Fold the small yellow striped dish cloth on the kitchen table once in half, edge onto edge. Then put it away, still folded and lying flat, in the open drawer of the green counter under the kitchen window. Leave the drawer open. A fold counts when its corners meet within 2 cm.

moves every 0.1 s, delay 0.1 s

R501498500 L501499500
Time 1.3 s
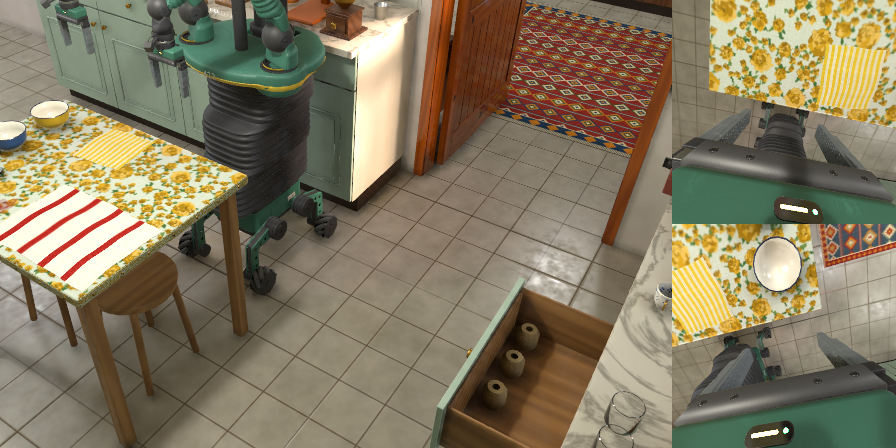C538 R278749811500600500418500557110e347656840 L374750736500600500417500556110e434655779

B505497497
B516491489
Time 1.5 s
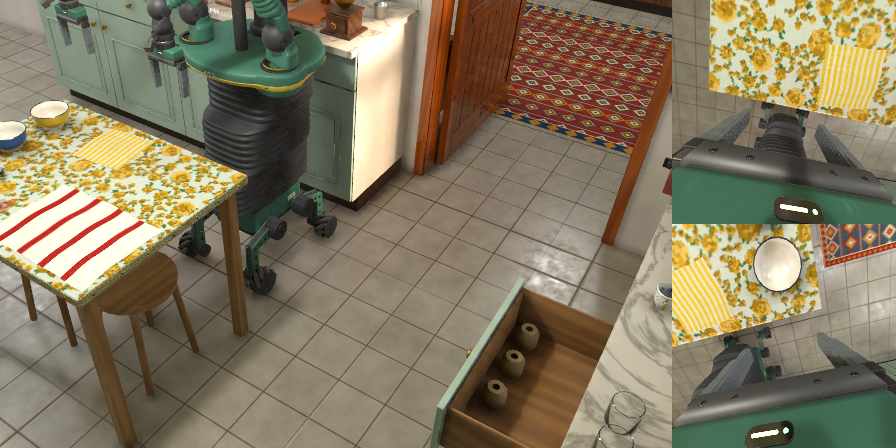C538 R278749811500600500418500557110e346656840 L374750736500600500418500557110e433655779

R499500500 B529483481
B537478475
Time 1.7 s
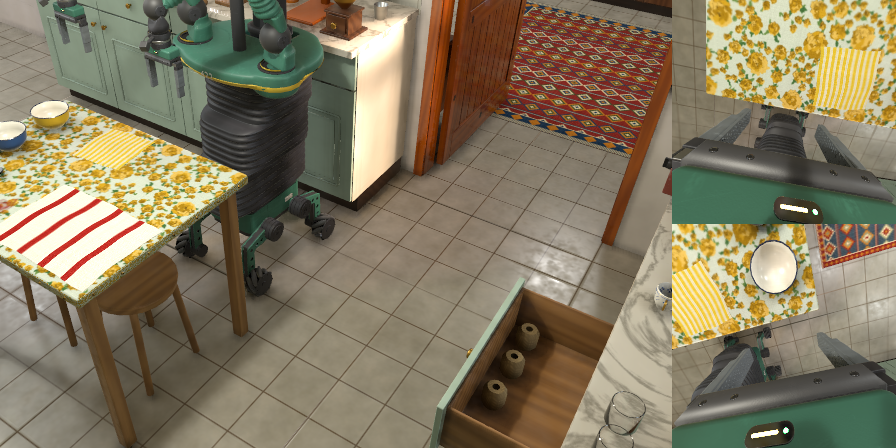C538 R273748812499600500419499559110e340656839 L366750734499600500419499559110e425655775

B539477474
B534481477
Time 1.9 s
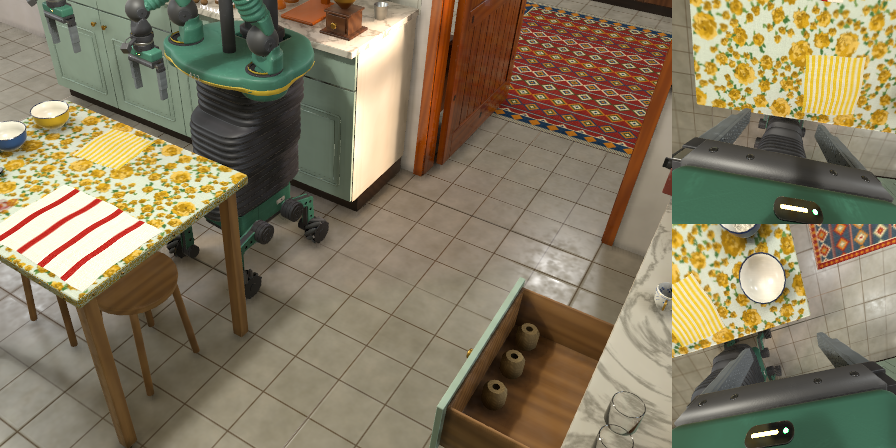C538 R261750813500600500422500562110e331656838 L351750731500600500422500562110e413655771

B522488485
L507496502
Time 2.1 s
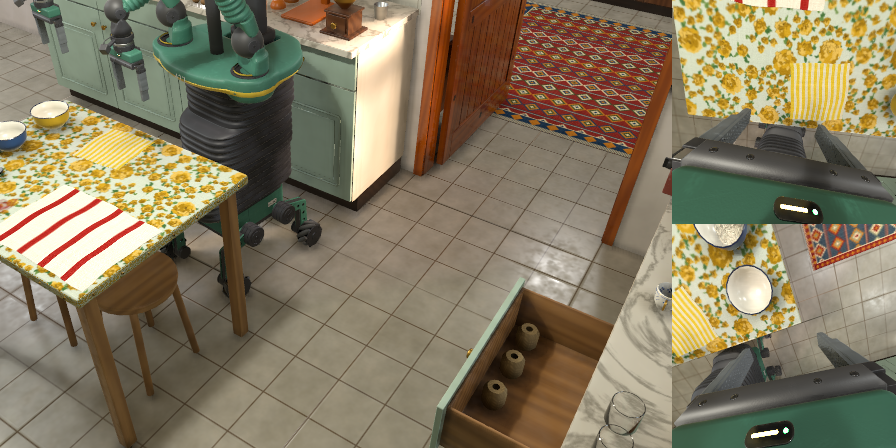C538 R253751815501600500423501564110e326656838 L341751731501600500423501564110e406655769

hold
hold
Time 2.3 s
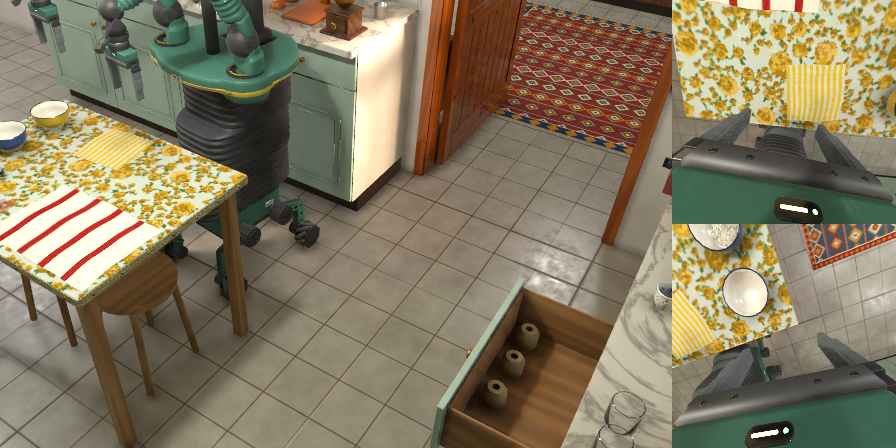C538 R254750816501600500424501565110e326655838 L343750732501600500423501564110e407654769

hold
hold
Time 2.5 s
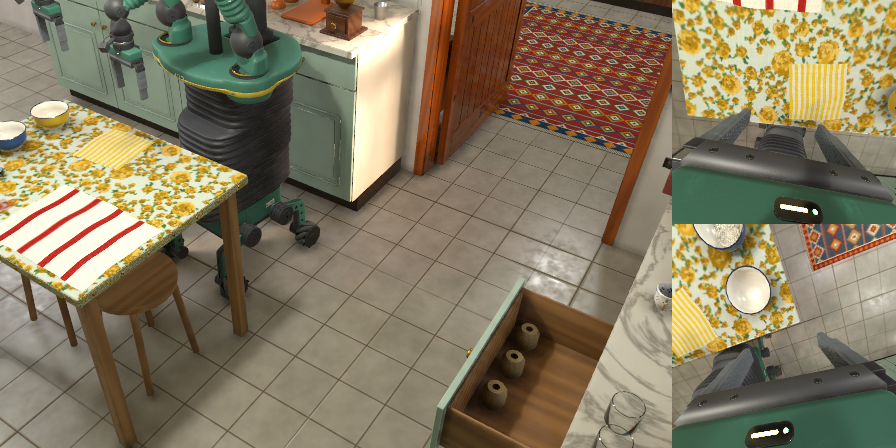C538 R256749815500600500424500564110e326655838 L344750731500600500423500564110e407654769

hold
hold
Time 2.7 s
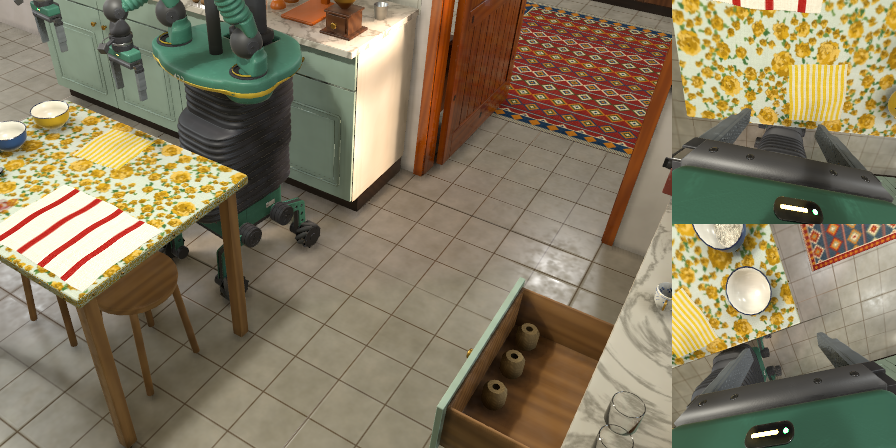C538 R255749815501600500423500564110e326656838 L343750731500600500423500564110e407655769

hold
hold
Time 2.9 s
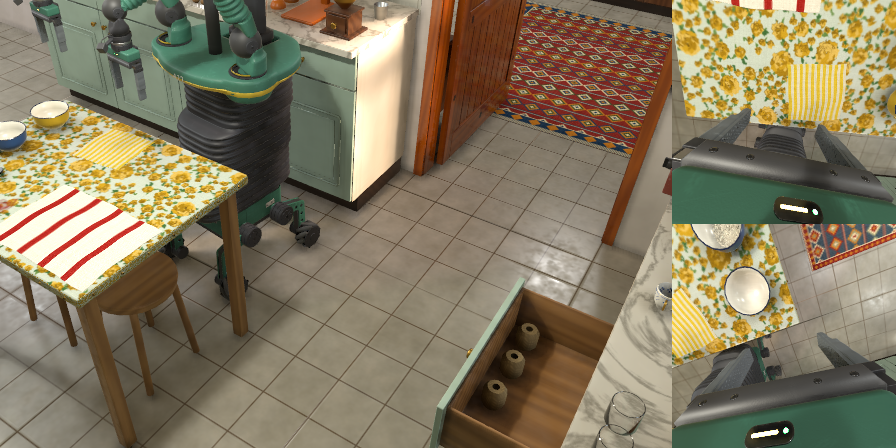C538 R255749816501600500424500564110e325656838 L343750732500600500423500564110e406655769

hold
R509504493500493500496 L501503502500503500497
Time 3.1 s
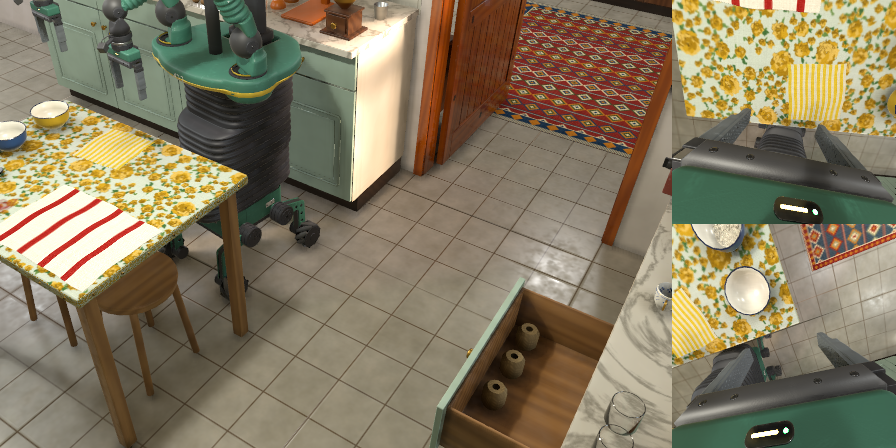C538 R255749815500600500424500564110e326656838 L343750731500600500423500564110e407655769

R517510487500486500490 L501506504500507500493
R524515481500480500500 L502509506500510500500
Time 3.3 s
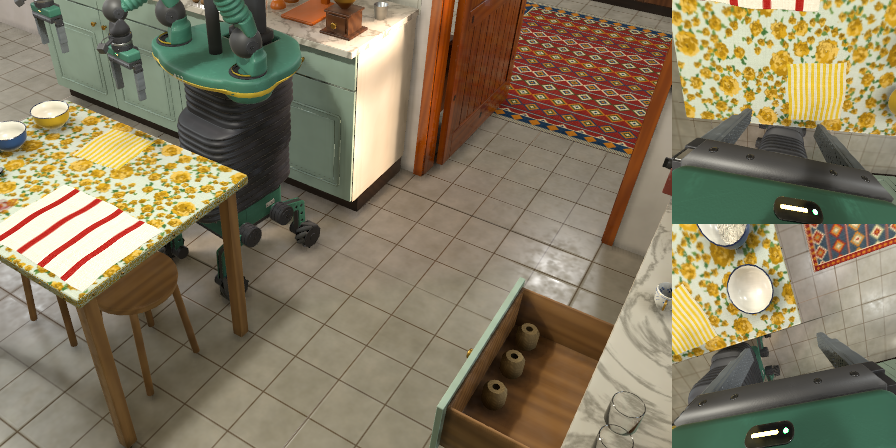C538 R258752813501600500418500557100e327655838 L343751732500600500426500568103e406655769

R528518476500476500493 L503512507500512500496
R533521473500472500500 L503514508500514500500
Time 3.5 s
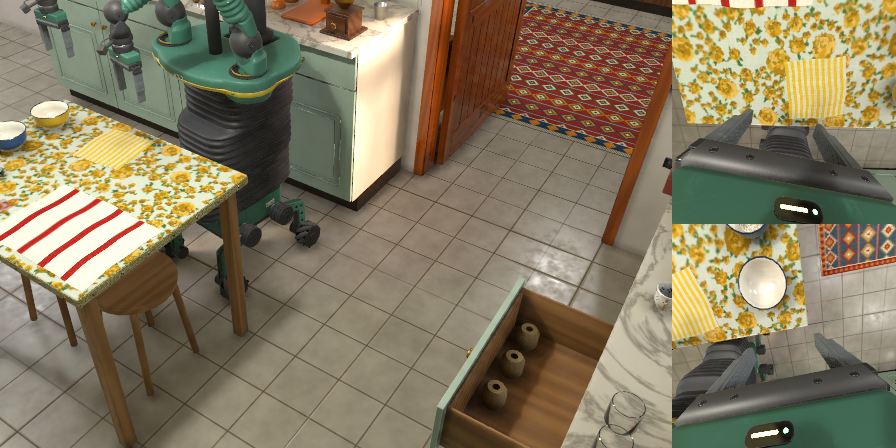C538 R263756808501600500409500542093e328655837 L343754734501600500432500574099e406655769

R536523471500469500492 L502515509500515501495
R537524469500468500500 L502516509500516501500
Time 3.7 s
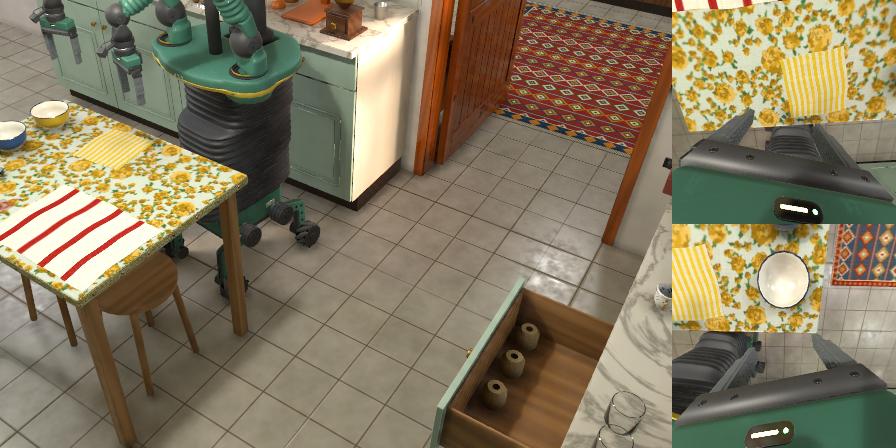C538 R268760804501600501404501527086e329655837 L343757735501600500438500579094e406655769

R537524469499468500493 L502516509500516500495
R537524469499468500500 L501515509500515500500
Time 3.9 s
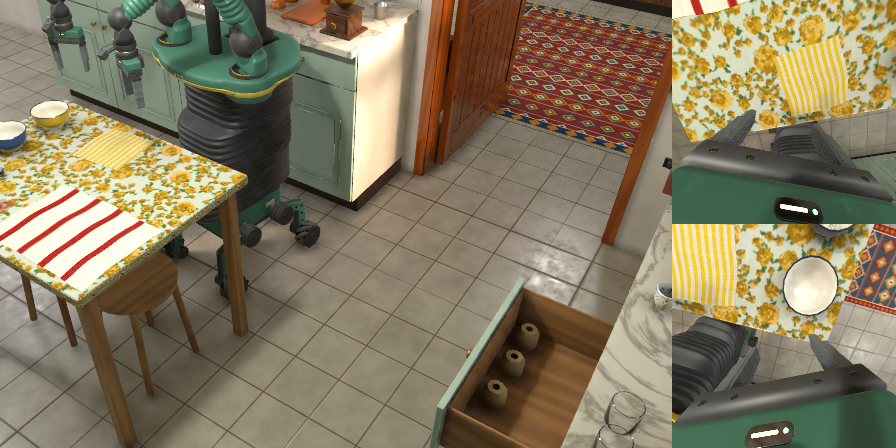C538 R278766796500600501400500498078e330655834 L344761737500600500451500587089e405655768

R536524470499468500494 L501516510500516500490
R532522474500470500500 L502521512500521500500
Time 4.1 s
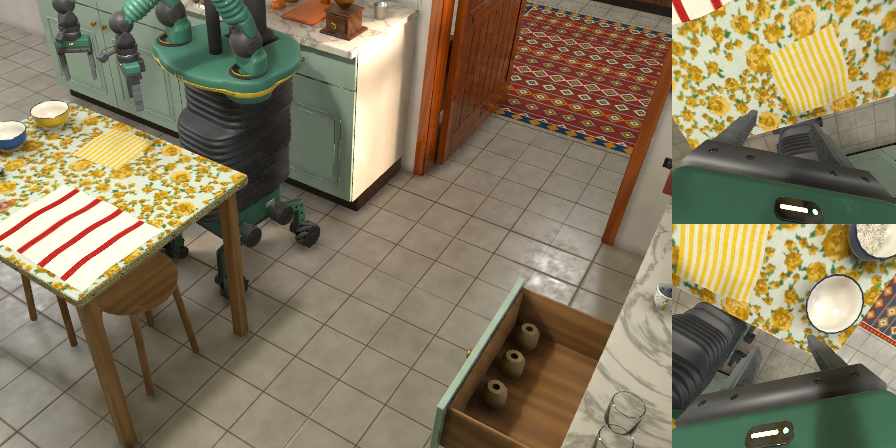C538 R283770791500600501402500481072e330655833 L343764738500600500458500591082e404656768

R528519477500472500493 L502526514500527501490
R524517480499472500500 L502528514500530501500
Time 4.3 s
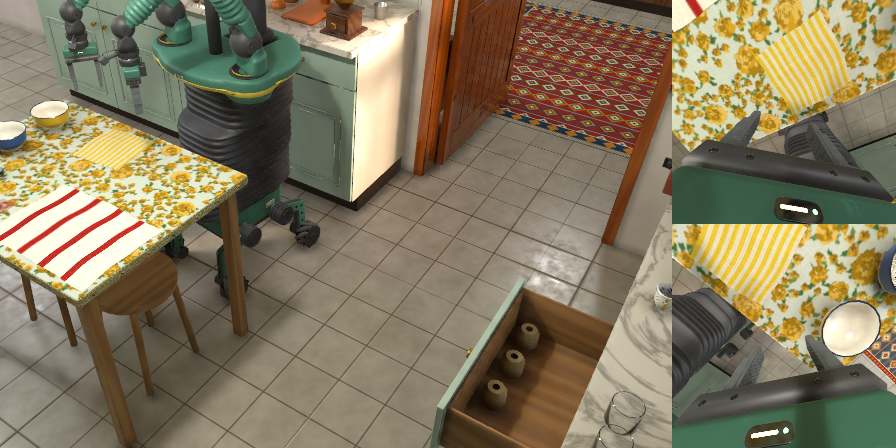C538 R291776784500600501410501456065e329656829 L344770742500600500479500598069e402657767

R522517482499472500500 L502527514500531500494
R522520482499476500500 L502530514500530500500
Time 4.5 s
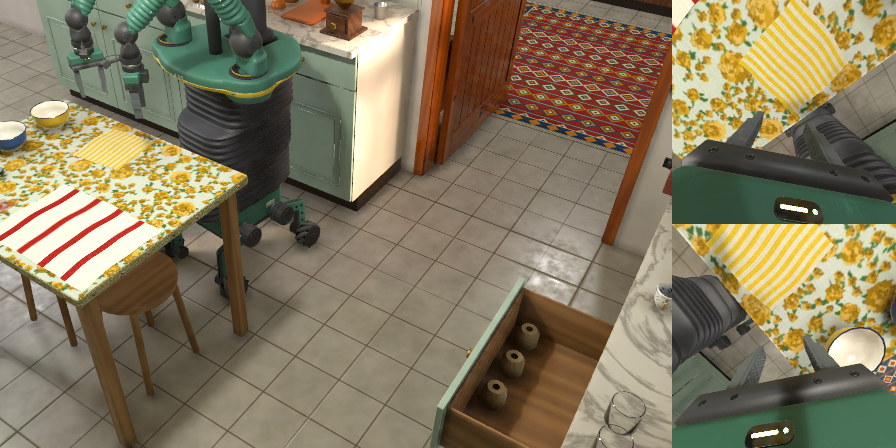C538 R295780781500600501421501438065e327657827 L344776745500600500501500600063e400658766

R523523481500480500496 L502533514500527501500
R524527481500480500500 L502536513500522501500
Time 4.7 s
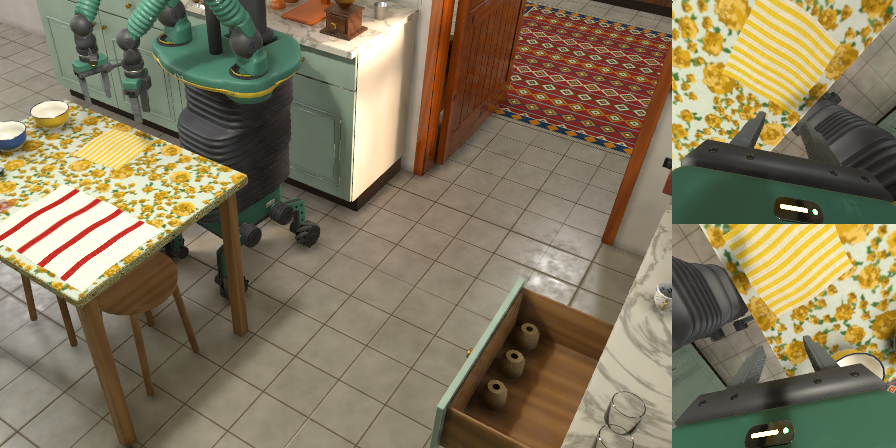C538 R300785777500600501432501427061e325659823 L344784748500600500521500598063e397660764

R522528482499480500500 L502535511500518501497
R517525487499482500500 L502528509500515500500
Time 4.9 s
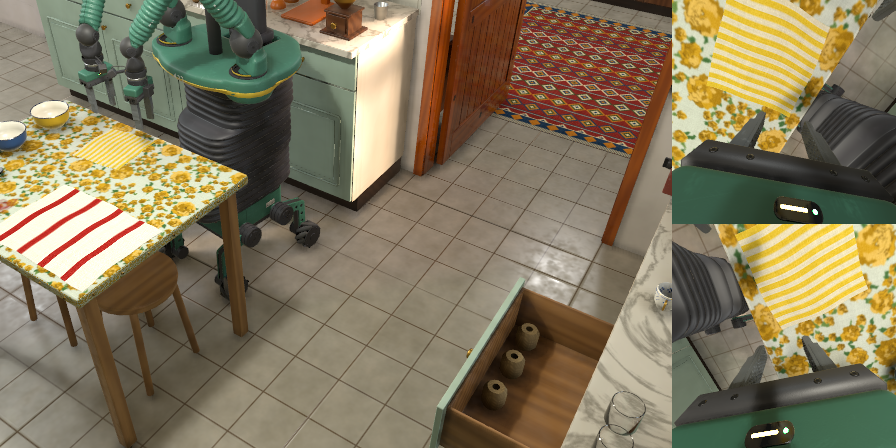C538 R304792773500600501443501418061e323662819 L344792750500600500534500594060e393663762

R512519491499485501500 L501520506500512500500
R507510496499491501500 L501510503
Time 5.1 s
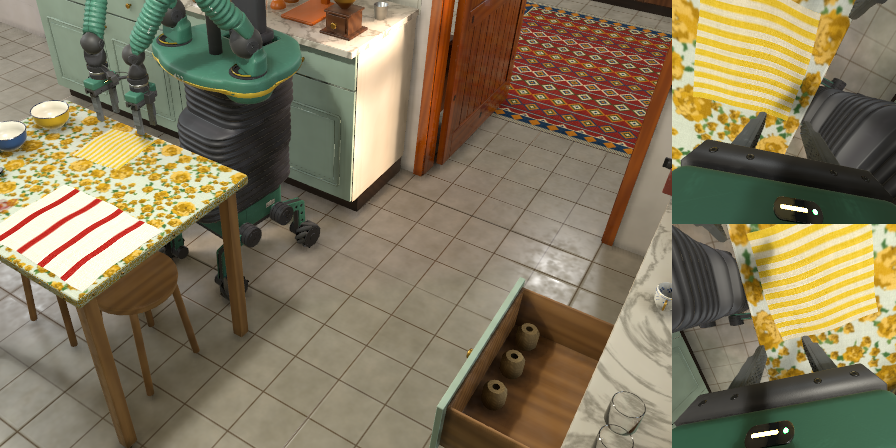C538 R307796771500600500453500412061e321665815 L344796751500600500543500590060e390665760

L501503501500502501500
R501499500500500500500
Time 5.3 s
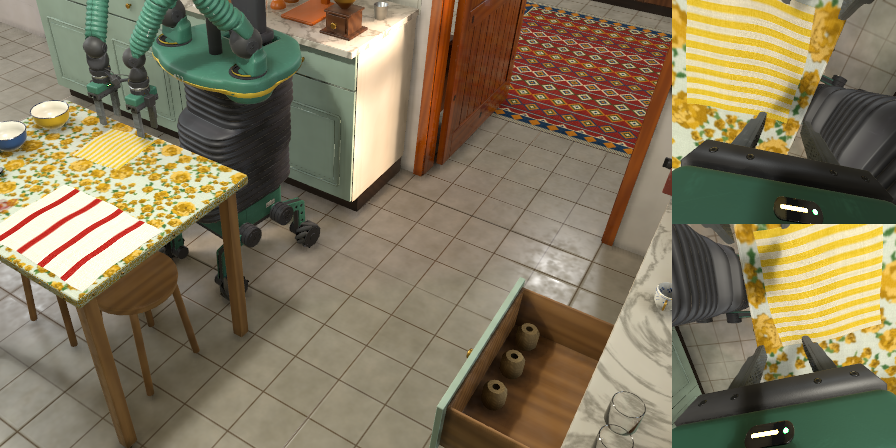C538 R308797770500600500456500410061e321665815 L344797751500600500545500590060e389666760

R500498500
hold
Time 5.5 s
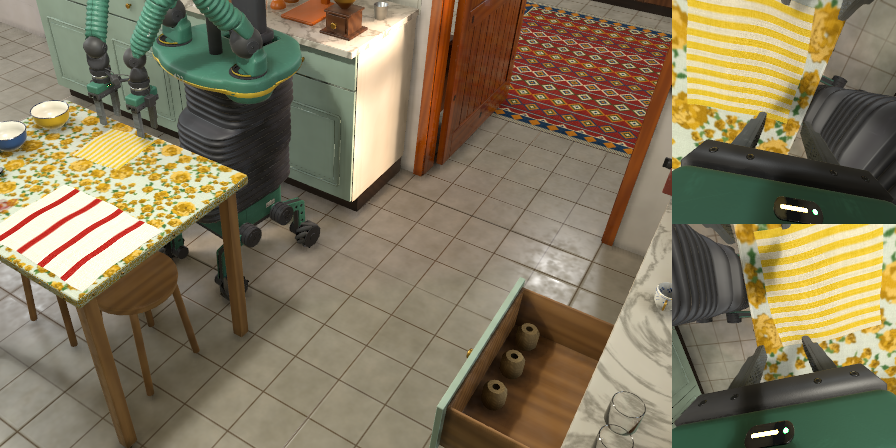C538 R308797770500600500455500410061e321665814 L344797751500600500545500590060e390665760

hold
hold
hold
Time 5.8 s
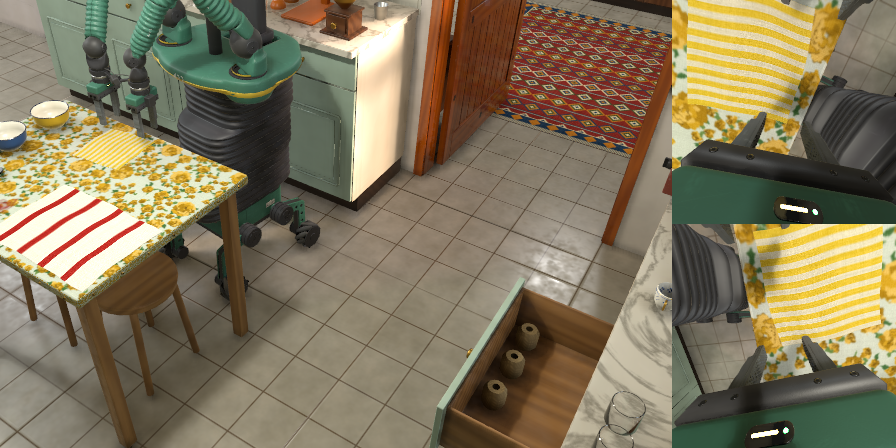C538 R307797770500600500455500411061e321665814 L344797751500600500544500590060e390665760

R501497501 L502497501
hold
hold
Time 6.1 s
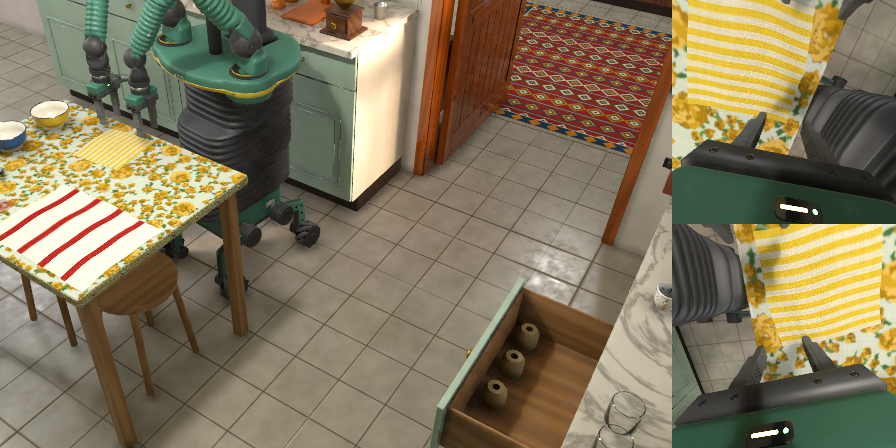C538 R307797770500600500455500411061e321665815 L345797751500600500544500590060e390665760

hold
hold
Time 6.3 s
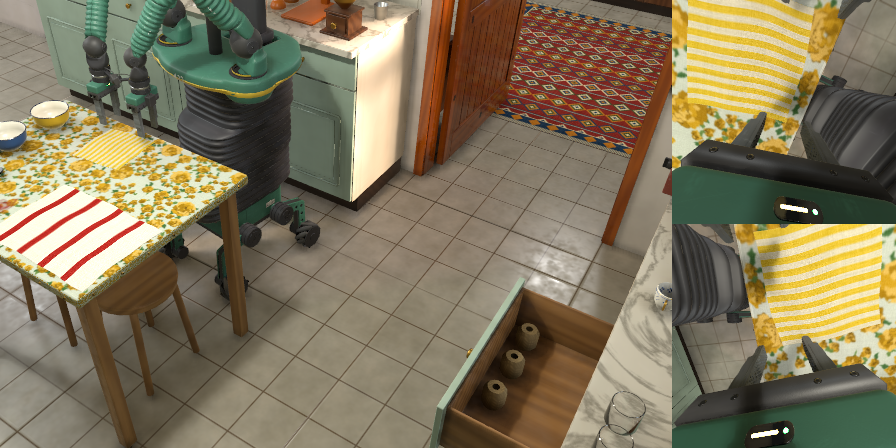C538 R307797770500600500455500411061e321665815 L345797751500600500544500590060e390665760

R501506500500500500479 L501506500500500500480
R500514499500499500477 L501514500500500500478
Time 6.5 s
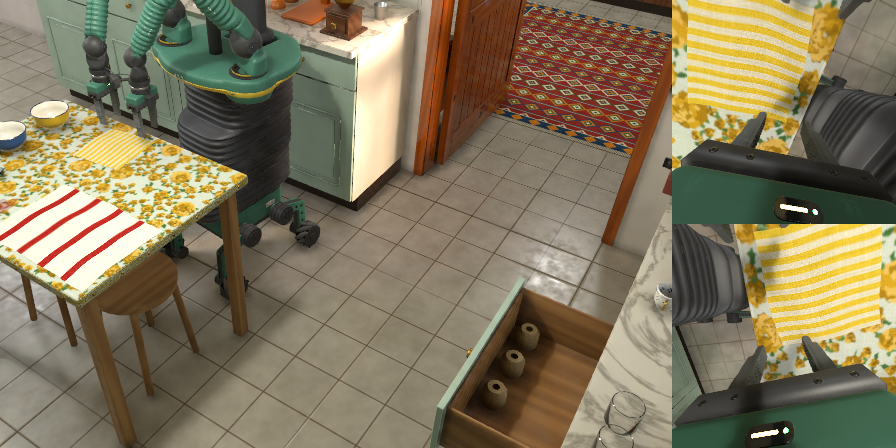C538 R307798770500600500455500411055e321666814 L345798751500600500544500590055e389666760

R500518499 L501518500
R500517499 L500517500
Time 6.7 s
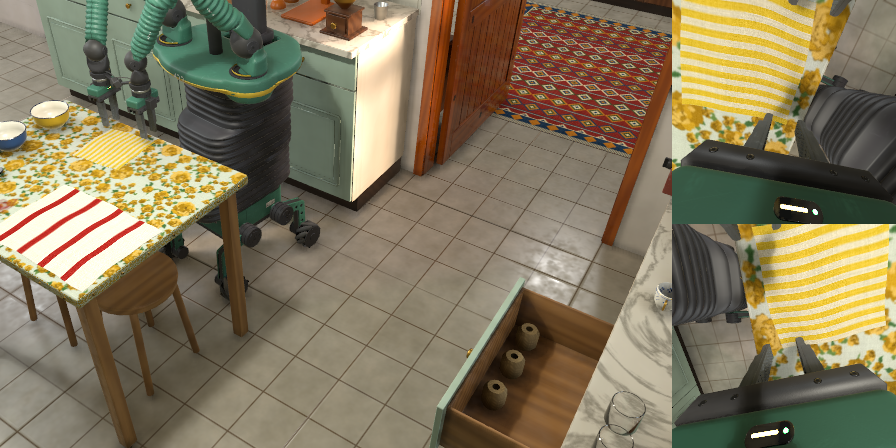C538 R307802770500600501456501410038e319668812 L345802751500600500544500590038e387668759

R501514499 L501514501
R501509500 L501510501
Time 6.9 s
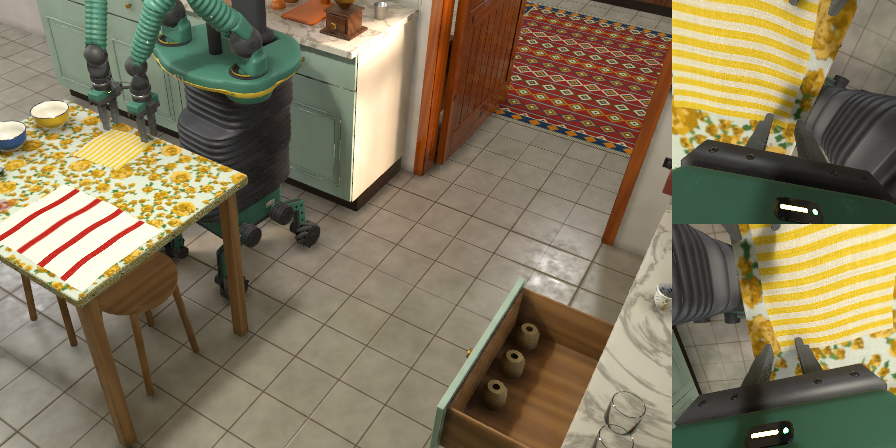C538 R307805770500600501456501410038e318669810 L345805751500600500544500590038e385669759

R501504500
hold
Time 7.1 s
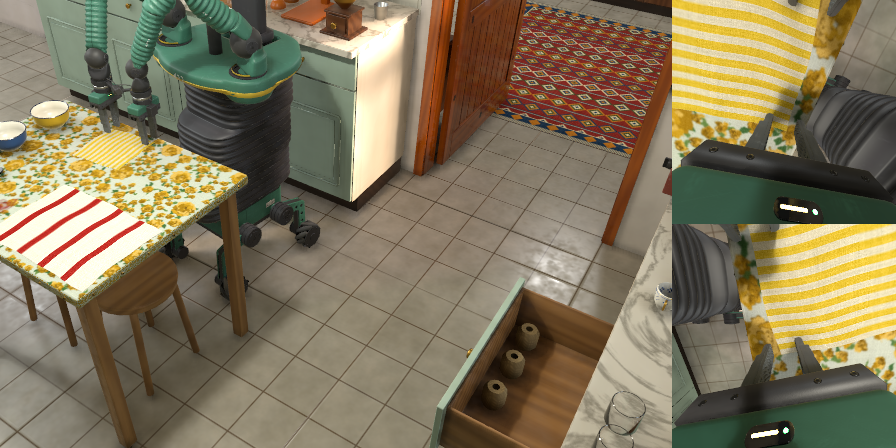C538 R307807770500600500456500410038e317671809 L345807751500600500544500590038e383671758

hold
hold
R501500501 L501501500
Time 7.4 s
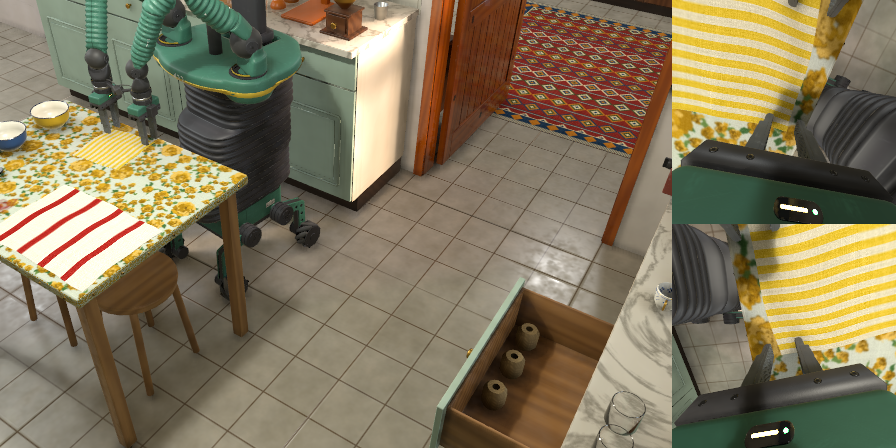C538 R307807770500600500456500410038e318671808 L345807751500600500544500590038e384671758

R501503500 L501504500
R501505500 L501505500
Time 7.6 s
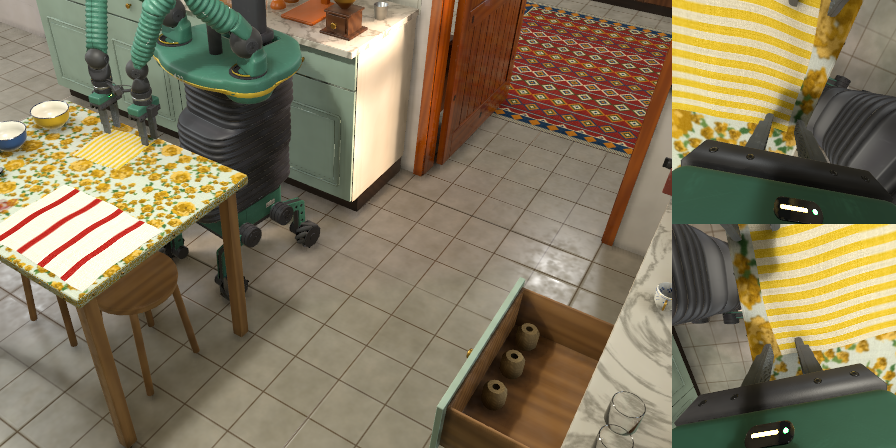C538 R307808770500600500456500410038e317671808 L345808751500600500544500590038e383671758

R500503500 L501504500
R500502499500500500491 L500503499500500500491
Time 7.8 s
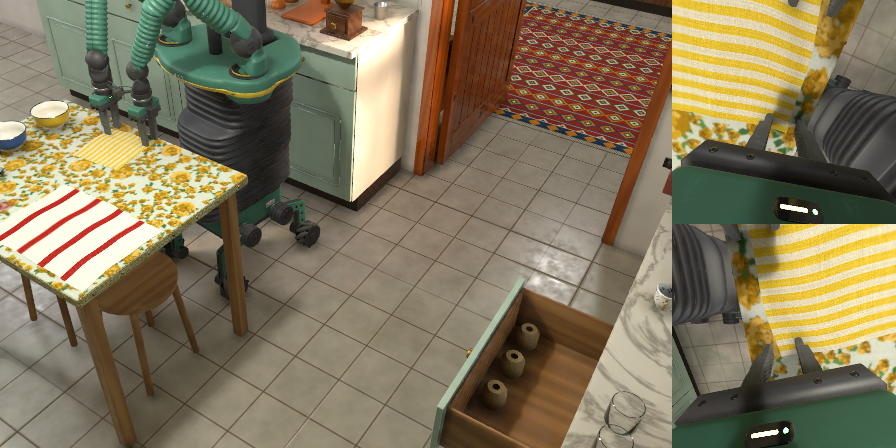C538 R307808770500600500456500410038e317672807 L345808751500600500544500590038e382672758

R499501497 L499502497
R498501496500500500488 L499501496501500500486
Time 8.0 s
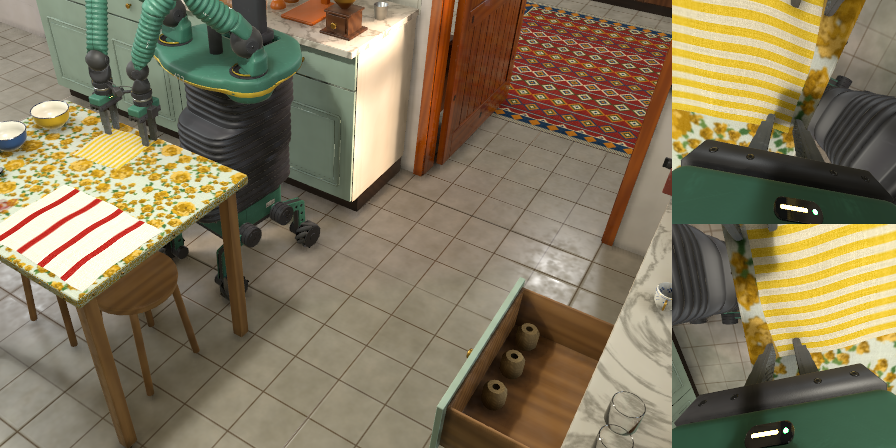C538 R307808769500600500456500410029e317672807 L344808751500600499544501590029e382672758

R498501495 L498501495
R499501496501501500490 L499501496500500500491
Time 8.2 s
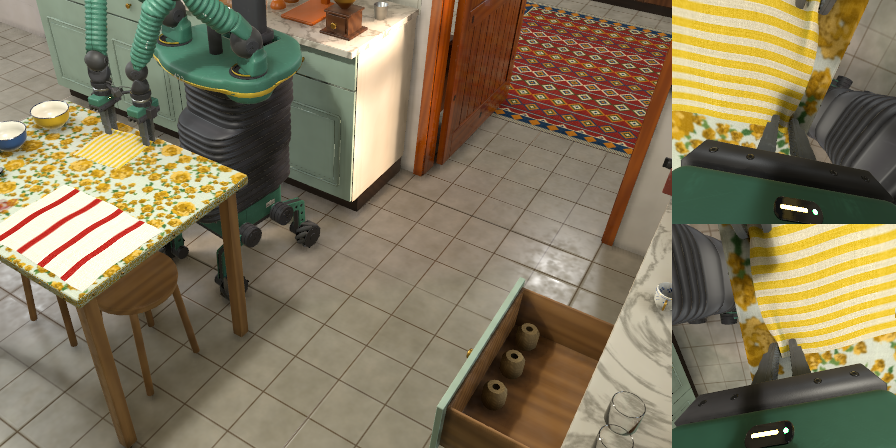C538 R306808768499600499456499410019e317672807 L344808750499600500544500590019e383672757

R498501495 L498501495
R498501496500500499495 L498501495501500499495
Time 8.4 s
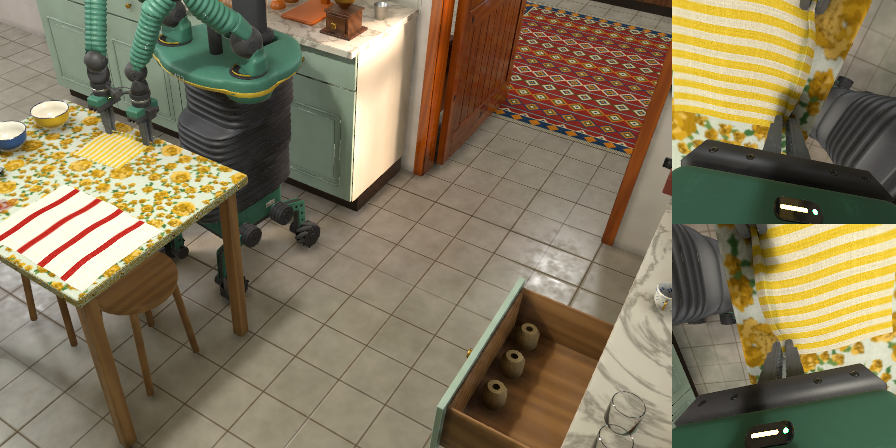C538 R306808767499600500456500410008e317673806 L343808749499600499544501590009e382672757

R498501495 L498501494501500499495
R498501495 L498502495500500500500
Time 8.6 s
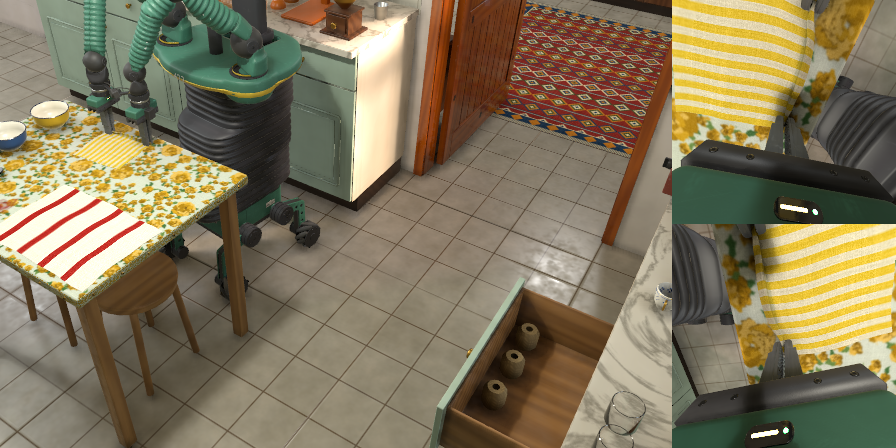C538 R306808767500600500456500410005e316673806 L343808748500600500544500590006e382673756

hold
L500501498
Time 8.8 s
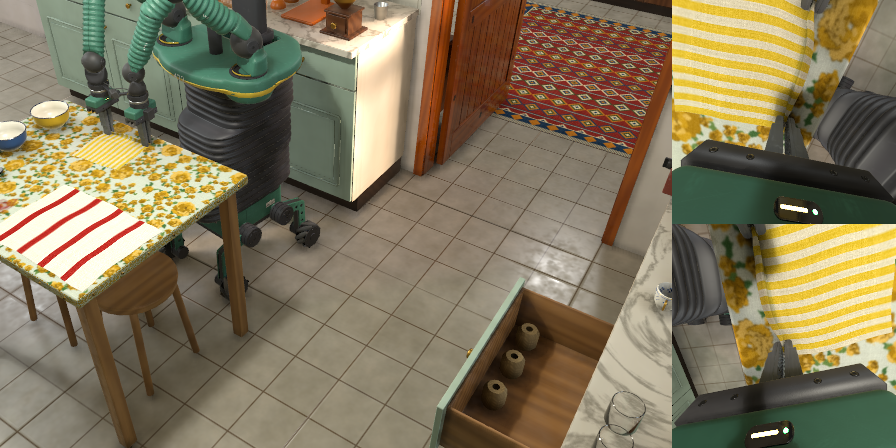C538 R305808766500600500456500410005e316674806 L343808747500600500544500590006e382673756

hold
hold
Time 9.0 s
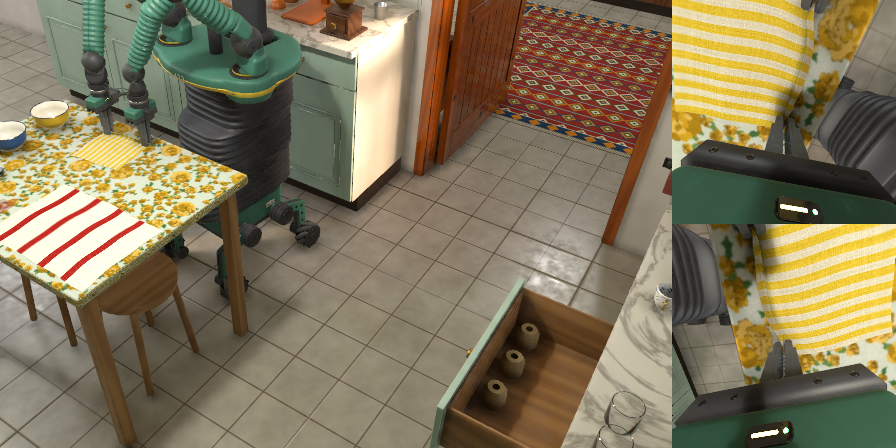C538 R305808766500600500456500410005e316674806 L342808747500600500544500590006e382673756

hold
R499494496 L499494496
R497485492 L497486492
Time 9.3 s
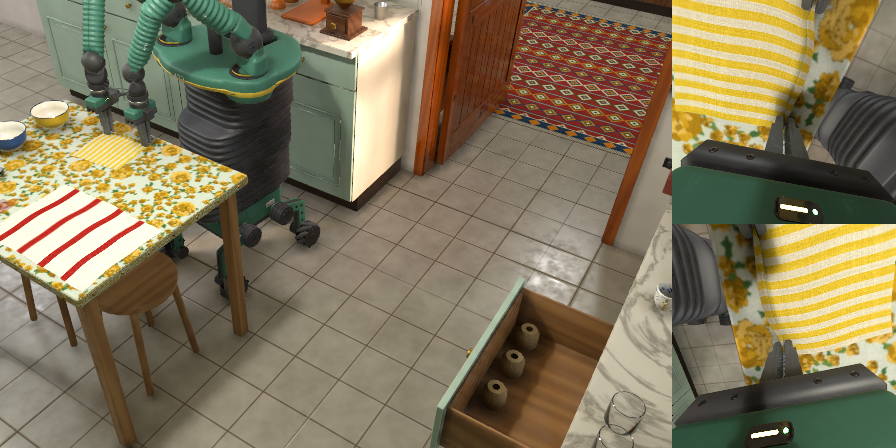C538 R305808766500600500456500410005e316674806 L342808747500600500544500590006e382673756

R494476487 L494477487
R492471482 L492472483
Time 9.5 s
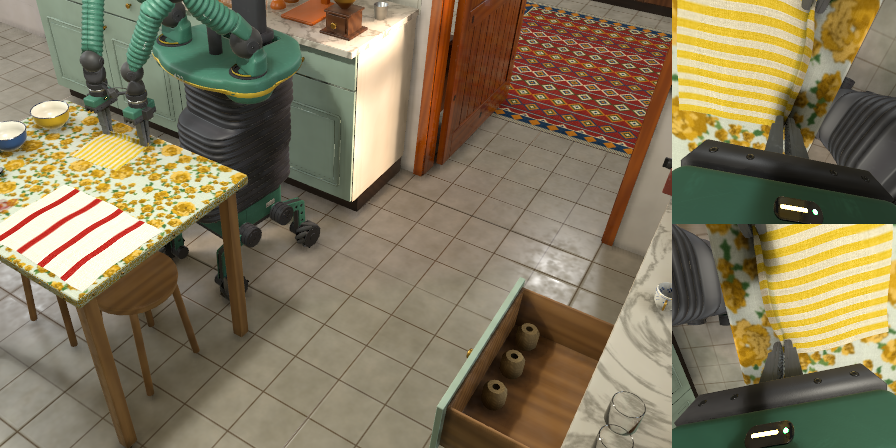C538 R304806764500600500456500410005e316673807 L342806745500600500544500590006e384672755

R488474475501500500500 L488474475
R485481467 L484481467
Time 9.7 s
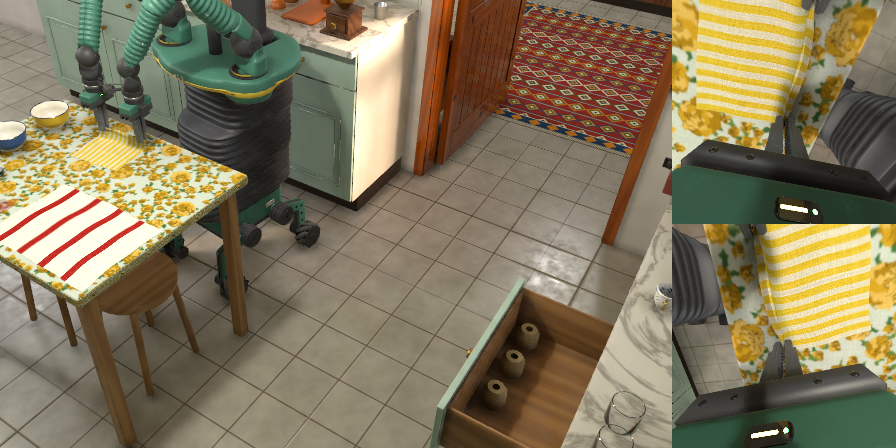C538 R302799759500600500456500410005e316672809 L339799741500600500544500590006e387670754

R482491462 L482491462
R481498461 L481499460
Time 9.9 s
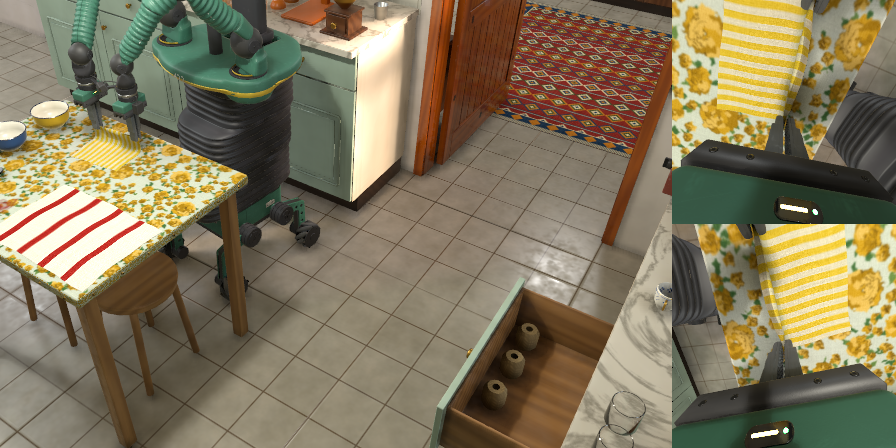C538 R298796752501600501456501410005e315675805 L336796733500600500544500590006e387672750

R481506462499500501500 L481507462
R483513464 L483513465
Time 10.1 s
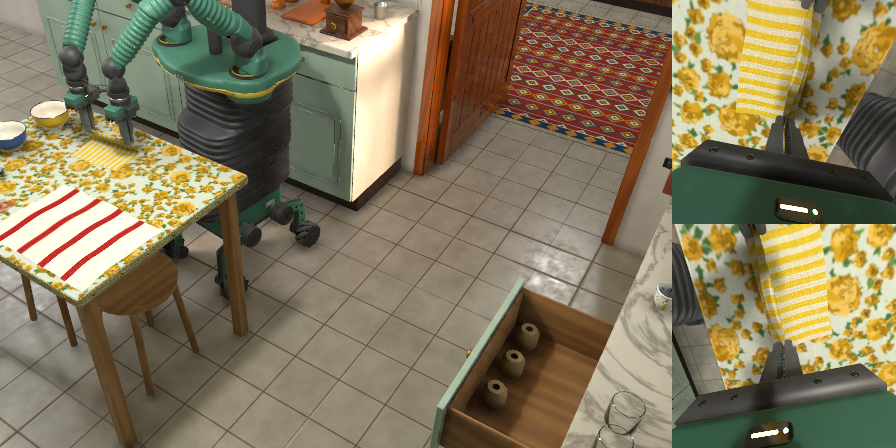C538 R295796746501600501456502410005e313678803 L333796727500600501544499590006e386674748

R486518470 L486518471
R489520477 L489519477
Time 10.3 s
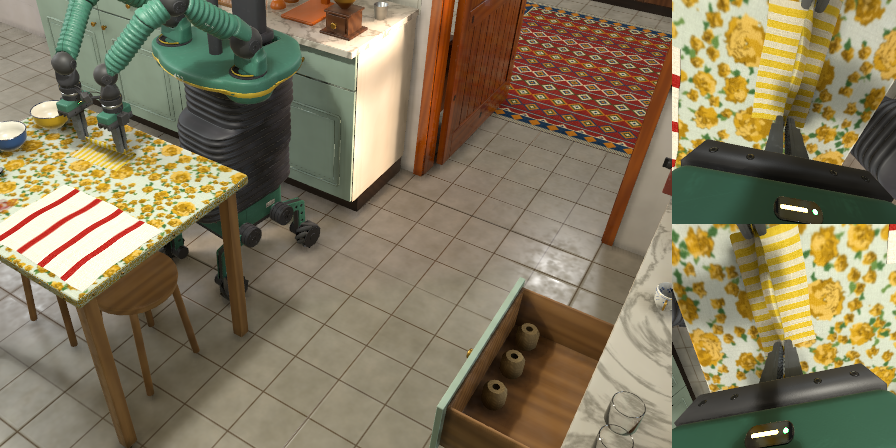C538 R291799736501600501456501410005e311688796 L328800718501600501544499590006e382683742

R492517485 L493516484
R495512490499500501513 L495511490499500501512
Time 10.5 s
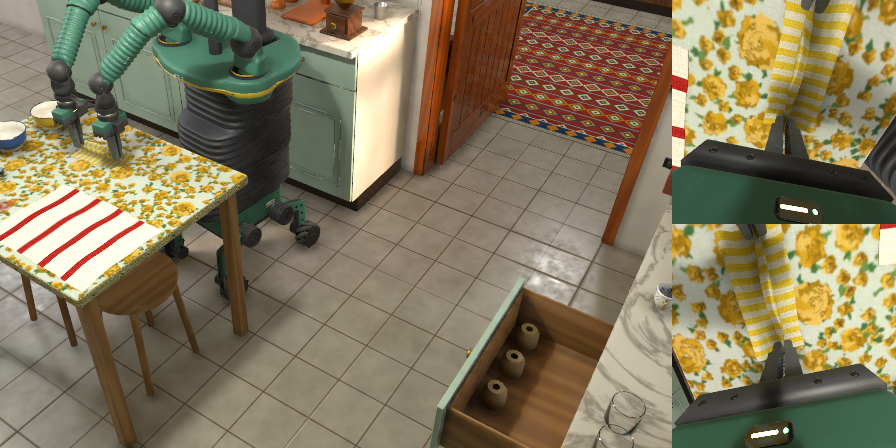C538 R289803733501600501456501410005e310691795 L326803714500600501544499590006e381685741

R497505494 L497506494
R498501496499500500525 L498501496500500500528
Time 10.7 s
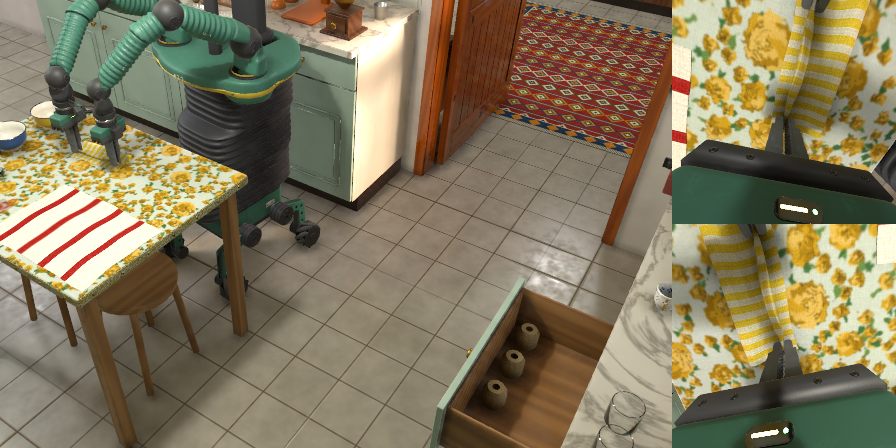C538 R288806730500600501456501410018e310696792 L325806712500600500544500590015e380689739

R498498495 L498498495
R498496494500500500507 L497496494500500501508
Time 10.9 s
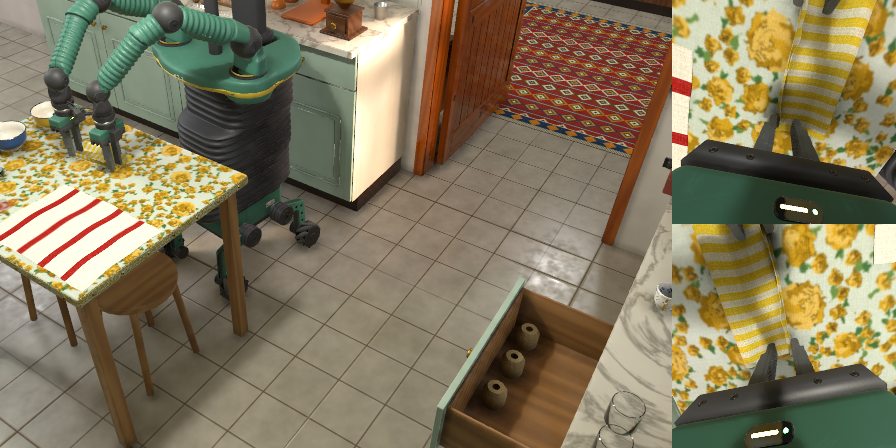C538 R287806729500600501456501410032e310696792 L325807711500600500544500590032e380689738

R498493494 L498494495
R499490496 L499489496
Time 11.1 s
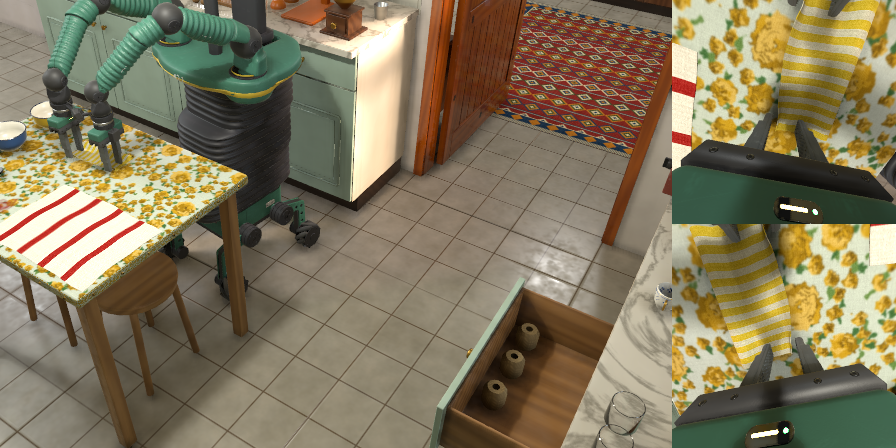C538 R286806728500600501456501410039e310698791 L324806709500600501544500590040e380690738

R500483499 L500482499
R502476504 L502477504
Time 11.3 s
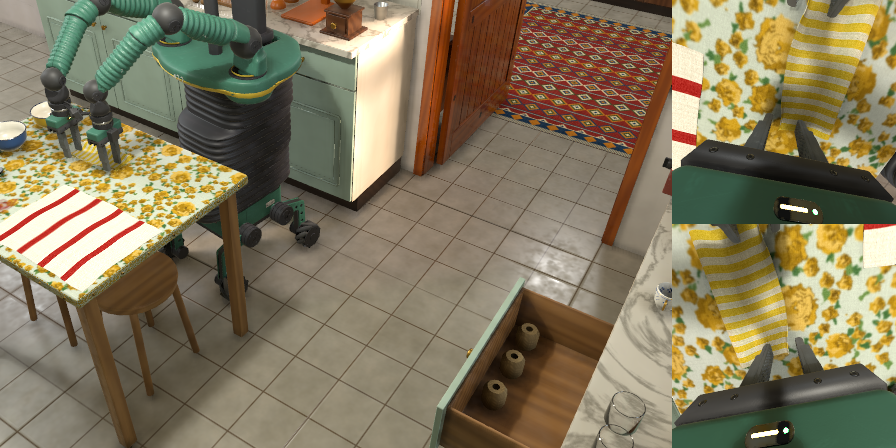C538 R286805727500600501456501410039e310697791 L323804709500600501544500590040e380690738

R508474516 L508475516
R515477527 L514477528
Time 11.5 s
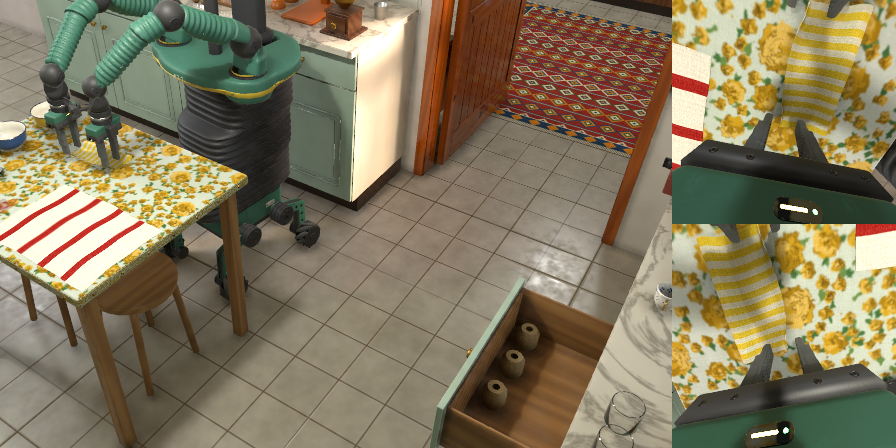C538 R287799728500600501456501410039e311691794 L324799710499600500544500590040e383684740

R520485536 L517485537
R521494539500500500500 L518494540
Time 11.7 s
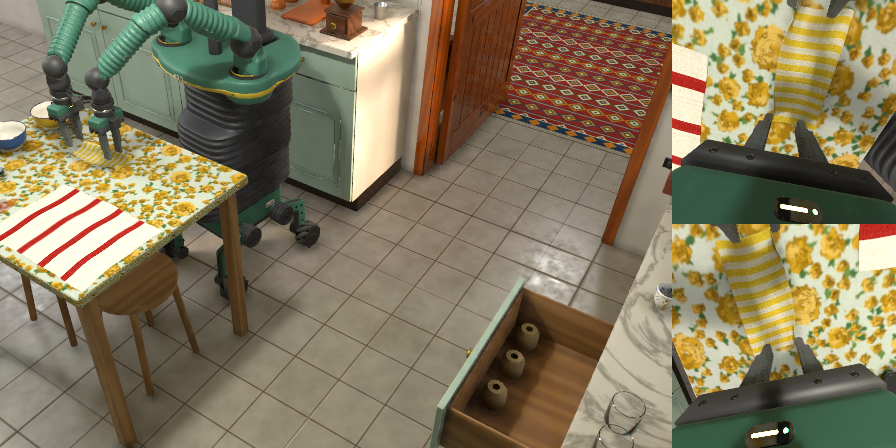C538 R290795734500600500456500410039e312683799 L327795716499600500544500590040e385678744

R519499534 L516499535
R514500526 L512500526
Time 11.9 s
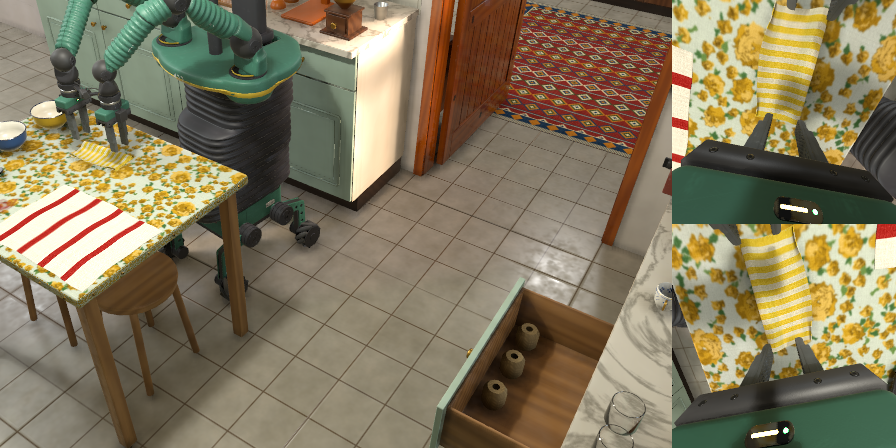C538 R294794742499600500456499410039e314678803 L330794724499600500544501590040e387674748

R508499514 L507499514
L503499505
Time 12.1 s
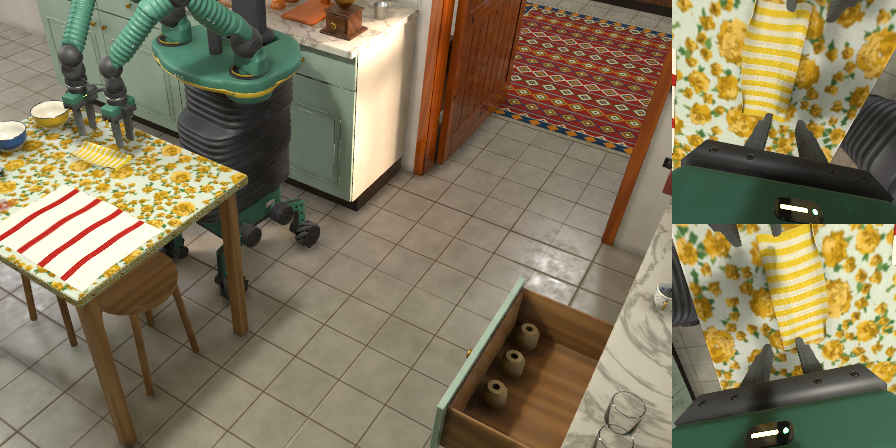C538 R296794747500600500456500410039e315676805 L333794729499600500544500590040e387673749

hold
hold
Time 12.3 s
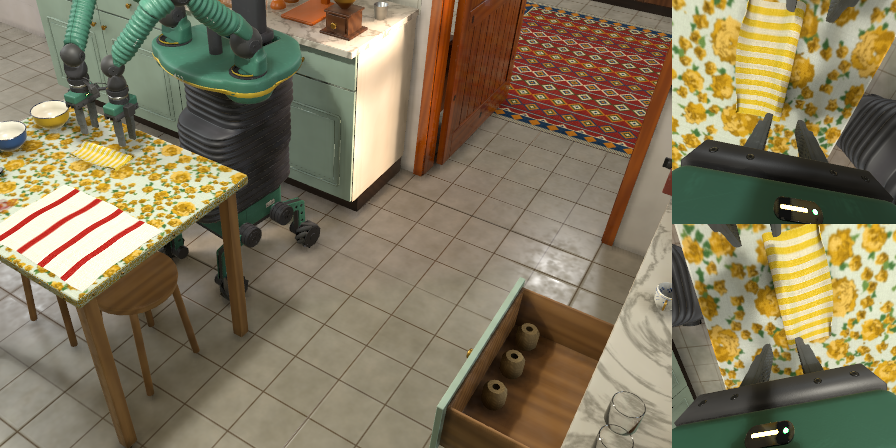C538 R297794747500600500456500410039e315675805 L333794729499600500544500590040e387673749

hold
R498508499498500501496 L499507498498499500496
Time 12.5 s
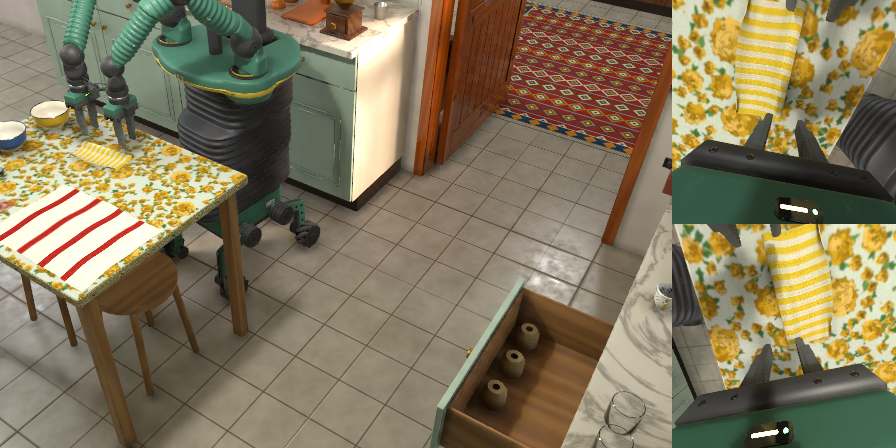C538 R297794747500600500456500410039e315676805 L333795729500600500544500590040e387673749

R495518497496499502494 L498516496496498501494
R494523497496499502500 L498522496495499502500
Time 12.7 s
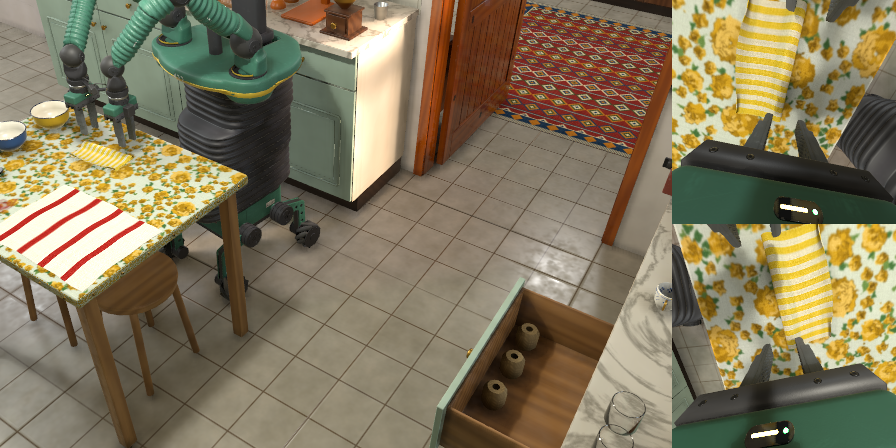C538 R296797747499600499456498410033e314677804 L332797729499600499543501590034e385674749

R495522497497499502500 L499523497
R498518499498500501500 L500519499498500501500
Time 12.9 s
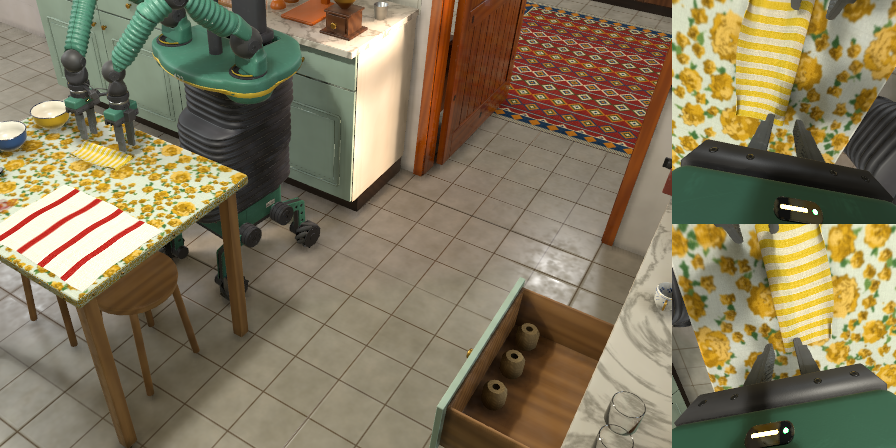C538 R295802746498600496457496410033e313680802 L332802728498600496543505590034e383677749

R500513500 L501513500
R501506501 L501506500
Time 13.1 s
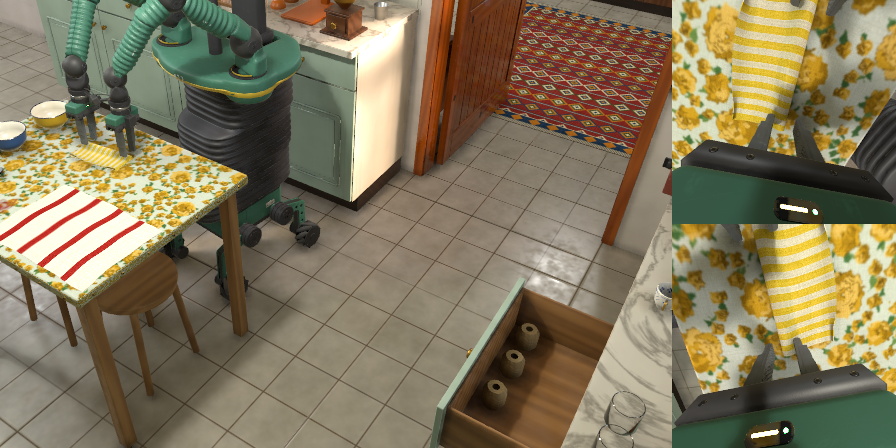C538 R294805745498600495457495410033e312681802 L332805727498600495543505590034e382678749

hold
hold
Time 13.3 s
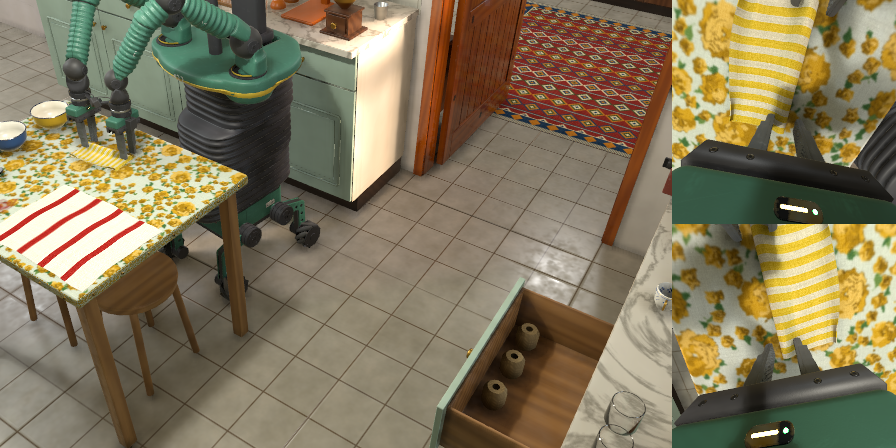C538 R294807746498600495457494410033e312682801 L332807727498600495543506590034e381679749

hold
R500500500 L501500501
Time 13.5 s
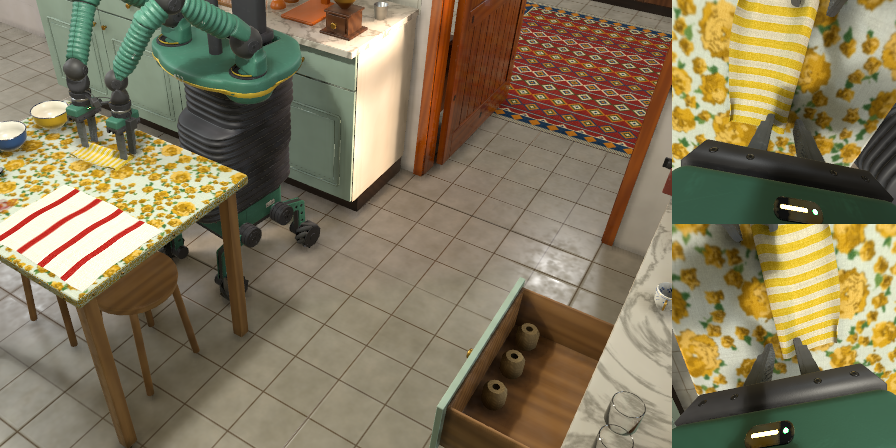C538 R294807746498600495457494410033e312682801 L332807727498600495543506590034e381679749

R500504500 L501503501
R501505500 L501505500
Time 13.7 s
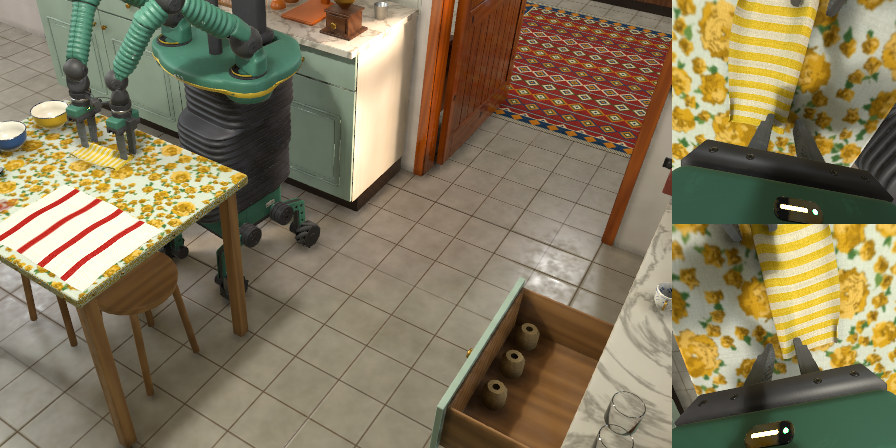C538 R294808746498600495457494410033e312682801 L332807728498600495543506590034e381679749

R501503500 L500504500
R500503499500500500492 L500503499500500500491
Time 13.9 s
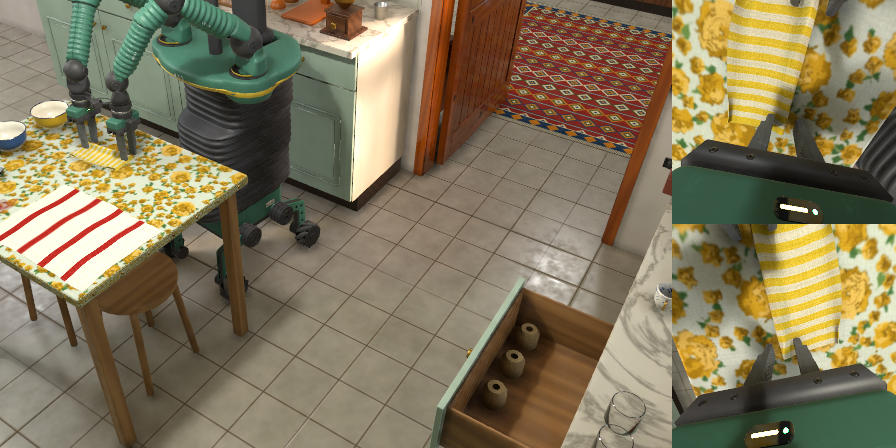C538 R294808746497600495457494410033e311683800 L332808728498600495543506590034e380679748

R499502497 L499502497
R498502495499500500485 L498502493499499500492
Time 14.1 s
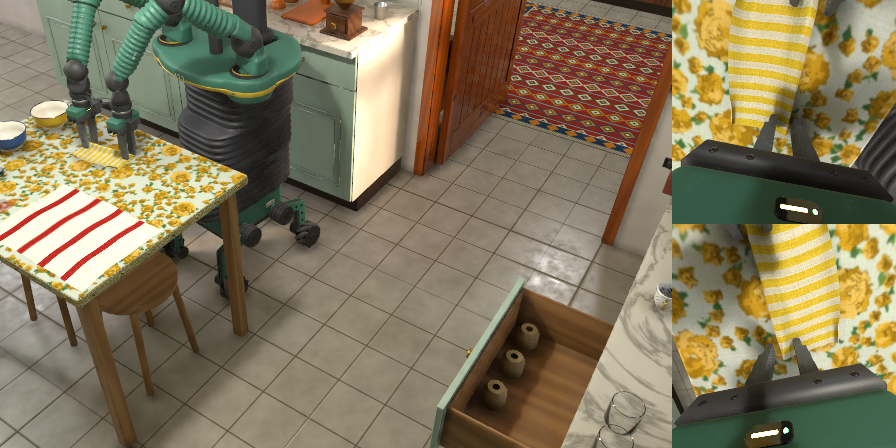C538 R294808745497600495457494410025e311683800 L332808728498600495543506590025e380680748

R498501494 L497501493
R498501495500500500493 L498501495500500500493
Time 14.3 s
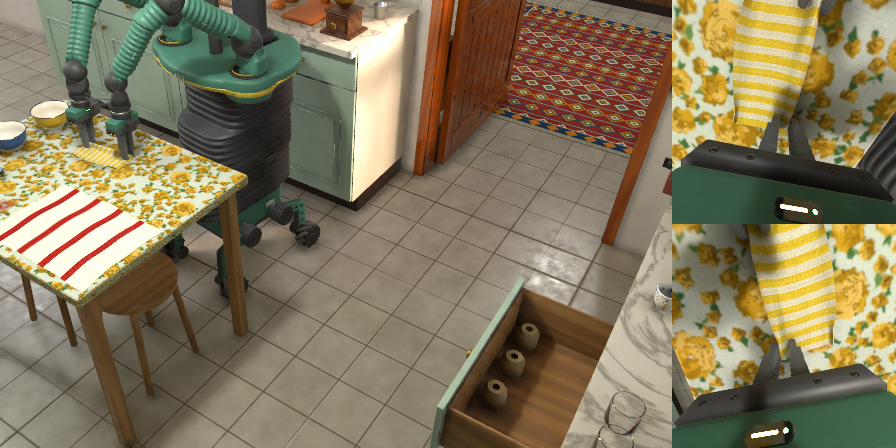C538 R293808744497600494457494410017e311683800 L331808726498600494542506590017e380680748

R499501495 L498501495
R499501496500500500495 L499501496500500500495
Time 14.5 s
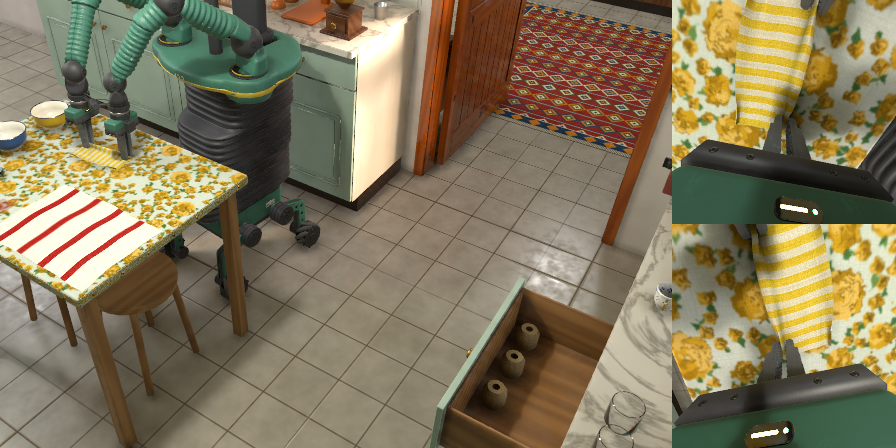C538 R293808743497600495457494410010e311684799 L330808725498600494543506590010e380681747

R498501495500500500495 L499501495500500500495
R498501496 L499501496
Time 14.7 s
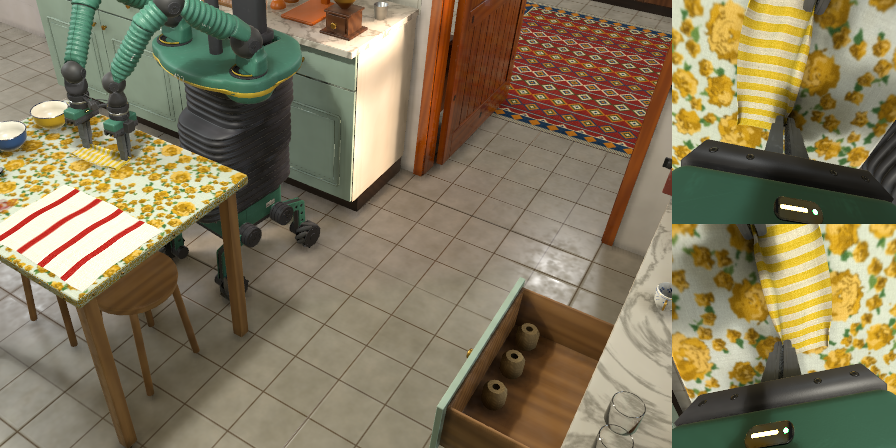C538 R293808742497600495457494410003e311685799 L330808724498600494543506590006e380681747

L500501497
hold
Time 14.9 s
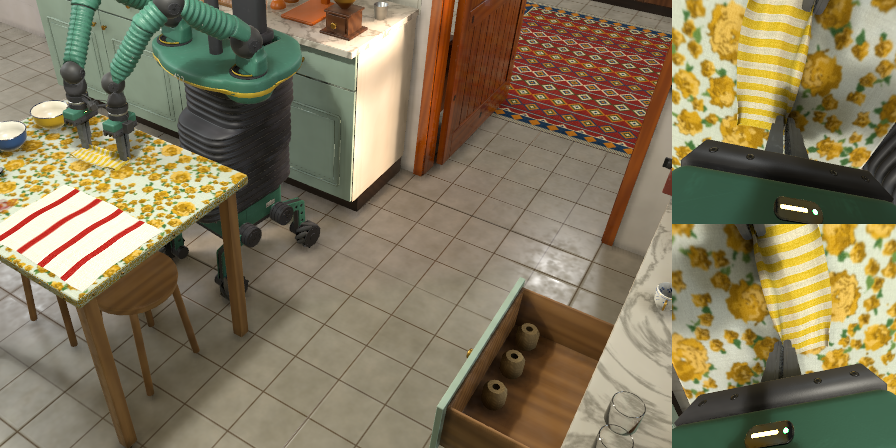C538 R292808742497600495457494410003e311685799 L330808724498600494543506590006e380681747

R500501500
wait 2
R499493498501500499500 L500494497501500500500
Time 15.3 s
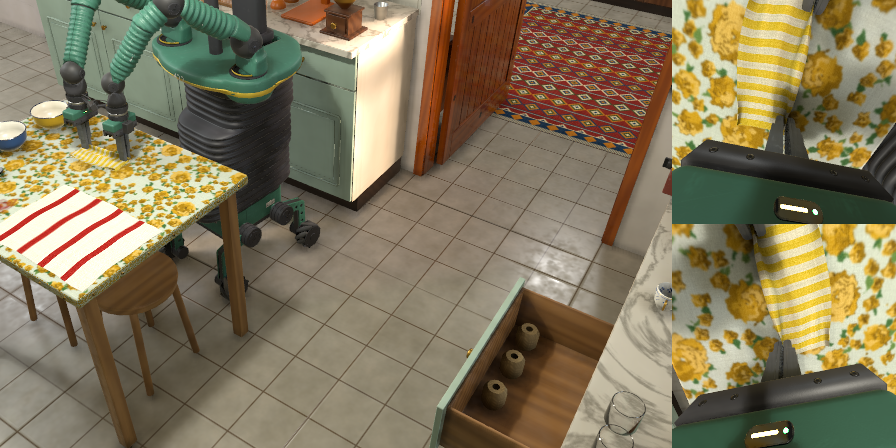C538 R292808742497600495457494410003e311685799 L330808724498600494543506590006e380681747

R498484495 L498485494502500499500
R497472492502500499500 L496472491503500499500
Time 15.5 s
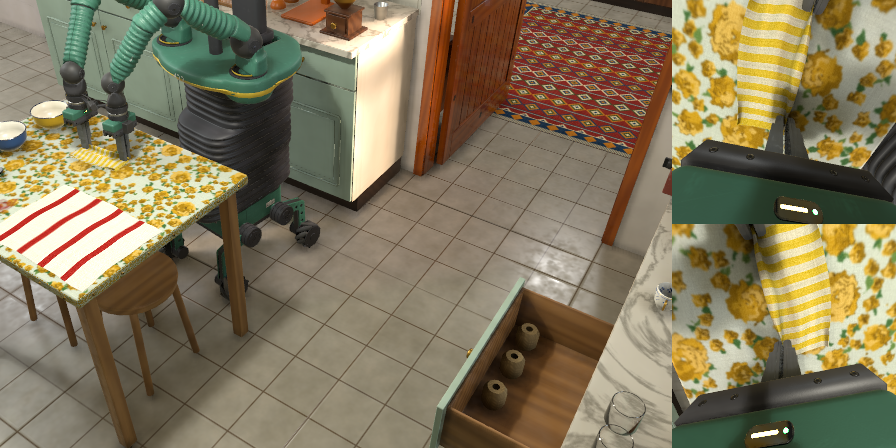C538 R292808741498600495457495410002e311685799 L330807724498600495543506590006e380681747

R497462491503499499500 L497462490504500498500
R497453490503499499500 L497453489
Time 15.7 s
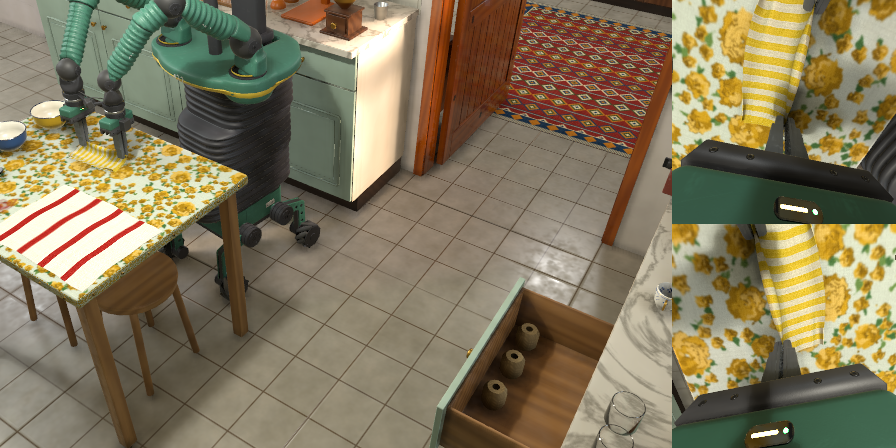C538 R291801739499600497457497410002e312683800 L328800721499600497543503590006e384679745

R498449490502500499500 L497449488502500499500
R500447492 L499447488
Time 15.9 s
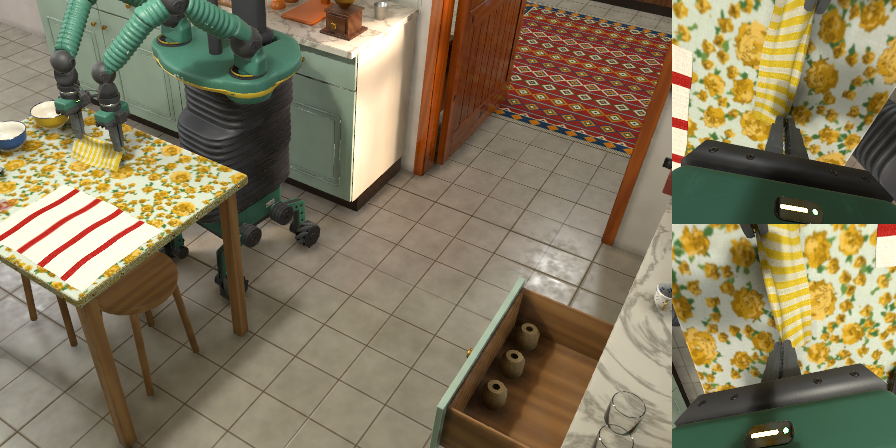C538 R290791737499600499457499410002e313680801 L328791718500600499543501590006e387675746

R503447495501501499500 L501446490501501500500
R508447499501505500500 L504446491501505500500
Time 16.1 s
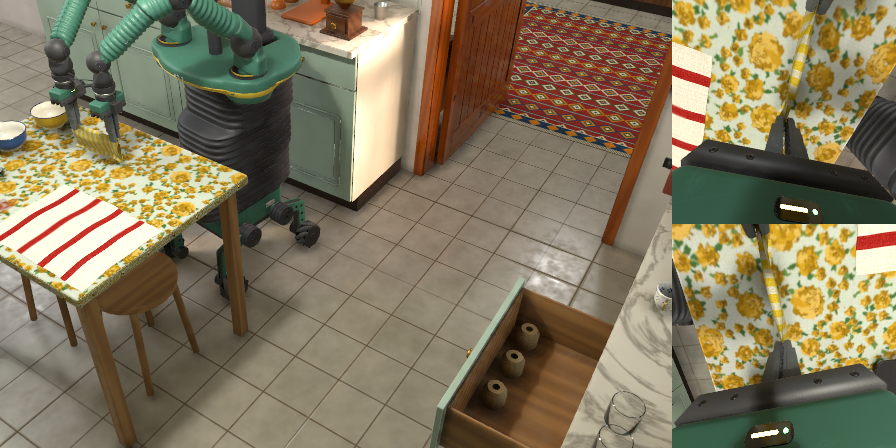C538 R290780735500600499457499410002e315677803 L327780716500600500543500590006e390672747

R513449503501509500500 L507446492501510499500
R518451507500512500500 L510450494500513499500
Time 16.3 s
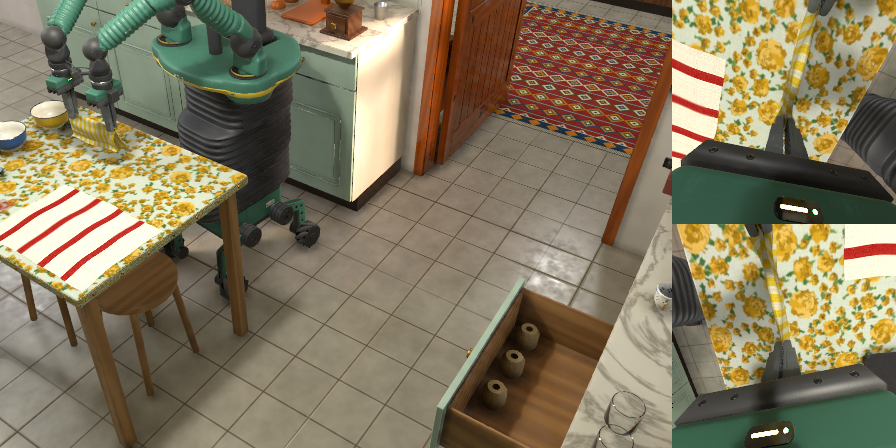C538 R291772735500600500455500411002e317675804 L328772715499600500546500589006e392670747

R521455509500514499500 L512454496500514500500
R519463509501513499500 L511464497500512500500
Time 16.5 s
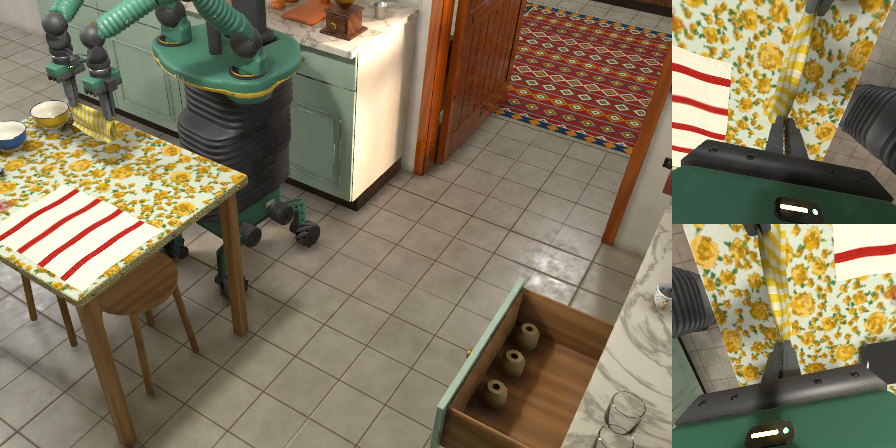C538 R296760736500600499445499416002e323667809 L330759713500600500556500583006e397666749

R515472508501510500500 L508475498500509499500
R508484504 L504488499
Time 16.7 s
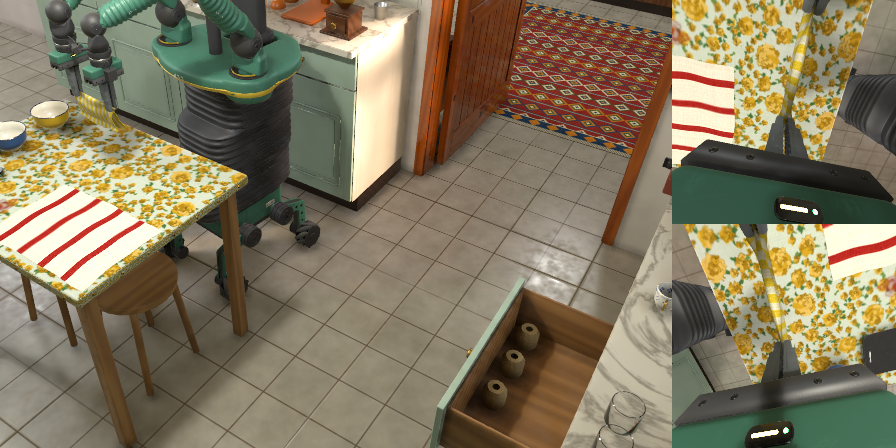C538 R300752738500600500438500421002e325665811 L332752712499600500562500578006e399665750

hold
R500499501 L500499500500500500500
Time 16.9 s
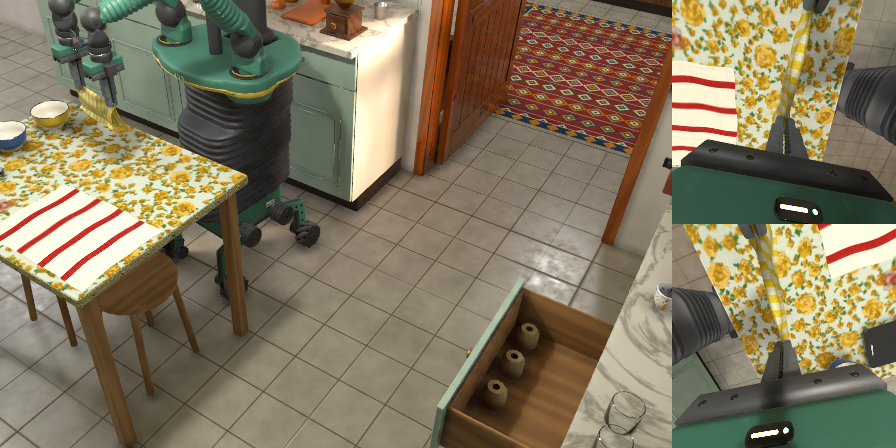C538 R301750739499600500436499423002e326664811 L333750712500600500564500577006e399665750

hold
hold
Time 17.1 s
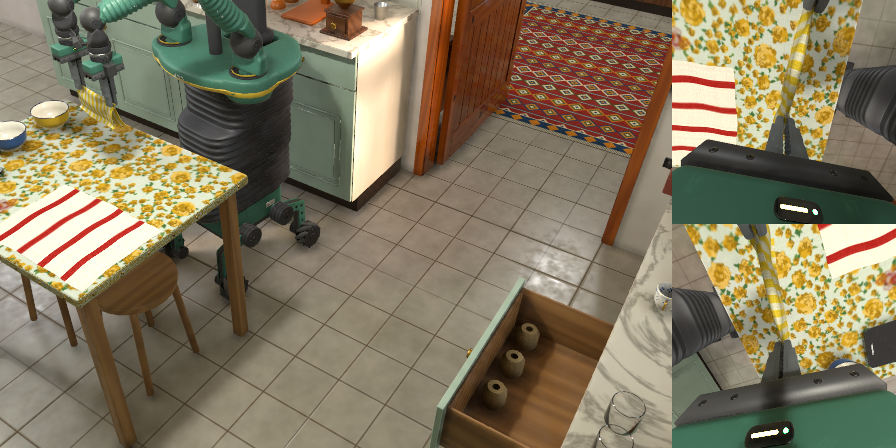C538 R301750739500600500436500423002e326664811 L332750712501600500564499577006e399665750

hold
hold
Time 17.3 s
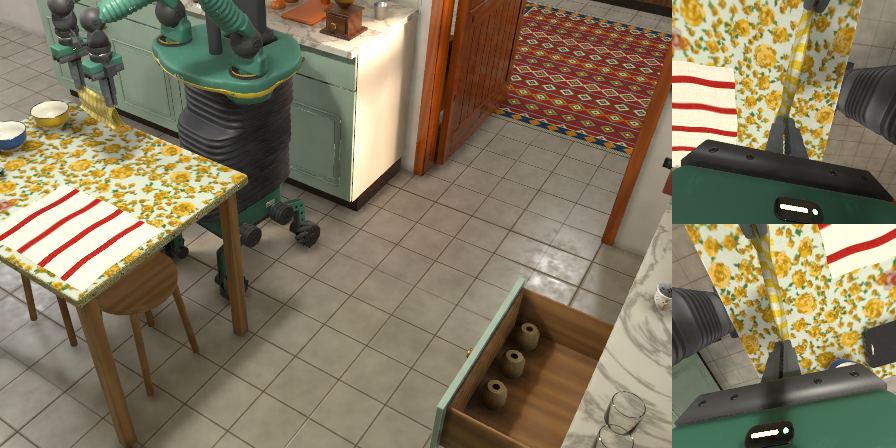C538 R301750739500600500436500423002e326664811 L333750712500600500564499577006e399665750

hold
hold
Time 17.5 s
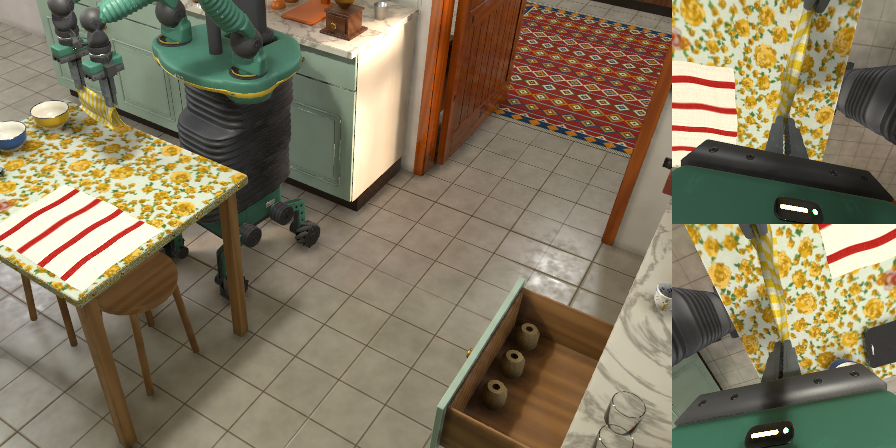C538 R301750739500600500436500423002e326664811 L333750712500600500564499577006e399665750

hold
hold
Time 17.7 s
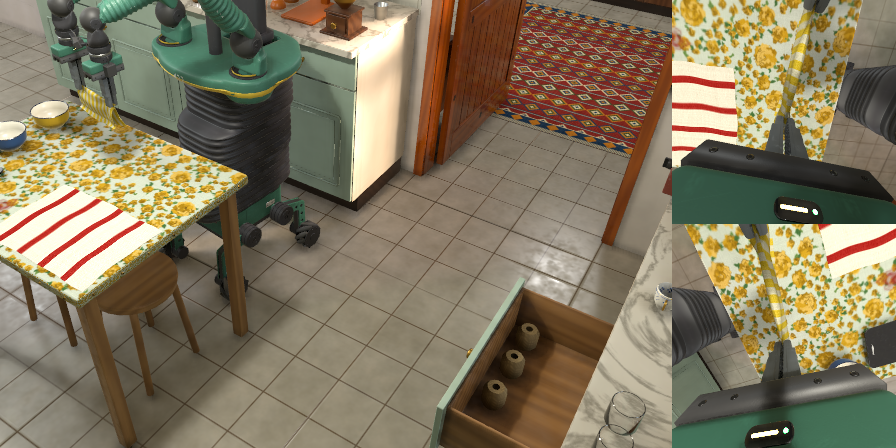C538 R301750739500600500436500423002e326664811 L333750712500600500564499577006e399665750

hold
hold
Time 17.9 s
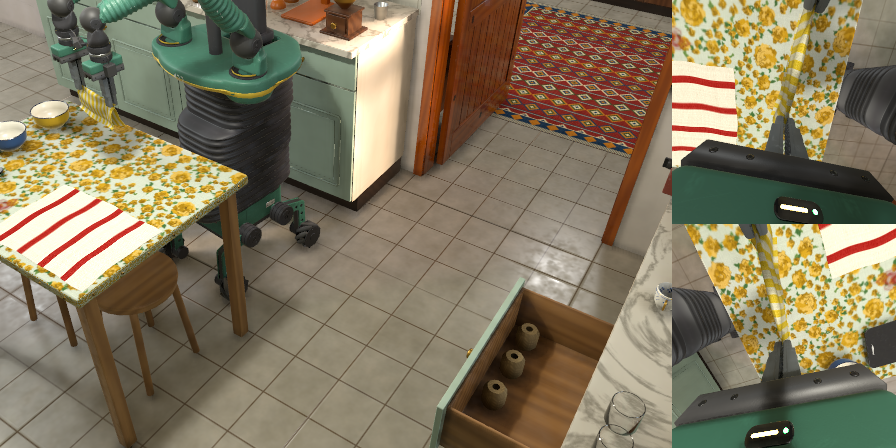C538 R301750739500600500436500423002e326664811 L333750712500600500564499577006e399665750

hold
hold
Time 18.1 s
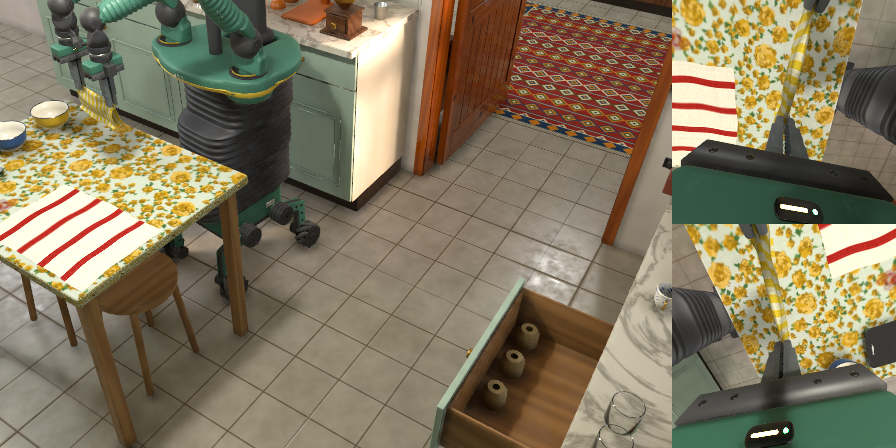C538 R301750739500600500436500423002e326664811 L333750712500600500564499577006e399665750

hold
hold
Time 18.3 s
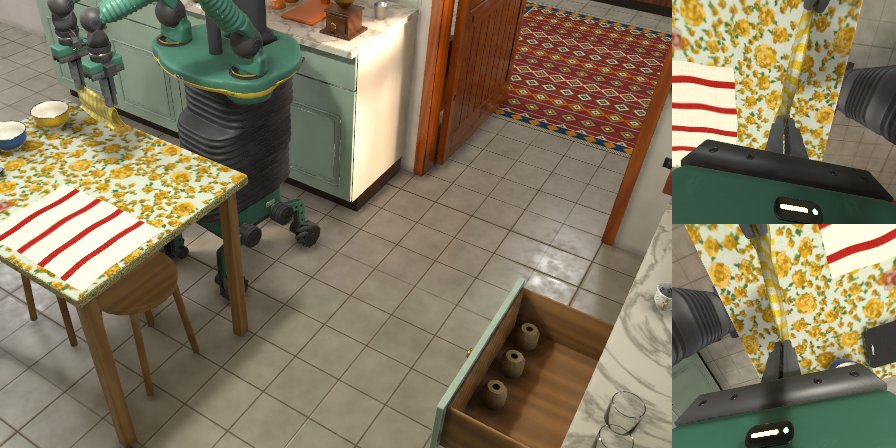C538 R301750739500600500436500423002e326664811 L333750712500600500564499577006e399665750

hold
hold
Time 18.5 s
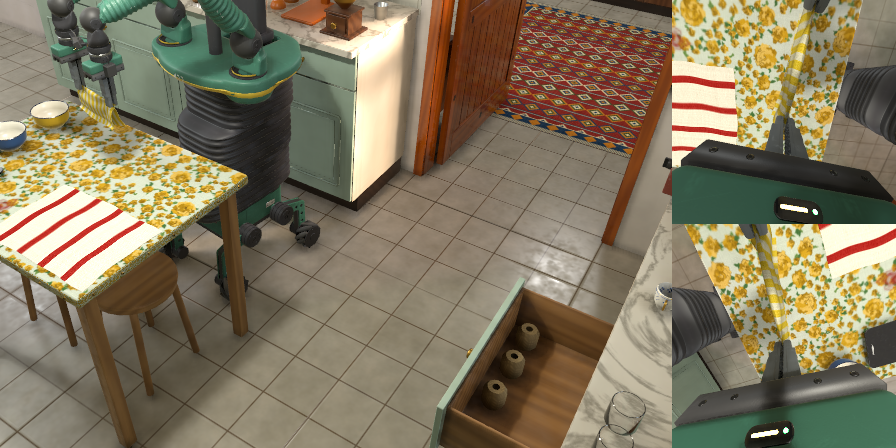C538 R301750739500600500436500423002e326664811 L333750712500600500564499577006e399665750

hold
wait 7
B499504502
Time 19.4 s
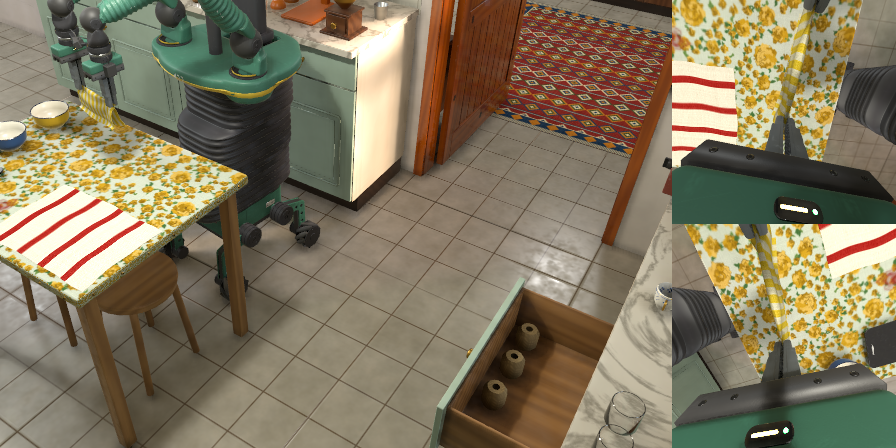C538 R301750739500600500436500423002e326664811 L333750712500600500564499577006e399665750

B498514508
B496528515
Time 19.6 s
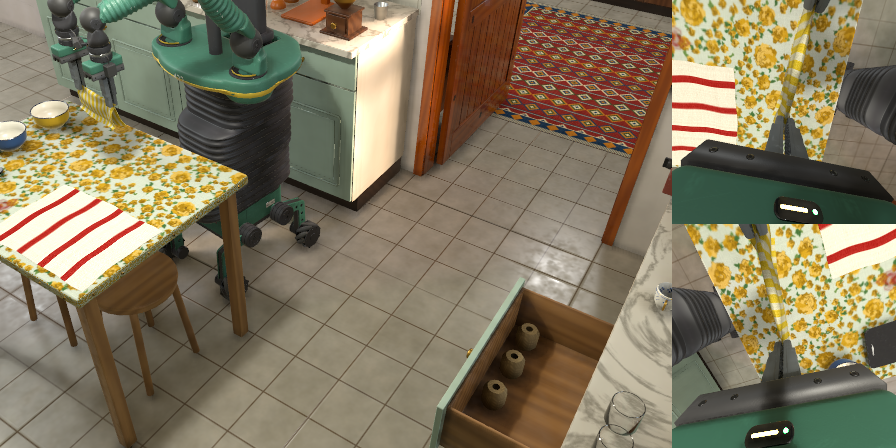C538 R301750738500600500436500423002e327664811 L333750712501600500564499577006e400665750

B494541521
B492550527
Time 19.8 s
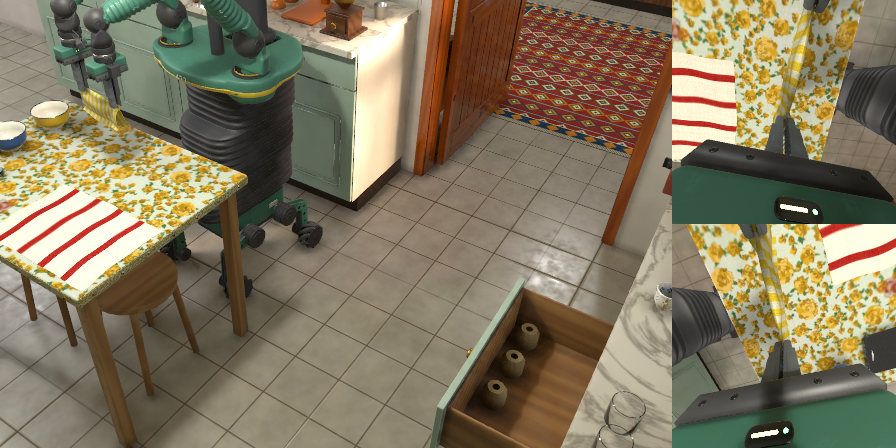C538 R309750733501600499439500421002e336664802 L341750707501600500562499579006e412665744

B491557531
B490560533
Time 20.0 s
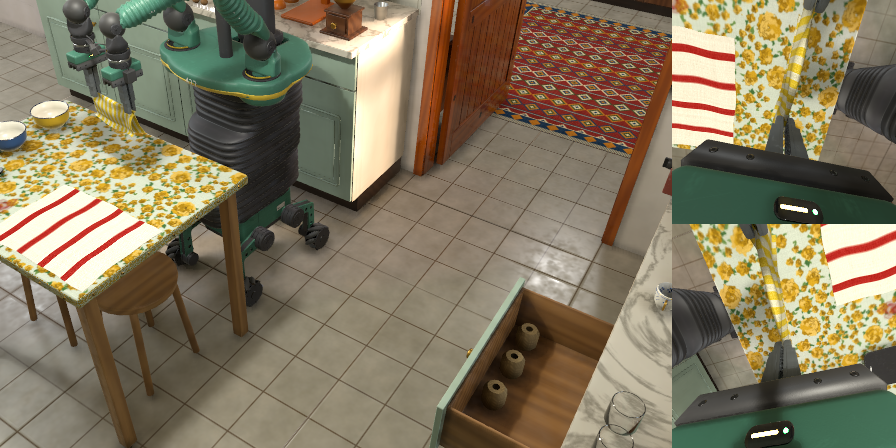C538 R325750721500600500442500418002e349665792 L359750697501600500558499581006e427664738

B490561533
B490558532
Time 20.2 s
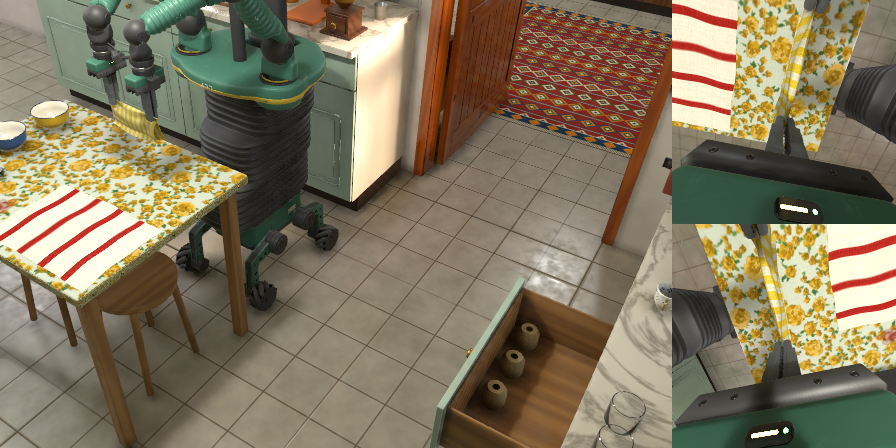C538 R343750710500600500446500416002e362664783 L378750687500600501554499584006e443665732

B491553529
B492545525
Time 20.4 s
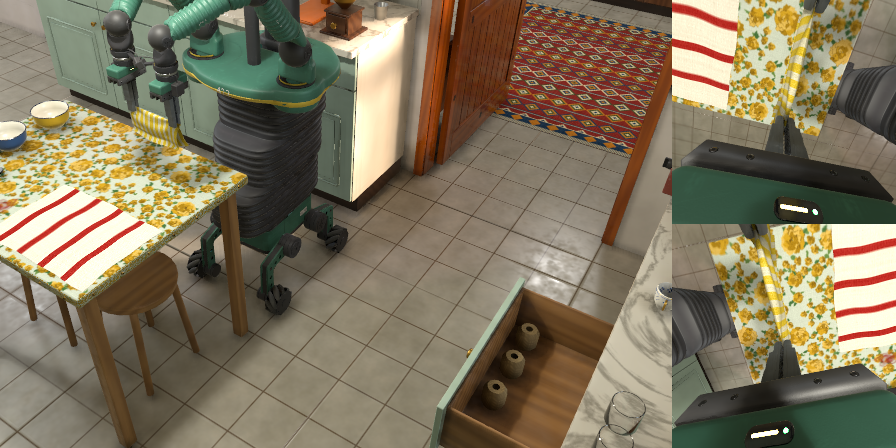C538 R359750701500600500450500413002e374664776 L395750680500600501550499587006e457665728

B494535520
B497522513
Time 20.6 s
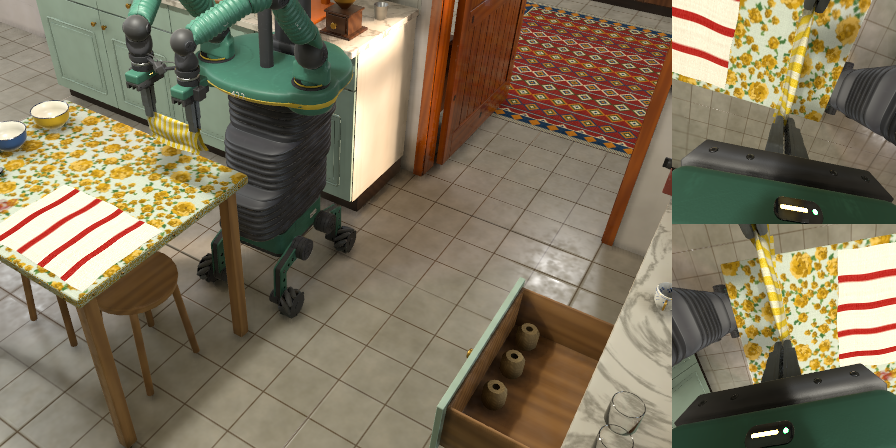C538 R372750694499600500453500412002e383664770 L409750675500600501547499588006e467665726

B499510506
B500509505
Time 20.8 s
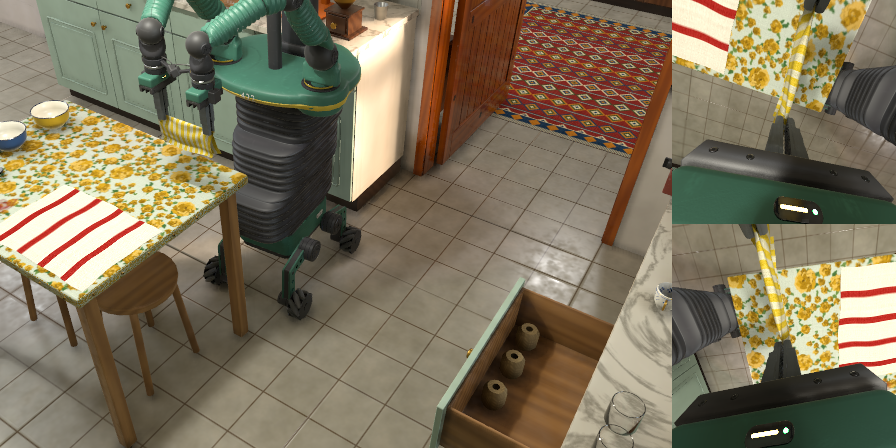C538 R378750692499600500455500411002e385664769 L415750673499600501545500589006e470665725

L495498503 B502518511
B504532519
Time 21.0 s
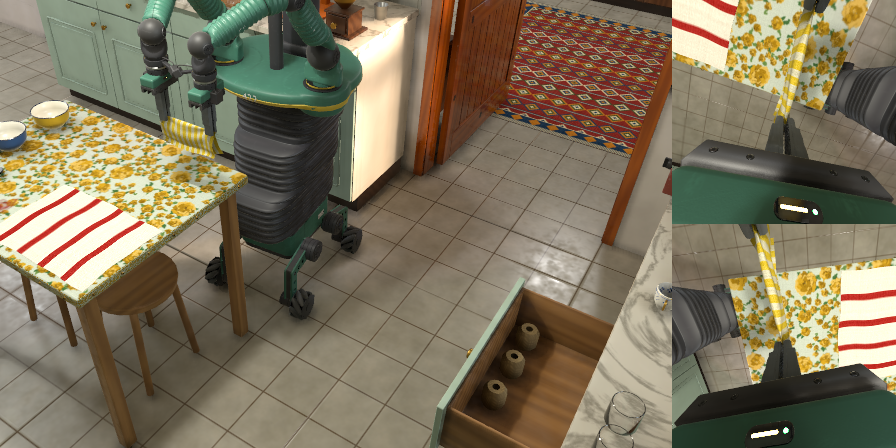C538 R378750691500600500456500410002e388664766 L415750673501600500545499590006e474665723

B504545526
B504555531
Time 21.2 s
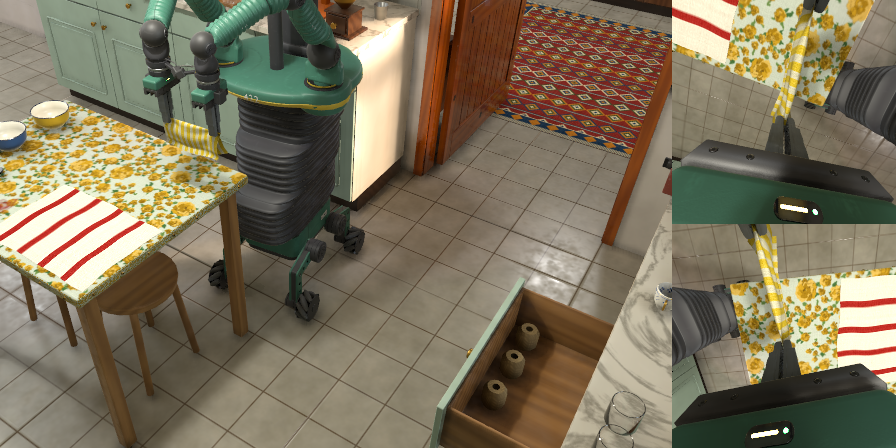C538 R383750687501600499458500409002e392664762 L421750670502600500542500591006e478665722

B505559535
B505560536
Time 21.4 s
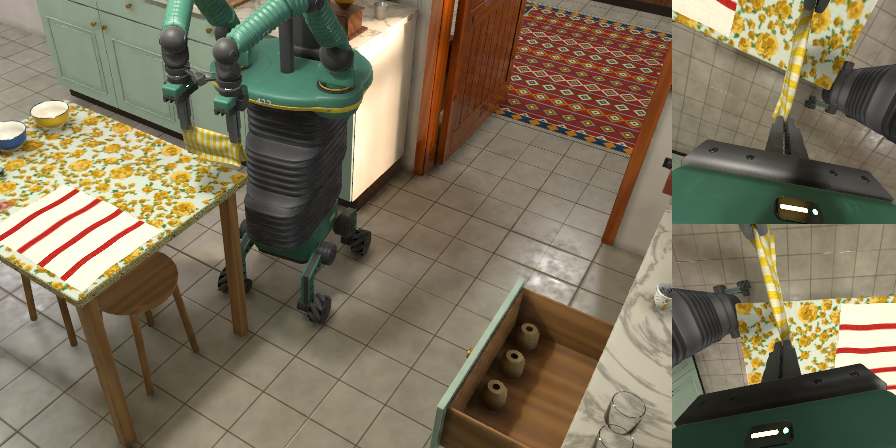C538 R407750674500600500463500407002e412665748 L445750658500600501537499593006e501665714

B505558535
B504553533
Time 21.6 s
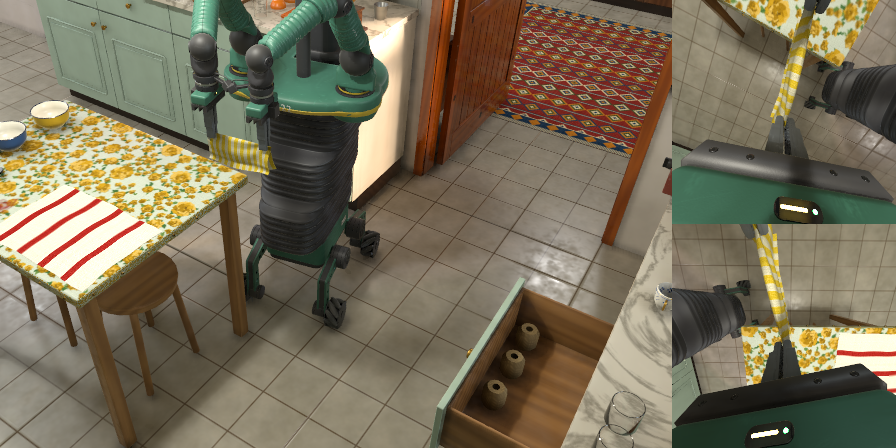C538 R422750666499600500467500405002e419664743 L461750652500600501533499594006e509665711

B503546528
B503536522
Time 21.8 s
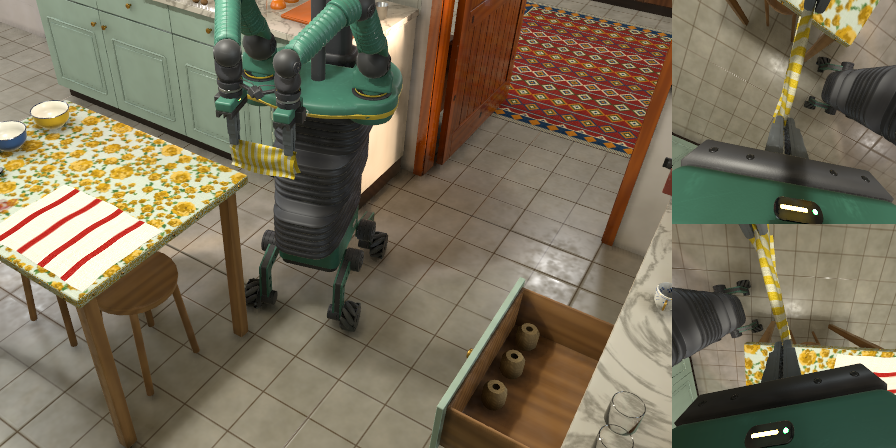C538 R442750657499600500473500404002e437664732 L482750645500600501527499596006e529665707

B503523514
B502510507
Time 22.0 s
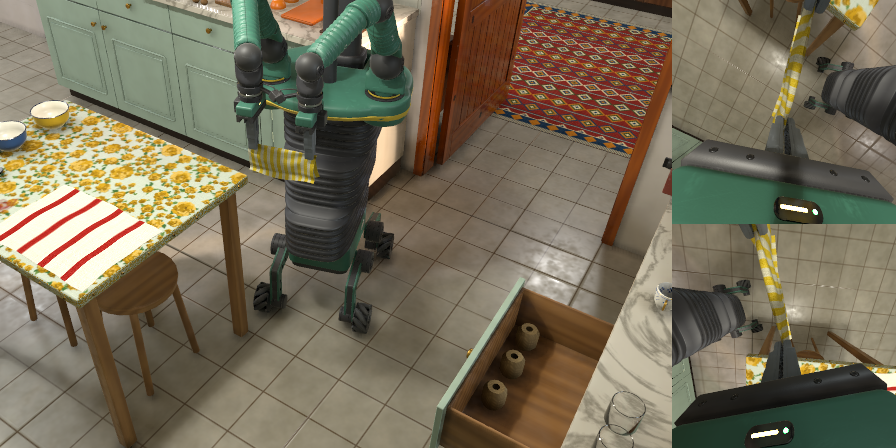C538 R453750652499600500476500403002e443664729 L493750642499600501524500597006e536665705

B506506505
B515511508
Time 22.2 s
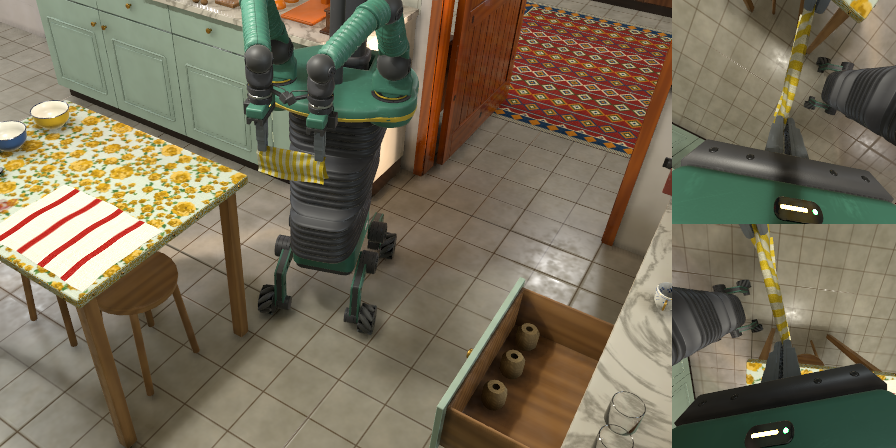C538 R455750651499600500477500403002e444664728 L495750641499600501524499597006e536665705

B526519514
B535527520
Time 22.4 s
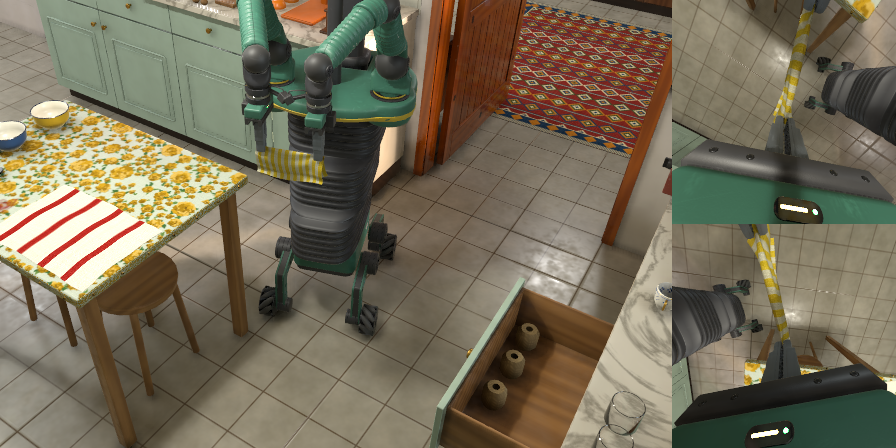C538 R455750648501600499478499402002e448664720 L496749638501600500522500598006e541665699

R509500495501500501500 B543533524
B547537526
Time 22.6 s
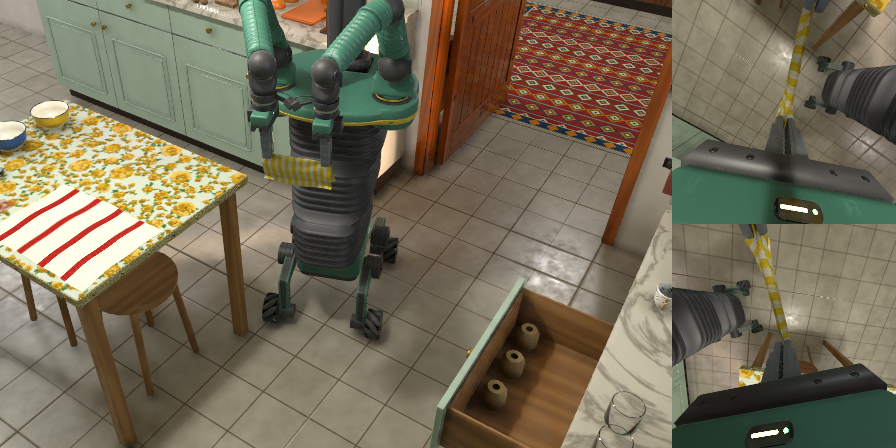C538 R465750635501600500481500402002e455665707 L505750627501600500519500598006e549665689

B549537528
B548535527
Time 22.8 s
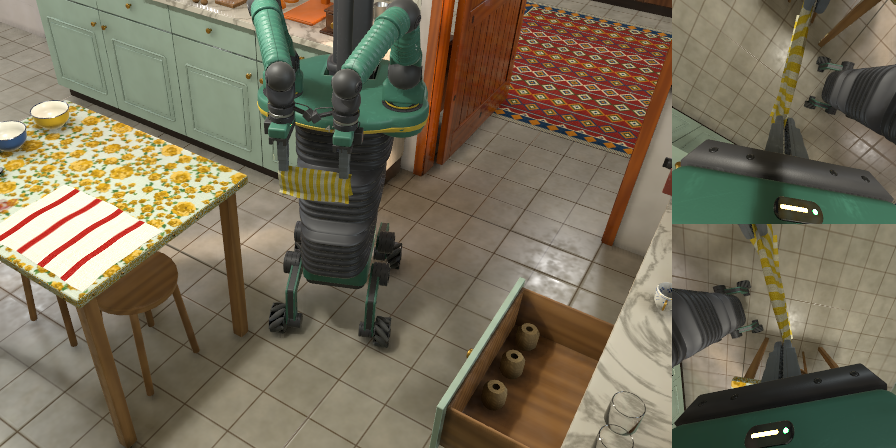C538 R474750624500600500484500401002e459665699 L515751618500600501516499599006e553665684

B544532525
B537528522
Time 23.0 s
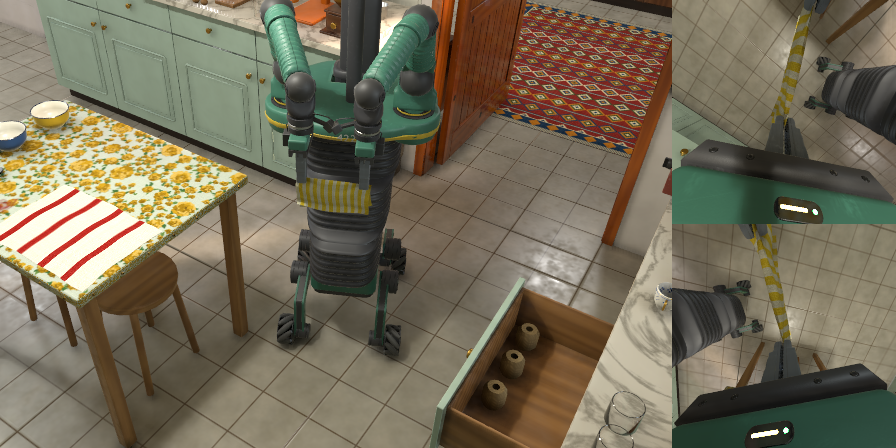C538 R489750608500600500489500401002e471664680 L530751603500600501510499599006e566665670

B529522517
B519514511
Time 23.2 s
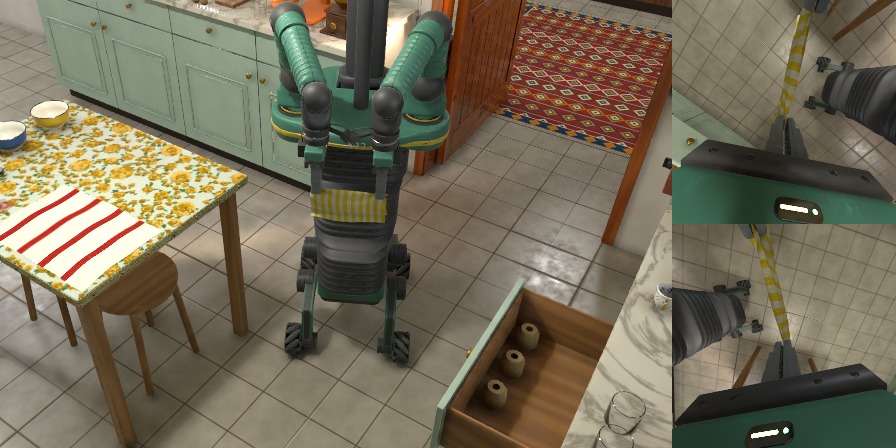C538 R498750598500600501492501400002e477664671 L539751595500600501507499600006e572665664

B509506505
B508500506
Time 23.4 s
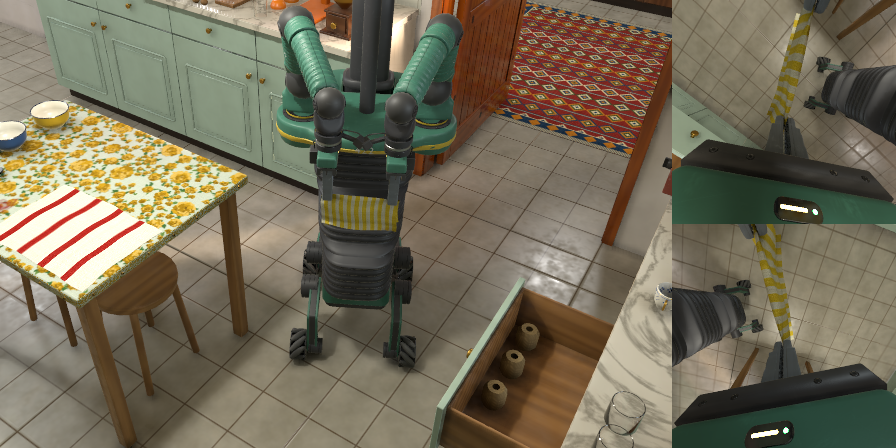C538 R503750594499600501494501400002e479664669 L544751592499600501506499600006e574665662

B518497515
B532496525
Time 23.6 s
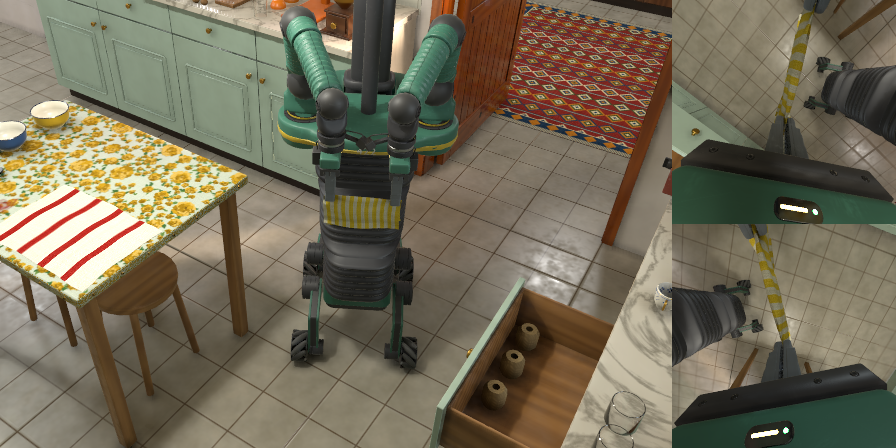C538 R503750594500600500494500400002e479664667 L544750592500600500505500600006e574665661

B543496534
B552496541
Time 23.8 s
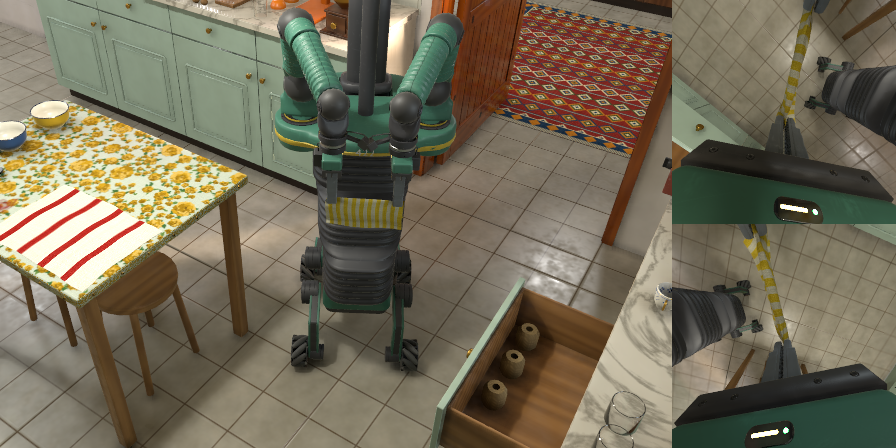C538 R505749588500600499498499400002e480664659 L546749587500600499502501600006e575665656

B559496545
B561495548
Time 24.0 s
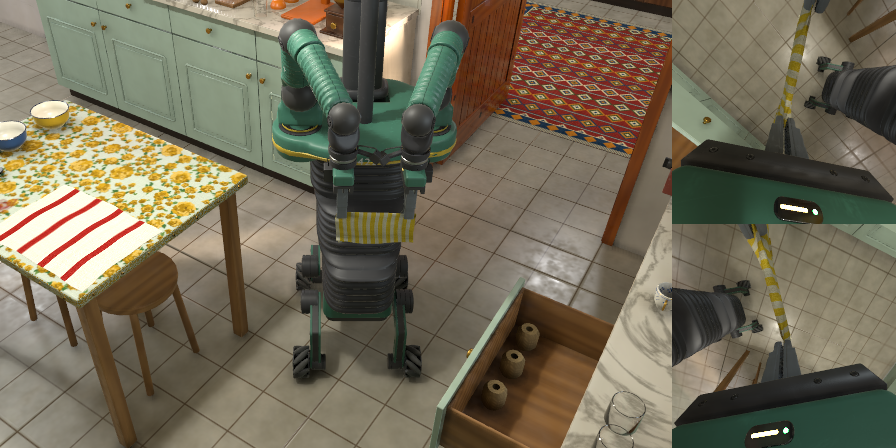C538 R514750570500600500506500400002e484665636 L556751572500600501494499600006e579665643

B560495547
B556495544
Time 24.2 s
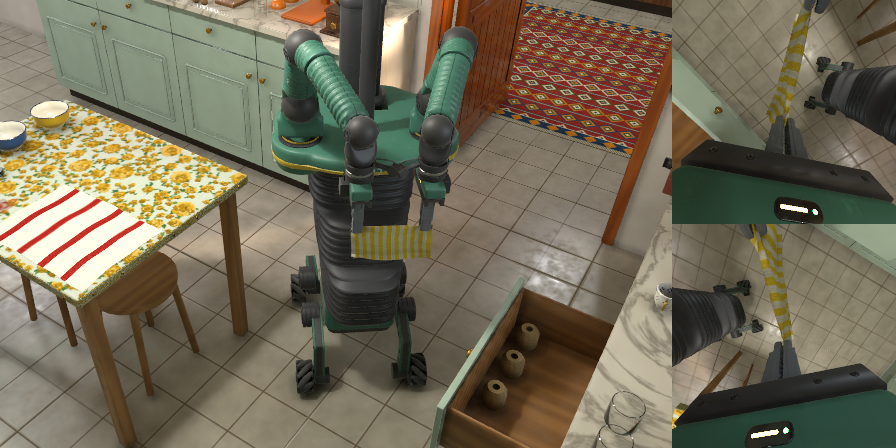C538 R522750560500600500511500401002e487665628 L563750564500600501488499599006e581665638

B548495538
B538496530
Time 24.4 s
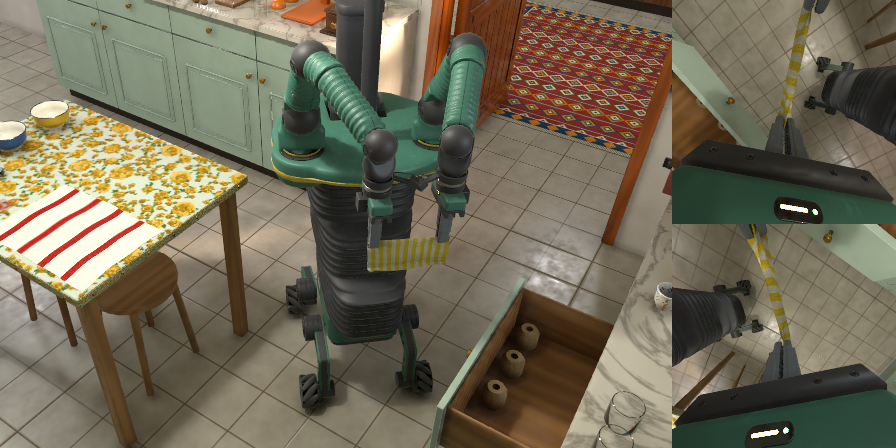C538 R533750544500600501520501402002e494664607 L574751552500600501480499598006e587665627

B526498520
B512499510
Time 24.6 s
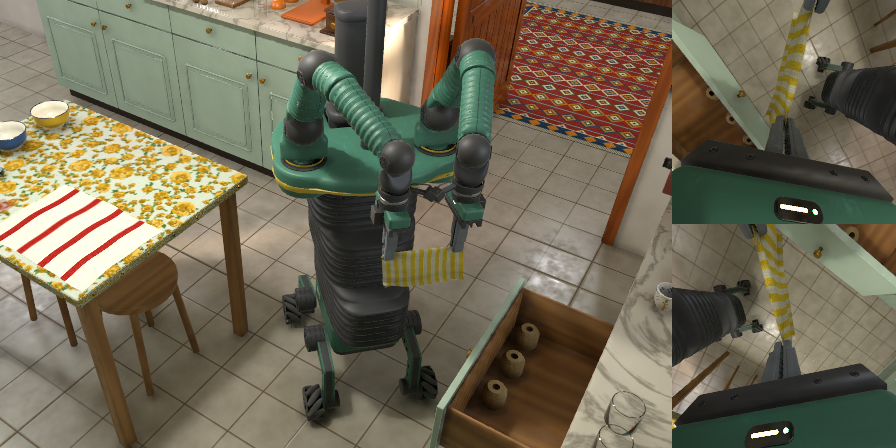C538 R539751537500600501524501403002e497664600 L580751546500600501476499597006e589665622

B507497507
B514491514
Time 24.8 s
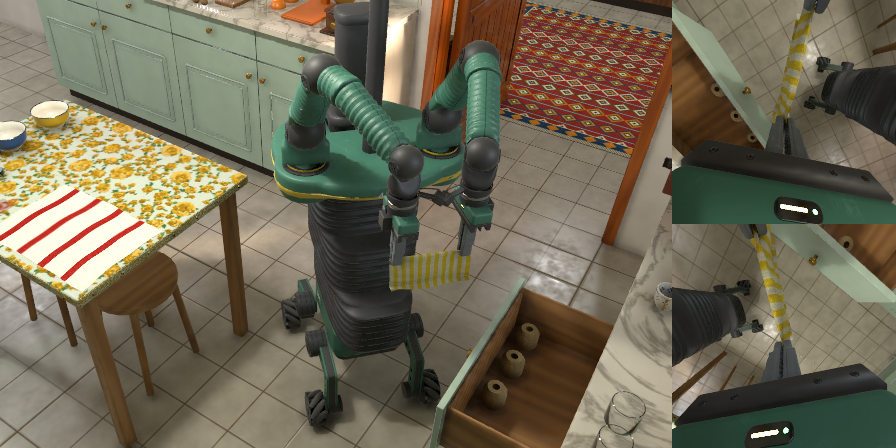C538 R541750535500600501525501403002e497664598 L582751545500600501475499597006e590665622

B525484526
B536479536
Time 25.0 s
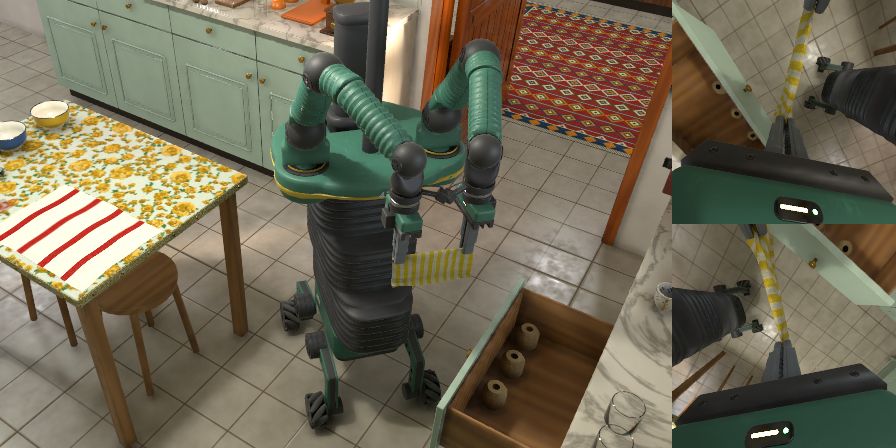C538 R544749533500600499527499404002e498664591 L584749545500600499472500596006e590665618

B545475544
B550472550
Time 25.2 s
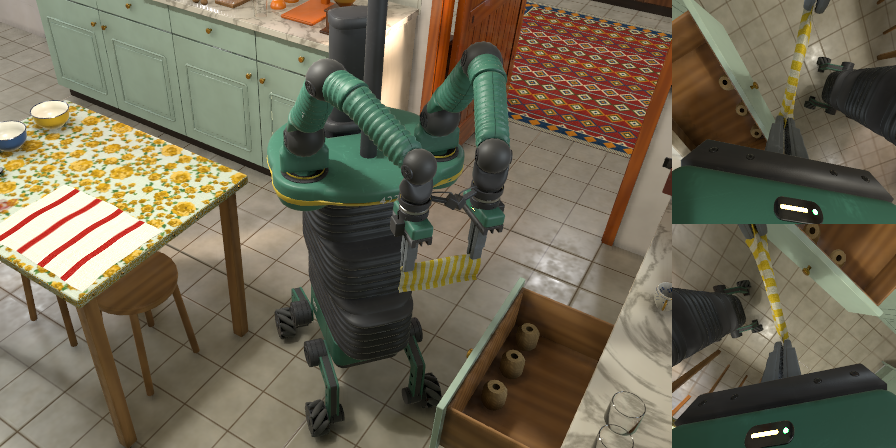C538 R549750523500600500533500406002e501665578 L589750537500600500467500594006e590665611

B553470553
B553471553
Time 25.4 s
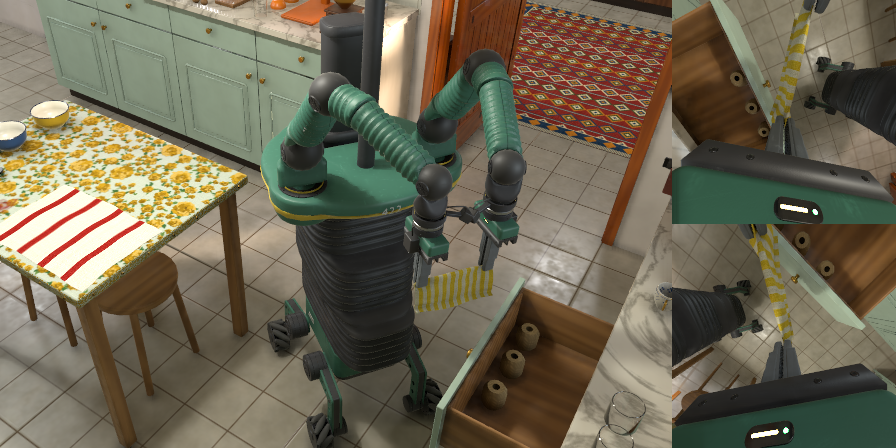C538 R555750515500600500538500408002e502665571 L593751531500600501461499592006e590665607

B550473550
B543476544
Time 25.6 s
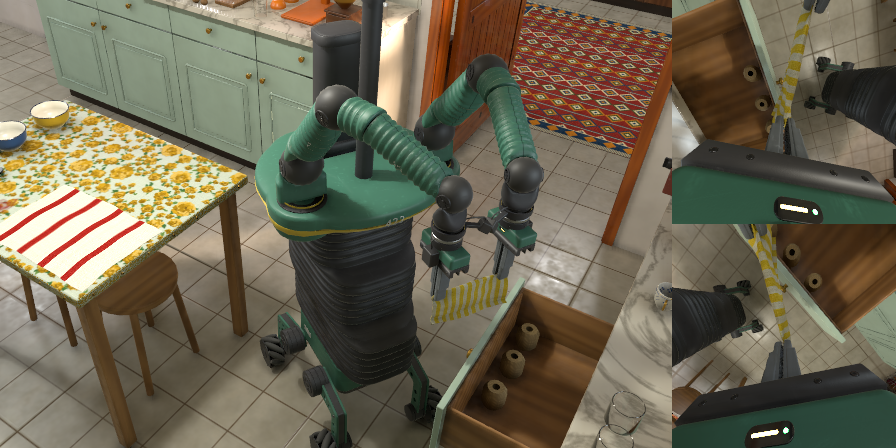C538 R564750505500600500546500411002e507665556 L601750524500600500454500589006e592665600

B535480535
R500497505 B524486524
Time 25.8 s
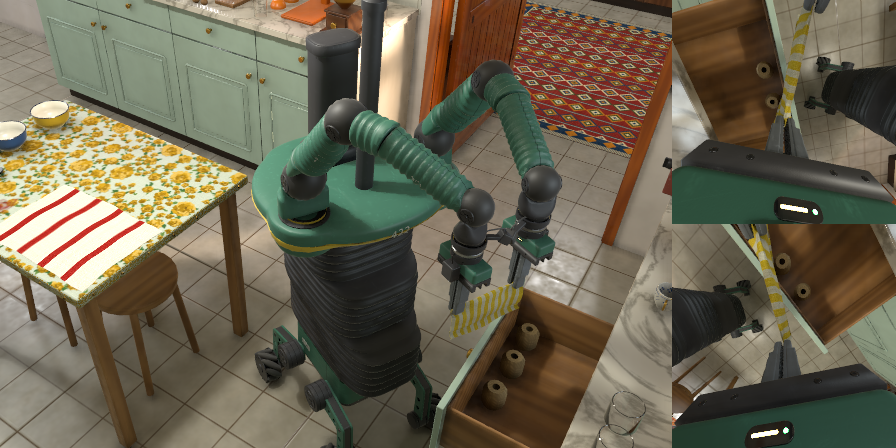C538 R572751496500600501552501415002e512665544 L608751518500600501448499585006e593665594

B512493512
B505495507
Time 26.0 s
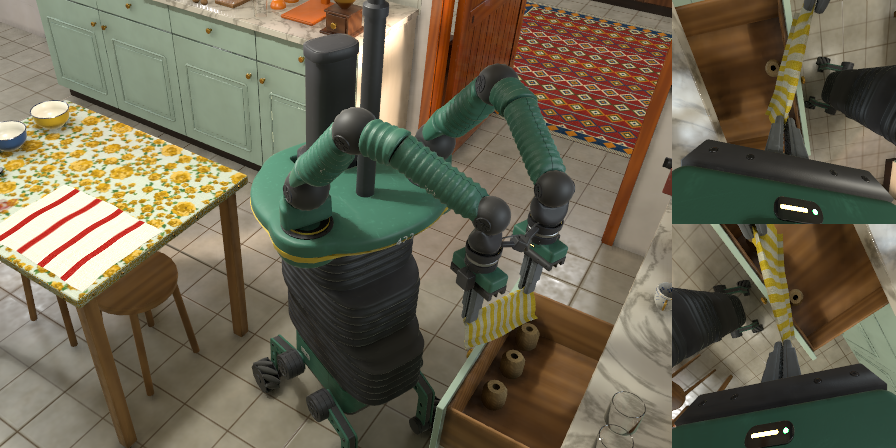C538 R578751491500600501556501417002e515664537 L612751514500600501444499583006e595665590

B508488514
B515476527
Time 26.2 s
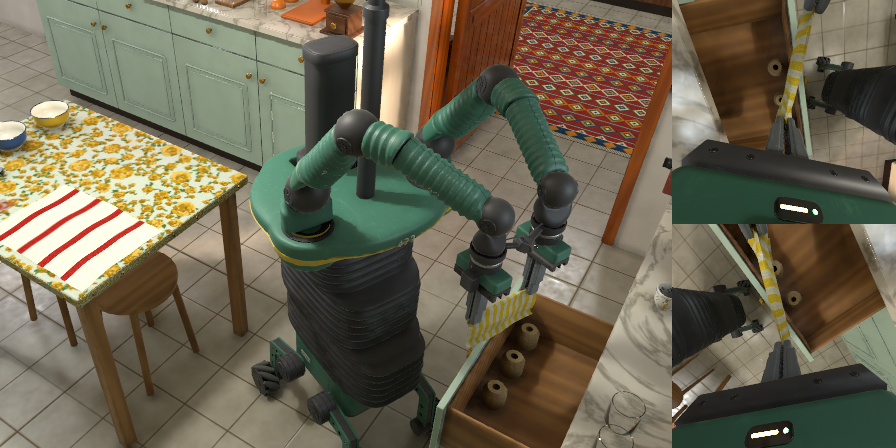C538 R579750492500600500557500418002e516664534 L613750515500600500443500582006e594664589

B523466539
B529458549
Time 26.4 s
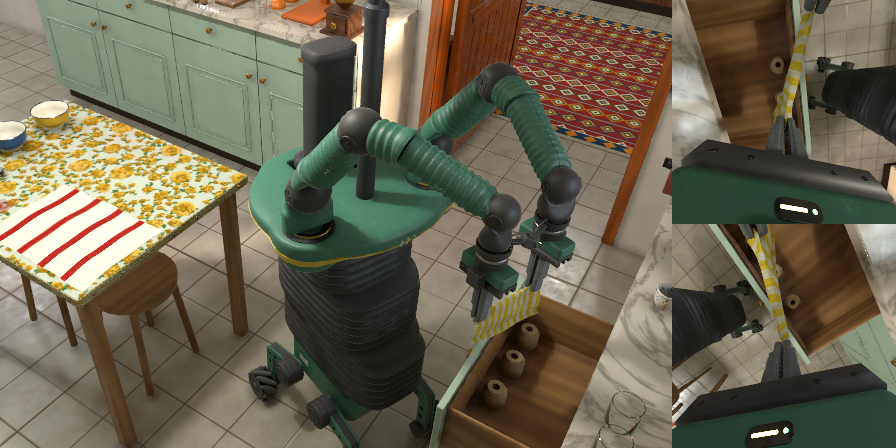C538 R583750490499600499561500420002e517664526 L616750514499600499439500579006e593665585

B534453556
B536451559
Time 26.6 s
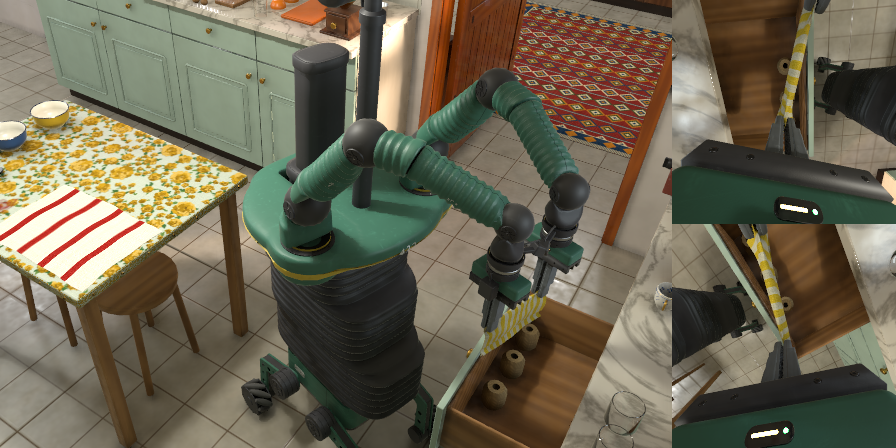C538 R588750482500600500567500425002e520665514 L619750509500600500433499574006e590665578

B536452559
B533455556
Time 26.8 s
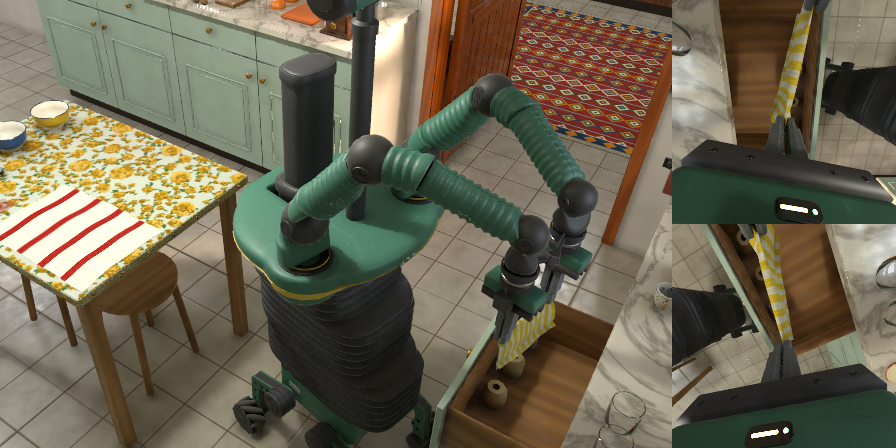C538 R594750475500600500573500432002e525665502 L622750505500600500427500568006e588665573

B529460549
B524467540
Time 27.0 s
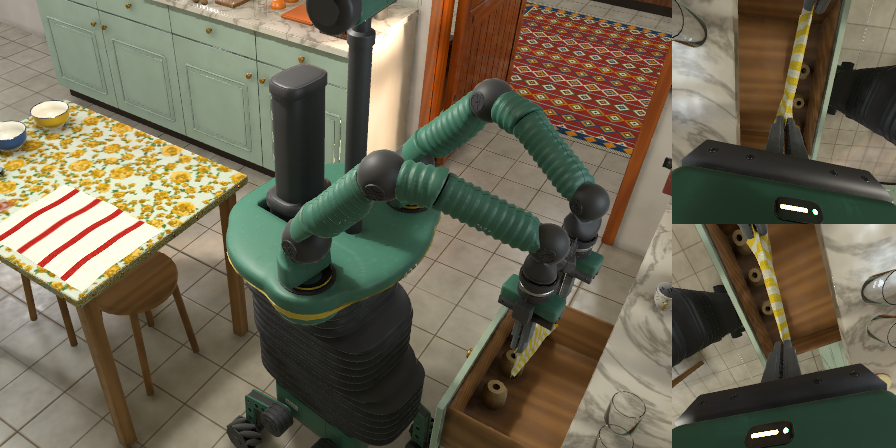C538 R601750470500600500578500438002e529665492 L627750503500600501421499562006e588665568

B517476528
B508488514
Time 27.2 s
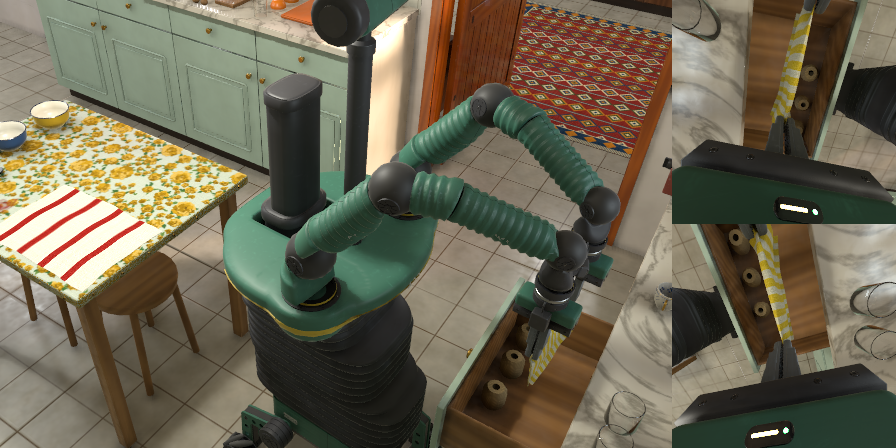C538 R606750467500600501582500442002e533664486 L630750501500600501418499557005e587665565

hold
hold
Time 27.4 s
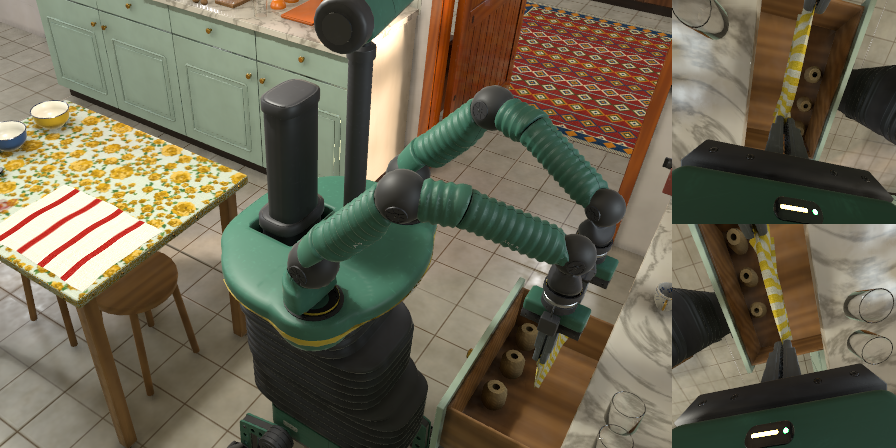C538 R607751466500600501583501444002e533664486 L631751500500600501417499556005e587665564

hold
hold
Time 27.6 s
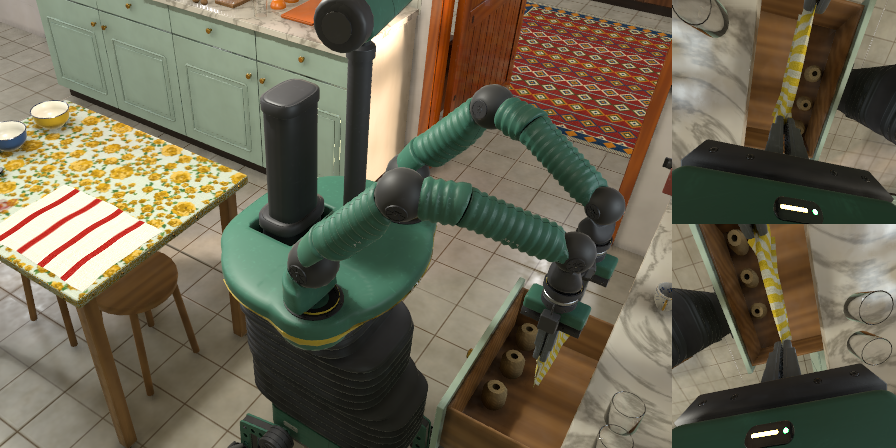C538 R608750468500600500583500444002e533664486 L631750502500600500417500556005e587665564

hold
hold
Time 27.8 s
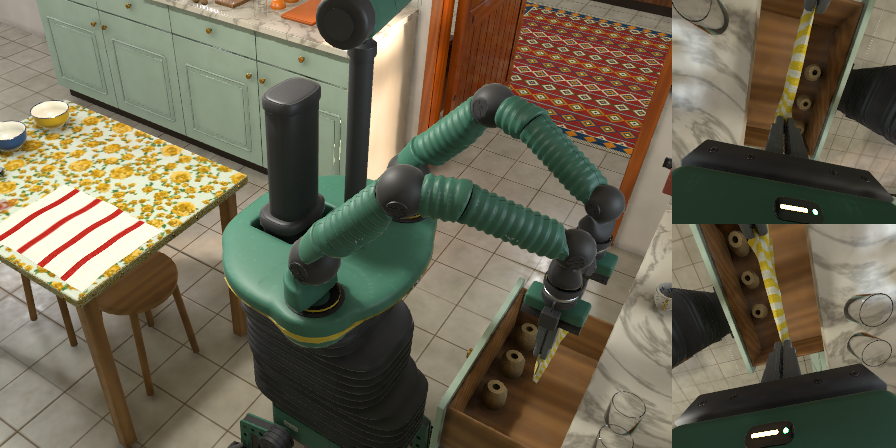C538 R608750468500600500583500444002e533664486 L632750502499600500417500556005e587665564

hold
hold
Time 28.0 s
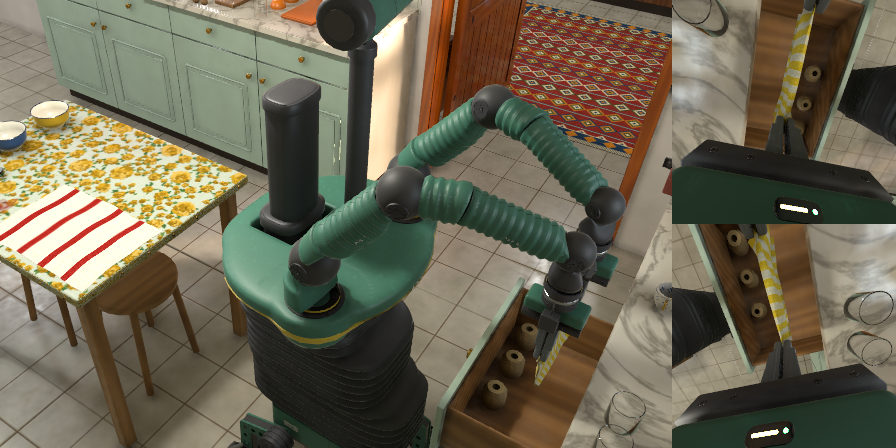C538 R607750467500600500583500444002e533664485 L631750501500600500417499556005e587665564

hold
hold
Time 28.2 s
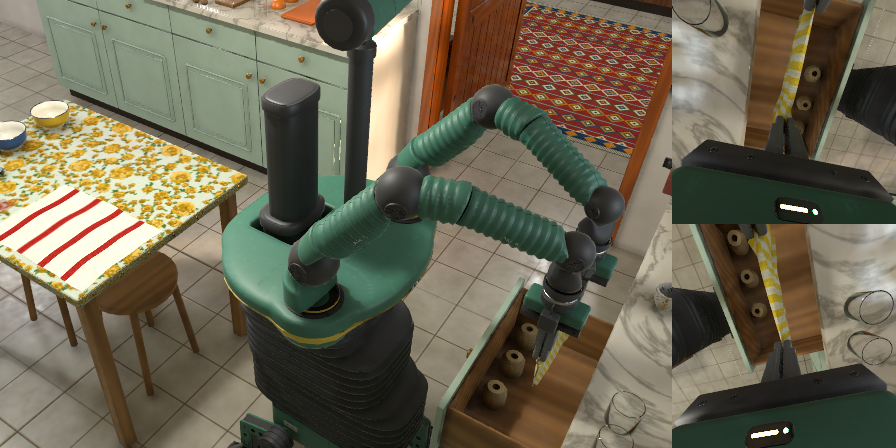C538 R607750467500600500583500444002e533664485 L631750501500600500417500556005e587665564

hold
hold
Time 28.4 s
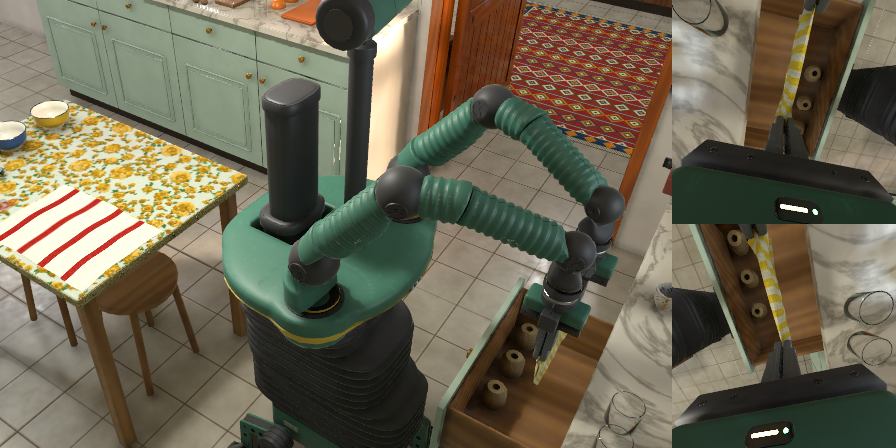C538 R608750467500600500583500444002e533664485 L631750501500600500417499556005e587665564

hold
hold
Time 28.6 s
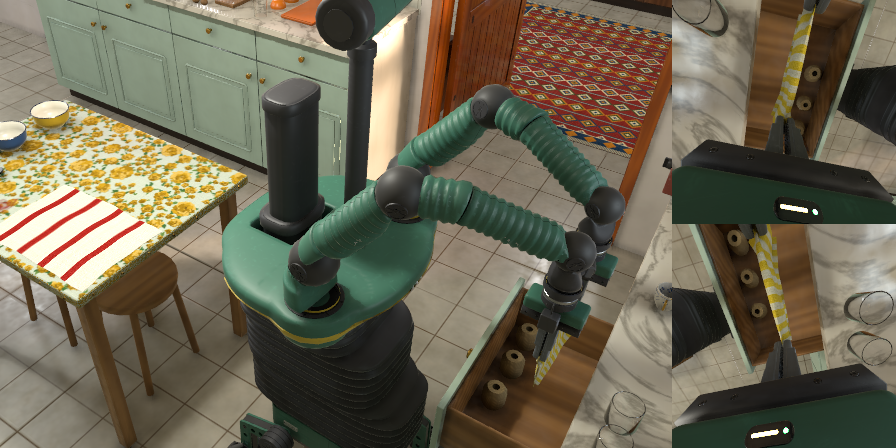C538 R608750467500600500583500444002e533664486 L631750501500600500417499556005e587665564

hold
hold
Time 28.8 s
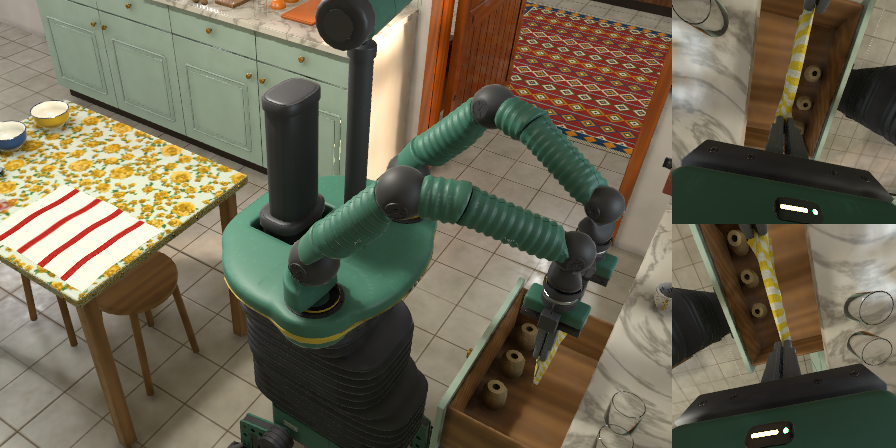C538 R608750467500600500583500444002e533664486 L631750502500600500417499556005e587665564

Le507503503
Le513505508
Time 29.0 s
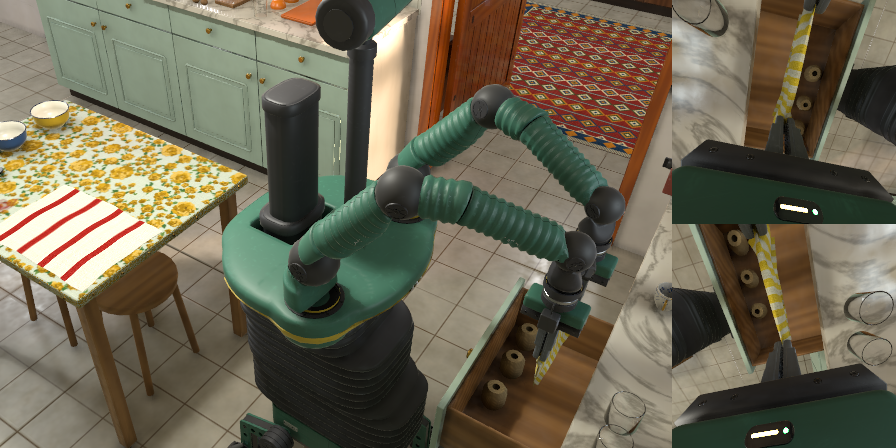C538 R608750467500600500583500444002e533664486 L631750501500600500417499556005e588665565

Le517506510
L499499501e518508510
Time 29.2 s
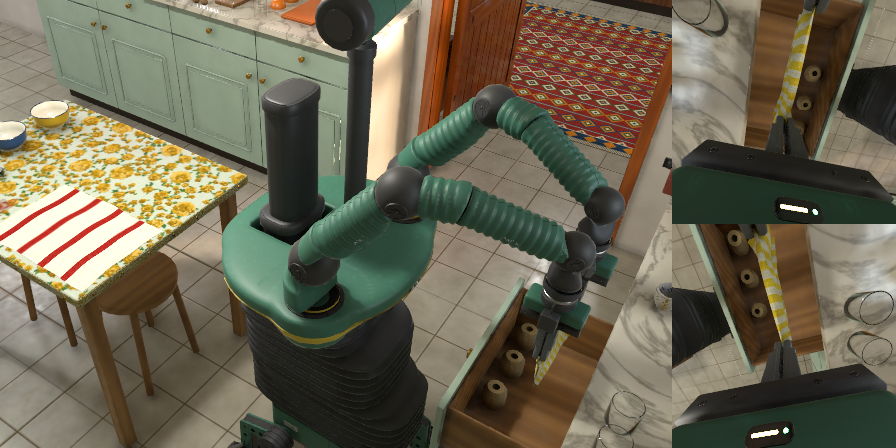C538 R608750467500600500583500444002e533664486 L631750501500600500417500556005e591666567

Le519509510
Le519510510
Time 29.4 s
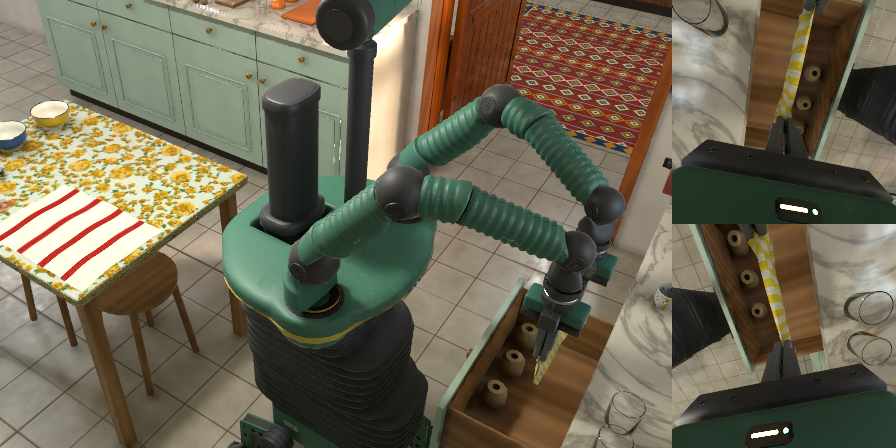C538 R608750467500600500583500444002e533664486 L631750502500600500417500556005e595668569

Le519511509
Le519513509
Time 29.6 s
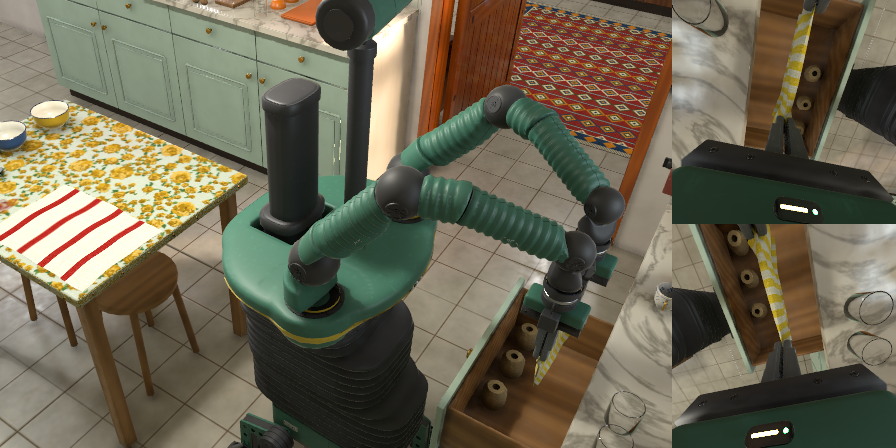C538 R608750467500600500583500444002e533664486 L631750502500600500417499556005e598669571

Re500503494
Re498505487
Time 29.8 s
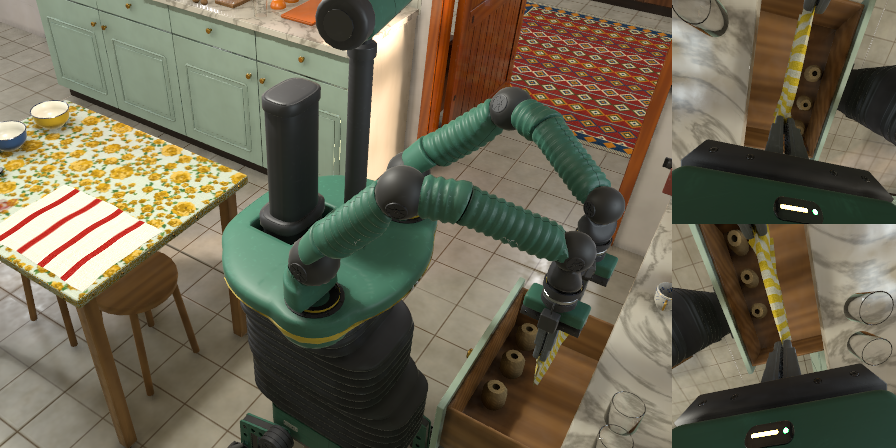C538 R608750467500600500583500444002e533665485 L631750502500600500417499556005e601671573

Re497507482 L499498500
Re497508480
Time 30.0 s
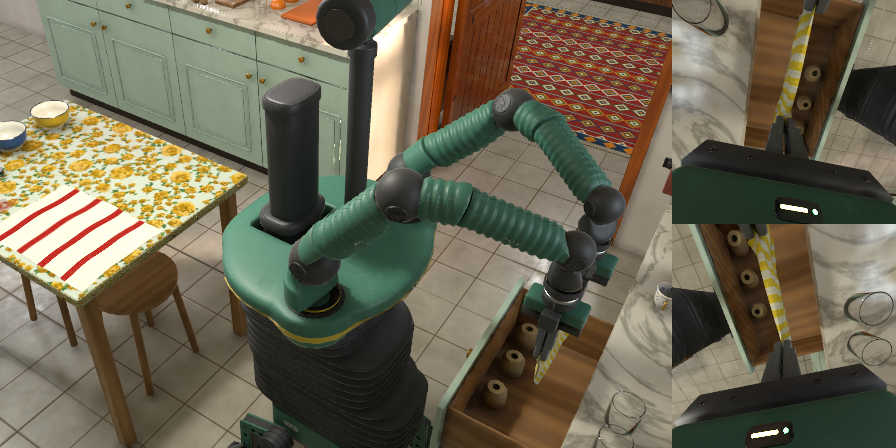C538 R608750468500600500583500444002e532666481 L631750502500600500417499556005e601671573

Re497509480
Re498510480
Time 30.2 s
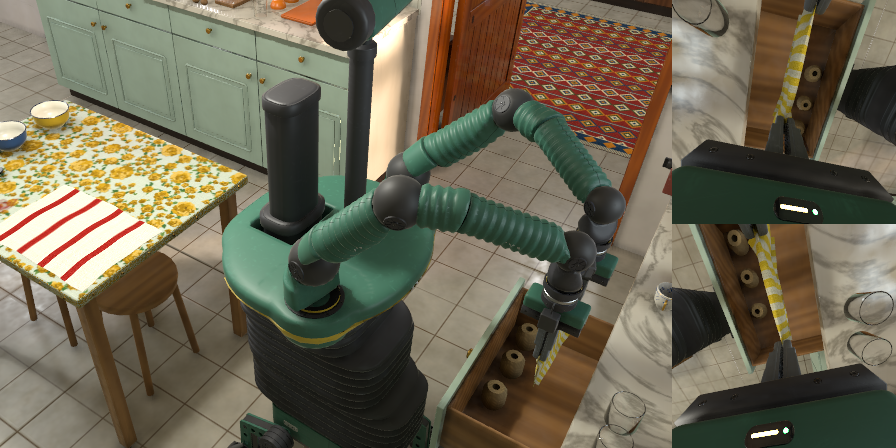C538 R608750467500600500583500444002e531667477 L631750501500600500417499556005e601671573

R499499501e498510480 L499499501
R501504500498500497500e496505487 L501503500498500497500e502499504
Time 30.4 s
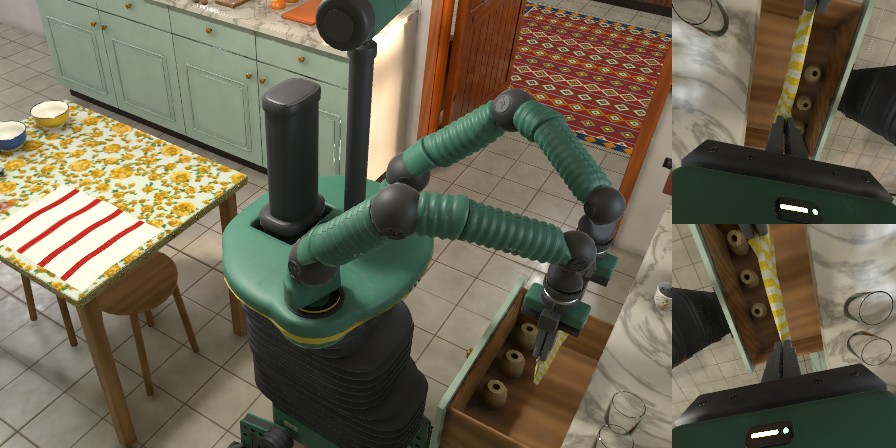C538 R608750467500600500583500444002e530668476 L631750501500600500417499556005e601671573

R503509500496500494500 L503509500496500494490
R506515500493499490500 L504515500493499490500
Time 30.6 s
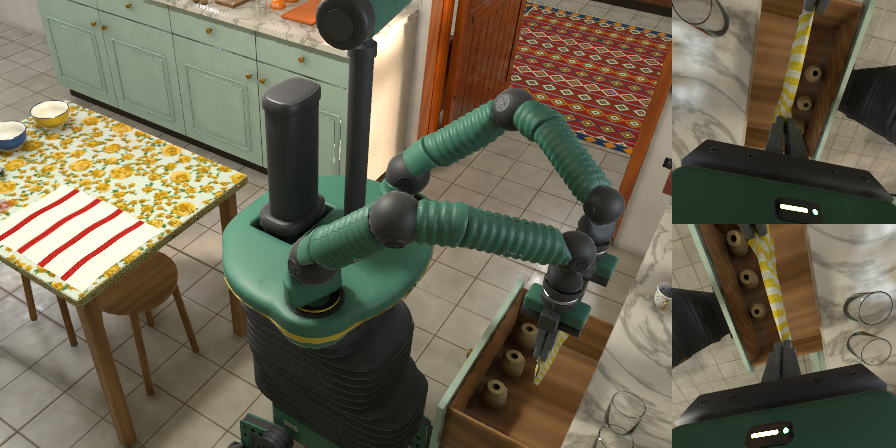C538 R608751467501600499582499443002e530669472 L632751501501600500417501556005e601671573

R508519500492499488500 L506519501492499488500
R509522499491499486500 L508522501491499486500
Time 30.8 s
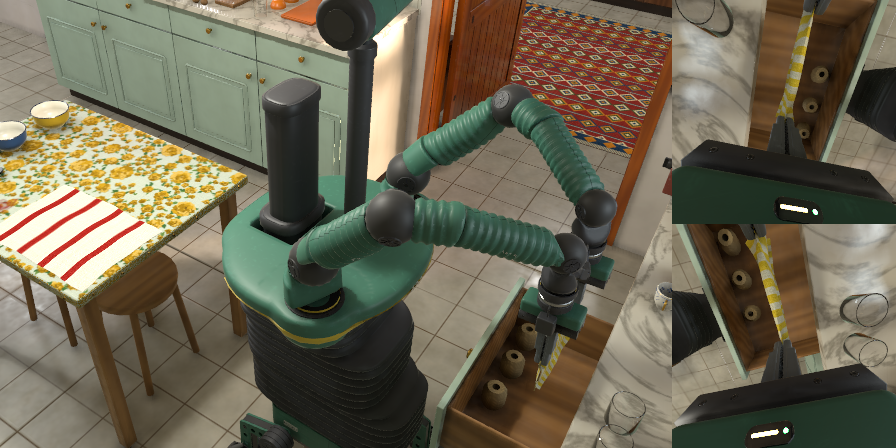C538 R610756467510599493582488444002e527667474 L633755501510599494417511555003e598668577

R509523498490499485500 L509523500490499485500
R509523498490499485500 L509523499490500485500
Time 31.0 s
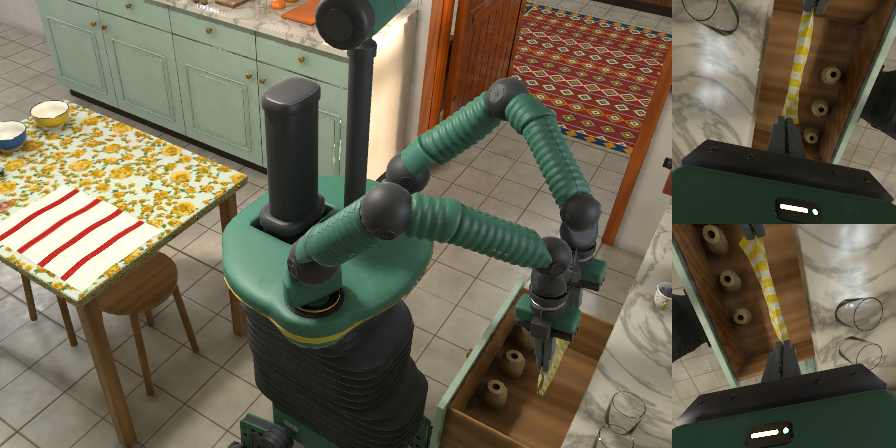C538 R611759467517598489581480445002e526666475 L634759501517598490418520554003e597667578

R509523498490499485500 L508523499490500485500
R510524498490499485500 L509523499490499485500
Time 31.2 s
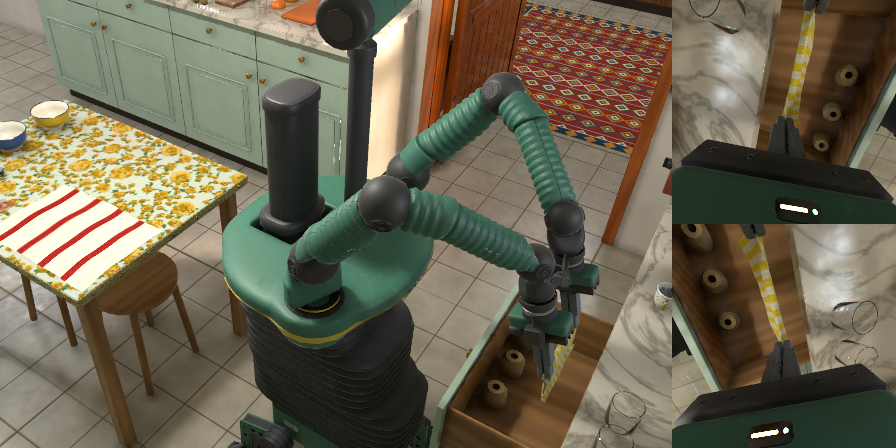C538 R614766466529594480578465449002e526663479 L637766501530594482422535552003e593663578

R510525497490499486500e515500518 L509525498490499485500
R511527495492500487500e521505515 L510527496491500487500
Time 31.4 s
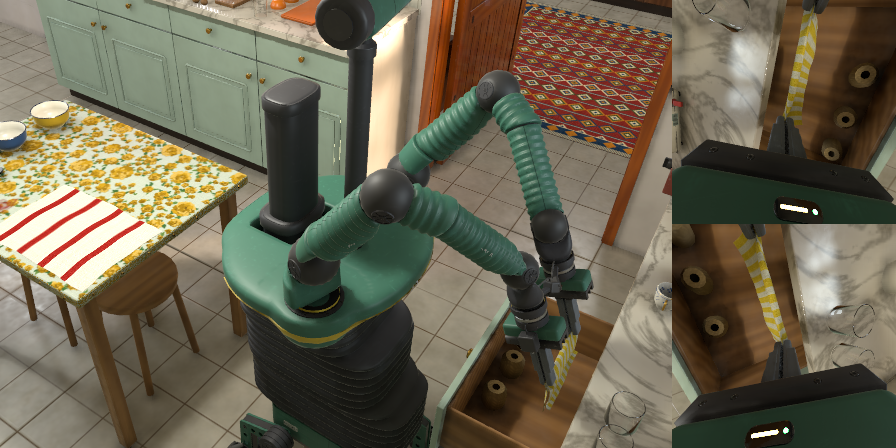C538 R616771466539589474574453452002e529663483 L639771500539589476426546548002e589662574

R511529493493500489500e526512508 L511529494493500489500
R512531492494500490500 L512531492494500491500
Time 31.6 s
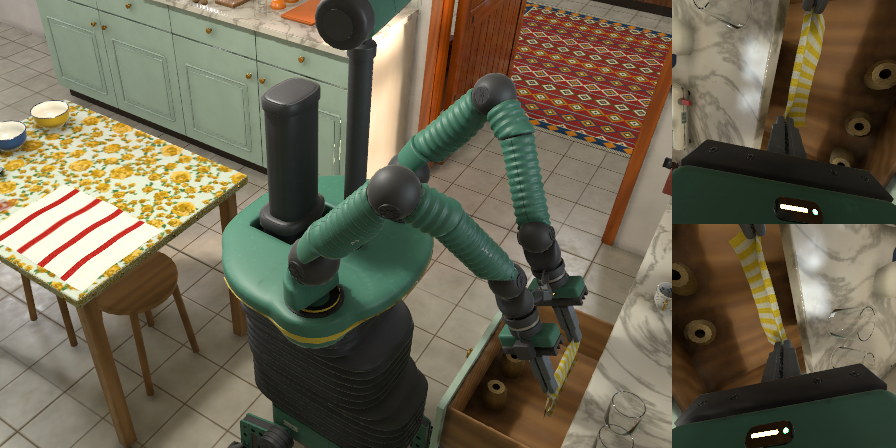C538 R619777465546583470570445455002e534665485 L641777499546583470430555545002e589664568

R516531490495500492500 L516531489495500493500
R520529488497500494500 L519529487496500495500
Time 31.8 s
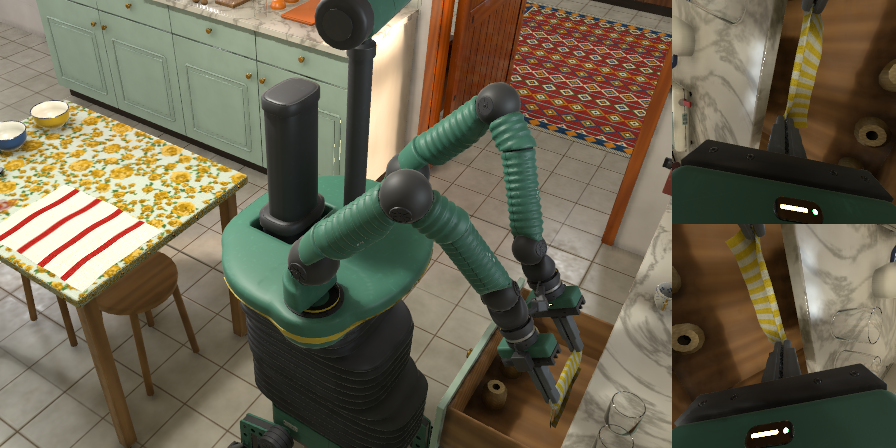C538 R621784463551579467567439457002e539670482 L644784498551580468433560544002e595670565

R518523488498500497500 L518523488497500497500
R513515490 L514515491
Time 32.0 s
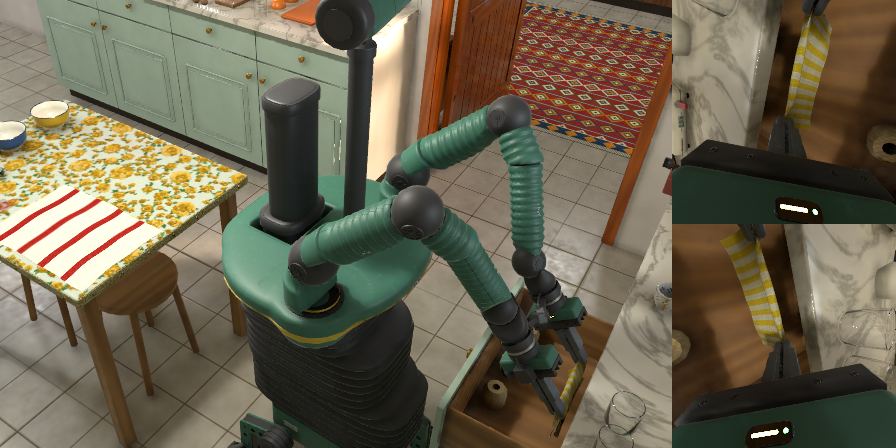C538 R625789461553578466565437458002e541673480 L647789496553578466434562542002e598673564

R506506495 L507506496499500498500
L502500499
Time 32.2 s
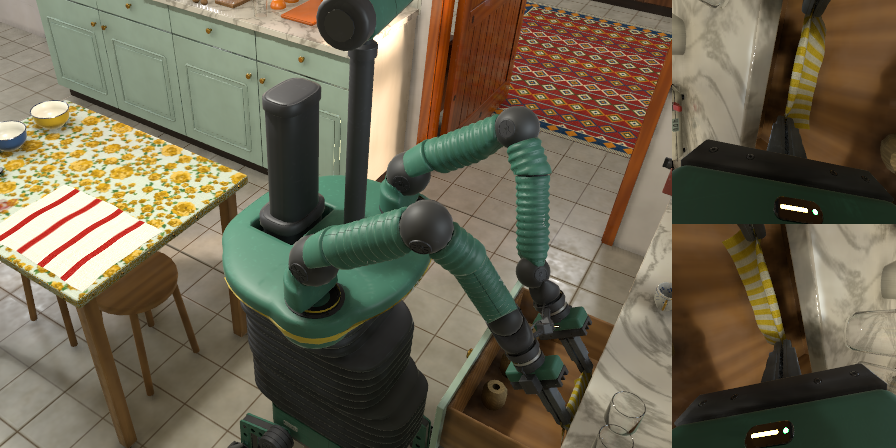C538 R628793459554577466565436458002e545678477 L651793493553577465435564542002e602678562

hold
hold
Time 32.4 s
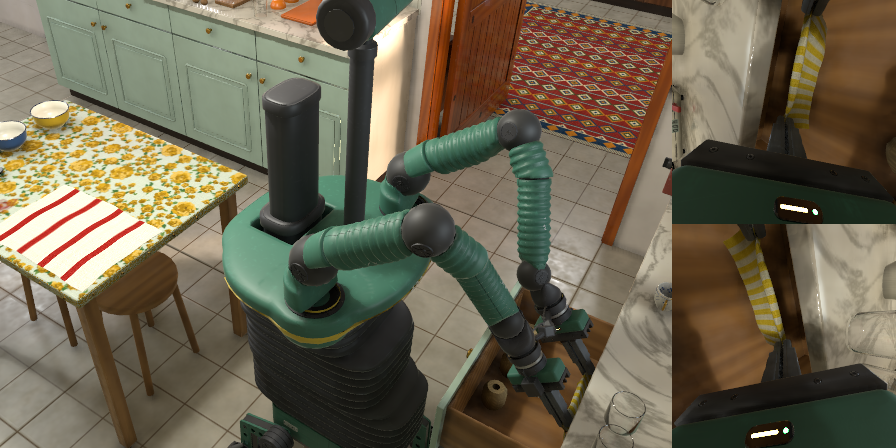C538 R628794459554577465565436459002e545678477 L651794493554577465436564542002e602678562

hold
hold
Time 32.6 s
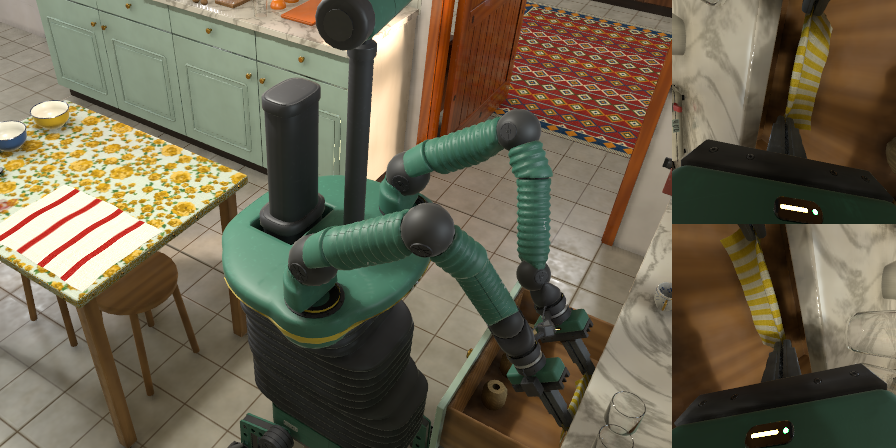C538 R628793459554577465565436459002e545678477 L651793493554577465436564542002e602678562

hold
hold
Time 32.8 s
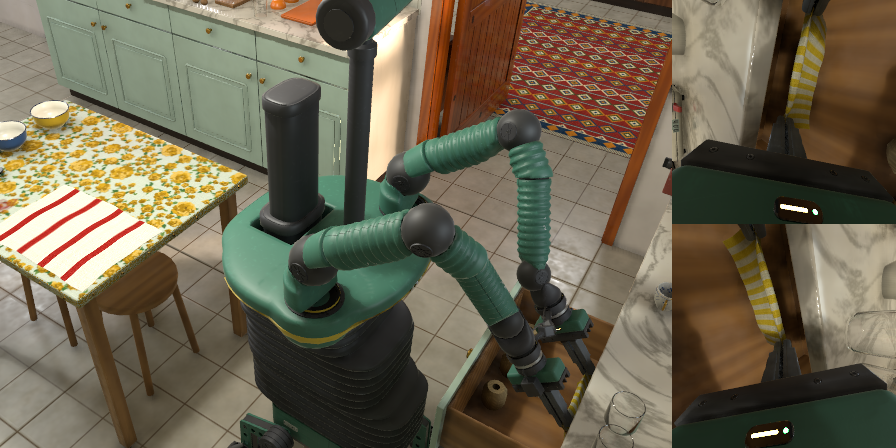C538 R628793459554577465565436459002e545678477 L651794493554577465436564542002e602678562

hold
hold
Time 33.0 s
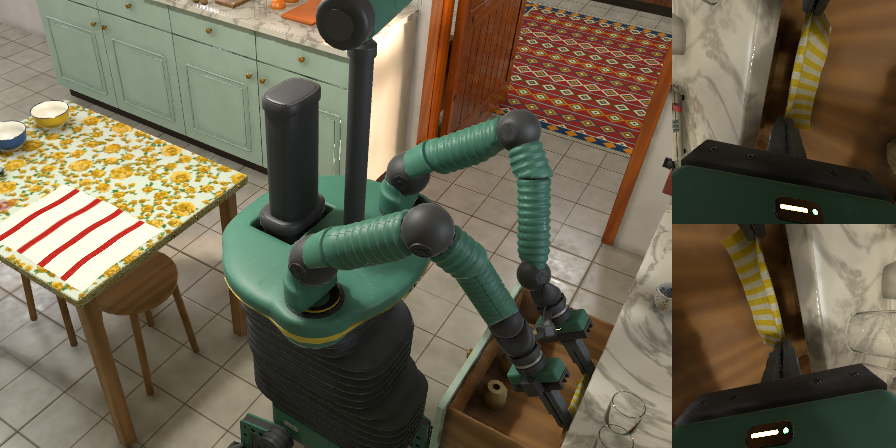C538 R628793459554577465565436459002e545678477 L651793493554577465436564542002e602678562

hold
hold
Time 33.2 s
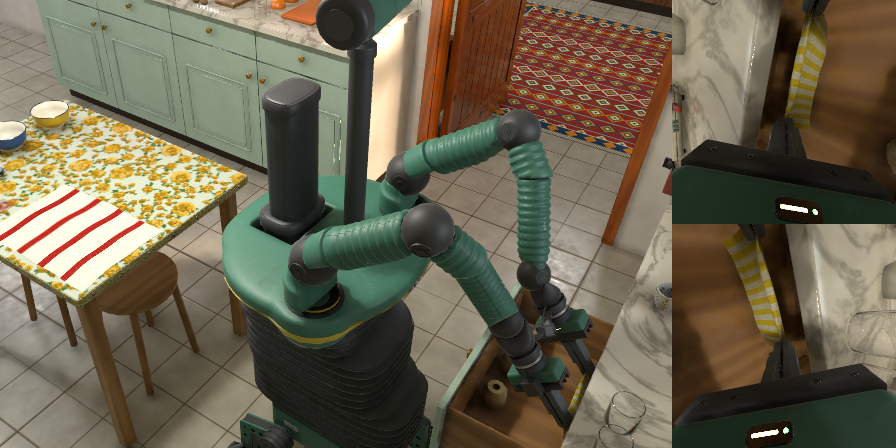C538 R628793459554577465565436459002e545678477 L651793493554577465436564542002e602678562

hold
hold
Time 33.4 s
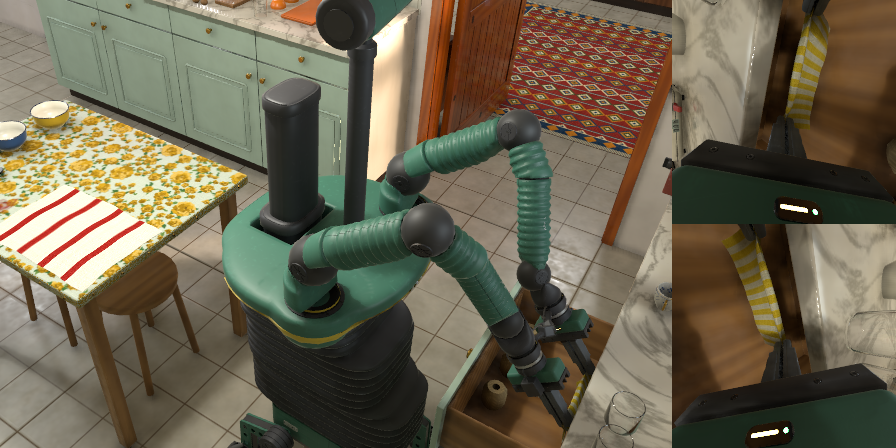C538 R628793459554577465565436459002e545678477 L651793493554577465436564542002e602678562

hold
hold
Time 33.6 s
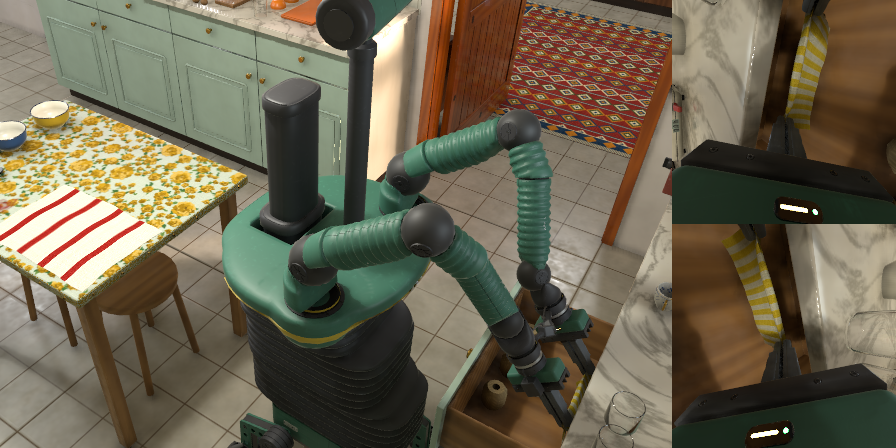C538 R628793459554577465565436459002e545678477 L651793493554577465436564542002e602678562

hold
hold
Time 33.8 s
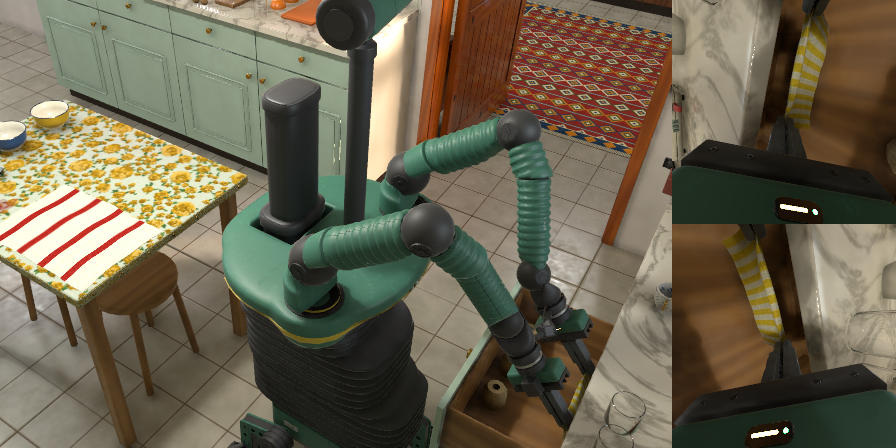C538 R628793459554577465565436459002e545678477 L651793493554577465436564542002e602678562

hold
hold
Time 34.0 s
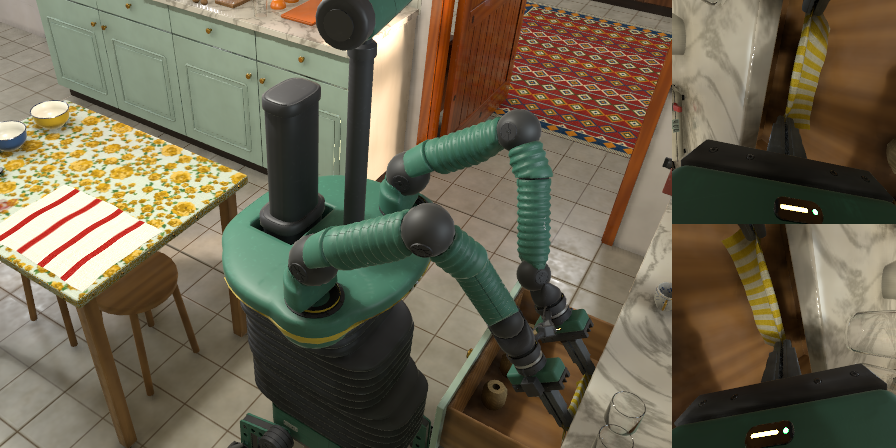C538 R628793459554577465565436459002e545678477 L651793493554577465436564542002e602678562

hold
hold
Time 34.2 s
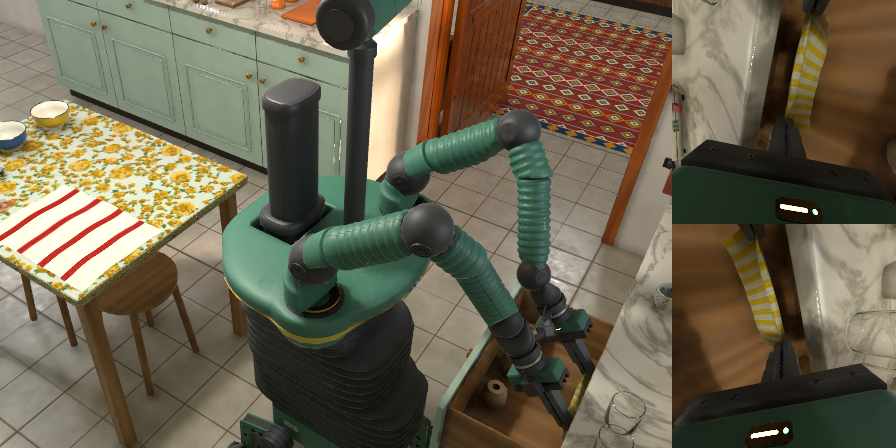C538 R628793459554577465565436459002e545678477 L651793493554577465436564542002e602678562

hold
hold
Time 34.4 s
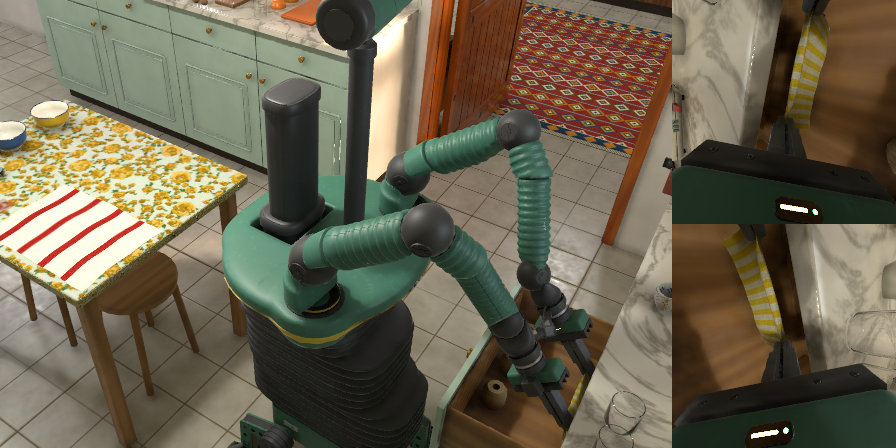C538 R628793459554577465565436459002e545678477 L651793493554577465436564542002e602678562

hold
hold
hold
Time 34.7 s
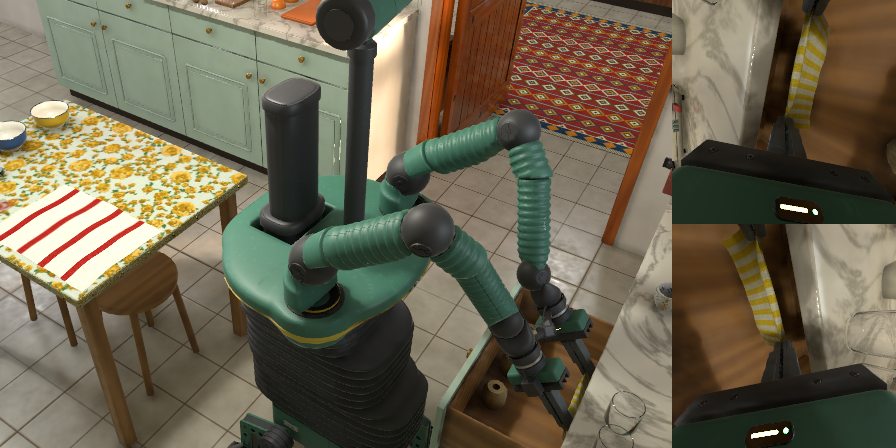C538 R628793459554577465565436459002e545678477 L651793493554577465436564542002e602678562

hold
hold
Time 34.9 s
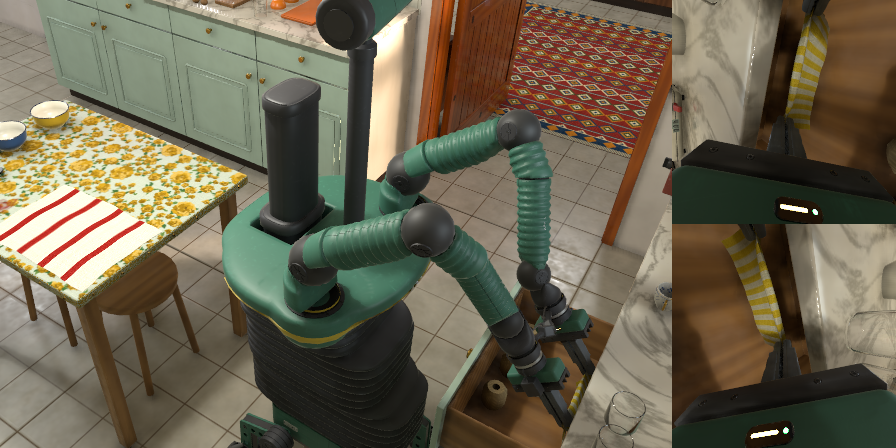C538 R628793459554577465565436459002e545678477 L651793493554577465436564542002e602678562

hold
hold
hold
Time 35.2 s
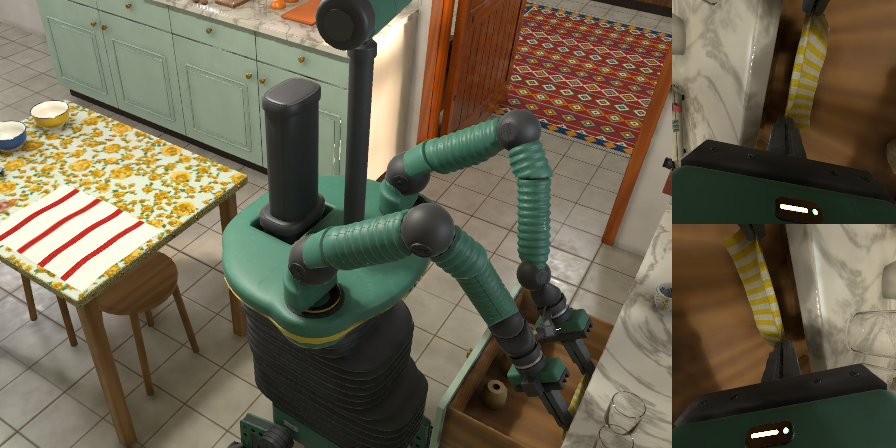C538 R628793459554577465565436459002e545678477 L651793493554577465436564542002e602678562

hold
R502506499499500498500 L501506499499500499500
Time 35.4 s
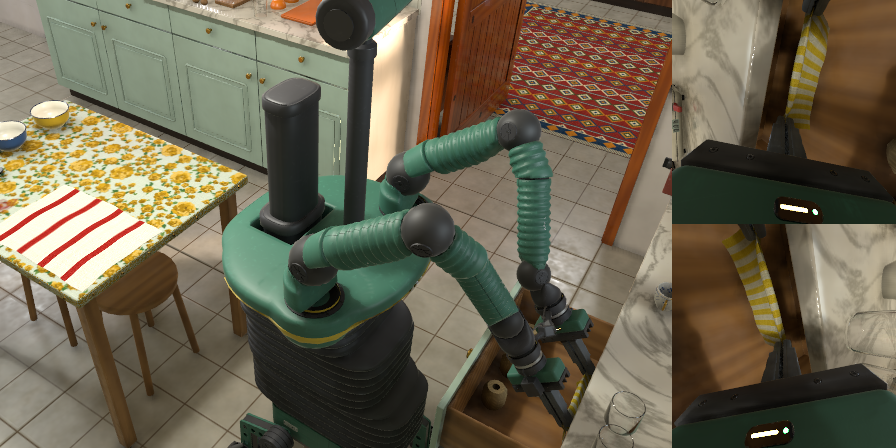C538 R628793459554577465565436459002e545678477 L651793493554577465436564542002e602678562

R503514498 L502514499498500498500
R497519501 L498519502500500499500
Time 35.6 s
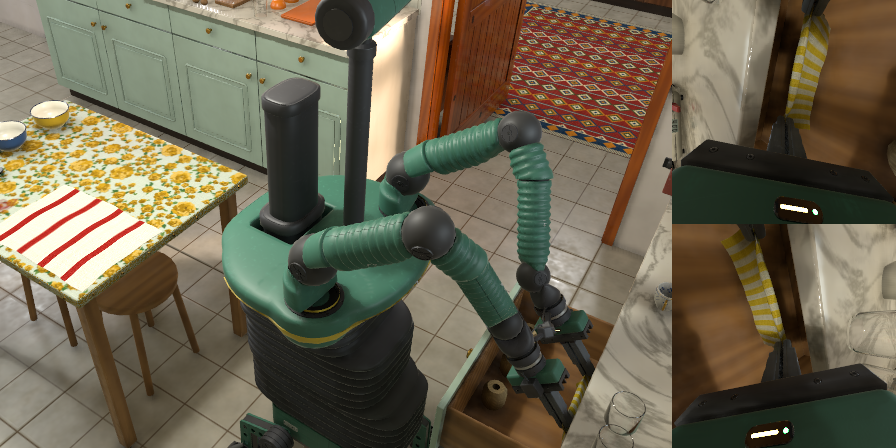C538 R629795458555576465564435459002e545679476 L651795493555576465436565541002e603679562

R489518506501500502500 L490518507502500502500
R480514513504500507500 L479514513504500507500
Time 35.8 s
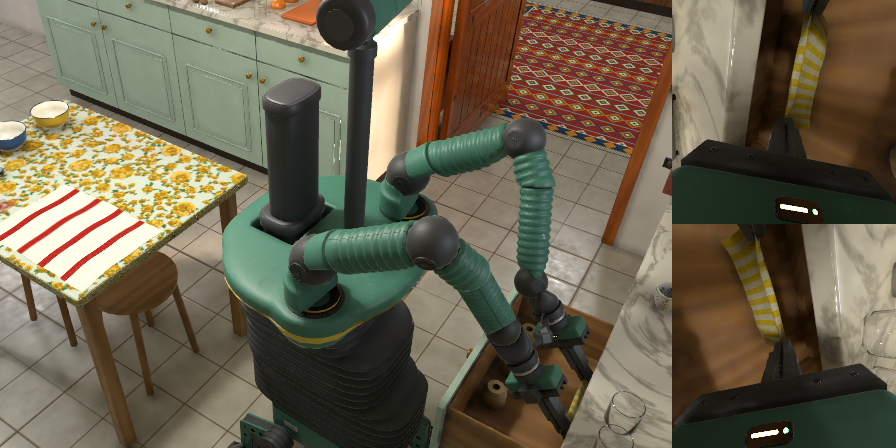C538 R628801459554576465564436459002e547683474 L650801494554577465436564542002e606683561

R473511517507500511500 L473511518507500511500
R472511517509500514500 L474511519510500513500
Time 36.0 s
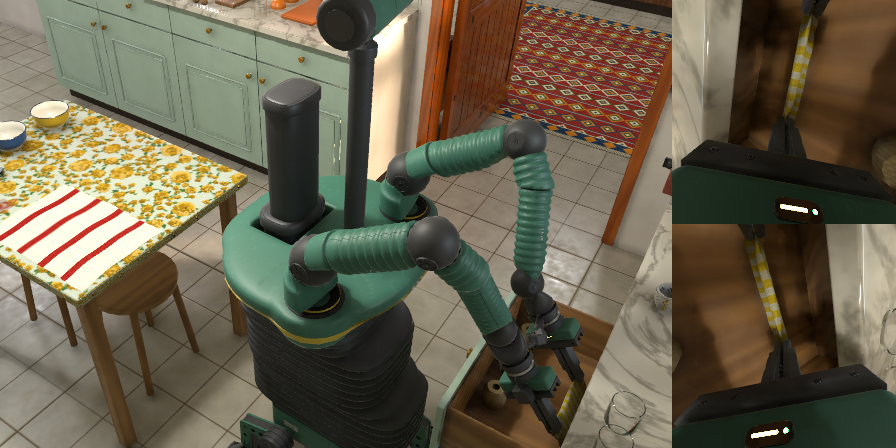C538 R624803462550580468568440457002e547683474 L646803496550580467432560543002e606683561

R476513514510501515500 L477514516511500515500
R483515511510501515500e507503509 L483515512510499515500
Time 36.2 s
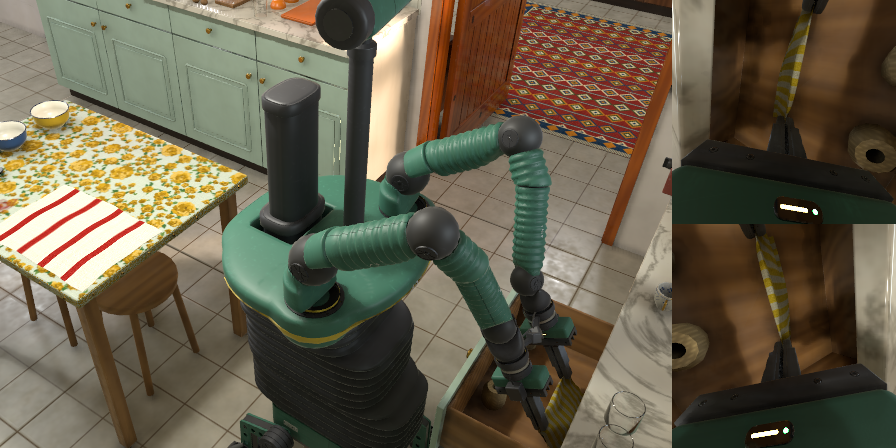C538 R618806465541587473573451453002e547681477 L641806500542587473427550547002e603680559

R487516509509500515500e503514486 L487516509510500515500
R489518508509500515500e500523470 L489517507509500514500
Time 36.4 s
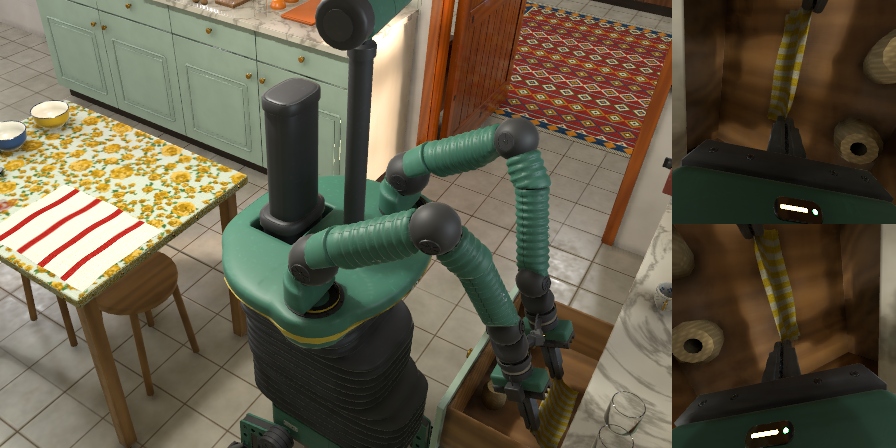C538 R615810467530593480578464449002e549682478 L637810502530593481421536551002e602681557

R492517505509500514500e499528466 L491517504509500514500
R494514503508500511500e500528472 L494514503507500512500
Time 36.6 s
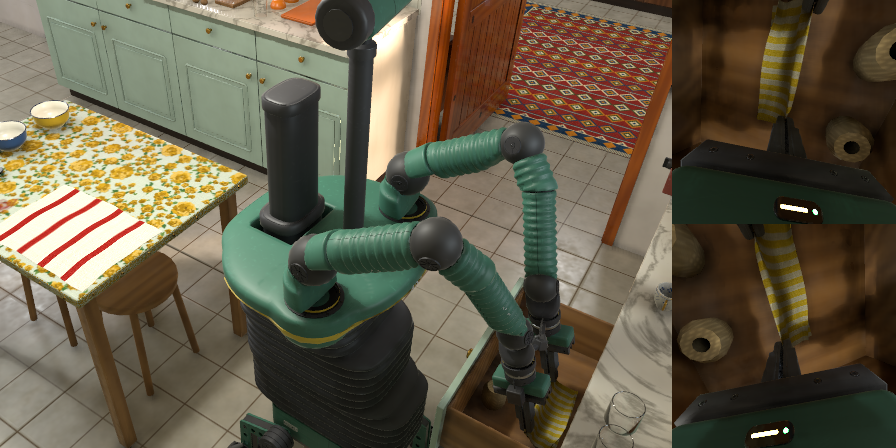C538 R613814469520597486581475447002e549687472 L635814503521597487418525552002e608686559

R496511503507500509500e501524480 L496511503506500510500
R497506502 L497505502503500506500
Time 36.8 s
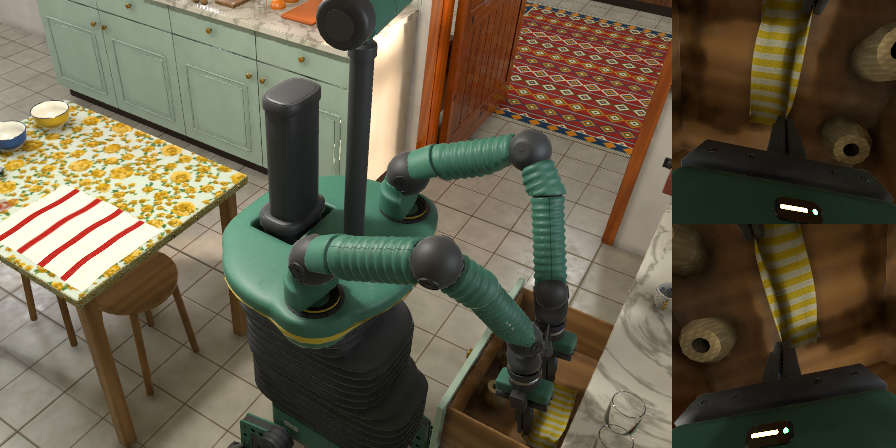C538 R612816469514599491583484446002e549692468 L635817504514599492417516553002e612691561

R498501501502500502500 L498501501
hold
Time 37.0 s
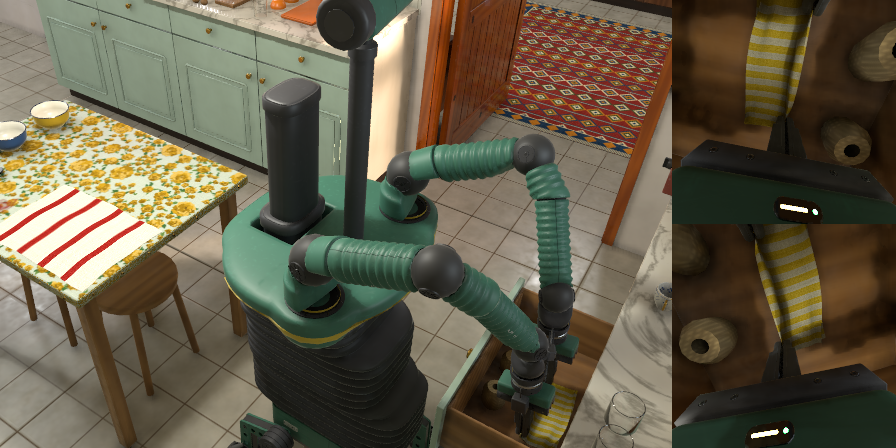C538 R612817469512599492583486446002e549693467 L634817504511599492417514554002e613692561

R499498500500500500500
R499499500
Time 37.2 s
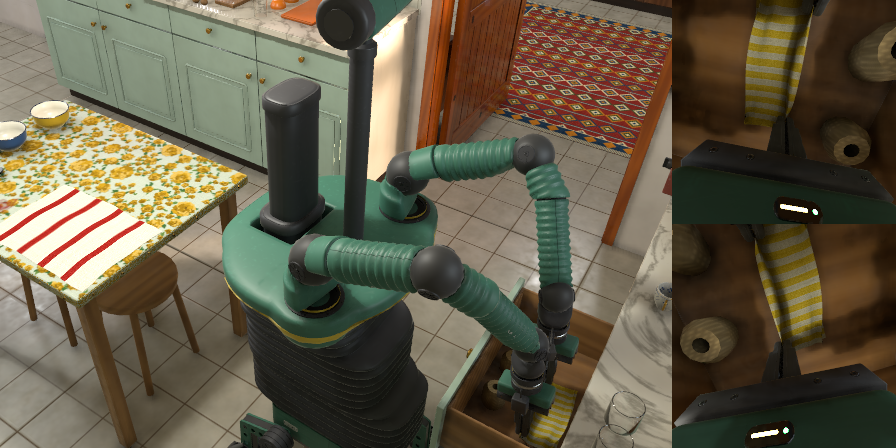C538 R612817469512599493583486446002e549693467 L634817504512599492417514553002e613692561

R499499501500500501513 L499499501501500501514
R497500502502500504500 L497499503503500503500
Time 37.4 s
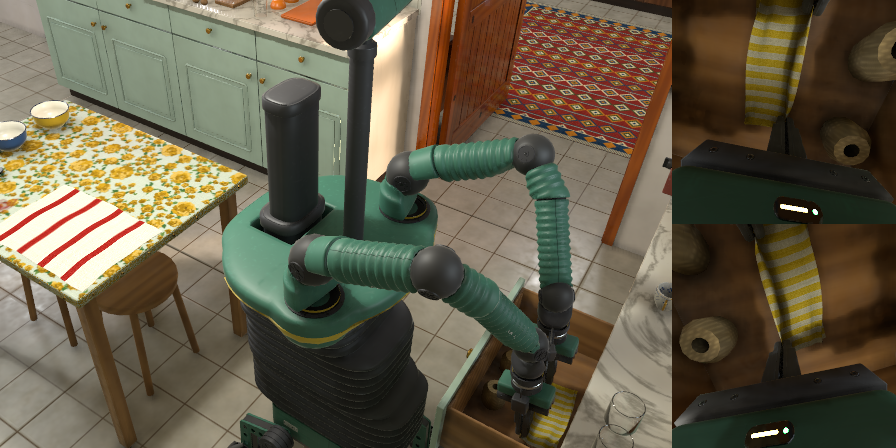C538 R612817469511599493583487446004e549694467 L634817504511599493417513554005e613693561

R494500504504500506520 L494500504504500505519
R491500505504500506500 L491501505504500507500
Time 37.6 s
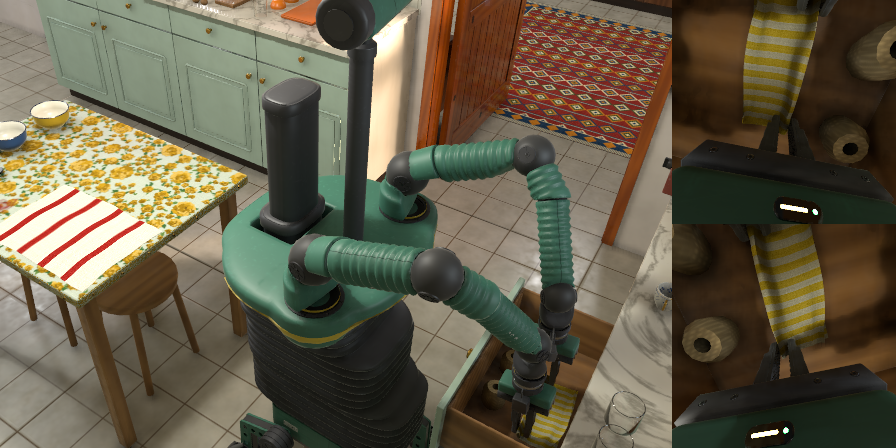C538 R611817470507600495584492446024e549695465 L633817505508600496416509554024e614694562

R490501507504500505500 L490501506504500506500
R491500506503500504500 L491501506503500505500
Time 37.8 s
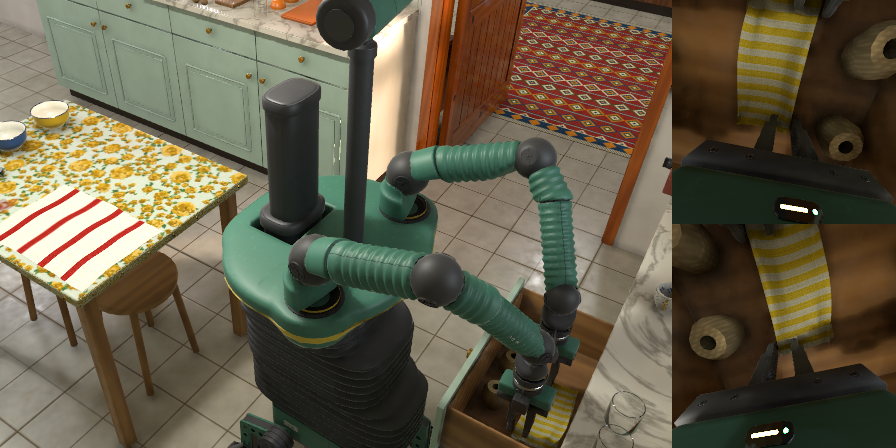C538 R609818471504600497584495446024e549696465 L632818505504600498416504554024e615695562

R494498504502500503500 L493498504502500503500
R496495502501500502500 L497494502
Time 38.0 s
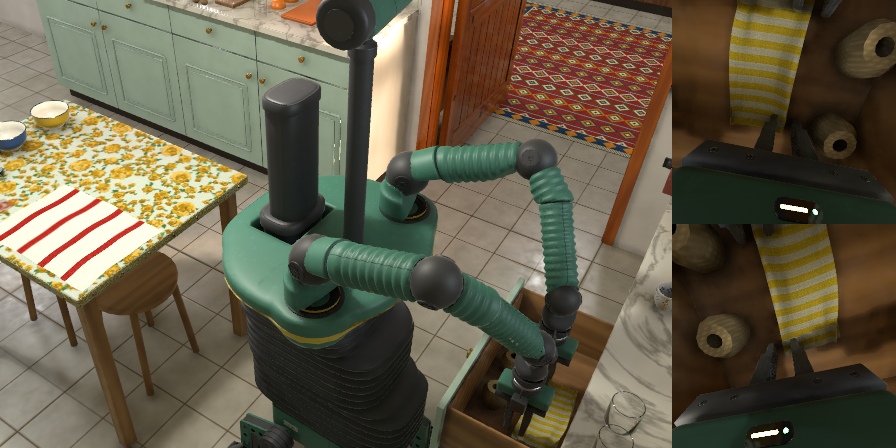C538 R608818472501600499584499446024e549697464 L630818506501600500416501554024e615696563

R499489501501500501503 L499488501500500500503
R500481500 L501481500
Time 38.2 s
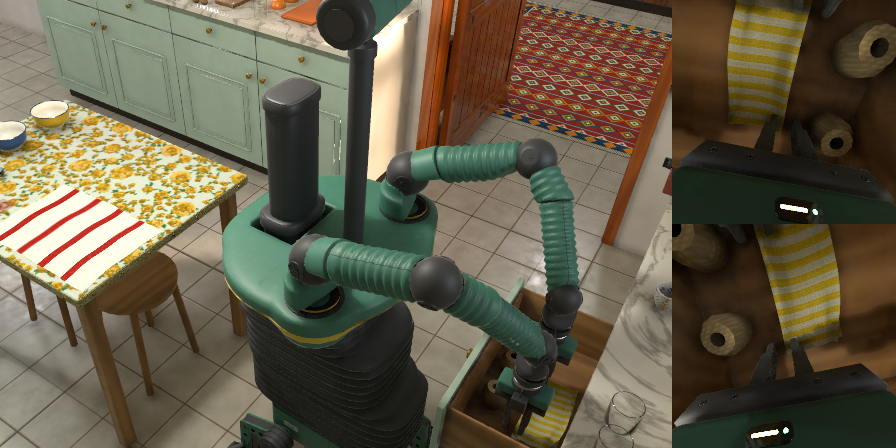C538 R607816472500600500584500446027e548696464 L630816507500600500416500554025e615695563

R502471499500500500504 L502472498500500500506
R505462497 L504462497
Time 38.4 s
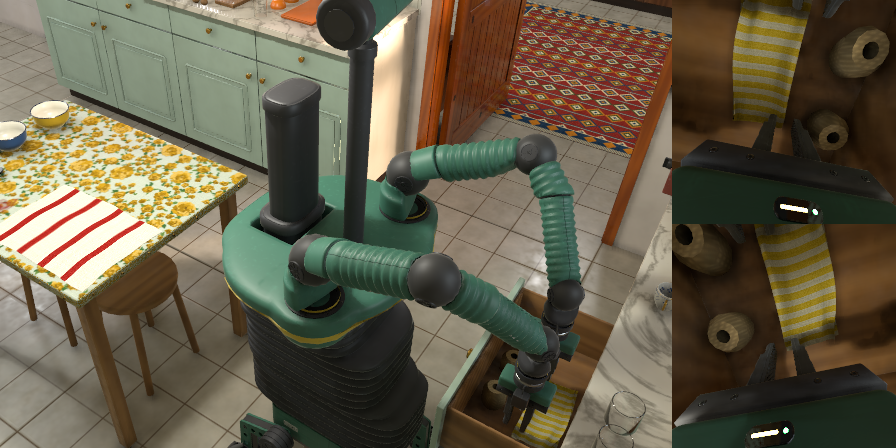C538 R608811472500600500584500446031e547693464 L630811506500600500416500554031e614692565

R506456496500500500504 L506456496500500500505
R506453496 L507453496
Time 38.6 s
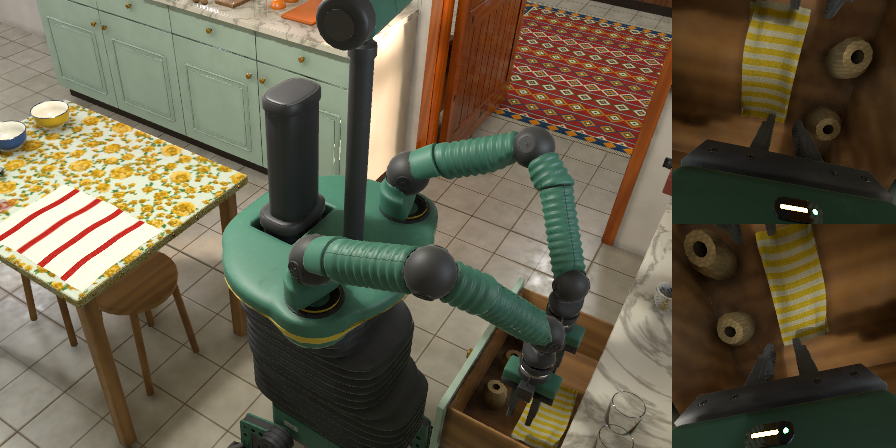C538 R609805471500600500584500446035e546691464 L631805506501600500416501554036e614690566

R504452496500500500510 L505452496500500501510
R502451498e489484503 L502451498
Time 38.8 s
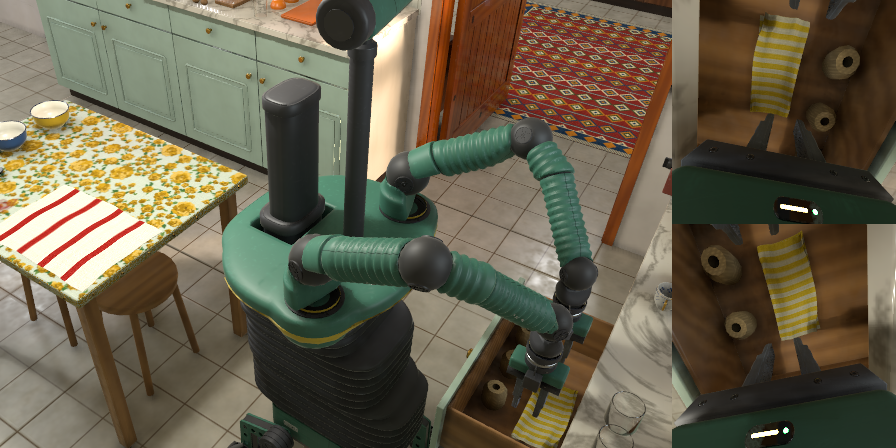C538 R611792470500600500584500446045e542685466 L633793505500600500416500554046e611684569

R501451500500500500509e489485504 L501450500500500500509
R500451500e490485506 L500450501
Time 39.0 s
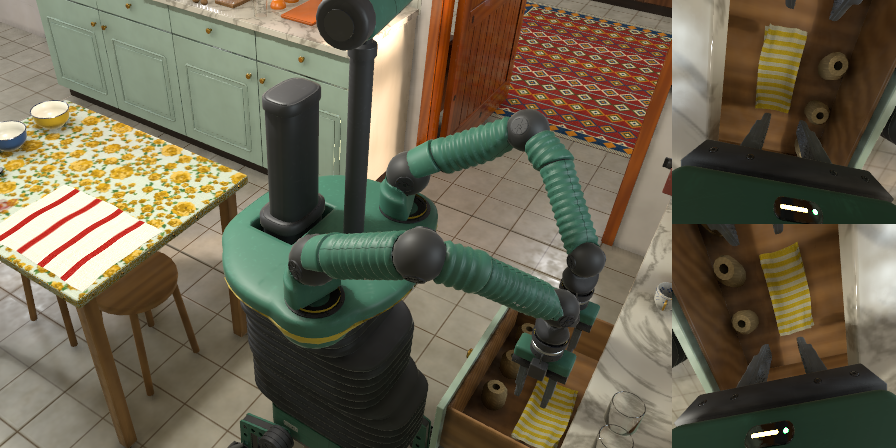C538 R611785470501600500584500446052e540683466 L633785504500600499416500554053e610682570

R499454500500500501506e492487507 L499454500501500500505
R499461501e494490505 L499461500
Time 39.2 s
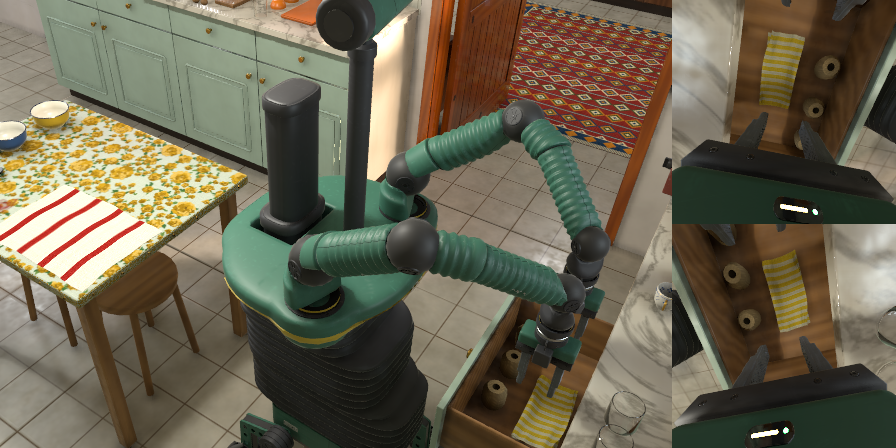C538 R611773470501600500584499446060e537678468 L633773504501600500416501554060e606676573

R499472500 L499473500
R500486500 L500486500
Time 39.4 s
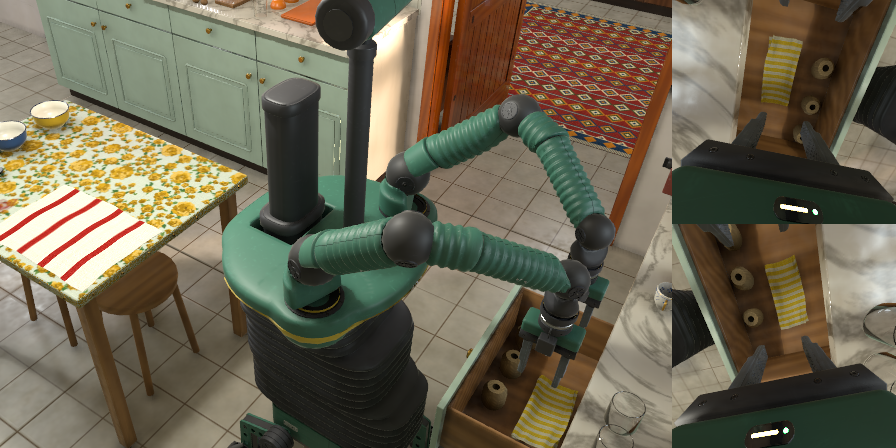C538 R611768470500600500584500446060e536677469 L633768504500600500416500554060e605675573

hold
L499499501
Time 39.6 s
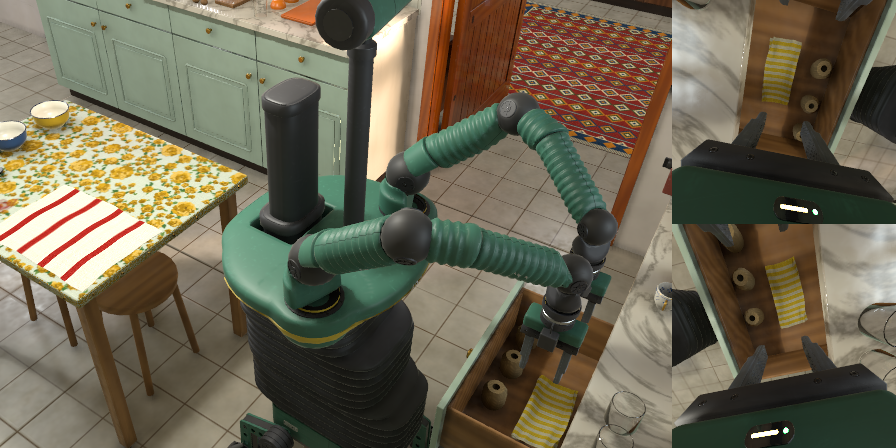C538 R611766470500600500584500446060e535676469 L633766504500600500416500554060e604674573

hold
hold
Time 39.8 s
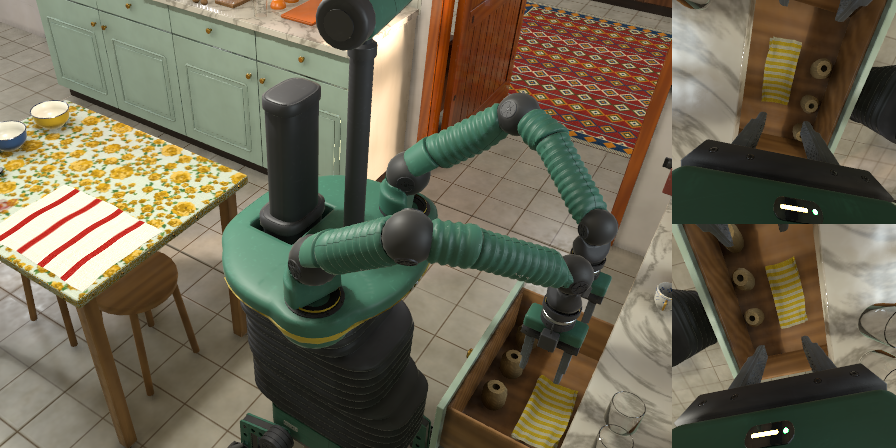C538 R611766470500600500584500446060e536676469 L633766504500600500416500554060e604674573

hold
hold
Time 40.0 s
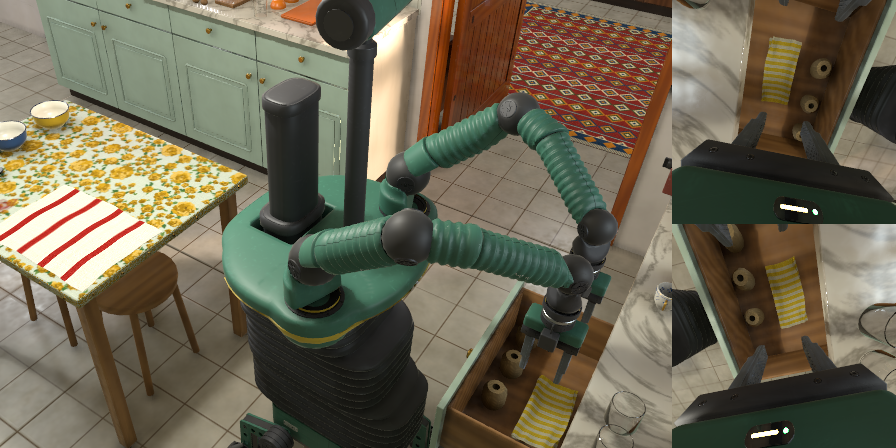C538 R611766470500600500584500446060e536676469 L633766504500600500416500554060e604674573

hold
hold
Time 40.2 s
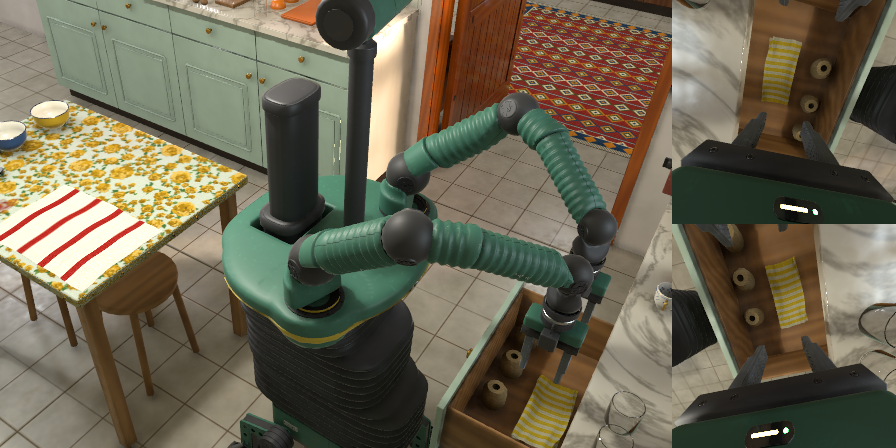C538 R611766470500600500584500446060e536676469 L633766504500600500416500554060e604674573

hold
hold
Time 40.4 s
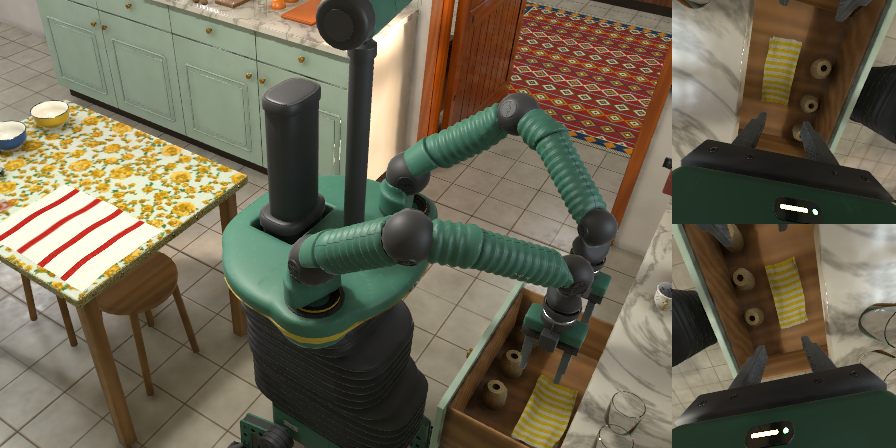C538 R611766470500600500584500446060e536676469 L633766504500600500416500554060e604674573

hold
hold
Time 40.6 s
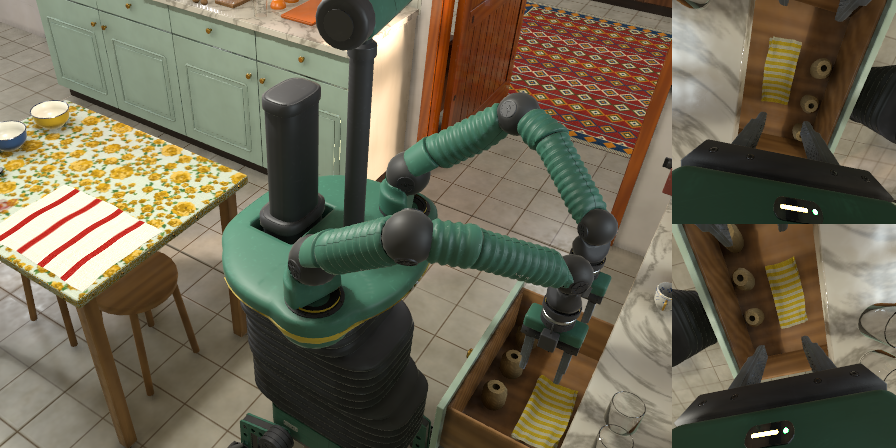C538 R611766470500600500584500446060e536676469 L633766504500600500416500554060e604674573

done
